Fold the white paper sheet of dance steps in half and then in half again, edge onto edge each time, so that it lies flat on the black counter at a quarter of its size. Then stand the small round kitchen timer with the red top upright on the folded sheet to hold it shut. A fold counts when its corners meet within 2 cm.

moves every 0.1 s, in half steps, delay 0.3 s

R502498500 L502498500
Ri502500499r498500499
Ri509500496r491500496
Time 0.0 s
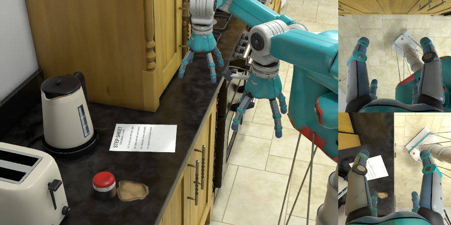C535 R520678559501600500545500411126t500427623i572500623m500572623r428500623e545642624 L550665475499600501455499589126t500573623i573500623m500427623r427500623e594608418

Ri512500494r488500494
Ri519500488r481500488
Ri515500490r485500490
Ri511500492r489500492
Ri506500495r494500495
hold
Rt500501500i502500498m500499500r498500498
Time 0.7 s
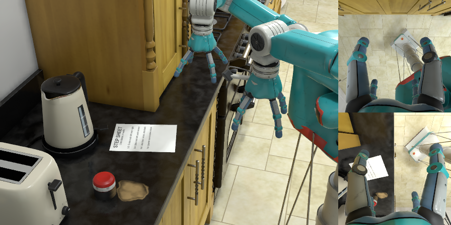C535 R520678559501600500545500411126t500427623i590500614m500572623r410500614e545642624 L550665475499600501455499589126t500573623i573500623m500427623r427500623e594608418

R496502499500496500500t500509500m500491500 L504496489
R485508496500488500500t500512500m500488500 L512496470
R475516494500480500500t500511500m500489500 L518498445
R468522489500474500500t500508499m500490499 L525500423
R462526488500470500500t500506500m500490500e475526484 L527498413
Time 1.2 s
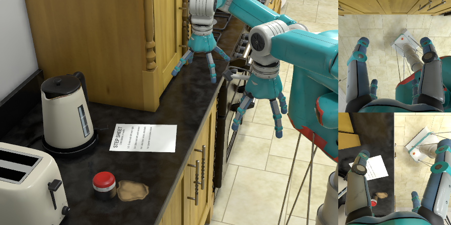C535 R520678559501600500546500411126t500430623i596500609m500570624r404500609e545642624 L550665474499600501455499589126t500573623i573500623m500427623r427500623e595608417

R457528486500466502500t500505500m500489500e477516481 L528496409
R455530487500466502500t500506500m500488500 L528496417
R455532487500466502500t500507500m500489500 L524498432
R455532487500464500500t500508500m500489500 L514498457
R455530487500464500500t500508500m500488500 L505498483
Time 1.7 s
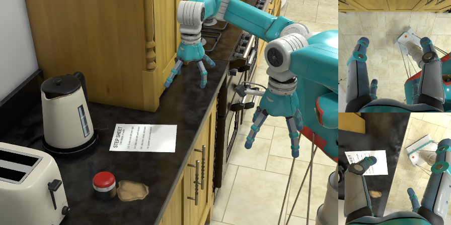C535 R512684556501600500564499423097t500444623i596500608m500554623r404500608e539648620 L555665457499600501455499589126t500573623i573500623m500427623r427500623e604608400

R455530487498464502500t500508500m500488500
R456530489498464502500t500507500m500488500
R456532489500466500500t500511500m500487500
R455532487500466500500t500512500m500488500
R455530487500466502500t500512500m500494500
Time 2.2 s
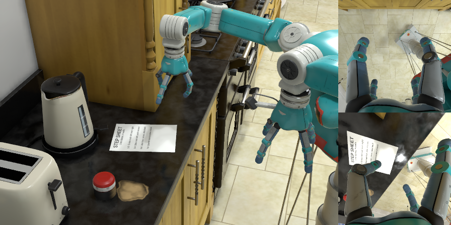C535 R498694552500600500587500451066t500456623i596500608m500536624r404500608e532656614 L559665444499600501455499589126t500573623i573500623m500427623r427500623e610609392

R457528486500466502500t500513500m500495500
R464524489500470502500t500504499m500492498
R470520490500476502500t500514493i497500503m500477488r503500503
R481512495500484500500t500503499i500500501m500497498r500500501
Rt500512496i497500502m500488493r503500502
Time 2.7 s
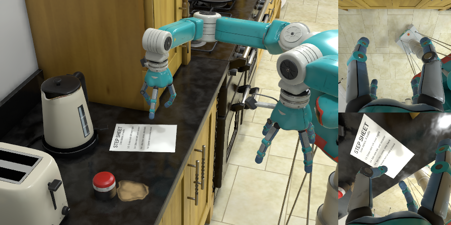C535 R486703548501600500598500481036t500472623i596500608m500522624r404500608e527663606 L559665444499600501455499589126t500573623i573500623m500427623r427500623e610609393

Rt500496503i501500499m500512505r499500499
Rt500500501i501500499m500502501r499500499
Rt500496503m500512505
Ri503500497m500507503r497500497
Rt500499501i503500497r497500497 L502496502
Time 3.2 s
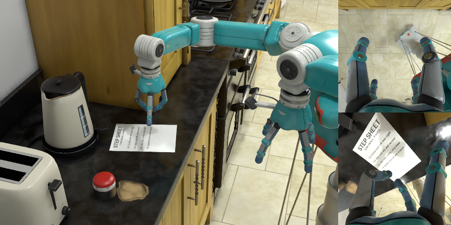C535 R481706547501600500600499493011t500484620i594500611m500509618r406500611e525664603 L559665444499600501455499589126t500573623i573500623m500427623r427500623e610609393

R502494502 L504494501
hold
hold
hold
R494516501
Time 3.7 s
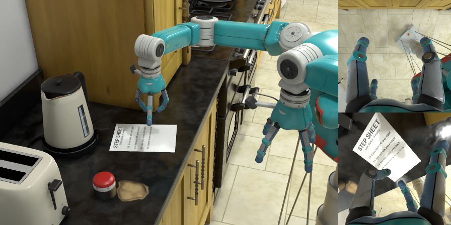C535 R481706547501600500600500493027t500480623i594500611m500520623r406500611e525664603 L559665445499600501455499589126t500573623i573500623m500427623r427500623e610609393

R486536500
R478556501498500502500
R472568502
R474570502
R478566501
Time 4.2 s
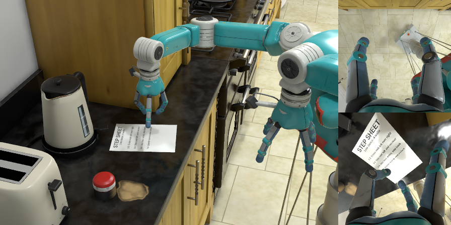C535 R480710547501600500600499493027t500480623i594500611m500520623r406500611e525666603 L559665445499600501455499589126t500573623i573500623m500427623r427500623e610609393

R488552502
R496536501
R502518500
hold
hold
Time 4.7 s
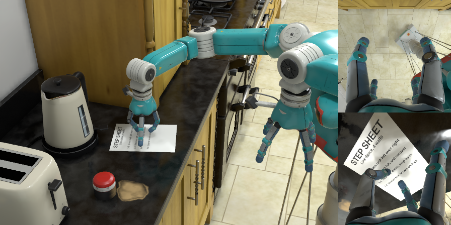C535 R474728547500600500600500493027t500480623i594500611m500520623r406500611e525674599 L559665444499600501455499589126t500573623i573500623m500427623r427500623e610609393

R500496502
hold
R500502502
R502506500
R502506500
R502502500
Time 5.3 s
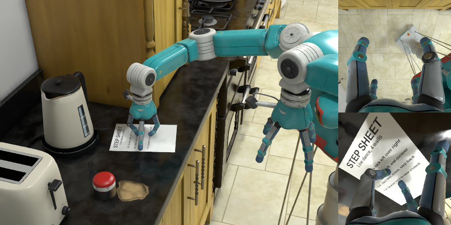C535 R474730547499600500600500493027t500480623i594500611m500520623r406500611e525675599 L559665445499600501455499589126t500573623i573500623m500427623r427500623e610609393

R502500502
R502500502
hold
hold
hold
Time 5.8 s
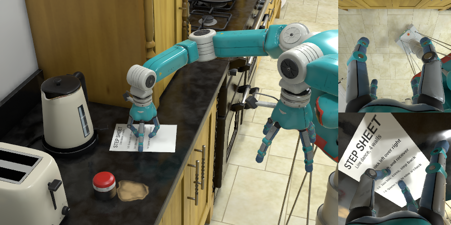C535 R474732547500600500600500493027t500480623i594500611m500520623r406500611e525676599 L559665445499600501455499589126t500573623i573500623m500427623r427500623e610609393

R500500500
Rm500501500
hold
Rm500502501
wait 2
R511500492500502500500
R525500478500506500500
R541500465500510500500
R554500455500514500500
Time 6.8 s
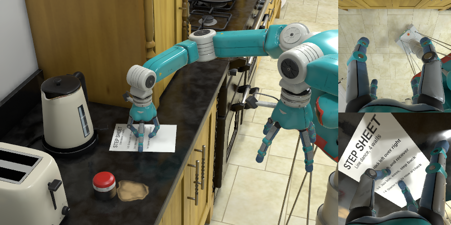C535 R474732547500600500600500493027t500480623i594500611m500520623r406500611e525676599 L559665445499600501455499589126t500573623i573500623m500427623r427500623e610609393

R559500448500516500500m500503502
R559500446500516498500
R559500448502516498500
R559500448502516500500m500504502
R561502450500516500500
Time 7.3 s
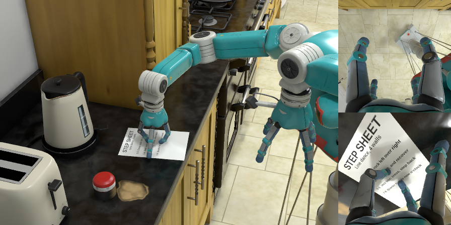C535 R483732539499600500599501484026t500480623i594500611m500519623r406500611e525678598 L559665445499600501455499589126t500573623i573500623m500427623r427500623e610609393

R564500454500514498500m500505502
R559500463500508498500
R549500474500504500500m500506502
R534500487
Rm500500499
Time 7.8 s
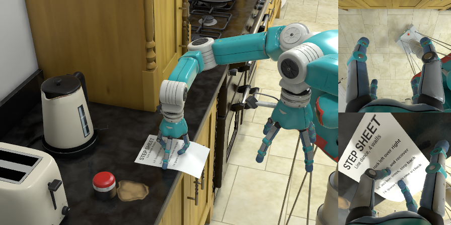C535 R499732524500600500595500469026t500480623i594500611m500519623r406500611e524682593 L559665445499600501455499589126t500573623i573500623m500427623r427500623e610609393

Rm500497499
Rt500499501
hold
hold
R504500501501500504500
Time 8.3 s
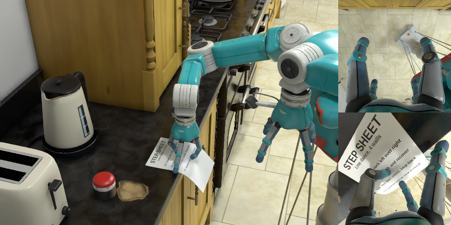C535 R506732521500600500595500468029t500480623i594500611m500523624r406500611e524683591 L559665445499600501455499589126t500573623i573500623m500427623r427500623e610609393

R506502499504500514500
R506504499508500523500
R506504499510500529500
R506504499513500532500
R506504499514500536500
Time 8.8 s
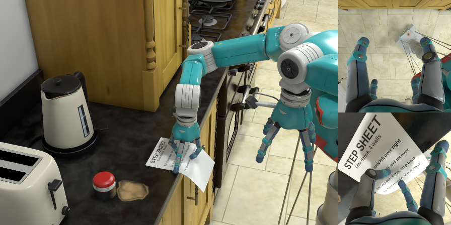C535 R507732521495600501594505468028t500480623i594500611m500521624r406500611e524683591 L559665445499600501455499589126t500573623i573500623m500427623r427500623e610609393

R504504499512500537500
R504504499511500535500
R502504502511500535500
R500506502511500535500
R500506500511500533500
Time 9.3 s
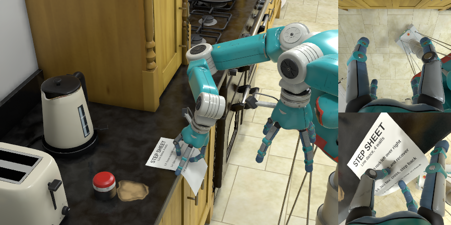C535 R507734521466593512588536470028t500479624i594500611m500521624r406500611e523685587 L559665444499600501455499589126t500573623i573500623m500427623r427500623e610609393

R500506500510500529500
R500504502507500519500i502500498r496500496
Rr495500496
Ri502500498
Rr495500495
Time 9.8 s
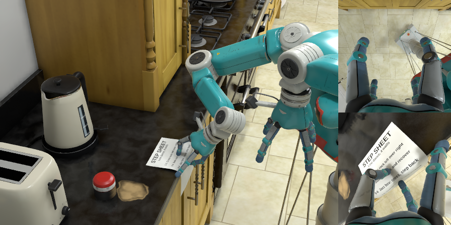C535 R507735521440577520573564475028t500479624i594500610m500521624r406500611e523688581 L559665445499600501455499589126t500573623i573500623m500427623r427500623e610609393

R500500500500500500500i503500497r501500500
hold
Ri503500497r502500502
Ri503500497
Rt500506500i502500498m500494500
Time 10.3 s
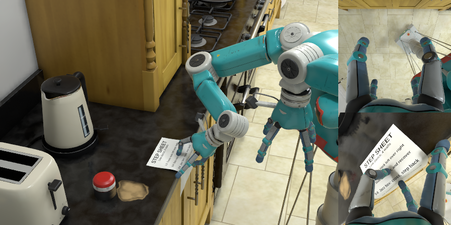C535 R507735521437575522571567476028t500479624i595500610m500521624r402500607e523689580 L559665444499600501455499589126t500573623i573500623m500427623r427500623e610609393

Ri501500499
R500500502t500507499m500494499
Rt500502499m500492499
hold
R498500502t500507497m500493497
Rt500511496i499500501m500488494r504500504
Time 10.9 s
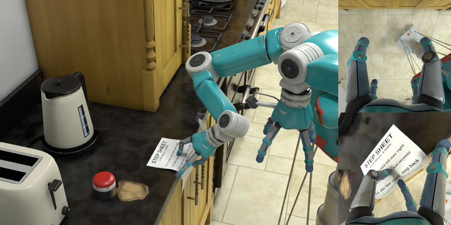C535 R507735521437574522570567476024t500481625i595500610m500519625r403500608e523689580 L559665445499600501455499589126t500573623i573500623m500427623r427500623e610609393

Rt500511496i496500503r505500504
R498500502i495500504r505500504
Ri494500504r505500504
Ri495500504r505500504
Ri495500504r505500504
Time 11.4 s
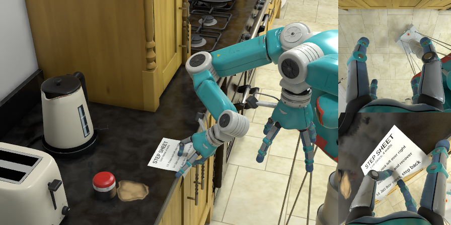C535 R507735521437575521570567476019t500484624i594500611m500516624r406500610e523689580 L559665445499600501455499589126t500573623i573500623m500427623r427500623e610609393

Ri495500504r505500504
Rr505500504
R498500502
Rt500505498i496500503m500492497e496492499
hold
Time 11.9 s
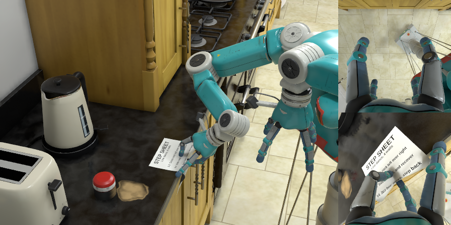C535 R507735521437575521570567476015t500486623i591500613m500514623r408500613e523689580 L559665444499600501455499589126t500573623i573500623m500427623r427500623e610609393

Rr503500502e494484499
R498500502i498500502
Rr502500501e492482499
R500500502
Re493484495
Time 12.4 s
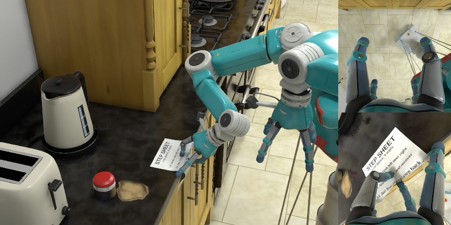C535 R507734520437575521570567476011t500488622i590500614m500512622r410500614e522687579 L559665445499600501455499589126t500573623i573500623m500427623r427500623e610609393

R500498502
Re493482495
R500498502r499500499
R502496502e493482495
Re493482493
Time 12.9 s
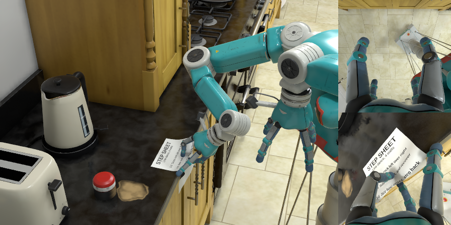C535 R508734520437575521570567475006t500490621i588500615m500510622r413500616e520683578 L559665444499600501455499589126t500573623i573500623m500427623r427500623e610609393

R502496502t500501500i501500499
R502494502e495486495
Re493480493
R502496500
Rm500498499
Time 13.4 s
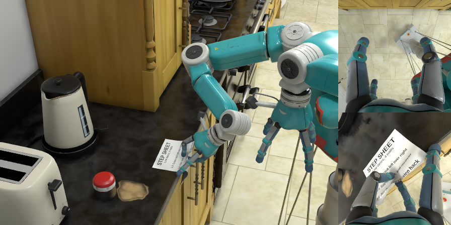C535 R508734520437575521570567476004t500491621i587500616m500508621r414500617e519679577 L559665445499600501455499589126t500573623i573500623m500427623r427500623e610609393

hold
Rt500501500
hold
R504496499
R506494499e497488492
R514490496e493480483
R523484490t500501499e492476473
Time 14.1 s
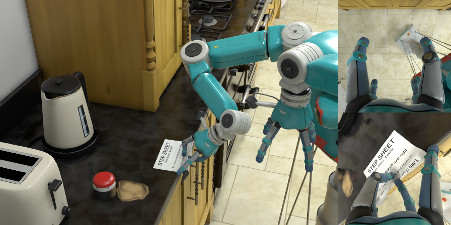C535 R508733520437575522571567476002t500492621i585500618m500507620r416500618e518677576 L559665445499600501455499589126t500573623i573500623m500427623r427500623e610609393

R529470490m500498500e491466467
R527448490e487442470
R519430495502500502500e489424469
R506420499503500506500t500501500e492410477
R487420506504502512500e498406486 Le500498502
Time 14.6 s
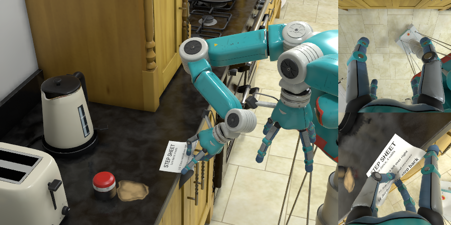C535 R512730519437574521570567476001t500492621i585500618m500506620r416500618e516671571 L559665444499600501455499589126t500573623i573500623m500427623r427500623e610609393

R468428513504502514500e504408499
R450446520504500514500m500498499e508428515
R435470524504500514500t500502499e507458531
R427492525504500512500
R429508525506500511500
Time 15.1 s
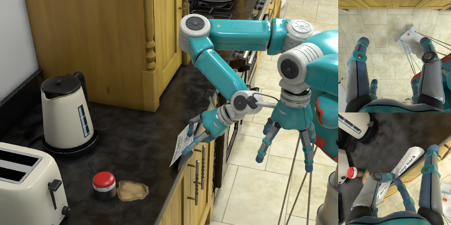C535 R511711519432569524565572478000t500492621i585500618m500506621r416500618e515648566 L559665445499600501455499589126t500573623i573500623m500427623r427500623e610609393

R458526517503500510500
R506548499
R535562489500500498500
R535564489497500492500e492544475
R523556492496500488500e498532484
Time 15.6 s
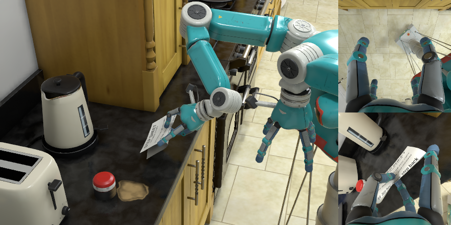C535 R494710525425561526557579480000t500493621i585500618m500506620r416500618e516644573 L559665445499600501455499589126t500573623i573500623m500427623r427500623e610609393

R516544496497500490500
R512528498497500492500
hold
hold
hold
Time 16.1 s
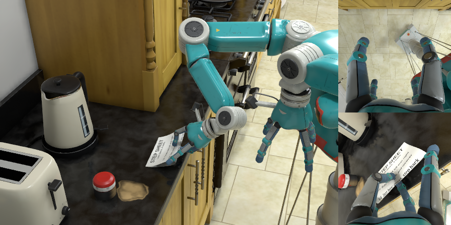C535 R501726522429566525562575479000t500493621i585500618m500506620r416500618e514654568 L559665445499600501455499589126t500573623i573500623m500427623r427500623e610609393

R498498502496500486500t500501500i502500498m500500499r498500499
R494498503490500471500t500495501i506500496m500506501r491500493
R489498506487500466500t500489502i511500491m500512503r492500494
R489498506486498464500t500488502i510500492m500513503
R489498506486498464500i508500494
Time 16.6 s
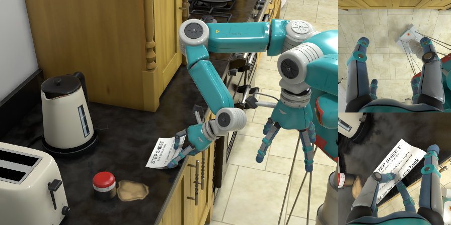C535 R501728522433570524566572478000t500493621i585500618m500506620r416500618e514655569 L559665444499600501455499589126t500573623i573500623m500427623r427500623e610609393

R487498506487500466500
R485498506489500465500i505500495r497500497
R485500506489500465500i503500497
R486502504487500466500r496500497
R486506504487500466500
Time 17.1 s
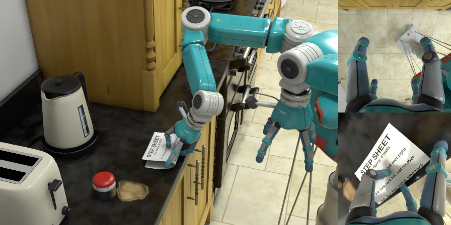C535 R498729523459590514585543471025t500480623i593500611m500519623r410500614e517650582 L559665445499600501455499589126t500573623i573500623m500427623r427500623e610609393

R489506506486500464500
R492506503489500467500r497500497e501508504
R498504502493500481500r497500497e500502500
Rr497500497
R502498502500500498500
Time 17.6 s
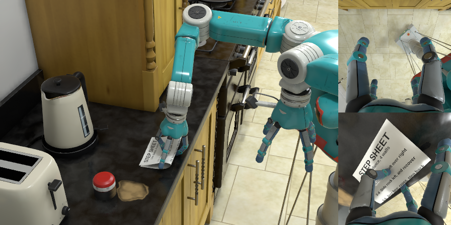C535 R495730524487599505594514468026t500480623i596500608m500520623r408500612e518651588 L559665445499600501455499589126t500573623i573500623m500427623r427500623e610609393

Rr497500497
hold
Rt500496500m500504500
R506496499t500488500m500512500r494500495
R510496498t500480500m500520500
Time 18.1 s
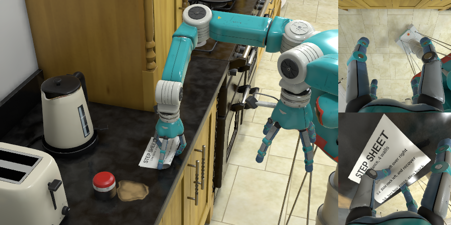C535 R495731525500600500595500468026t500480623i596500608m500520623r407500612e518651588 L559665445499600501455499589126t500573623i573500623m500427623r427500623e610608393

R512496496t500477500m500524500r497500497
R512498496r498500498
R512498496
R512498498r498500498
R512498498r497500497
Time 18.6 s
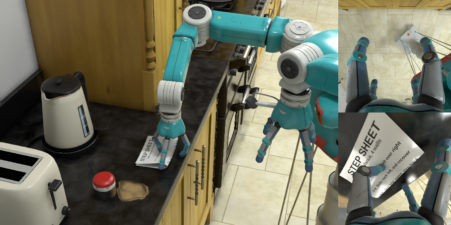C535 R496731524500600500595500467062t500461624i596500608m500537624r404500609e518651588 L559665445499600501455499589126t500573623i573500623m500427623r427500623e610608393

R512496498
R512496496
R512498496
R512498496
R512494498
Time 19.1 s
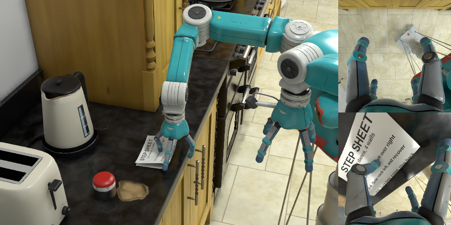C535 R499731523500600500595500468081t500453623i596500608m500547623r406500610e518651588 L559665445499600501455499589126t500573623i573500623m500427623r427500623e610608393

R508480499
R504464499500500502500
R498450502501500508500
R495442505504500514500
R489446506508500523500
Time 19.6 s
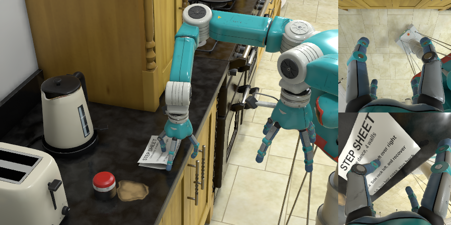C535 R501730522500600500595500467081t500453623i596500608m500547623r406500610e518650588 L559665445499600501455499589126t500573623i573500623m500427623r427500623e610608393

R487456506511500533500
R485462506513500534500
R483462507513500532500
R487466506510500529500
R491474505508500523500
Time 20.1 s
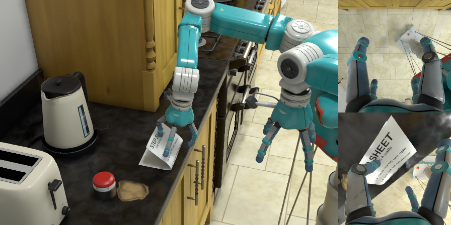C535 R499718523487599504594514468081t500453623i596500608m500547623r406500610e520643589 L559665445499600501455499589126t500573623i573500623m500427623r427500623e610608393

R496486503504500514500
hold
R500496500
hold
R502496502500502498500
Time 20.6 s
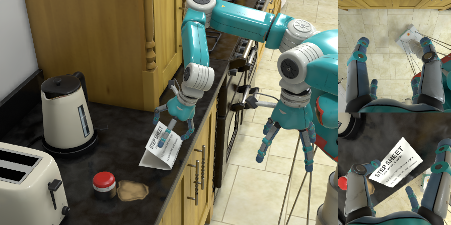C535 R495710525461591513586541470081t500453623i596500608m500547623r406500610e520639587 L559665445499600501455499589126t500573623i573500623m500427623r427500623e610608393

R504496501498508498500
R504496499496518499500
R506496499493526497500e498494490
R508494499491530495500
R508492499489532494500
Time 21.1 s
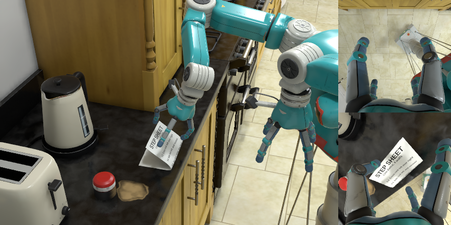C535 R495710525462591513586540468081t500453623i596500608m500547623r406500610e520639587 L559665445499600501455499589126t500573623i573500623m500427623r427500623e610608393

R508494499489534494500
R508494499491536495500
R508494499491536495500
R508492499491534495500
R508492501491534493500
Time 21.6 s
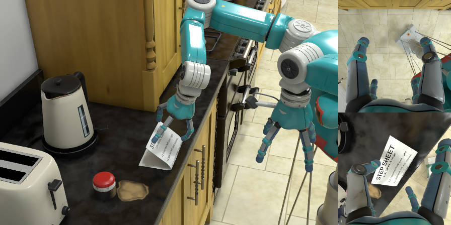C535 R496709524470594515575533443081t500453623i596500608m500547623r406500610e519639586 L559665445499600501455499589126t500573623i573500623m500427623r427500623e610609393

R508494499491534493500
R506494499489534496500
R508492499489534496500
R508492499491536495500
R508492499491536495500
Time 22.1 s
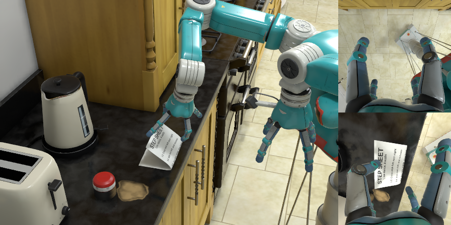C535 R498708524480597516554524419081t500453623i596500608m500547623r406500610e519640586 L559665445499600501455499589126t500573623i573500623m500427623r427500623e610609393

R508494499489534496500
R506496501489534494500
R504496501491534493500
R500498502491532495500e503496506
R500500500491528495500e507462495
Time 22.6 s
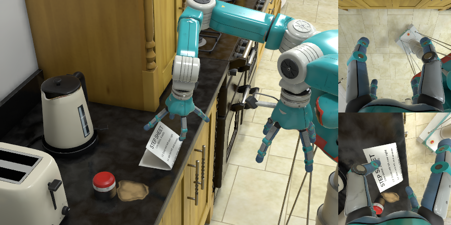C535 R500707523489599512525515404081t500453623i596500608m500547623r406500610e520640587 L559665444499600501455499589126t500573623i573500623m500427623r427500623e610609393

R503502495493522495500e515418477
R505500495495518497500e520398460
R500496502496518499500e524408460
R495496507496518499500e522434470
R497500507493518497500e516456475
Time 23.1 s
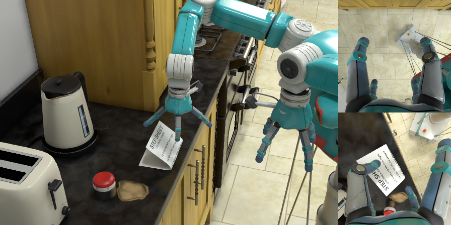C535 R501708523497600506499506400081t500453623i596500608m500547623r406500610e521632586 L559665445499600501455499589126t500573623i573500623m500427623r427500623e610609393

R498508502493522497500e515458465
R498518502493526497500e512462458
R498546502496518499500e499488454
R500572502e485516454
R500580502e479530453
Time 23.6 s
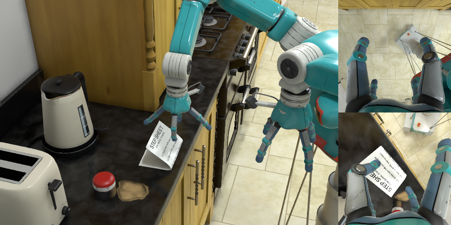C535 R500708523499600502484502401081t500453623i596500608m500547623r406500610e527614577 L559665445499600501455499589126t500573623i573500623m500427623r427500623e610609393

R500572500e481530456
R502556500e485528468
R500538502e489522481
R500516502
hold
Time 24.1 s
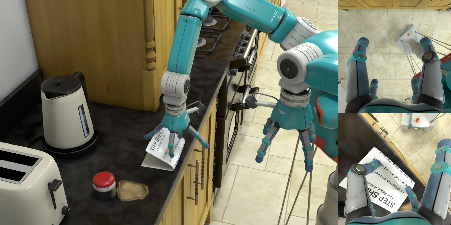C535 R499726523501600500473500404081t500453623i596500608m500547623r406500610e524617565 L559665445499600501455499589126t500573623i573500623m500427623r427500623e610609393

hold
hold
R500498502
R500504502
R502506502
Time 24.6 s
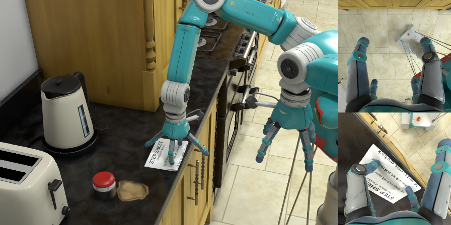C535 R500731523500600500474500404081t500453623i596500608m500547623r406500610e522620563 L559665445499600501455499589126t500573623i573500623m500427623r427500623e610609393

R502506500
hold
R502504502m500501500
hold
R502502502
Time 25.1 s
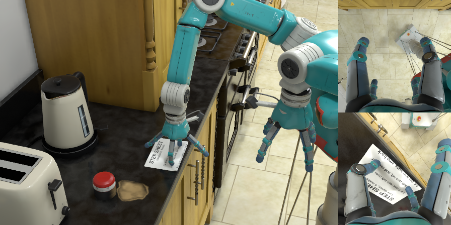C535 R499732523500600500474500404081t500452623i596500608m500547623r406500610e522620562 L559665445499600501455499589126t500573623i573500623m500427623r427500623e610609393

Rm500502500
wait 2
R502490502t500505500m500495500r498500498
R502484502t500512500m500488500
R502480500
R502480500t500512500m500488500
R502482500t500512500m500488500
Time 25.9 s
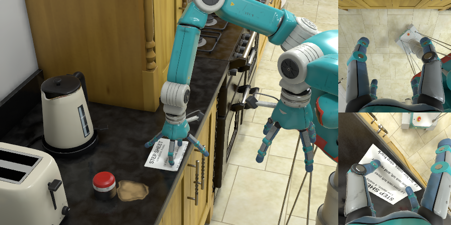C535 R500731524500600500474500404080t500453623i596500608m500547623r406500610e522620562 L559665445499600501455499589126t500573623i573500623m500427623r427500623e610609393

R506486501t500512500m500488500
R508490501t500511500m500488500
R510494498t500504499i499500501m500495499r498500498
R510496498t500503500i501500500m500497500r497500497e504492487
R510498498t500503499i500500501m500497499r497500498e504492485
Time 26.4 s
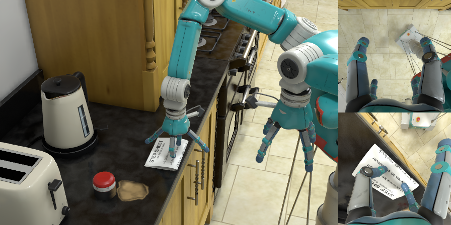C535 R500727523500600500474500404043t500473623i596500608m500529623r406500611e523617564 L559665445499600501455499589126t500573623i573500623m500427623r427500623e610609393

R508498497t500506498i496500503m500493497r499500499e503496491
R506500499t500501500i499500500m500498500r497500498e499500496
R506502501500500498500t500503499i498500501m500495498r501500500e499502496
R506504499t500499501i502500498m500501501r499500499e497504496
R504506499t500503499i500500501m500496499r501500501
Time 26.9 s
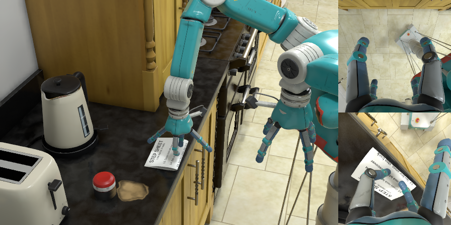C535 R502727523500600500474500404027t500480622i595500609m500521622r406500610e524616562 L559665444499600501455499589126t500573623i573500623m500427623r427500623e610609393

R500506500t500498501i502500499m500502502r497500497
R500508500i501500499
R500508500t500497501r497500497
R500508500
R500508502i503500497m500501500
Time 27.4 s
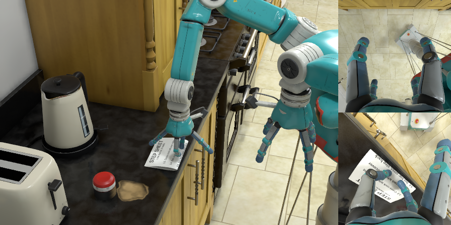C535 R503729523501600500474500404022t500482622i595500609m500518622r407500611e524617561 L559665445499600501455499589126t500573623i573500623m500427623r427500623e610609393

Ri503500497
hold
hold
hold
hold
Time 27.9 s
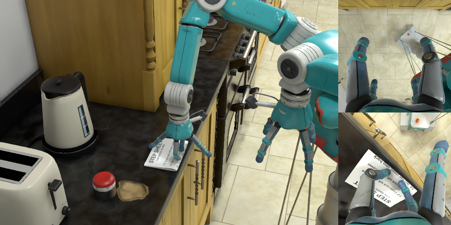C535 R502732523501600500474500404027t500480623i593500611m500520623r407500611e523618560 L559665445499600501455499589126t500573623i573500623m500427623r427500623e610609393

hold
hold
hold
hold
hold
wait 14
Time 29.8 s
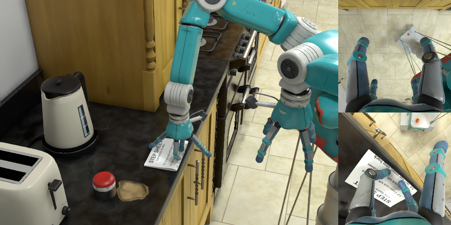C535 R502731523501600500474500404027t500480623i593500612m500520623r407500611e523618560 L559665445499600501455499589126t500573623i573500623m500427623r427500623e610609393

hold
R502492500500500498500
R502488500497502496500
R504490501
R508496501
R506502499
R504506499
hold
R500500502
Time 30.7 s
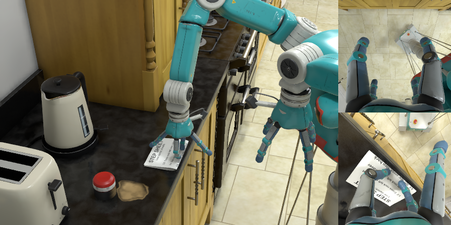C535 R503730523503600499473500404027t500479623i593500612m500520623r407500611e523618562 L559665445499600501455499589126t500573623i573500623m500427623r427500623e610609393

hold
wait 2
R502498500
R502500500
R502504502
R502504502
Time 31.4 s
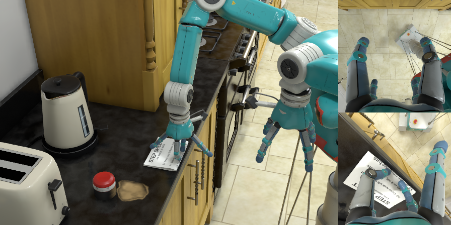C535 R503731522503600499473500404027t500479623i593500612m500520623r407500611e523619561 L559665445499600501455499589126t500573623i573500623m500427623r427500623e610609393

R502504502
hold
hold
hold
R502502502t500499501
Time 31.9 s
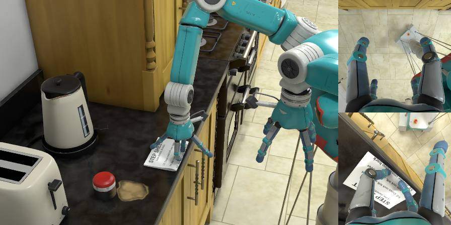C535 R503732522503600499473500404027t500480623i593500612m500521623r407500611e523619560 L559665445499600501455499589126t500573623i573500623m500427623r427500623e610609393

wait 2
R502502502500494500500
R501500504500484500500
R501500508500476500500
R502500510498468502500
R503500510498464502500t500498501
R503500510500464502500
R502500510500464500500
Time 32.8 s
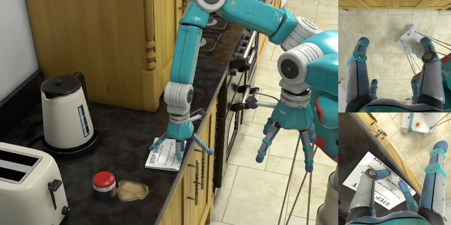C535 R503732523503600499485500401027t500480623i593500612m500521623r407500611e522619562 L559665445499600501455499589126t500573623i573500623m500427623r427500623e610609393

R502500510500462500500
R502502510500462500500t500497501
R503502510500464502500
R503500510498464502500
R502500510498462500500
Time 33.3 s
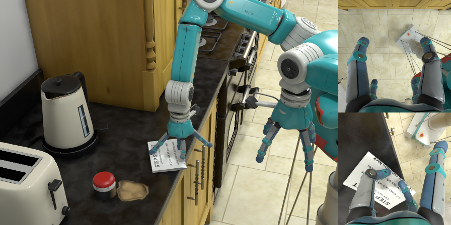C535 R503732525502600500519500402027t500480623i593500612m500521623r407500611e522620565 L559665445499600501455499589126t500573623i573500623m500427623r427500623e610609393

R502500510500462500500
R502500510500464502500
R503500510500464502500
R503500510500464500500t500497501
R502502510500462500500
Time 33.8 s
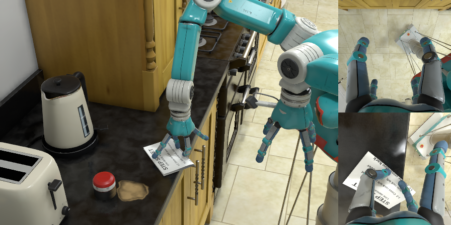C535 R504732527501600500550499413027t500480623i593500612m500521623r407500611e522621569 L559665445499600501455499589126t500573623i573500623m500427623r427500623e610609393

R502500510500462500500
R502500510500464500500
R502500510498464500500
R502500510498464502500
R502500510500462502500
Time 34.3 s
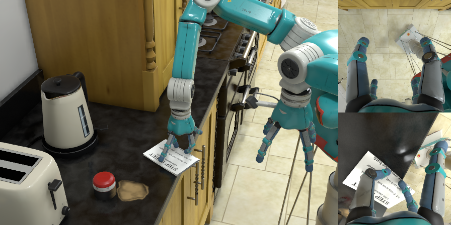C535 R504732530501600501575500434028t500479623i593500612m500520623r407500611e522622573 L559665445499600501455499589126t500573623i573500623m500427623r427500623e610609393

R509500507500466500500
R519500503500470500500
R528500498500478500500t500498501
R535500493t500499501
R531500491t500500501
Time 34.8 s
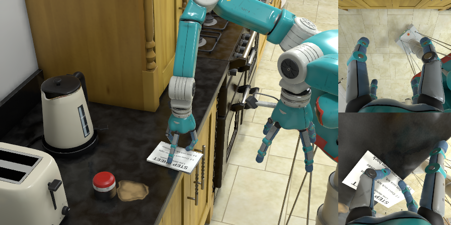C535 R505732531500600500592500461029t500478623i593500612m500520623r407500611e522623576 L559665445499600501455499589126t500573623i573500623m500427623r427500623e610609393

R517502495
Rt500501500
Rt500502500
hold
hold
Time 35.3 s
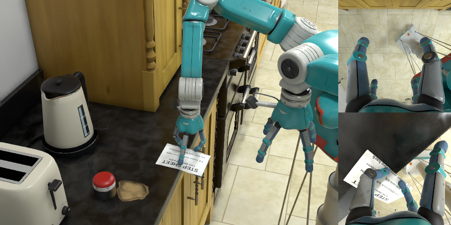C535 R510732530499600500595501468029t500478624i593500612m500520623r407500611e522622575 L559665445499600501455499589126t500573623i573500623m500427623r427500623e610609393

Rt500501499
R504502501503500504500
R506502501504500512500
R506504499507500521500
R506504499510500529500
R506504499511500535500
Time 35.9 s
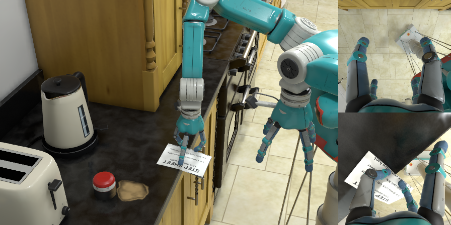C535 R510732530497600501595503468027t500480623i593500612m500520623r407500611e522621574 L559665445499600501455499589126t500573623i573500623m500427623r427500623e610609393

R506504499512500537500
R504504501512500537500
R502506502510500537500
R502508500509500535500
R500508500511500535500
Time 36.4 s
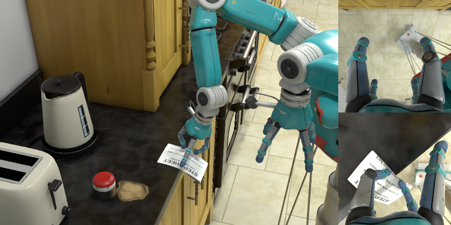C535 R511733530469594510590533470027t500480623i593500612m500520623r407500611e523618561 L559665445499600501455499589126t500573623i573500623m500427623r427500623e610609393

R500508500511500533500
R500506502509500529500i505500496
R498504502505500519500
R498502502t500499500
R498500502500500502500t500499501i504500496
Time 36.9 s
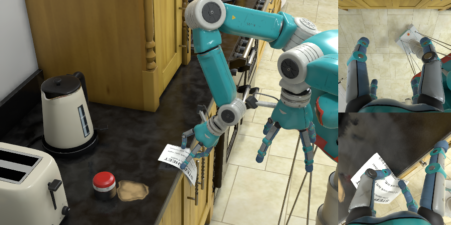C535 R510735530441579518575562475027t500480623i593500611m500520623r407500611e521627548 L559665444499600501455499589126t500573623i573500623m500427623r427500623e610609393

Rr496500496
Rt500499501i502500498
R500500502r495500495
Ri501500499r496500496
Rt500505500i499500500m500495500r497500498
hold
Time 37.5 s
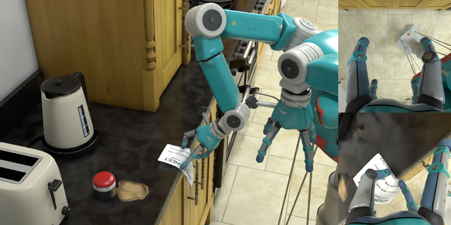C535 R510736530436575519571567476027t500480623i597500608m500520623r406500611e521631544 L559665445499600501455499589126t500573623i573500623m500427623r427500623e610609393

Rt500503500m500495500
Rt500500499i501500499m500495500
Rm500495500
Rm500494500
R500500502m500494500
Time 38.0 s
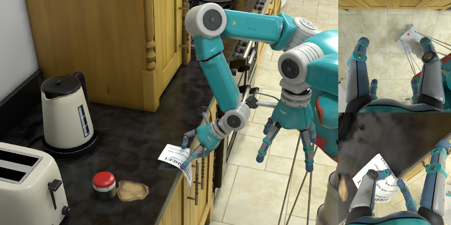C535 R510735530436574519570567476022t500481624i594500610m500516623r404500609e521631544 L559665445499600501455499589126t500573623i573500623m500427623r427500623e610609393

Rm500493499
Rm500492499
Rt500503499m500493497r501500501
Rt500507497i499500500m500488493r504500504
Rt500508497i497500502m500488493r505500504
Ri496500503r505500504
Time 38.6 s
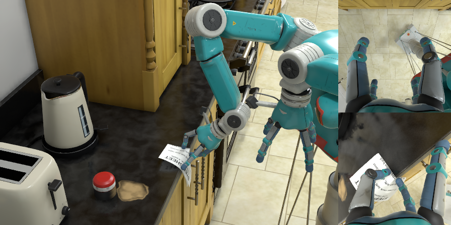C535 R511736530436575519571566476019t500480623i594500611m500512625r404500608e521631544 L559665444499600501455499589126t500573623i573500623m500427623r427500623e610609393

Ri497500503r505500504
R496500503i497500502r505500504
Rr505500504
Ri497500502r505500504
Ri495500503r504500503
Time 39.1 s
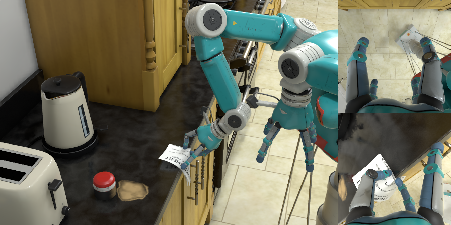C535 R511735530436575519571566476014t500482622i590500614m500509623r409500613e521631544 L559665444499600501455499589126t500573623i573500623m500427623r427500623e610609393

Ri494500504r503500502
hold
Ri494500504
R498498502m500492496
R496500503t500503499i495500503e496506511
R494500503m500494497e493510517
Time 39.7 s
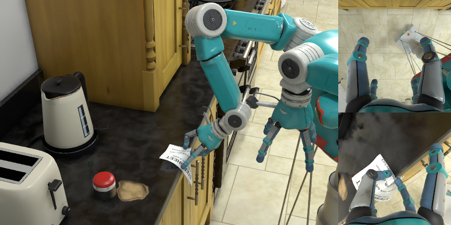C535 R511735530436575519571566476011t500483622i588500615m500508622r412500615e521631543 L559665444499600501455499589126t500573623i573500623m500427623r427500623e610609393

Re491512522
R496498503e493510519
Ri496500502r499500500e493510519
R496496503
R498496502i496500502e495510517
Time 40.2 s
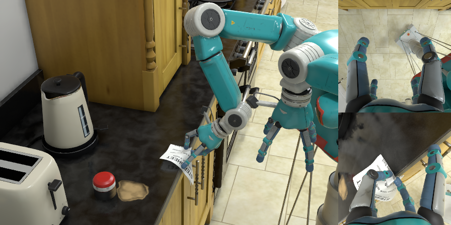C535 R511735530436575519571566476008t500485622i585500617m500506621r413500616e520632546 L559665445499600501455499589126t500573623i573500623m500427623r427500623e610608393

R498496502e493514521
R498496502r502500501e493510521
R498494502e496508515
R500494500r503500502e496510515
Rr503500502e495514519
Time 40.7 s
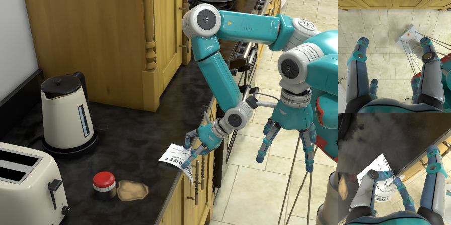C535 R511735530436575519571566476006t500485621i583500618m500505621r412500616e518634551 L559665445499600501455499589126t500573623i573500623m500427623r427500623e610609393

R500496502r503500502
Rr502500501e498506510
R500496500
hold
Rt500501500r502500501
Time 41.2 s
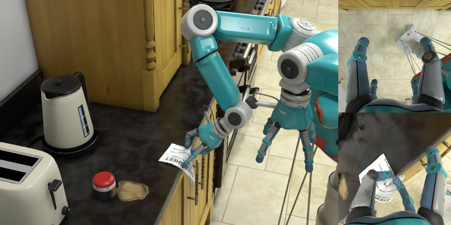C535 R512734530437575519571566476004t500486621i582500618m500503621r415500617e517637554 L559665445499600501455499589126t500573623i573500623m500427623r427500623e610609393

hold
R502496500r502500501
R504494499r502500501e498510510
R512490498502500500500e496512513
R521484495504502501500t500501499e495518507
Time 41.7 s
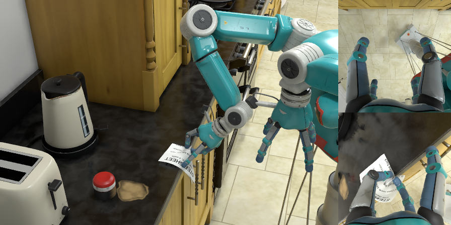C535 R512734530436575519571566476004t500486621i582500618m500503620r417500618e517637555 L559665445499600501455499589126t500573623i573500623m500427623r427500623e610609393

R527470492504502501500e496514511
R527452492502502500500e498508525
R514440496503502506500t500501500e499492522
R495438505507500517500
R481442507508500523500
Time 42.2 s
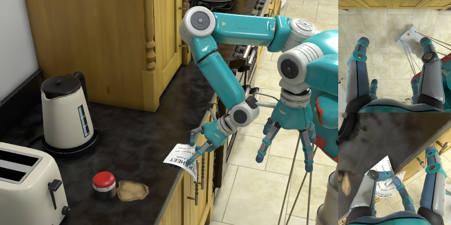C535 R516729528436574521570567476002t500487621i581500619m500502620r419500619e516640558 L559665444499600501455499589126t500573623i573500623m500427623r427500623e610609393

R479452507507500521500
R485470506504500516500
R493486505
hold
hold
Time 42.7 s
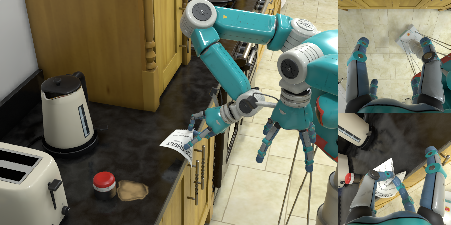C535 R513716529427564525561577480001t500487621i581500619m500502620r419500619e517636560 L559665444499600501455499589126t500573623i573500623m500427623r427500623e610609393

R502498500
hold
hold
hold
hold
hold
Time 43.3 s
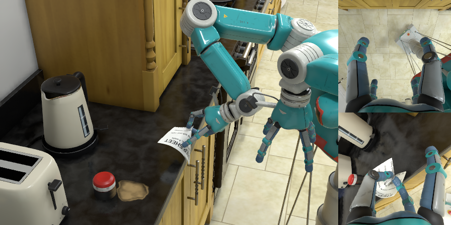C535 R512714529425561525558579480001t500487621i581500619m500502620r419500619e517635560 L559665445499600501455499589126t500573623i573500623m500427623r427500623e610609393

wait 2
R488490504503500508500
R475482510507502517500
R458484517507502521500
R443492521507500519500e501496508
R435498524507500519500
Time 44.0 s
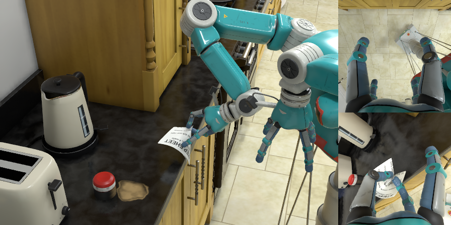C535 R511714529424560526556580481001t500487621i581500619m500502620r419500619e517635560 L559665445499600501455499589126t500573623i573500623m500427623r427500623e610609393

R435498524507500519500
R437500524507500519500
R443504523507500517500
R472522512504500512500
R506538499
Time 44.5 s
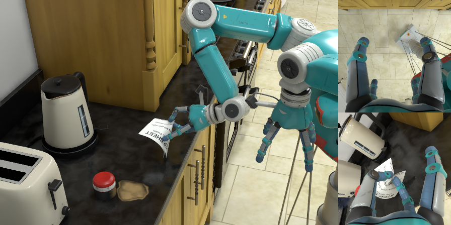C535 R496712535415543530541590486001t500487621i581500619m500502620r419500619e517635562 L559665445499600501455499589126t500573623i573500623m500427623r427500623e610608393

R535540489497500496500e494536473
R548534485494500487500e497524480
R546528485492498477500e499508496
R537524488489500469500
R525518492489500467500
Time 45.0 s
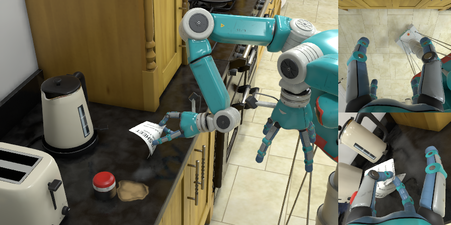C535 R491719536412536531534593488001t500487621i581500619m500502620r419500619e515642559 L559665445499600501455499589126t500573623i573500623m500427623r427500623e610608393

R519516495489500469500e500496540
R514512496490500475500e500502540
R510508498493500481500e500506538
hold
hold
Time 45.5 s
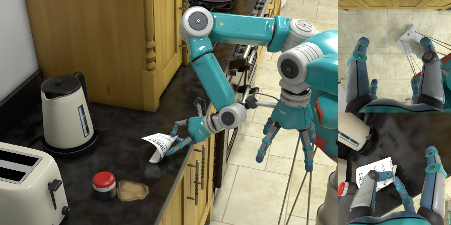C535 R500726533423557527554582482001t500487621i581500619m500502620r419500619e515642564 L559665445499600501455499589126t500573623i573500623m500427623r427500623e610609393

hold
R498498502494498487500
R496498503490496475500t500499500i504500498m500503501r496500498
R494494503489488469500t500497501i510500493m500510503r490500493
R492492503489480469500t500495502i513500491m500515503r488500491
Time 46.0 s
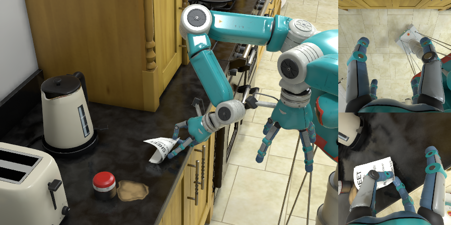C535 R502728533430567525563574479001t500487621i581500619m500502620r419500619e515643569 L559665444499600501455499589126t500573623i573500623m500427623r427500623e610608393

R490492503491476469500i512500491m500514503r489500492
R488496504493476469500m500509501
R486500502495476468500r496500497
R484500502497476468500i501500499
R484500502497476468500e510486515
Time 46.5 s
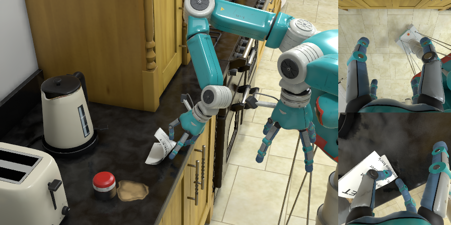C535 R500728533446583512581556481015t500483622i591500612m500512622r410500613e519636584 L559665445499600501455499589126t500573623i573500623m500427623r427500623e610608393

R486502500497476468500
R490504498499476470500
R492506499503476469500
R494506499503480467500
R496506499503486469500
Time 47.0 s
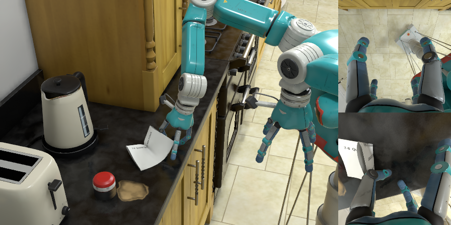C535 R496729533474597499597526501023t500482623i596500608m500518623r404500609e523633591 L559665445499600501455499589126t500573623i573500623m500427623r427500623e610609393

R500504498501494482500
R502500500501498494500
hold
hold
hold
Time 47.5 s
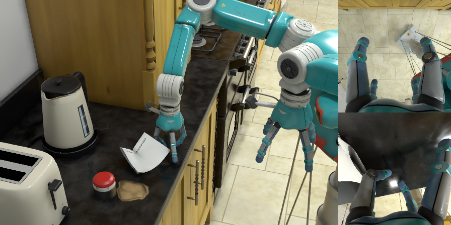C535 R495731533500600499599500515023t500482623i596500608m500518623r404500609e521636588 L559665445499600501455499589126t500573623i573500623m500427623r427500623e610609393

hold
hold
hold
hold
hold
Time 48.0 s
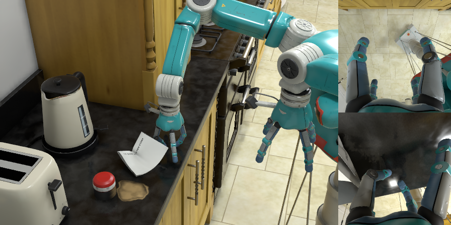C535 R495731533500600500599500516023t500482623i596500608m500518623r404500609e521636588 L559665445499600501455499589126t500573623i573500623m500427623r427500623e610609393

hold
hold
hold
R505480503t500492500m500508500
R509458505t500484500m500516500
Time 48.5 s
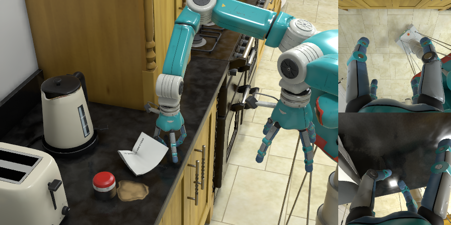C535 R495731533500600500599500516023t500482623i596500608m500518623r404500609e521636588 L559665445499600501455499589126t500573623i573500623m500427623r427500623e610609393

R511432506t500477500m500523500
R509418505t500479500m500522500
R484414490500504500500
R458418474500508500500e500472476
R437432461500510498500e491478453
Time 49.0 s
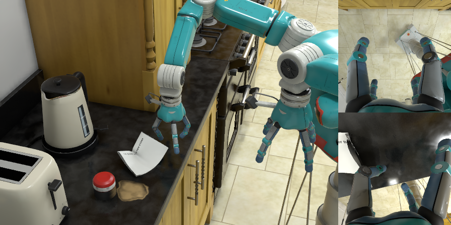C535 R496721534500600500599500516058t500463624i596500608m500535623r404500609e523632591 L559665445499600501455499589126t500573623i573500623m500427623r427500623e610609393

R432444456500510500500e483492444
R442458462500510500500e484502448
R455468472500508500500
R476480486
hold
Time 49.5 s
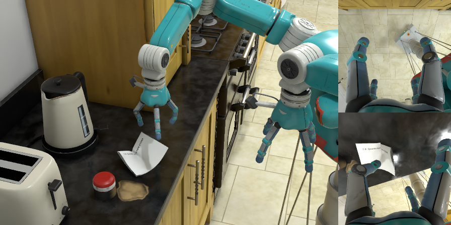C535 R483703525500600500600500508079t500454623i596500608m500546623r404500609e523626584 L559665444499600501455499589126t500573623i573500623m500427623r427500623e610608393

hold
R500498502
hold
R502498500
Rt500496500m500504500
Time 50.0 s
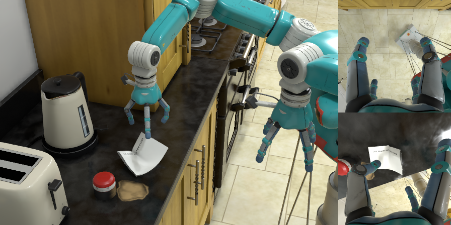C535 R479700522500600500600500505079t500454623i596500608m500546623r404500609e521626579 L559665445499600501455499589126t500573623i573500623m500427623r427500623e610609393

R500500498499494504500t500488500m500513500
R495502495497486507500t500486500m500514500
R492504489497476509500
R490508487498470510500
R490510485496468511500
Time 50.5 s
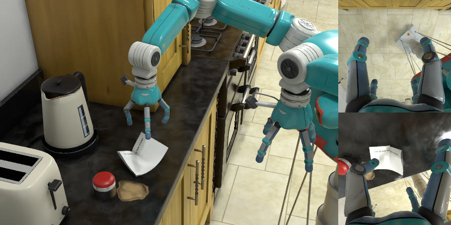C535 R478701522499600500600501507087t500449624i596500608m500550623r404500609e521627579 L559665445499600501455499589126t500573623i573500623m500427623r427500623e610609393

R490510485494466513500
R487508484494466513500
R487510484494466513500
R487510484494466513500
R488510486496466513500
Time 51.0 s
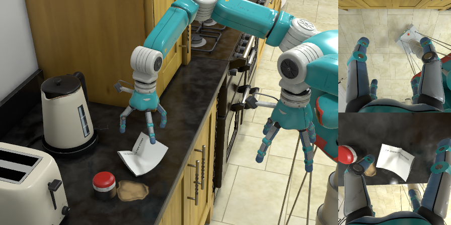C535 R475703518491599494594511533107t500439623i596500608m500560623r404500609e520629579 L559665445499600501455499589126t500573623i573500623m500427623r427500623e610609393

R490508487496468513500
R492510487496472511500
R495516491497480507500
R497524496499490504500
R500516500
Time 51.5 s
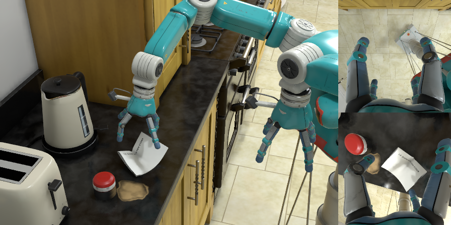C535 R471707513482597485575524561108t500439623i596500608m500560623r404500609e519632579 L559665445499600501455499589126t500573623i573500623m500427623r427500623e610609393

hold
hold
R502510502
R503524504
R507528507
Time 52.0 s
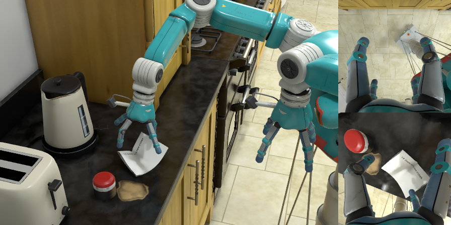C535 R470711512481597482570526566108t500439623i596500608m500560623r404500609e519635579 L559665445499600501455499589126t500573623i573500623m500427623r427500623e610609393

R511524508
R514522510e501502506
R514522512e501502506
R512522512e501504508
R512524512
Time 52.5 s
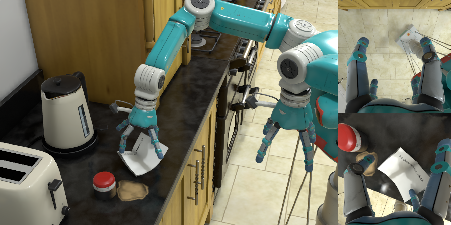C535 R472717514481597482570526566108t500439623i596500608m500560623r404500609e518637580 L559665445499600501455499589126t500573623i573500623m500427623r427500623e610609393

R512520510
R509518509
R507516505
R505514503
R504508501
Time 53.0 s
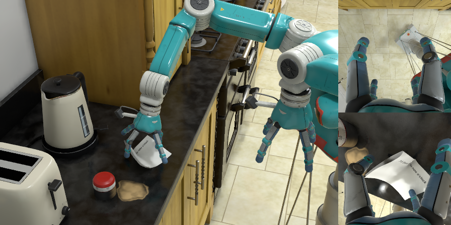C535 R475724517481597482570526566108t500439623i596500608m500560623r404500609e518638581 L559665445499600501455499589126t500573623i573500623m500427623r427500623e610609393

R502500502
hold
hold
hold
hold
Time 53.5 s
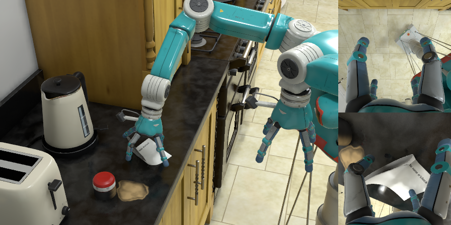C535 R475727517481597482570526566108t500439623i596500608m500560623r404500609e518639582 L559665445499600501455499589126t500573623i573500623m500427623r427500623e610609393

R500498500
R500502500
R500504500
R500502500
R502500500
R502500500
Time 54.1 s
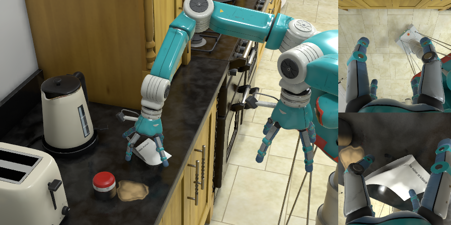C535 R475727517481597482570526566108t500439623i596500608m500560623r404500609e518640582 L559665445499600501455499589126t500573623i573500623m500427623r427500623e610609393

hold
hold
hold
Rm500501500
hold
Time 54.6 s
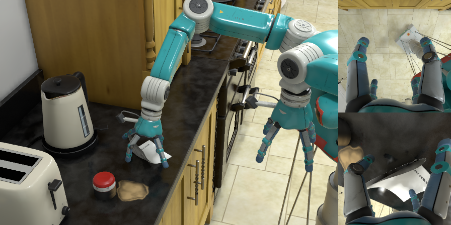C535 R475728517481597482570526566108t500439623i596500608m500560623r404500609e518640581 L559665445499600501455499589126t500573623i573500623m500427623r427500623e610609393

hold
R500500500
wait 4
R505500503t500508500m500492501
R507502505t500512500m500487501
R507502505m500487500
R505502505t500507500m500488500
R505500505m500489500
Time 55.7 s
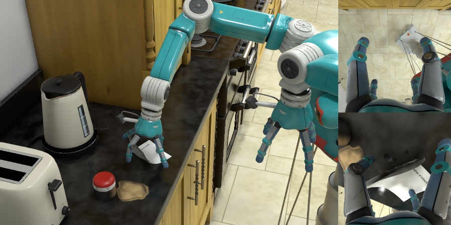C535 R475728517481597483571525566102t500443623i596500608m500558623r404500609e518640581 L559665445499600501455499589126t500573623i573500623m500427623r427500623e610609393

R507500505t500504500m500488500
R507498505t500505500m500488500
R505498505t500507500m500488500
R505498505t500511500m500488500
R507500505t500512500m500495500
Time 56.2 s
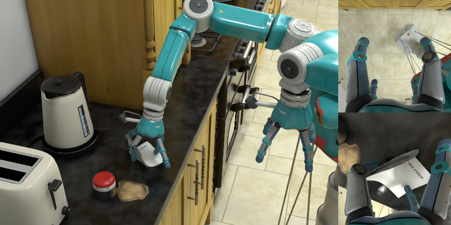C535 R477729518481597482570526566073t500454623i596500608m500540623r404500609e518640582 L559665445499600501455499589126t500573623i573500623m500427623r427500623e610609393

R507500505t500512500m500494500
R507498505t500502499m500497499
R507498505t500504498i498500502m500490497r501500501
R505498505t500504500i501500500m500499500r500500499
R505498505t500506499i499500501m500496499r501500500
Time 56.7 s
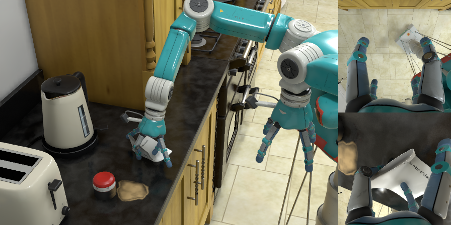C535 R478730519481597482570526566045t500469624i596500608m500528623r404500609e518640584 L559665445499600501455499589126t500573623i573500623m500427623r427500623e610609393

R507500505t500507499i496500503m500493498r502500502
R507500505t500500501i500500499m500501501r498500498
R507500505t500502500i502500498m500498500r497500497
R507498505t500499501i505500496m500505502
R507498505m500504501r498500498
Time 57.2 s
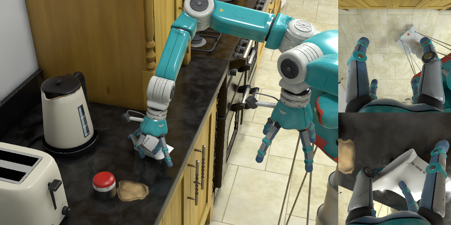C535 R479730521481597482570526566031t500475622i592500612m500520621r408500612e519640585 L559665445499600501455499589126t500573623i573500623m500427623r427500623e610609393

R507498505r498500498
R507500505r498500498
R505500505r498500498
R505500505r498500498
R505498505
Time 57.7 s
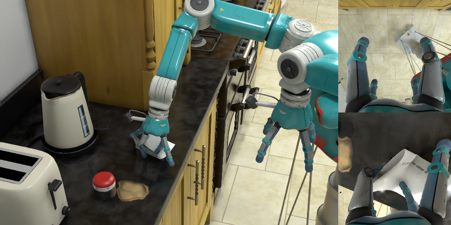C535 R480731522481597482570526566037t500474623i596500609m500524623r408500612e519640586 L559665445499600501455499589126t500573623i573500623m500427623r427500623e610609393

R505498505m500502501
hold
Rm500503501
hold
hold
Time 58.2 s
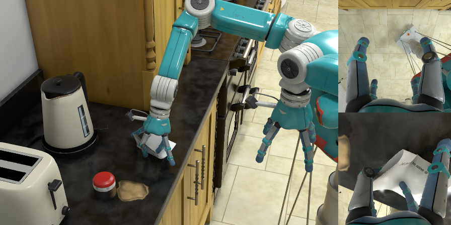C535 R481731523481597482570526566036t500474623i596500609m500524623r410500614e520639587 L559665445499600501455499589126t500573623i573500623m500427623r427500623e610609393

Rt500492501
Rt500491502
Rt500491501
Rt500491501m500503501
Rt500491501
Rt500491500
Rt500491500
Rt500491500
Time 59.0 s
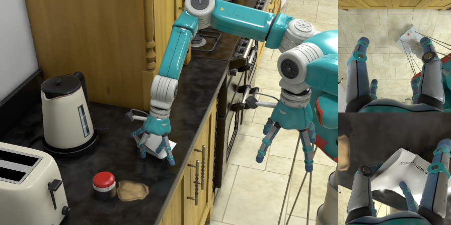C535 R481731523481597482570526566047t500464625i596500609m500524623r410500614e520639587 L559665445499600501455499589126t500573623i573500623m500427623r427500623e610609393

Rt500491499
Rt500491499
Rt500491499
Rt500491498
Rt500491498
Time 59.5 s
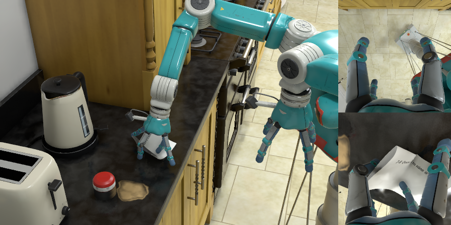C535 R481731523481597482570526566061t500450625i596500609m500524623r410500614e520639587 L559665445499600501455499589126t500573623i573500623m500427623r427500623e610609393

R502496500t500491498
R502484500500498500500
R500468500500496500500t500495499m500503501
R500452502498492500500t500496499
R503444506498488500500t500496499
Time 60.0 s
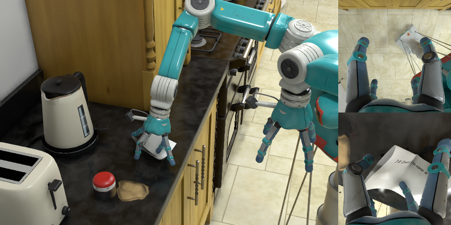C535 R481731523481597482570526566073t500437623i596500609m500524623r410500614e520639587 L559665445499600501455499589126t500573623i573500623m500427623r427500623e610609393

R504452512498478500500t500496499
R504462516496470503500
R505470517494468503500t500497499
R505472519494468503500
R504476516496472503500t500498500
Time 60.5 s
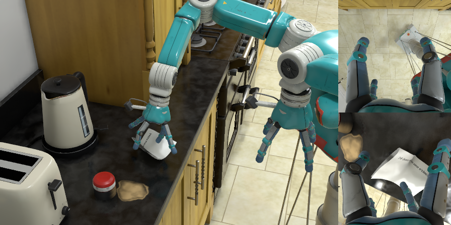C535 R481720524483596480563527573084t500429621i596500609m500527624r410500614e522635592 L559665445499600501455499589126t500573623i573500623m500427623r427500623e610609393

R504480512498478502500
Rt500498500
R501496504t500497499
R500498502500500500500t500497499
Rt500497499
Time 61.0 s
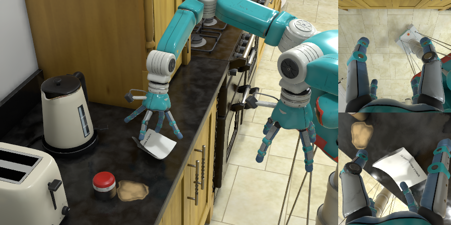C535 R482714527487595472541531586088t500425620i596500609m500527624r410500614e526635599 L559665445499600501455499589126t500573623i573500623m500427623r427500623e610609393

R502498500t500511503m500517500r492500493
R499506496504500499500t500522504m500529500e494496487
R498512490508500497500t500512503m500534499r494500494e486498472
R496514486508500497500t500503501m500526499r497500498
R496516486508500497500
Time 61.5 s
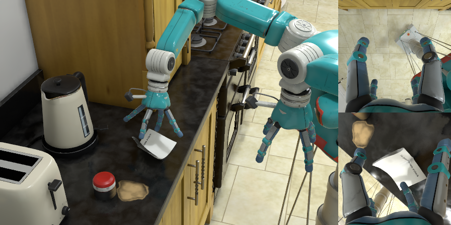C535 R482713528487595472540531586092t500424620i596500609m500529624r409500613e526635600 L559665445499600501455499589126t500573623i573500623m500427623r427500623e610609393

R497518490508500497500t500498500m500506499
R497516490508500497500
R499516496506500499500
R503516504
R505514509498500500500
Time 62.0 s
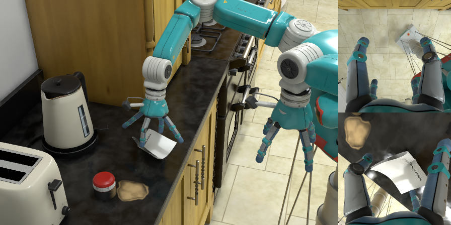C535 R481718525490597478541524588115t500436623i596500609m500564624r404500609e522636593 L559665445499600501455499589126t500573623i573500623m500427623r427500623e610609393

R505512509496500501500
R505512509494500503500
R505512507494500503500
R505512507494500503500
R503510508494500503500
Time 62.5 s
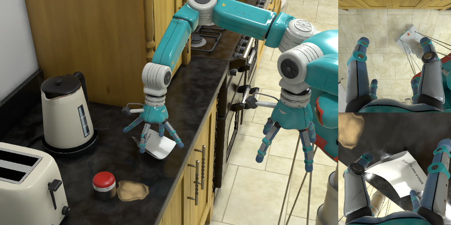C535 R481723526491598480541522588116t500435623i596500609m500565623r403500608e522638592 L559665445499600501455499589126t500573623i573500623m500427623r427500623e610609393

R503504506496500503500
hold
hold
hold
hold
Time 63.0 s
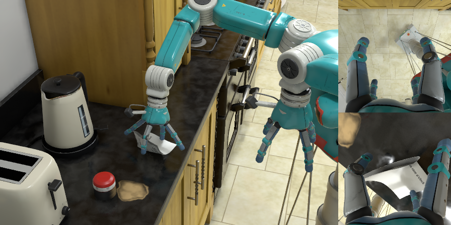C535 R482726527489596475540527587116t500435623i596500609m500565623r403500608e523639595 L559665445499600501455499589126t500573623i573500623m500427623r427500623e610609393

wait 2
R500500500
R500506498
R500508498
R500504498
R502502500
hold
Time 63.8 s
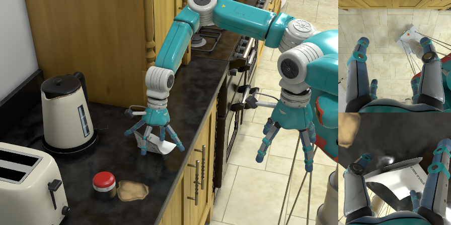C535 R482727527489596475540527587116t500435623i596500609m500565623r403500608e522640594 L559665445499600501455499589126t500573623i573500623m500427623r427500623e610609393

hold
hold
hold
R503504506t500509500m500491500
R505504509t500513500m500487500
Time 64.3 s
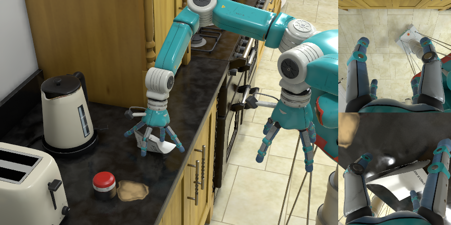C535 R482728527489596476540527588117t500435623i596500609m500565623r403500608e522640594 L559665445499600501455499589126t500573623i573500623m500427623r427500623e610609393

R506506511m500487501
R505506509t500506500m500486501
R505506509t500503500m500494501
R506506511t500503500m500494500
R506506511t500505500m500496500
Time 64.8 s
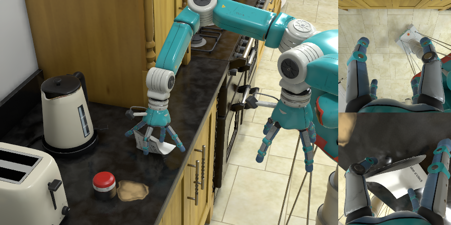C535 R483728528489596476540527587094t500447623i596500609m500554623r403500608e522640595 L559665445499600501455499589126t500573623i573500623m500427623r427500623e610609393

R506506511t500498500m500495500
Rt500505500i498500501m500487499r503500503
Rt500512499i496500504m500480497r505500504
R500500502t500516498i493500505m500479496r505500504
Rt500512498i494500505r505500504
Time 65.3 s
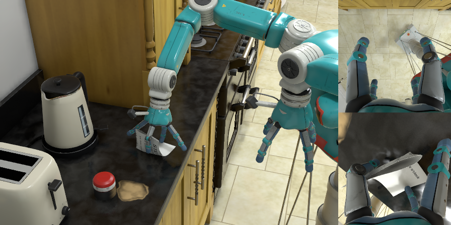C535 R484729530489596476540527587079t500450623i596500609m500542622r404500608e523640597 L559665445499600501455499589126t500573623i573500623m500427623r427500623e610609393

Rt500497501i505500496m500515503r496500497
Rt500490501m500522504
Ri505500496
Ri503500497
Rm500509500
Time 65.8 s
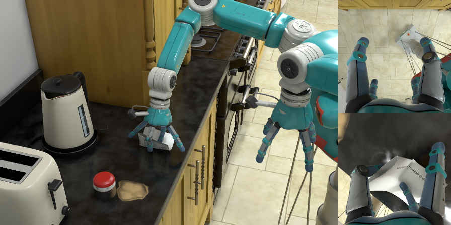C535 R484730531488596475540527587054t500462623i592500612m500530622r407500611e523641597 L559665445499600501455499589126t500573623i573500623m500427623r427500623e610609393

Rm500509500
Ri503500497m500509501
Rm500508501
Rm500508501
R504498499502500498500t500507500i502500498m500495501
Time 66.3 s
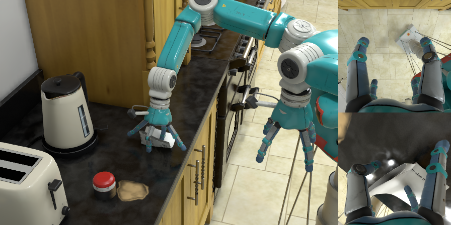C535 R484729530488596475540527587074t500455623i594500611m500543622r404500609e523640597 L559665445499600501455499589126t500573623i573500623m500427623r427500623e610609393

R503486493511500494500t500512500m500488501
R502474488519500491500t500512500
R500464484523500490500t500512500m500488500
R502464484524500488500t500511500m500489499
R504466485523500488500t500503499i502500498m500493498
R502474488517500491500t500501500m500498500
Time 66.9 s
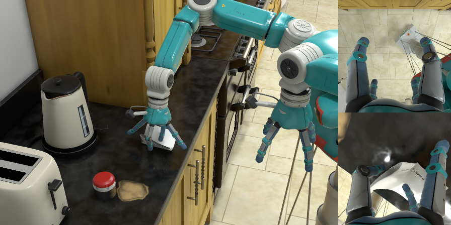C535 R484726529493599484541517589054t500466623i594500611m500534624r404500609e522639593 L559665445499600501455499589126t500573623i573500623m500427623r427500623e610609393

R501486494t500501500m500499500
Rt500506499i502500499m500494499r501500501
Rt500503500i503500497m500497500r500500499
Rt500502499i502500498m500496499r501500500
Rt500499501i502500498m500501501r499500499
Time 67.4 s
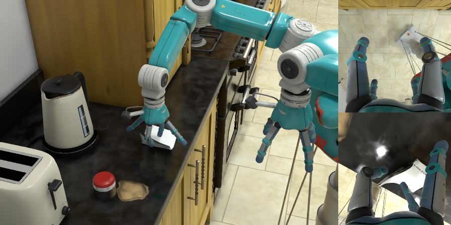C535 R484720526500600499542501591041t500473623i593500611m500527623r404500609e519636584 L559665444499600501455499589126t500573623i573500623m500427623r427500623e610609393

Rt500501500m500498500r498500498
Rt500505499i496500503m500493498r499500500
Rt500500501i501500499m500501500r497500497
Rt500499501
R502498500502500500500t500503501m500498502
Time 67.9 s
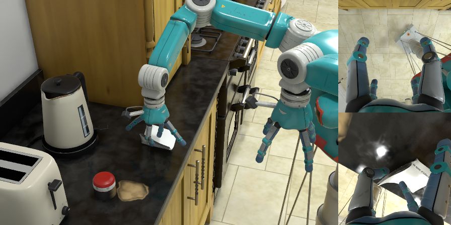C535 R484720526500600499542501591033t500476623i596500609m500523623r407500611e519636584 L559665445499600501455499589126t500573623i573500623m500427623r427500623e610609393

R502500498i501500499m500497501
R499500494502500500500t500505500m500496500
R497502494t500505500m500494500
R499502494t500505500
Rt500505500m500495500
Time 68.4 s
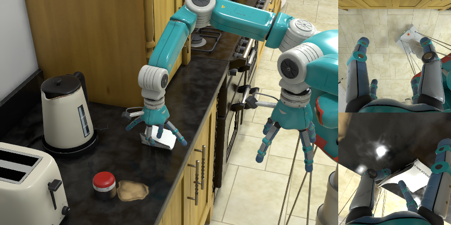C535 R484721526500600500542500591026t500481623i596500608m500520623r404500608e519636583 L559665445499600501455499589126t500573623i573500623m500427623r427500623e610609393

Rt500505500m500494500
Rt500505500m500494500
Rt500505500m500494500
Rt500505500m500494500
Rt500505500m500494500
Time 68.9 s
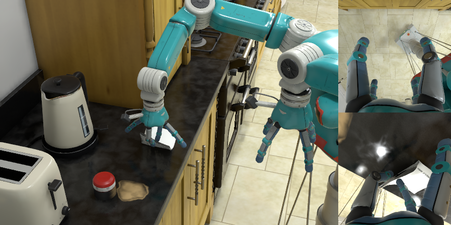C535 R484721525500600500542500591011t500488623i596500608m500513624r404500608e518637581 L559665445499600501455499589126t500573623i573500623m500427623r427500623e610609393

Rt500505500m500493500
Rt500505500m500492501
Rt500506499m500491500
Rt500505498m500491498
Rt500509495i498500502m500485494r502500502
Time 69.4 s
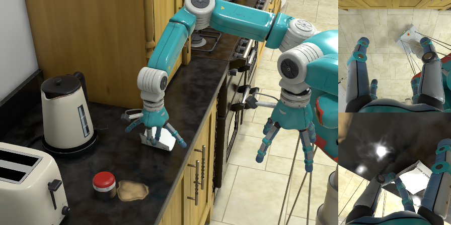C535 R484721525500600500542500591000t500494624i596500608m500507625r404500608e518637581 L559665445499600501455499589126t500573623i573500623m500427623r427500623e610609393

Rt500513493i496500503m500480490r504500504
Rt500515491i495500504m500478488r505500504
Ri495500504r505500504
Rt500514492i495500504r505500504
Ri495500504r505500504
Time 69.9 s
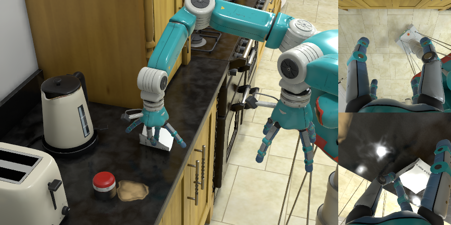C535 R484721525500600500542500591000t500494625i594500610m500505627r405500610e518637581 L559665445499600501455499589126t500573623i573500623m500427623r427500623e610609393

Ri494500504r506500504
Ri494500504r506500504
Ri494500503r506500504
Ri494500503r506500503
Ri494500503
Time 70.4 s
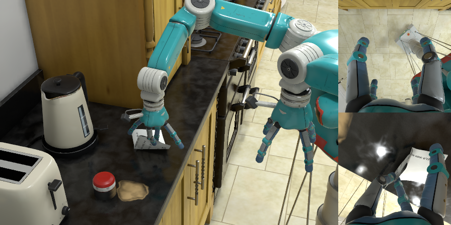C535 R484721525500600500542500591000t500494625i586500616m500505627r414500616e518637581 L559665445499600501455499589126t500573623i573500623m500427623r427500623e610609393

hold
Ri496500502r504500502
Ri496500502r504500502
hold
hold
hold
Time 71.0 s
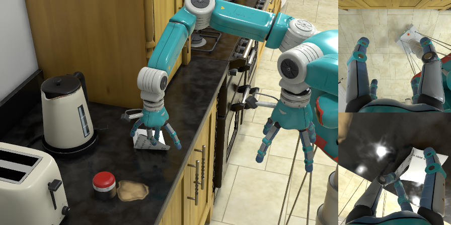C535 R484721525500600500542500591000t500495625i578500620m500505627r421500620e518637581 L559665445499600501455499589126t500573623i573500623m500427623r427500623e610609393

hold
hold
hold
hold
hold
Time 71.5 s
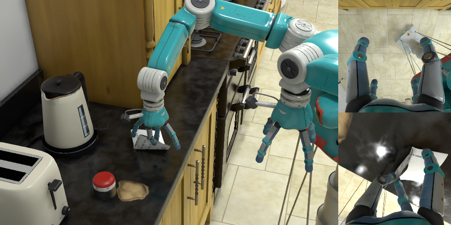C535 R484721525500600500542500591000t500495625i575500622m500505627r424500622e518637581 L559665445499600501455499589126t500573623i573500623m500427623r427500623e610609393

hold
hold
hold
hold
hold
hold
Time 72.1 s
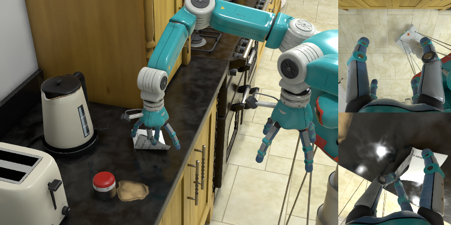C535 R484721525500600500542500591000t500495625i575500622m500505627r424500622e518637581 L559665445499600501455499589126t500573623i573500623m500427623r427500623e610609393

hold
hold
hold
hold
hold
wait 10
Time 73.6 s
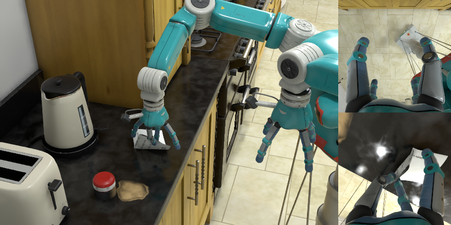C535 R484721525500600500542500591000t500495625i575500622m500505627r424500622e518637581 L559665445499600501455499589126t500573623i573500623m500427623r427500623e610609393

hold
hold
hold
hold
hold
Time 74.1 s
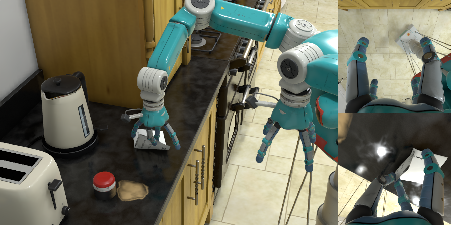C535 R484721525500600500542500591000t500495625i575500622m500505628r424500622e518637581 L559665445499600501455499589126t500573623i573500623m500427623r427500623e610609393

hold
Rm500478488
hold
hold
hold
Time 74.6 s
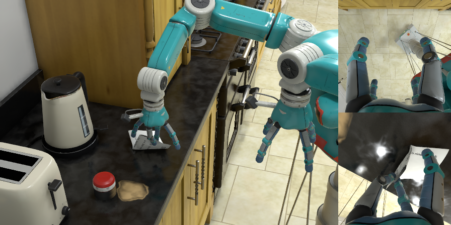C535 R484721525500600500542500591000t500495625i575500622m500505628r424500622e518637581 L559665445499600501455499589126t500573623i573500623m500427623r427500623e610609393

hold
hold
hold
R500482500
R500468500500502502500
R498470500500512502500
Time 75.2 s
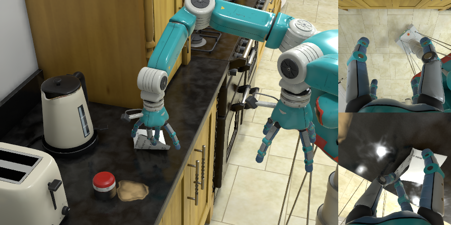C535 R484721525500600500542500591000t500495625i575500622m500505628r424500622e518637581 L559665445499600501455499589126t500573623i573500623m500427623r427500623e610609393

R494484501500522500500
R490492500500526500500
R490496500500528500500
R492496499500528500500
R492496501500528500500
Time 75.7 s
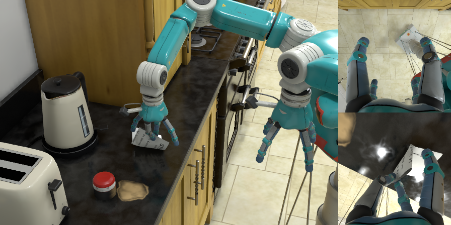C535 R483717525499600501547500588000t500495625i575500622m500506628r424500622e519635582 L559665445499600501455499589126t500573623i573500623m500427623r427500623e610609393

R490496502500528500500e501494494
R490496502498528500500e499496492
R492496499498526500500e499498494
R492496501500526500500
R490496502500528500500
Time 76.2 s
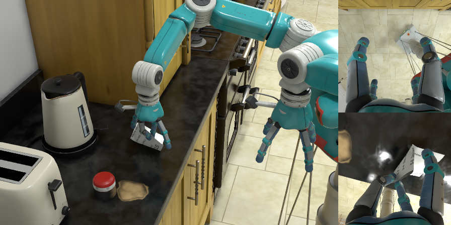C535 R480716525500600501570500571000t500495625i575500622m500506628r424500622e519635580 L559665445499600501455499589126t500573623i573500623m500427623r427500623e610609393

R490496502500528500500
R492498501500524500500
R496498501500518500500
R498496500500510502500
hold
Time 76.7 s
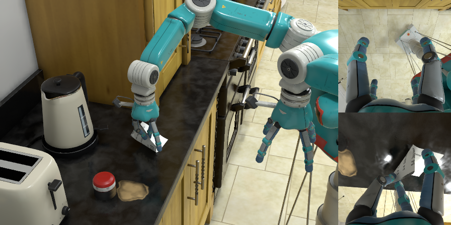C535 R477716525500600500586500551000t500496625i575500622m500506628r424500622e518634578 L559665445499600501455499589126t500573623i573500623m500427623r427500623e610609393

hold
hold
hold
hold
hold
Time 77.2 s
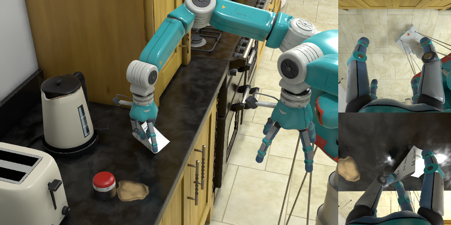C535 R476716525499600500590501544000t500496624i575500622m500506628r424500622e518634578 L559665445499600501455499589126t500573623i573500623m500427623r427500623e610609393

hold
hold
hold
hold
hold
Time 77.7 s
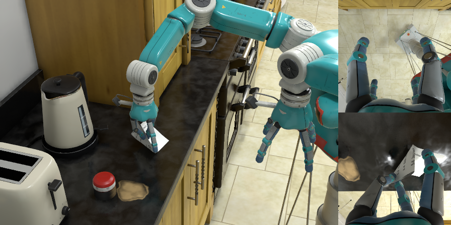C535 R476716525499600500590501544000t500496624i575500622m500506628r424500622e518634578 L559665445499600501455499589126t500573623i573500623m500427623r427500623e610609393

hold
hold
hold
hold
hold
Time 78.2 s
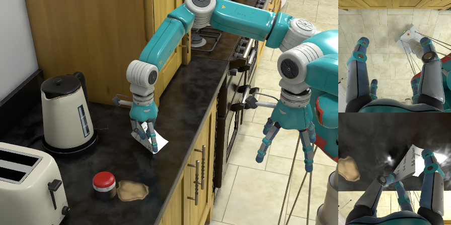C535 R476716525499600500590501544000t500496624i575500622m500506628r424500622e518634578 L559665445499600501455499589126t500573623i573500623m500427623r427500623e610609393

hold
hold
hold
hold
hold
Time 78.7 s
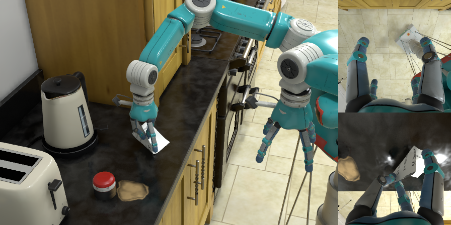C535 R476716525499600500590501544000t500496624i575500622m500506628r424500622e518634578 L559665445499600501455499589126t500573623i573500623m500427623r427500623e610609393

hold
hold
hold
hold
hold
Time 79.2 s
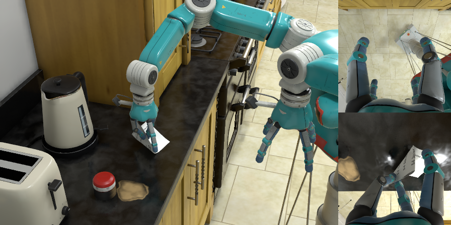C535 R476716525499600500590501544000t500496624i575500622m500506628r424500622e518634578 L559665445499600501455499589126t500573623i573500623m500427623r427500623e610609393

hold
hold
hold
hold
hold
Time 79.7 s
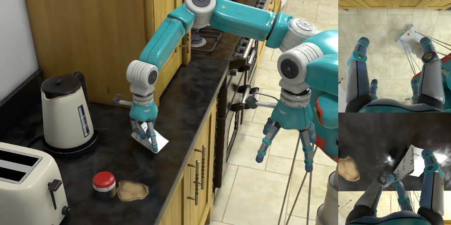C535 R476716525499600500590501544000t500496624i575500622m500506628r424500622e518634578 L559665445499600501455499589126t500573623i573500623m500427623r427500623e610609393

hold
hold
hold
hold
hold
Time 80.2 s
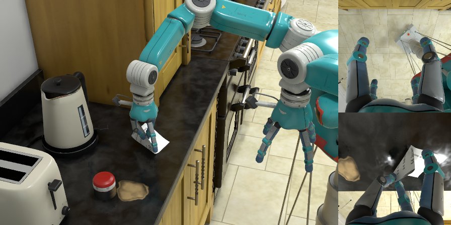C535 R476716525499600500590501544000t500496624i575500622m500506628r424500622e518634578 L559665445499600501455499589126t500573623i573500623m500427623r427500623e610609393

hold
hold
hold
hold
hold
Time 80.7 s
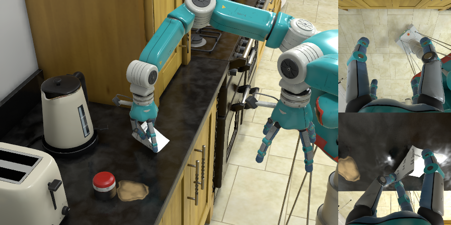C535 R476716525499600500590501544000t500496624i575500622m500506628r424500622e518634578 L559665445499600501455499589126t500573623i573500623m500427623r427500623e610609393

hold
hold
hold
hold
hold
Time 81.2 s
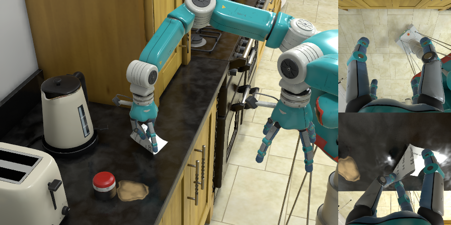C535 R476716525499600500590501544000t500496624i575500622m500506628r424500622e518634578 L559665445499600501455499589126t500573623i573500623m500427623r427500623e610609393

hold
hold
hold
hold
hold
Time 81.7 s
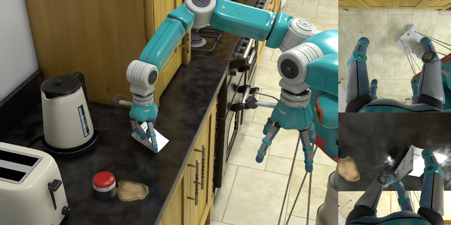C535 R476716525499600500590501544000t500496624i575500622m500506628r424500622e518634578 L559665445499600501455499589126t500573623i573500623m500427623r427500623e610609393

hold
hold
hold
hold
hold
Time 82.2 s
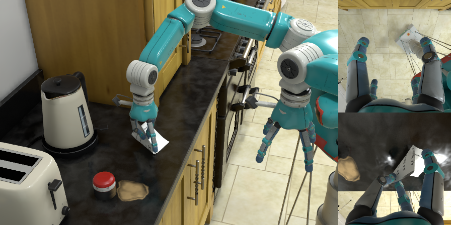C535 R476716525499600500590501544000t500496624i575500622m500506628r424500622e518634578 L559665445499600501455499589126t500573623i573500623m500427623r427500623e610609393

hold
hold
hold
hold
hold
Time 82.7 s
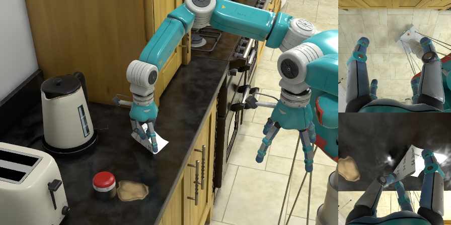C535 R476716525499600500590501544000t500496624i575500622m500506628r424500622e518634578 L559665445499600501455499589126t500573623i573500623m500427623r427500623e610609393

hold
hold
hold
hold
hold
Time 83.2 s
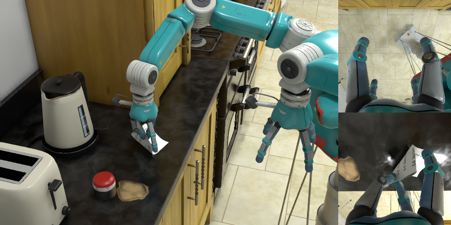C535 R476716525499600500590501544000t500496624i575500622m500506628r424500622e518634578 L559665445499600501455499589126t500573623i573500623m500427623r427500623e610609393

hold
hold
hold
hold
hold
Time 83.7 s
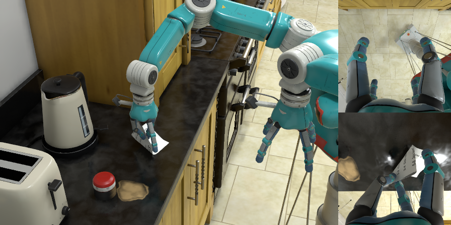C535 R476716525499600500590501544000t500496624i575500622m500506628r424500622e518634578 L559665445499600501455499589126t500573623i573500623m500427623r427500623e610609393

hold
hold
hold
hold
hold
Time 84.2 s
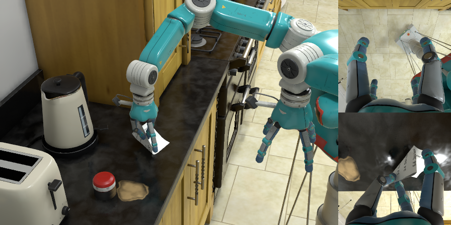C535 R476716525499600500590501544000t500496624i575500622m500506628r424500622e518634578 L559665445499600501455499589126t500573623i573500623m500427623r427500623e610609393

hold
hold
hold
hold
hold
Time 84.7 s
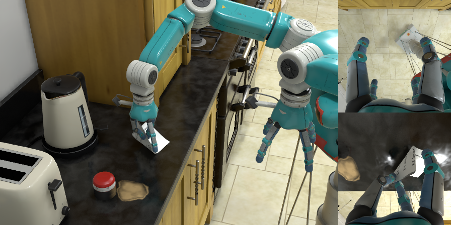C535 R476716525499600500590501544000t500496624i575500622m500506628r424500622e518634578 L559665445499600501455499589126t500573623i573500623m500427623r427500623e610609393

hold
hold
hold
hold
R505490503492504503500
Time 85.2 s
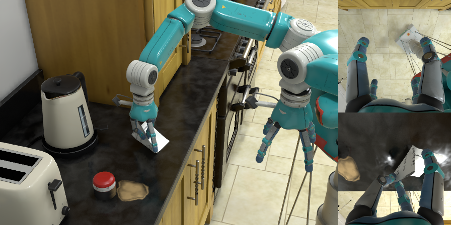C535 R476716525499600500590501544000t500496624i575500622m500506628r424500622e518634578 L559665445499600501455499589126t500573623i573500623m500427623r427500623e610609393

R509484505485508508500
R511476506480510513500
R513472508476510516500
R515472508474512518500
R515472508474512518500
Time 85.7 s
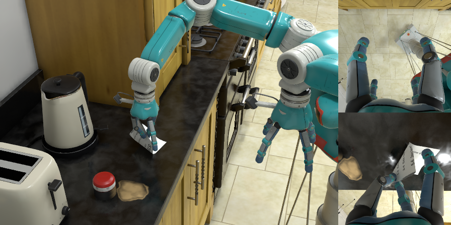C535 R476715525496600495591505541000t500496624i575500622m500506628r424500622e519633582 L559665444499600501455499589126t500573623i573500623m500427623r427500623e610609393

R515470508472512516500
R513472508472512516500
R513478508474514518500
R515484508474514518500
R515490508474512516500
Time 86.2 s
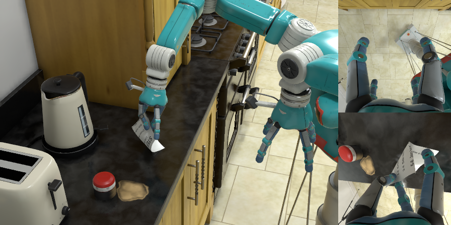C535 R479708526479594474592528527000t500496624i575500622m500507628r424500622e527629598 L559665445499600501455499589126t500573623i573500623m500427623r427500623e610609393

R515498508474512516500
R515502508474512518500
R515500508472512518500
R515500508472512518500
R513502506474512516500
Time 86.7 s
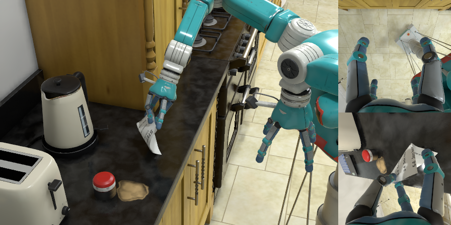C535 R482704527461581456588547507000t500496624i575500622m500507628r424500622e535631610 L559665445499600501455499589126t500573623i573500623m500427623r427500623e610609393

R509504505480510513500
R505504503487506510500
R502506500489504508500
R504506497489504508500e504540516
R504506499491504507500e510556523
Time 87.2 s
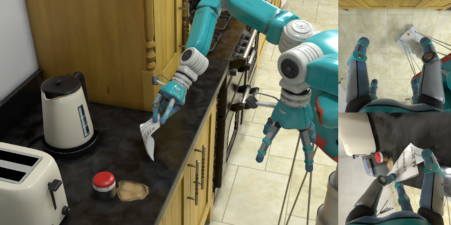C535 R486705529445562444580558486000t500496624i575500622m500507628r424500622e540638618 L559665445499600501455499589126t500573623i573500623m500427623r427500623e610609393

R502508502491504507500e512562523
R500506502491504505500e513564520
R502506500493504505500e515570520 Le500498500
R500504502493504505500e517566518 Le500498500
R501502504
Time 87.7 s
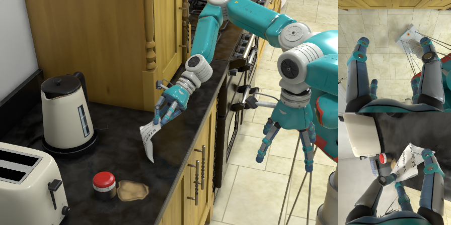C535 R486707528440554441576561478000t500497624i575500622m500507628r424500622e541649623 L559665445499600501455499589126t500573623i573500623m500427623r427500623e610609393

hold
R500496500
hold
hold
hold
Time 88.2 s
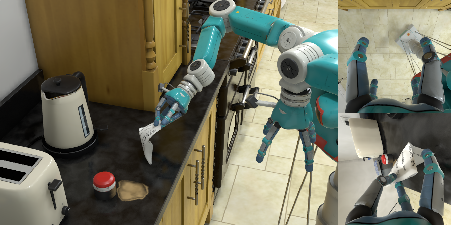C535 R486708529436548440573563472000t500497624i575500622m500507628r424500622e544660626 L559665445499600501455499589126t500573623i573500623m500427623r427500623e610608393

hold
hold
hold
hold
hold
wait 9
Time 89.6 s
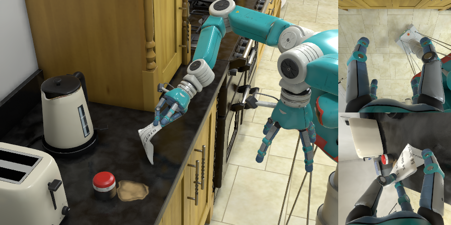C535 R486708529436548440573563472000t500497624i575500622m500507628r424500622e544660626 L559665445499600501455499589126t500573623i573500623m500427623r427500623e610608393

hold
hold
hold
hold
hold
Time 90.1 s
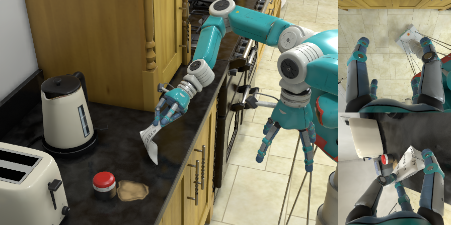C535 R486708529436548440573563472000t500497624i575500622m500507628r424500622e544660626 L559665445499600501455499589126t500573623i573500623m500427623r427500623e610608393

hold
hold
hold
hold
hold
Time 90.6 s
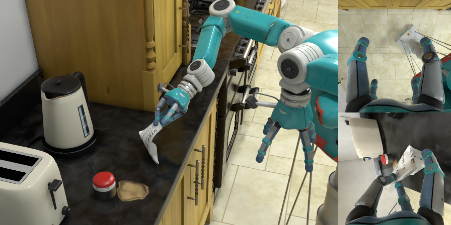C535 R486708529436548440573563472000t500497624i575500622m500507628r424500622e544660626 L559665445499600501455499589126t500573623i573500623m500427623r427500623e610608393

hold
hold
hold
hold
hold
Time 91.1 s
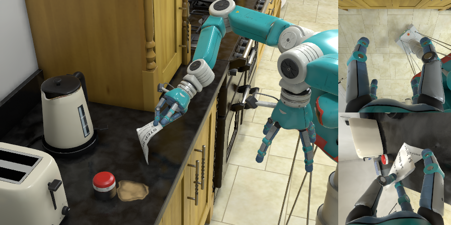C535 R486708529436548440573563472000t500497624i575500622m500507628r424500622e544660626 L559665445499600501455499589126t500573623i573500623m500427623r427500623e610608393

hold
hold
hold
hold
hold
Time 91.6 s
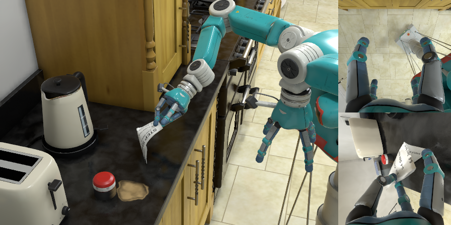C535 R486708529436548440573563472000t500497624i575500622m500507628r424500622e544660626 L559665445499600501455499589126t500573623i573500623m500427623r427500623e610608393

hold
hold
hold
hold
hold
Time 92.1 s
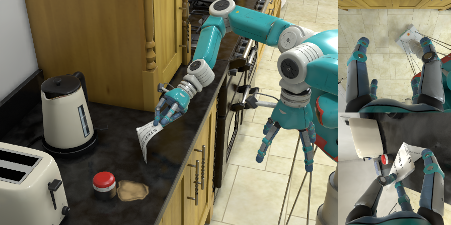C535 R486708529436548440573563472000t500497624i575500622m500507628r424500622e544660626 L559665445499600501455499589126t500573623i573500623m500427623r427500623e610608393

hold
hold
hold
hold
hold
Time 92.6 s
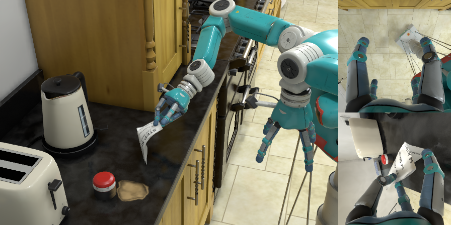C535 R486708529436548440573563472000t500497624i575500622m500507628r424500622e544660626 L559665445499600501455499589126t500573623i573500623m500427623r427500623e610608393

hold
hold
hold
hold
R497506496509500503500e493514493
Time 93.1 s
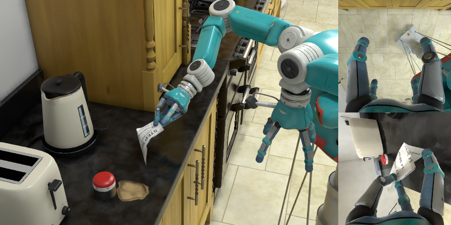C535 R486708529436548440573563472000t500497624i575500622m500507628r424500622e544660626 L559665445499600501455499589126t500573623i573500623m500427623r427500623e610608393

R491514493517498505500e488530488
R488518490521496505500e481524481
R488520490521496505500
R488520490521496505500
R488522490523496505500
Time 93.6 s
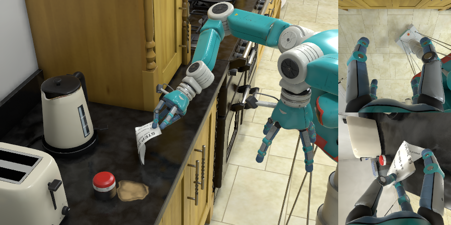C535 R485710528435550443572566477000t500497624i575500622m500507628r424500622e543663625 L559665445499600501455499589126t500573623i573500623m500427623r427500623e610608393

R491520491523496505500
R493520493521498505500
R495520495521498505500
R498518498519496503500
R502510500512498502500
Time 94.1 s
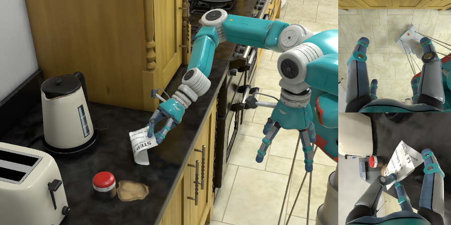C535 R481716525435558451569572494000t500497624i575500622m500507628r424500622e537667619 L559665445499600501455499589126t500573623i573500623m500427623r427500623e610608393

hold
R502496500500500500500
hold
hold
hold
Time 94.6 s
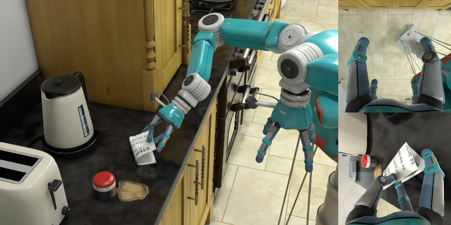C535 R481721525434563458567574505000t500497624i575500622m500507628r424500622e535669615 L559665445499600501455499589126t500573623i573500623m500427623r427500623e610608393

hold
hold
hold
hold
hold
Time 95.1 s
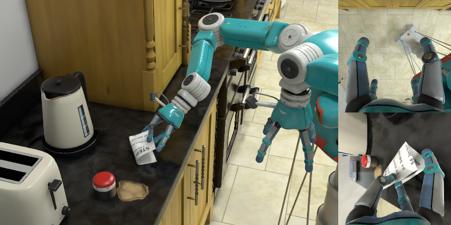C535 R481721525434563458568574504000t500497624i575500622m500507628r424500622e535669615 L559665445499600501455499589126t500573623i573500623m500427623r427500623e610608393

hold
hold
hold
hold
hold
hold
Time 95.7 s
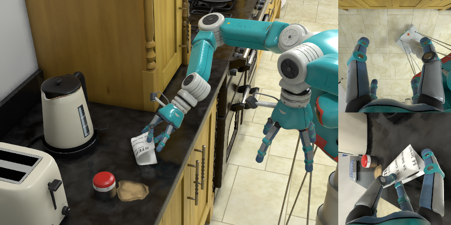C535 R481721525434563458568574504000t500497624i575500622m500507628r424500622e535669615 L559665445499600501455499589126t500573623i573500623m500427623r427500623e610608393

hold
hold
hold
hold
hold
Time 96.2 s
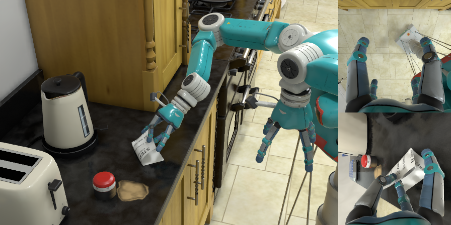C535 R481721525434563458568574504000t500497624i575500622m500507628r424500622e535669615 L559665445499600501455499589126t500573623i573500623m500427623r427500623e610608393

hold
hold
hold
hold
R504504501506498501500
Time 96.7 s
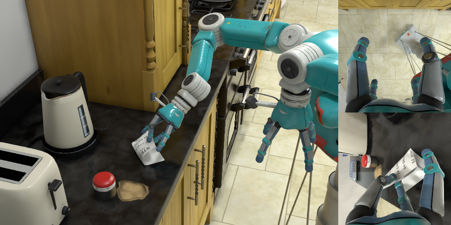C535 R481721525434563458568574504000t500497624i575500622m500507628r424500622e535669615 L559665445499600501455499589126t500573623i573500623m500427623r427500623e610608393

R505512503512496502500
R505516505517496504500
R505518505519496503500
R507516505517496504500
R507516505517498504500
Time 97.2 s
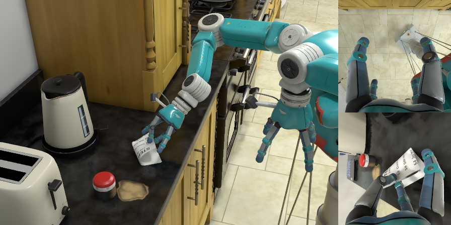C535 R481722525434564460567574509000t500497624i575500622m500507628r424500622e534670615 L559665445499600501455499589126t500573623i573500623m500427623r427500623e610608393

R507516503517498505500
R505514503517496504500e490502485
R505510503510498502500
R502500502504500501500
R502498500
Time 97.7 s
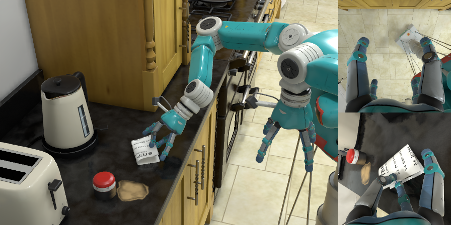C535 R482727526433567469564574522000t500497624i575500622m500507628r424500622e532672612 L559665445499600501455499589126t500573623i573500623m500427623r427500623e610608393

hold
hold
hold
hold
hold
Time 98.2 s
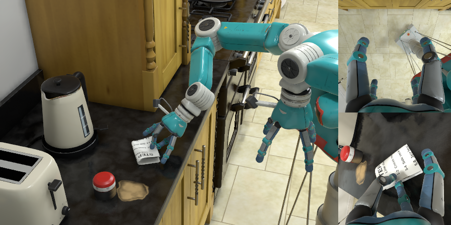C535 R483729527433568471563573527000t500497624i575500622m500507628r424500622e531672611 L559665445499600501455499589126t500573623i573500623m500427623r427500623e610608393

hold
hold
hold
hold
hold
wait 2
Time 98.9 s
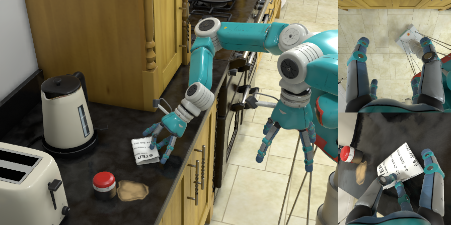C535 R482729527433568471563573527000t500497624i575500622m500507628r424500622e531672611 L559665445499600501455499589126t500573623i573500623m500427623r427500623e610608393

hold
hold
hold
hold
hold
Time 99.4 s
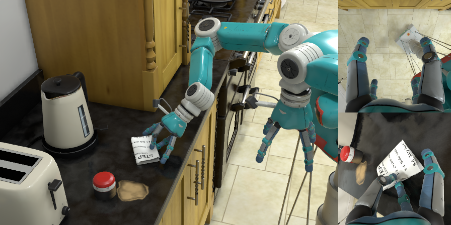C535 R482729527433568471563573527000t500497624i575500622m500507628r424500622e531672611 L559665445499600501455499589126t500573623i573500623m500427623r427500623e610608393

hold
R502498502506500487500
R505498503512500472500t500505496i504500498m500483492r497500498
R505494503513500466500t500492499i513500493m500501497r488500494
R507494503515502465500t500480500i517500490m500516497r483500490
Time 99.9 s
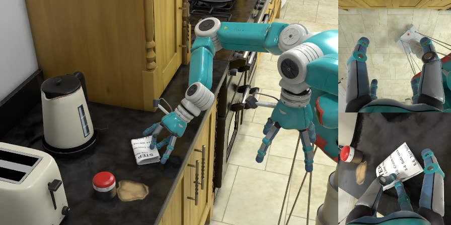C535 R482729527433568471563573527000t500497624i575500622m500507628r424500622e532672611 L559665445499600501455499589126t500573623i573500623m500427623r427500623e610608393

R509494503515502465500t500479500i515500491m500520495r485500490
R508494501513500466500t500483499i511500492m500520496r490500492
R509496503513500466500t500493499m500511498r496500497
R507498503515500465500t500499500m500505500r497500497
R504500501515500465500r497500497
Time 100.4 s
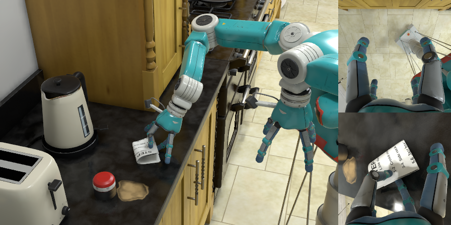C535 R484729528455587481581549534020t500481624i591500613m500514625r409500613e527666606 L559665445499600501455499589126t500573623i573500623m500427623r427500623e610608393

R502502500513500466500
R498504498513500468500e479502455
R496502499513500468500
R498498498514500470500
R498496498510500474500
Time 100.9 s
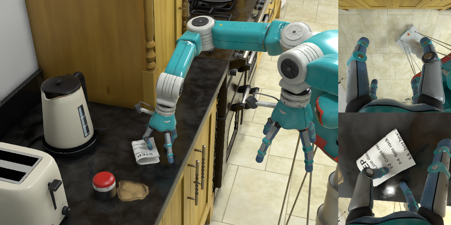C535 R486730528485599494591516538037t500475623i596500609m500525623r404500609e523665598 L559665445499600501455499589126t500573623i573500623m500427623r427500623e610608393

R500496500506500485500
hold
hold
hold
R500498500
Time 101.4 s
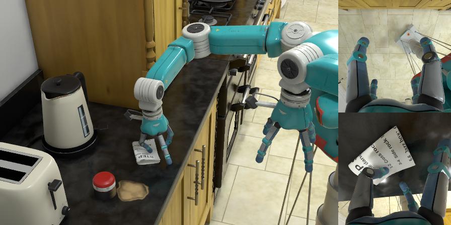C535 R486730528510599504592490539037t500475623i596500609m500525623r404500608e519666587 L559665444499600501455499589126t500573623i573500623m500427623r427500623e610608393

R500500500
hold
R502500502
R502500502
R502500502
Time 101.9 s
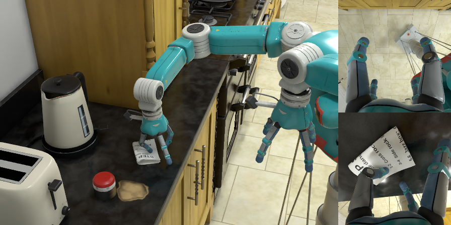C535 R486730528510599504592490539037t500475623i596500609m500525623r404500608e518666587 L559665445499600501455499589126t500573623i573500623m500427623r427500623e610608393

R502500500
hold
hold
hold
R502498502
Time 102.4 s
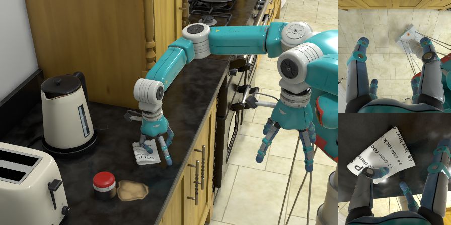C535 R486731528510599504592490539037t500475623i596500609m500525623r404500608e519666587 L559665445499600501455499589126t500573623i573500623m500427623r427500623e610608393

R502500502
R502502502
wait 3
R500500502501492496500
R499500504505478491500
R497498507508468489500
R497498507508464489500t500499500
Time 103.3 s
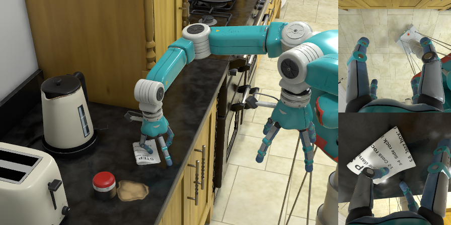C535 R486731528509599504591490539037t500475623i596500609m500525623r404500608e519666587 L559665445499600501455499589126t500573623i573500623m500427623r427500623e610608393

R497500507508464489500t500498501
R497500505508464489500
R497500505510464488500
R497500505511464490500
R497500505511464490500
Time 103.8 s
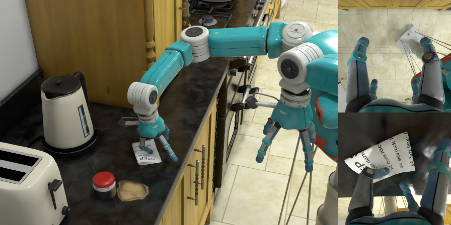C535 R484731529516598514575479562036t500476623i596500609m500525623r404500608e517666582 L559665445499600501455499589126t500573623i573500623m500427623r427500623e610608393

R497500505513466490500t500497501
R496500503513466492500
R496500503513464494500
R496500503509472495500t500496502
R500500502506486497500
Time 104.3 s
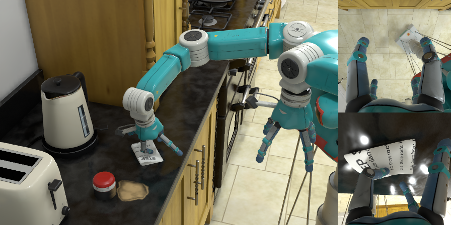C535 R483730530518594528550466580036t500476623i596500609m500525623r404500608e516666574 L559665445499600501455499589126t500573623i573500623m500427623r427500623e610608393

Rt500495502
hold
hold
R500502502502492500500
R498502502504476497500
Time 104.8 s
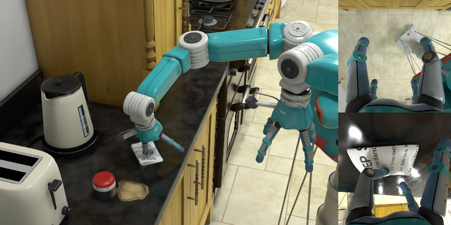C535 R482730530515592536536461585036t500476623i596500609m500525623r404500608e515665570 L559665445499600501455499589126t500573623i573500623m500427623r427500623e610608393

R496500503504466497500t500494501
R496500503504462499500
R496500501504462499500
R496500501504462499500t500495502
R496500501502462500500t500495502
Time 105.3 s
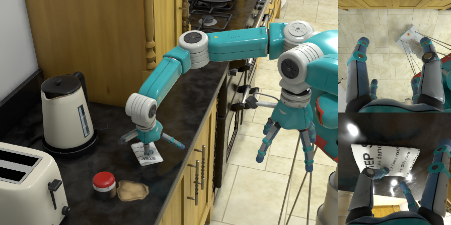C535 R481730531510591540520459589037t500475623i596500609m500525623r404500608e515665569 L559665444499600501455499589126t500573623i573500623m500427623r427500623e610608393

R496500501500462500500
R496500501500462500500
R496500501500462500500
R496502499500462500500
R498502498500460500500
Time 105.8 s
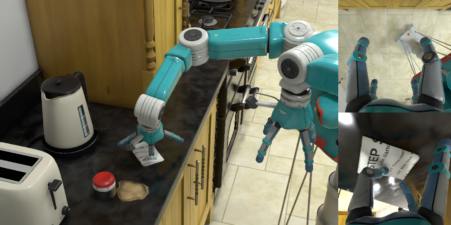C535 R480729530495591542489458590037t500474623i596500609m500525623r404500608e515663571 L559665445499600501455499589126t500573623i573500623m500427623r427500623e610608393

R498500498500460500500
R496500499502462500500
R496500499502462500500
R498500498500462500500
R498500498500462500500
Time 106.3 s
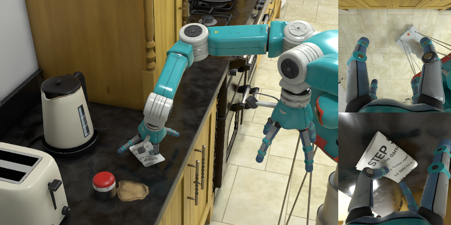C535 R478729530481591538459458581038t500474623i596500609m500525623r404500608e515661574 L559665445499600501455499589126t500573623i573500623m500427623r427500623e610608393

R498500498500462500500t500497501
R497500496500462500500
R499500496500462500500
R499500496500460500500
R500502498500460500500
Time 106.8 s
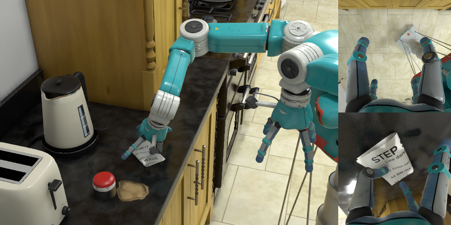C535 R476729529470591530434458562038t500474623i596500609m500525623r404500608e516659579 L559665445499600501455499589126t500573623i573500623m500427623r427500623e610608393

R500502498500462500500
R500500498500462500500t500497501
R499500496500462500500
R499502496500462500500
R499502496500462500500t500498501
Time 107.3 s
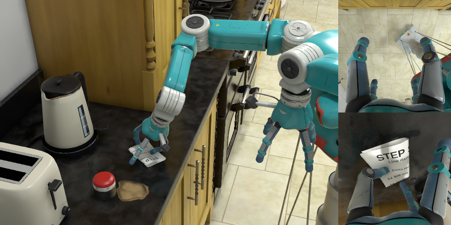C535 R476729527462591517417458536038t500474623i596500609m500525623r404500608e517658584 L559665445499600501455499589126t500573623i573500623m500427623r427500623e610608393

R500500498500462500500
R501500496500462500500
R501500496500462502500
R500500498500470502500
hold
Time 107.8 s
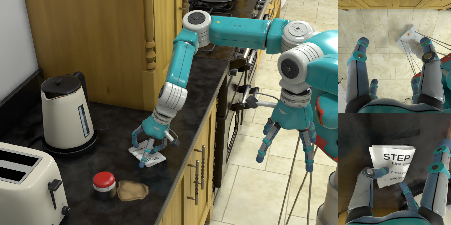C535 R475729526459591503409459505037t500475623i596500609m500525623r404500608e519656589 L559665445499600501455499589126t500573623i573500623m500427623r427500623e610608393

R500500502500496500500
hold
hold
R500502502499504494500t500498500
R496504503501508482500
R494504503502510473500
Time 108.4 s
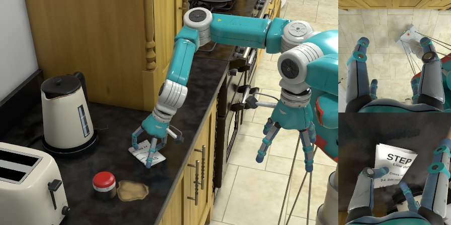C535 R475729525458591496410458490037t500474624i596500609m500525623r404500608e520655592 L559665444499600501455499589126t500573623i573500623m500427623r427500623e610608393

R494504503501512469500
R496504503501510467500
R496504501499504468500
R496504501499502468500
R496504501501500467500t500498501
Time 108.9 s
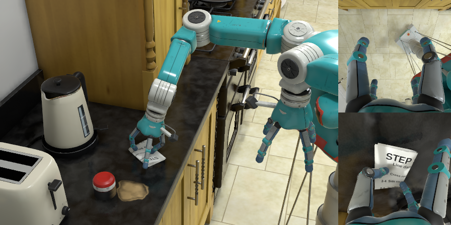C535 R475730525474597499403474496037t500475623i596500609m500525623r404500608e518656589 L559665444499600501455499589126t500573623i573500623m500427623r427500623e610608393

R498502500500500476500
hold
R502498500500500498500m500501501
Rt500501500
Rt500502499
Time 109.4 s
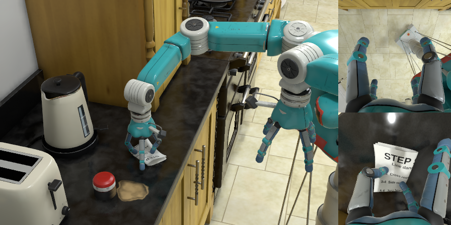C535 R474732526501600500400501498038t500474623i596500609m500525623r404500608e516659581 L559665445499600501455499589126t500573623i573500623m500427623r427500623e610608393

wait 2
R502500502
R502502502
R500502502500506500500m500502501
R501502506502518500500
R501504508502528500500
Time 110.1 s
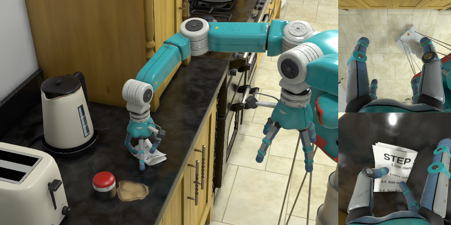C535 R474732525503600500400503498036t500475623i596500609m500525623r404500608e516659581 L559665445499600501455499589126t500573623i573500623m500427623r427500623e610608393

R502504510500532500500
R504504512500532500500
R504504512500532498500
R504504512500532498500m500503502
R504504512500532500500m500504502
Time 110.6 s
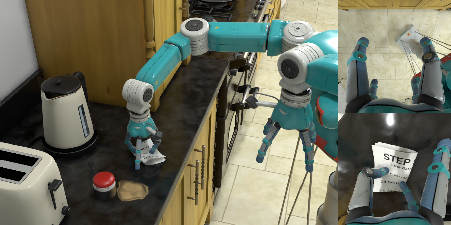C535 R474732526503600499401503515036t500475623i596500609m500524623r404500608e516659582 L559665444499600501455499589126t500573623i573500623m500427623r427500623e610608393

R505504509502524500500
R503504506502512500500m500505502
hold
Rm500506502
hold
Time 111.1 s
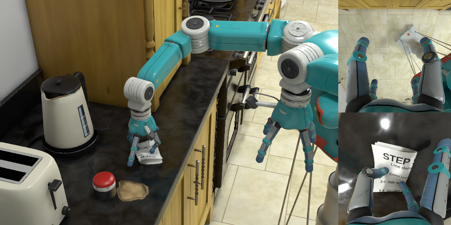C535 R475732528503600499409503540035t500475623i596500609m500523622r404500608e517659584 L559665445499600501455499589126t500573623i573500623m500427623r427500623e610608393

R502502502503500506500
R504500501509496517500
R504496499512492526500m500507503
R504494499513490532500t500499501
R504496499511486533500m500501500
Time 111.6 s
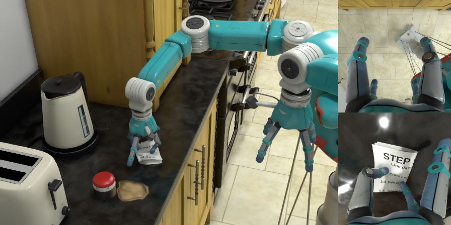C535 R475732528500600500409500541036t500475623i596500609m500524623r404500608e517659584 L559665445499600501455499589126t500573623i573500623m500427623r427500623e610608393

R504498497510482529500m500497498
R504500497508478523500m500496498
R502500498505472517500t500497502m500497499
R502502498502468516500t500496502
R501502496502466514500
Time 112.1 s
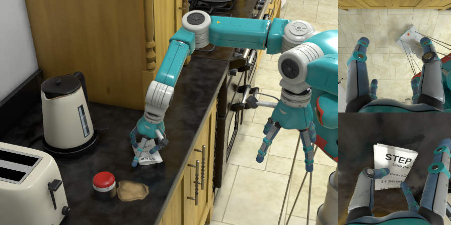C535 R475731527473596508408472528037t500477622i596500609m500528624r404500608e517655586 L559665445499600501455499589126t500573623i573500623m500427623r427500623e610608393

R503500495502464514500t500495502
R504500497500464514500t500494502
R502502498500464512500t500494502
R501502496499464506500t500493502
R503502495498464502500
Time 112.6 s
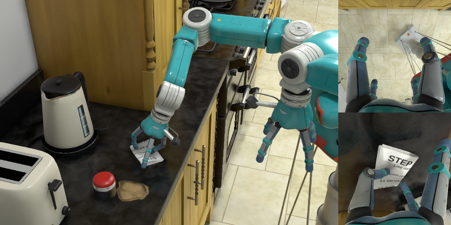C535 R475730526460592500408460500035t500477623i596500609m500526623r404500608e519654590 L559665445499600501455499589126t500573623i573500623m500427623r427500623e610608393

R503502495500464500500t500493502
R504502497500464500500t500493502
R506500497500462502500t500492502
R506502497498462500500
R506502497498462500500
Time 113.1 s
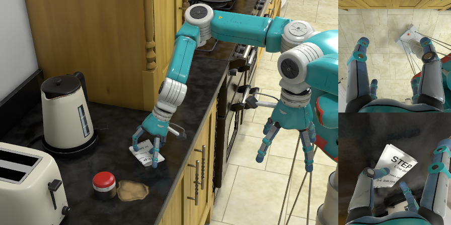C535 R475730524459590486415457471036t500476623i596500609m500526623r404500608e521653595 L559665445499600501455499589126t500573623i573500623m500427623r427500623e610608393

R506502497500464500500
R506502497500464500500
R506502497500464500500
R508502497500462502500
R506502499500470502500t500494502
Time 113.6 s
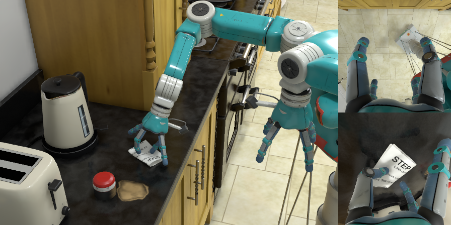C535 R476729523466590473429457444037t500475623i596500609m500526623r404500608e522652598 L559665445499600501455499589126t500573623i573500623m500427623r427500623e610608393

R504502501498486500500
hold
hold
Rt500496502m500498501
hold
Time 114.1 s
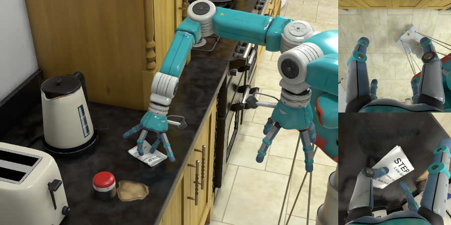C535 R477729522473590465444456430038t500474623i596500609m500526623r404500608e523652599 L559665445499600501455499589126t500573623i573500623m500427623r427500623e610608393

hold
Rt500495501m500498500
Rm500497500
hold
Rm500497500
Rm500497500
Rm500496500
hold
Rm500496499
hold
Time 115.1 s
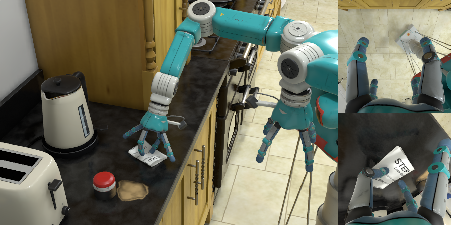C535 R477729522473590465444456430032t500475623i596500609m500520624r404500608e523652600 L559665445499600501455499589126t500573623i573500623m500427623r427500623e610608393

R502502500502498500500m500497499
R500504498511496492500
R499506496522496484500
R499506494528494482500
R499506494527494480500
R499506496527498480500
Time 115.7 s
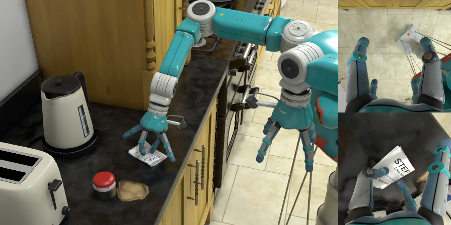C535 R477730522474591466444458429027t500475623i596500609m500516623r404500608e522652598 L559665445499600501455499589126t500573623i573500623m500427623r427500623e610608393

R500506498527500480500
R500506498527500480500
R500506498526500482500
hold
R502500502506500497500
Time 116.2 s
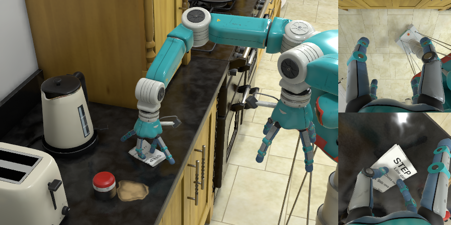C535 R477731521494599491442489419028t500474623i596500609m500515623r404500608e517653584 L559665445499600501455499589126t500573623i573500623m500427623r427500623e610608393

hold
hold
hold
hold
hold
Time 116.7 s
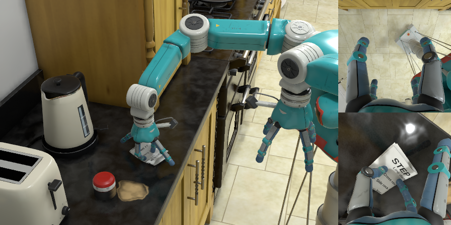C535 R477732521502600503442504419029t500471624i596500609m500513622r404500608e515654576 L559665445499600501455499589126t500573623i573500623m500427623r427500623e610608393

hold
R502488502e501510508
R502476502e502512512
R500468502498506502500e502504514
R502464502497510505500
R502466502497512505500
R500468502497512505500
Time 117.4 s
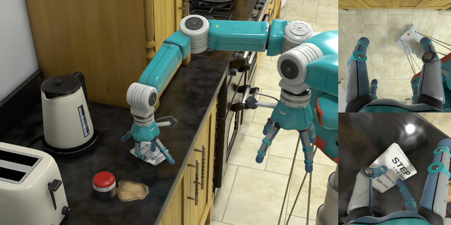C535 R477730521503600503441504419030t500470624i596500609m500514623r404500608e515655577 L559665444499600501455499589126t500573623i573500623m500427623r427500623e610609393

R502482500
R502492500498502500500
hold
hold
R502496500
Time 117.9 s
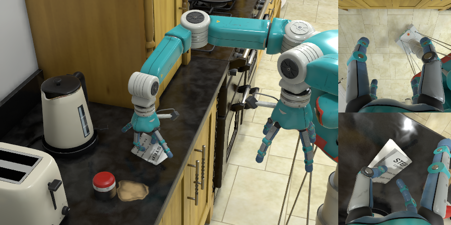C535 R477723521499600501434500425031t500470624i596500609m500514623r404500608e516652580 L559665445499600501455499589126t500573623i573500623m500427623r427500623e610608393

R502494500
hold
hold
hold
R500492498
R497488496
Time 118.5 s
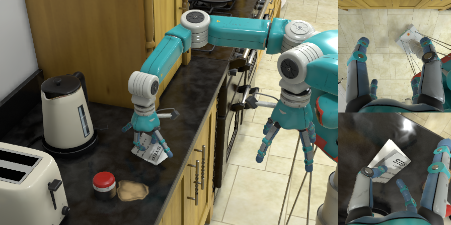C535 R477722521500600500434500425031t500470624i596500609m500514623r404500608e516652580 L559665445499600501455499589126t500573623i573500623m500427623r427500623e610608393

R495484493
R493484491
R492484489
R493488491
R497492494
hold
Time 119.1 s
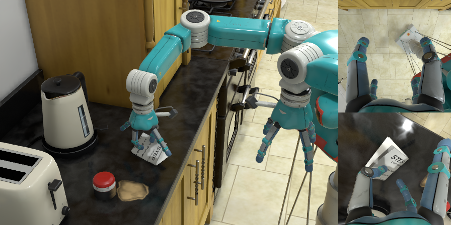C535 R476720519500600500434500425031t500470624i596500609m500514623r404500608e516652579 L559665445499600501455499589126t500573623i573500623m500427623r427500623e610608393

hold
hold
R500496502500510500500t500501499m500515500
R500494502500520500500t500493499m500522500
R500492502500528500500t500493499
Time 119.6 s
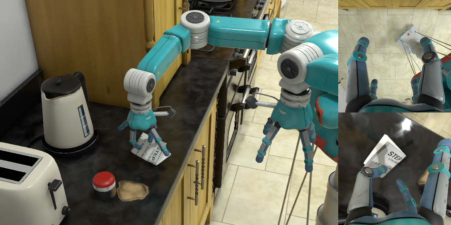C535 R475719518500600500434500425031t500470624i596500609m500514623r404500608e515651577 L559665445499600501455499589126t500573623i573500623m500427623r427500623e610608393

R500492502500532500500
R500490502500536500500
R500490502500538498500
R500490502500538500500
R500492502498536500500
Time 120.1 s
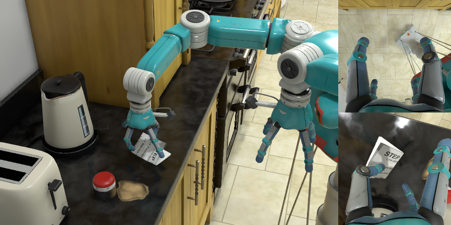C535 R474718518500600500419500441058t500464623i596500609m500535623r404500608e515651577 L559665445499600501455499589126t500573623i573500623m500427623r427500623e610608393

R500492502498536500500
R500492502500538500500
R500490502500538500500
R500490502500536500500
R501490504500536500500
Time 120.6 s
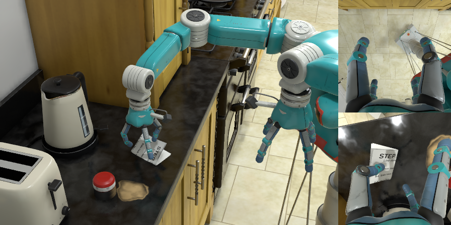C535 R474716518500600500404500472059t500463623i596500609m500536623r404500608e516650577 L559665445499600501455499589126t500573623i573500623m500427623r427500623e610608393

R501492504500538500500
R502492502500538500500
R502492502500536500500
R502494502500536500500
R502496502500536500500
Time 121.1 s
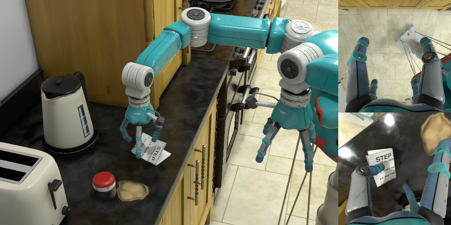C535 R474715519500600500400500507059t500463623i596500609m500536623r404500608e516649577 L559665445499600501455499589126t500573623i573500623m500427623r427500623e610608393

R502498502500538498500
R503500504500538498500
R505500503500536500500e500494500
R505502503500536500500
R502514502498532500500
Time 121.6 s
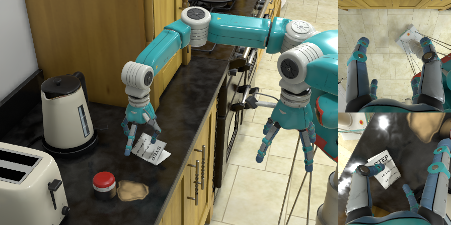C535 R474714519501600500409501540059t500463623i596500609m500536623r404500608e516649577 L559665445499600501455499589126t500573623i573500623m500427623r427500623e610608393

R502532502500526500500
R502552502500514500500
R502564502
R503558504
R503542504500500502500
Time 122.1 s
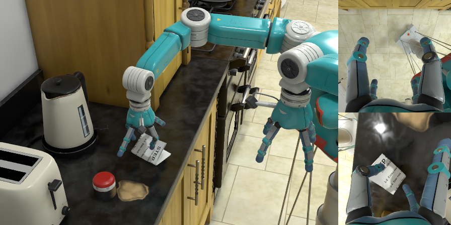C535 R474718520501600500423501563059t500463623i596500609m500536623r404500608e516649578 L559665445499600501455499589126t500573623i573500623m500427623r427500623e610609393

R504520501
hold
R502496500500500500500
hold
hold
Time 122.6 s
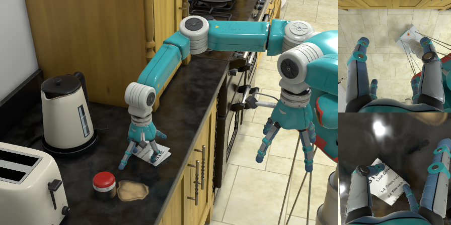C535 R475731520500600500424500565059t500463623i596500609m500536623r404500608e515656577 L559665445499600501455499589126t500573623i573500623m500427623r427500623e610609393

R500502502
R500506502
R502506502
hold
Rm500501501
R502504502
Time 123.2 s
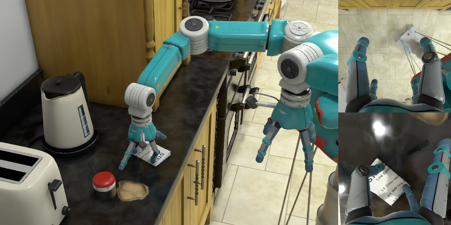C535 R475732520500600500424500565059t500463623i596500609m500536623r404500608e515656577 L559665445499600501455499589126t500573623i573500623m500427623r427500623e610609393

hold
hold
hold
R500486502
R502470502
R502454500
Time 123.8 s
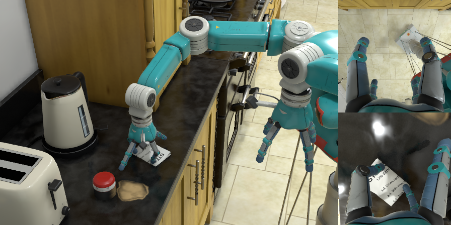C535 R475732520500600500424500565059t500464623i596500609m500536623r404500608e515656577 L559665445499600501455499589126t500573623i573500623m500427623r427500623e610609393

R502444500
R502442502
R502448502
R502468500
hold
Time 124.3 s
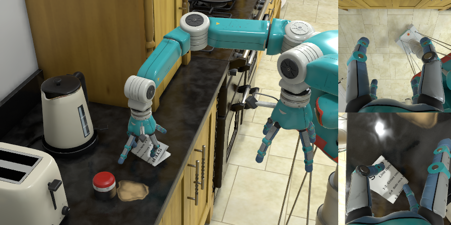C535 R475724520500600500424500565060t500463623i596500609m500537624r404500608e516652578 L559665445499600501455499589126t500573623i573500623m500427623r427500623e610609393

hold
hold
Rt500498501i499500501m500501500r501500501
Rt500490503i494500505m500510502r507500506
Rt500480503i485500510m500523502r515500511
Rt500471500i480500513m500531500r520500513
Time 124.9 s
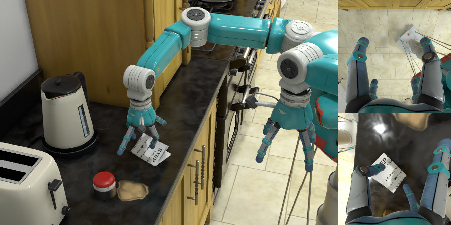C535 R475717520500600500424500565060t500463623i596500609m500537624r404500608e516649578 L559665445499600501455499589126t500573623i573500623m500427623r427500623e610609393

Rt500474497i482500509m500526497r518500510
Ri489500506m500516497
hold
Ri498500501
hold
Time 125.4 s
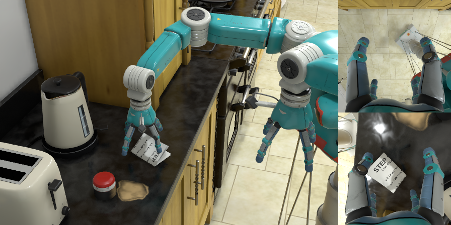C535 R475717520500600500424500565123t500432624i576500622m500568624r424500622e516649578 L559665445499600501455499589126t500573623i573500623m500427623r427500623e610609393

R499488496498498502500t500510500i491500500m500491500r509500500
R494476485497492507500t500513500i488500500m500488500r513500500
R488464472496486511500t500511500i489500500m500489500r512500500
R482454460496482515500t500507499i490500499m500490499r511500499
R476456449495480519500t500506500i490500500m500490500r510500500
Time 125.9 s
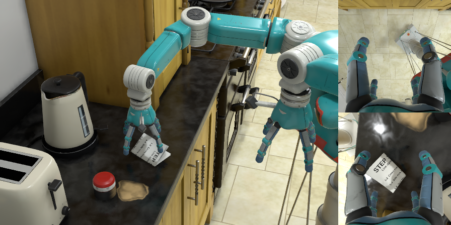C535 R474716519499600499423500564121t500433624i568500624m500568624r432500624e516649578 L559665445499600501455499589126t500573623i573500623m500427623r427500623e610609393

R472468437493478521500t500505500i496500500m500496500r505500500
R467482432493476521500t500505500i496500500m500496500r504500500
R465492431493474521500t500497500i495500500m500495500r506500500
R467496432493476521500t500498500i498500500m500498500r502500500
R470496434495478521500t500501500
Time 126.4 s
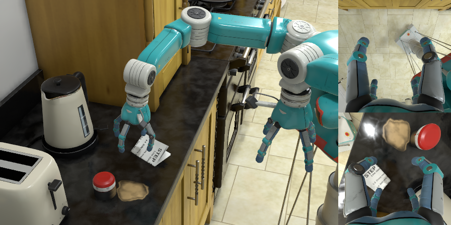C535 R468708508486599494415491551096t500445623i554500623m500554623r446500623e515646572 L559665445499600501455499589126t500573623i573500623m500427623r427500623e610609393

R473496443495480519500t500506500i494500500m500494500r505500500
R479496455496484515500t500504500i500500499m500500499r499500500
R486498472498490510500i501500500m500501500
R494496487
R500496498498498502500
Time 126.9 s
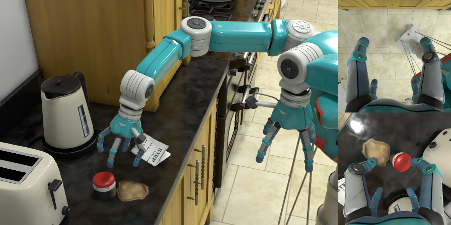C535 R459707488470594483408476531088t500448623i549500623m500549623r451500623e515649559 L559665444499600501455499589126t500573623i573500623m500427623r427500623e610609393

hold
hold
R490514498
R477530495
R470544490
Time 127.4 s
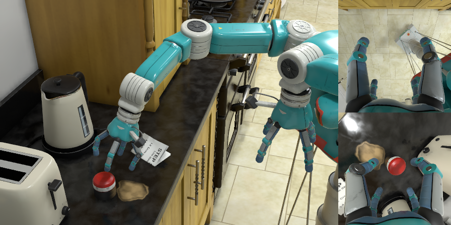C535 R457707485467593481408473528090t500448623i552500623m500552623r449500623e515650556 L559665445499600501455499589126t500573623i573500623m500427623r427500623e610609393

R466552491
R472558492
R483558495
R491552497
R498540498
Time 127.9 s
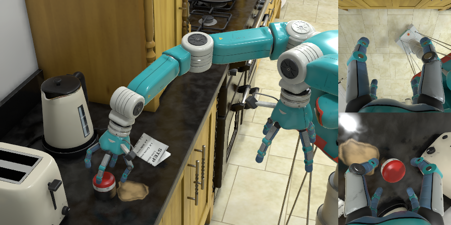C535 R450718483468593481408474528090t500448623i552500623m500552623r449500623e516656548 L559665444499600501455499589126t500573623i573500623m500427623r427500623e610609393

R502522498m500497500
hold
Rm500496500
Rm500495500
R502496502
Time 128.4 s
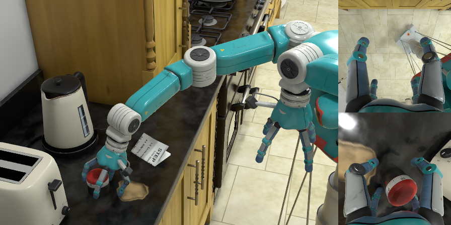C535 R448729483468593481408474528093t500448623i552500623m500555623r449500623e518665541 L559665445499600501455499589126t500573623i573500623m500427623r427500623e610609393

R495496507m500494500
R490496512m500494500
R486494514m500494500
R488494514m500494500
R493494509m500494501
Rm500499501
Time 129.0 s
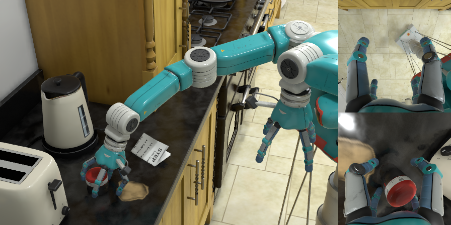C535 R447729484468593481408474528092t500448623i552500623m500554623r449500623e518665541 L559665445499600501455499589126t500573623i573500623m500427623r427500623e610609393

R500496500m500502500
Rm500503500
Rm500503500
R500496502t500504500i496500500m500496500r504500500
R497496509502502500500t500512500i489500500m500489500r512500500
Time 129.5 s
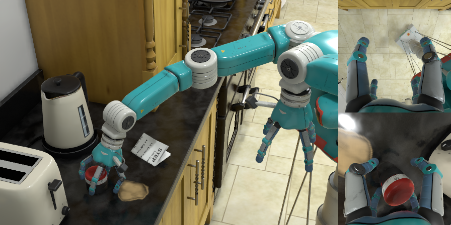C535 R445728486468593481408474528087t500448623i552500623m500549623r449500623e519665539 L559665445499600501455499589126t500573623i573500623m500427623r427500623e610609393

R496496513i489500500m500489500r512500500
R494496513t500509500i488500500m500488500r512500500
R494498515t500511500i488500500m500501500r498500500
R497498509t500506500i494500500m500499500r501500500
Rt500505499i493500499m500491499r509500499
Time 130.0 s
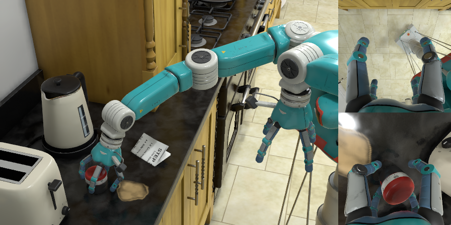C535 R444728486468593482408474529076t500455623i546500623m500545623r454500623e519665539 L559665445499600501455499589126t500573623i573500623m500427623r427500623e610609393

Rt500508497i487500496m500482496r519500496
Rt500513496i480500493m500476493r524500494
Rr521500494
Rm500479494
R502496502
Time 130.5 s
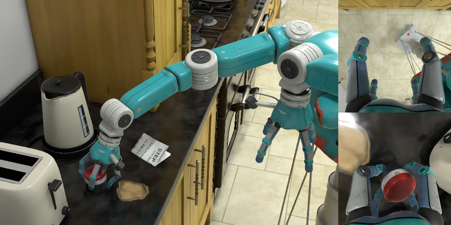C535 R443728488468593482408474529060t500465623i535500623m500539624r461500623e519666539 L559665445499600501455499589126t500573623i573500623m500427623r427500623e610609393

hold
Rm501479494
R502494502
R504480501
R507464505
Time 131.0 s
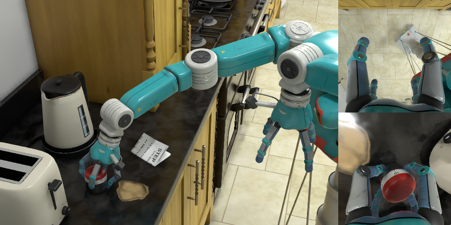C535 R443728488468593482408474529058t500466623i534500623m500537623r463500623e519666539 L559665445499600501455499589126t500573623i573500623m500427623r427500623e610609393

R518444511
R532436523
R548436537i482499494m501479494r520499494
R562446549i482499494m501479494r520499494
R572456558i482499494m502479494r520499494
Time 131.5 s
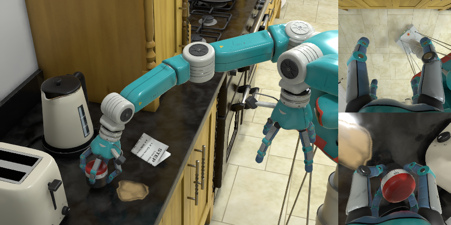C535 R444722489468593482408474529058t500466623i534500623m500537623r463500623e516661546 L559665444499600501455499589126t500573623i573500623m500427623r427500623e610609393

R575466565i482499494m502479494r520499494
R574478574i482499494m502479494r520498494e520462604
R573490578498498500500i482498494m502479494r521498494
R568496577i482498494m502479494r521498494
R564500573i482498494m502479494r521498494
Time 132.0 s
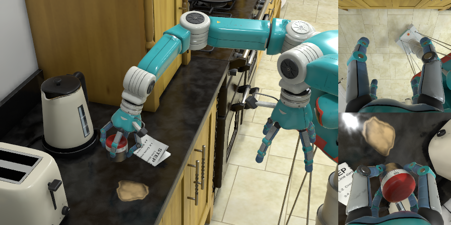C535 R459710503467593482408473529058t500466623i534500623m500537623r462500623e515649574 L559665445499600501455499589126t500573623i573500623m500427623r427500623e610609393

R554504559i482498494m502479494r520498494
R541510542i482498494m502479494r521498494
R524508523i482498495m502479494r521498494
R509502509i482498495m502479494r521498494
Ri482498495m503479494r521498494
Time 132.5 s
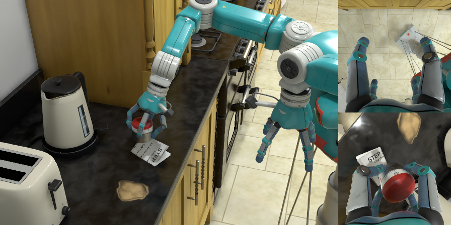C535 R476709522467592481408473529058t500466623i534500623m500537623r463500623e523643597 L559665445499600501455499589126t500573623i573500623m500427623r427500623e610609393

R502496500i482498494m503479494r521498494
R502496500i482498494m503479494r520497494
R502508500i482497494m503479494r520497494
R502526500i482497494m503479494r520497494
R504536501i482497494m503479494r520497494
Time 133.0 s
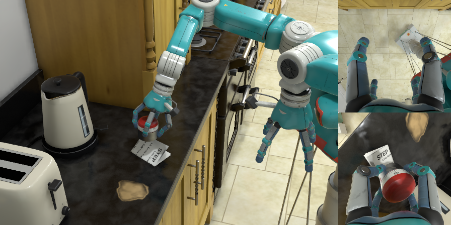C535 R479711525467592481408473529058t500466623i534500623m500537623r463500623e525643601 L559665445499600501455499589126t500573623i573500623m500427623r427500623e610609393

R504536501i482497494m503479494r520497494
R505536503i482497494m503480494r520497494
R505536505i482497494m503480494r520497494
R505534503i482497494m503480494r520497494
R502530502i482497494m503480494r520497494
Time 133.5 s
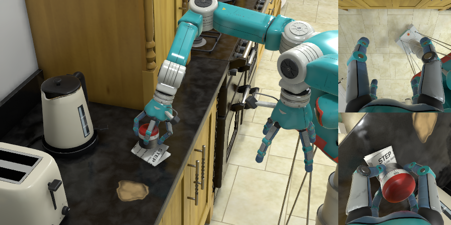C535 R479718525467593481408473529058t500466623i534500623m500537623r462500623e524647600 L559665445499600501455499589126t500573623i573500623m500427623r427500623e610609393

R502518502i482497494m503480494r520497494
Ri482497494m503480494r520497494
Ri482497494m503480494r520497494
Ri482497494m503480494r520497494
Ri482497494m503480494r520497494
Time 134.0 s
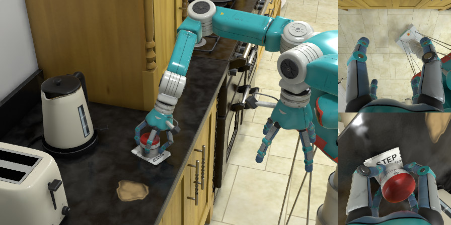C535 R480727526467593481408473529058t500466623i534500623m500537623r462500623e523651599 L559665445499600501455499589126t500573623i573500623m500427623r427500623e610609393

R500496500i482497494m503480494r520497494
R500498500t500513496i481497494m504480495r520497494
R500500500i481497494m504480495r520497494
R500502500i481497494m504480495r520496494
R500502500i481497494m504480495r520496494
Ri481496494m504480494r519496494
R502502500i481496494m504480494r519496494
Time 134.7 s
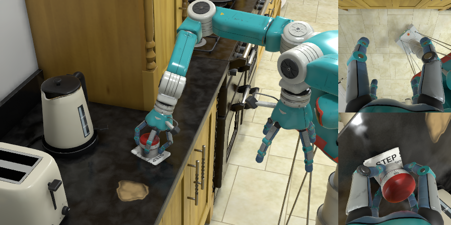C535 R480728526467592481408473529058t500466623i534500623m500537623r462500623e523651599 L559665445499600501455499589126t500573623i573500623m500427623r427500623e610609393

Ri481496494m504480495r519496495
Ri481496494m504480495r519496495
Ri481496494m504480495r519496495
Ri481496494m504480495r519496495
Ri481496494m504480495r519496495
R500496500i481496494m504480495r519496495
Ri481496494m504481495r519496495
Ri481496494m504481495r519496495
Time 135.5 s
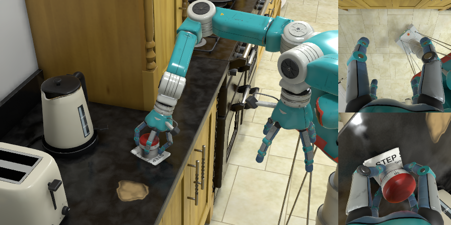C535 R480728525467593481408473529058t500466623i534500623m500538623r462500622e523651599 L559665445499600501455499589126t500573623i573500623m500427623r427500623e610609393

R502498502i481496494m504481495r519496495
Ri481496494m504481495r519496495
R502496500i481496494m504481495r519496495
Ri481496494m504481495r519496495
Ri480496494m505481495r519496495
Ri480496494m505481495r518496495
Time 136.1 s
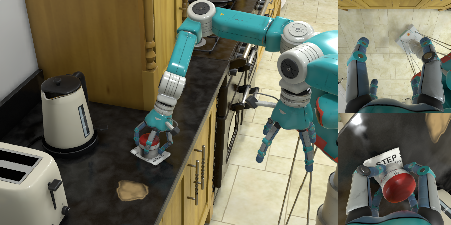C535 R480728525467593481408473529058t500466623i534500623m500538623r462500623e523651599 L559665445499600501455499589126t500573623i573500623m500427623r427500623e610609393

Rt500511497i483497495m503484496r516497496
R500498500t500505499i493498499m502493499r507498499
Rt500499500i501500500m500501500r499500500
Rt500498500i502500500m500502500r498500500
Rt500497500i503500500m500503500r497500500
Rt500496500i503500500m500503500r497500500
Rt500489500i511500500m500509500r490500500
Rt500488500i512500500m500509500
Rr493500500
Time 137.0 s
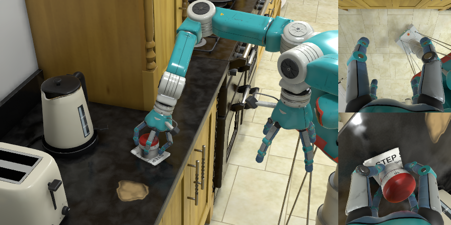C535 R479728525467593481408473529063t500464623i537500623m500540623r460500623e523651599 L559665445499600501455499589126t500573623i573500623m500427623r427500623e610609393

Rm500503500
hold
R502496502
hold
hold
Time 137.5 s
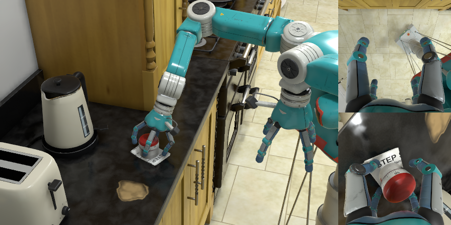C535 R479728525467592481408473529084t500451623i548500623m500549623r451500623e523651599 L559665445499600501455499589126t500573623i573500623m500427623r427500623e610609393

hold
R502486500
R502472502
R504450501
R506430499
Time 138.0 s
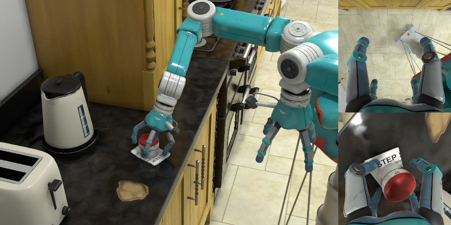C535 R479728525467593481408473529085t500451623i549500623m500549623r450500623e523651599 L559665445499600501455499589126t500573623i573500623m500427623r427500623e610609393

R521416493
R540410486
R556414481
R562420480
R556432481
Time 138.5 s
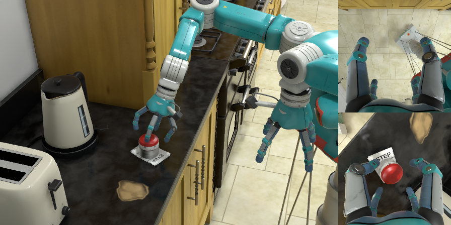C535 R482712524467592481408473529085t500451623i549500623m500549623r450500623e525645601 L559665445499600501455499589126t500573623i573500623m500427623r427500623e610609393

R545446487
R527468492
hold
R502496500
hold
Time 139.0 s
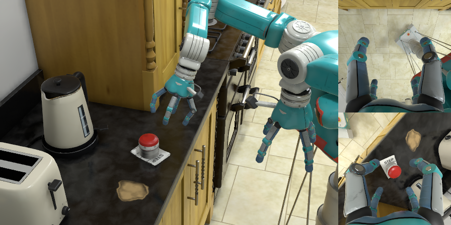C535 R496694520467592481408473529085t500451623i549500623m500549623r450500623e527637602 L559665445499600501455499589126t500573623i573500623m500427623r427500623e610609393

hold
hold
hold
hold
hold
hold
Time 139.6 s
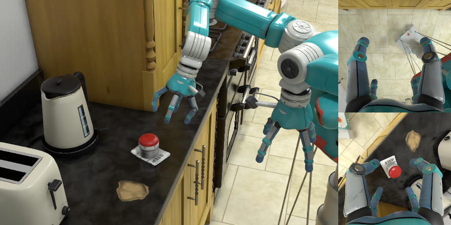C535 R496693520467592481408473529085t500451623i549500623m500549623r450500623e527637601 L559665445499600501455499589126t500573623i573500623m500427623r427500623e610609393

hold
hold
hold
hold
hold
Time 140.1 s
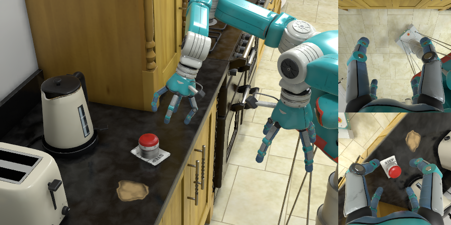C535 R496693520467592481408473529085t500451623i549500623m500549623r450500623e527637601 L559665445499600501455499589126t500573623i573500623m500427623r427500623e610609393

hold
hold
hold
hold
hold
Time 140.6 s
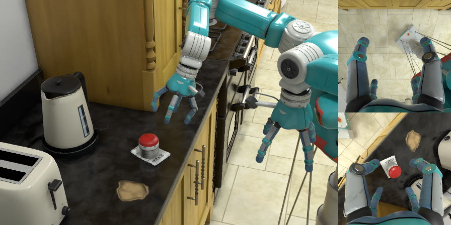C535 R496694520467592481408473529085t500451623i549500623m500549623r450500623e527637601 L559665445499600501455499589126t500573623i573500623m500427623r427500623e610609393

done
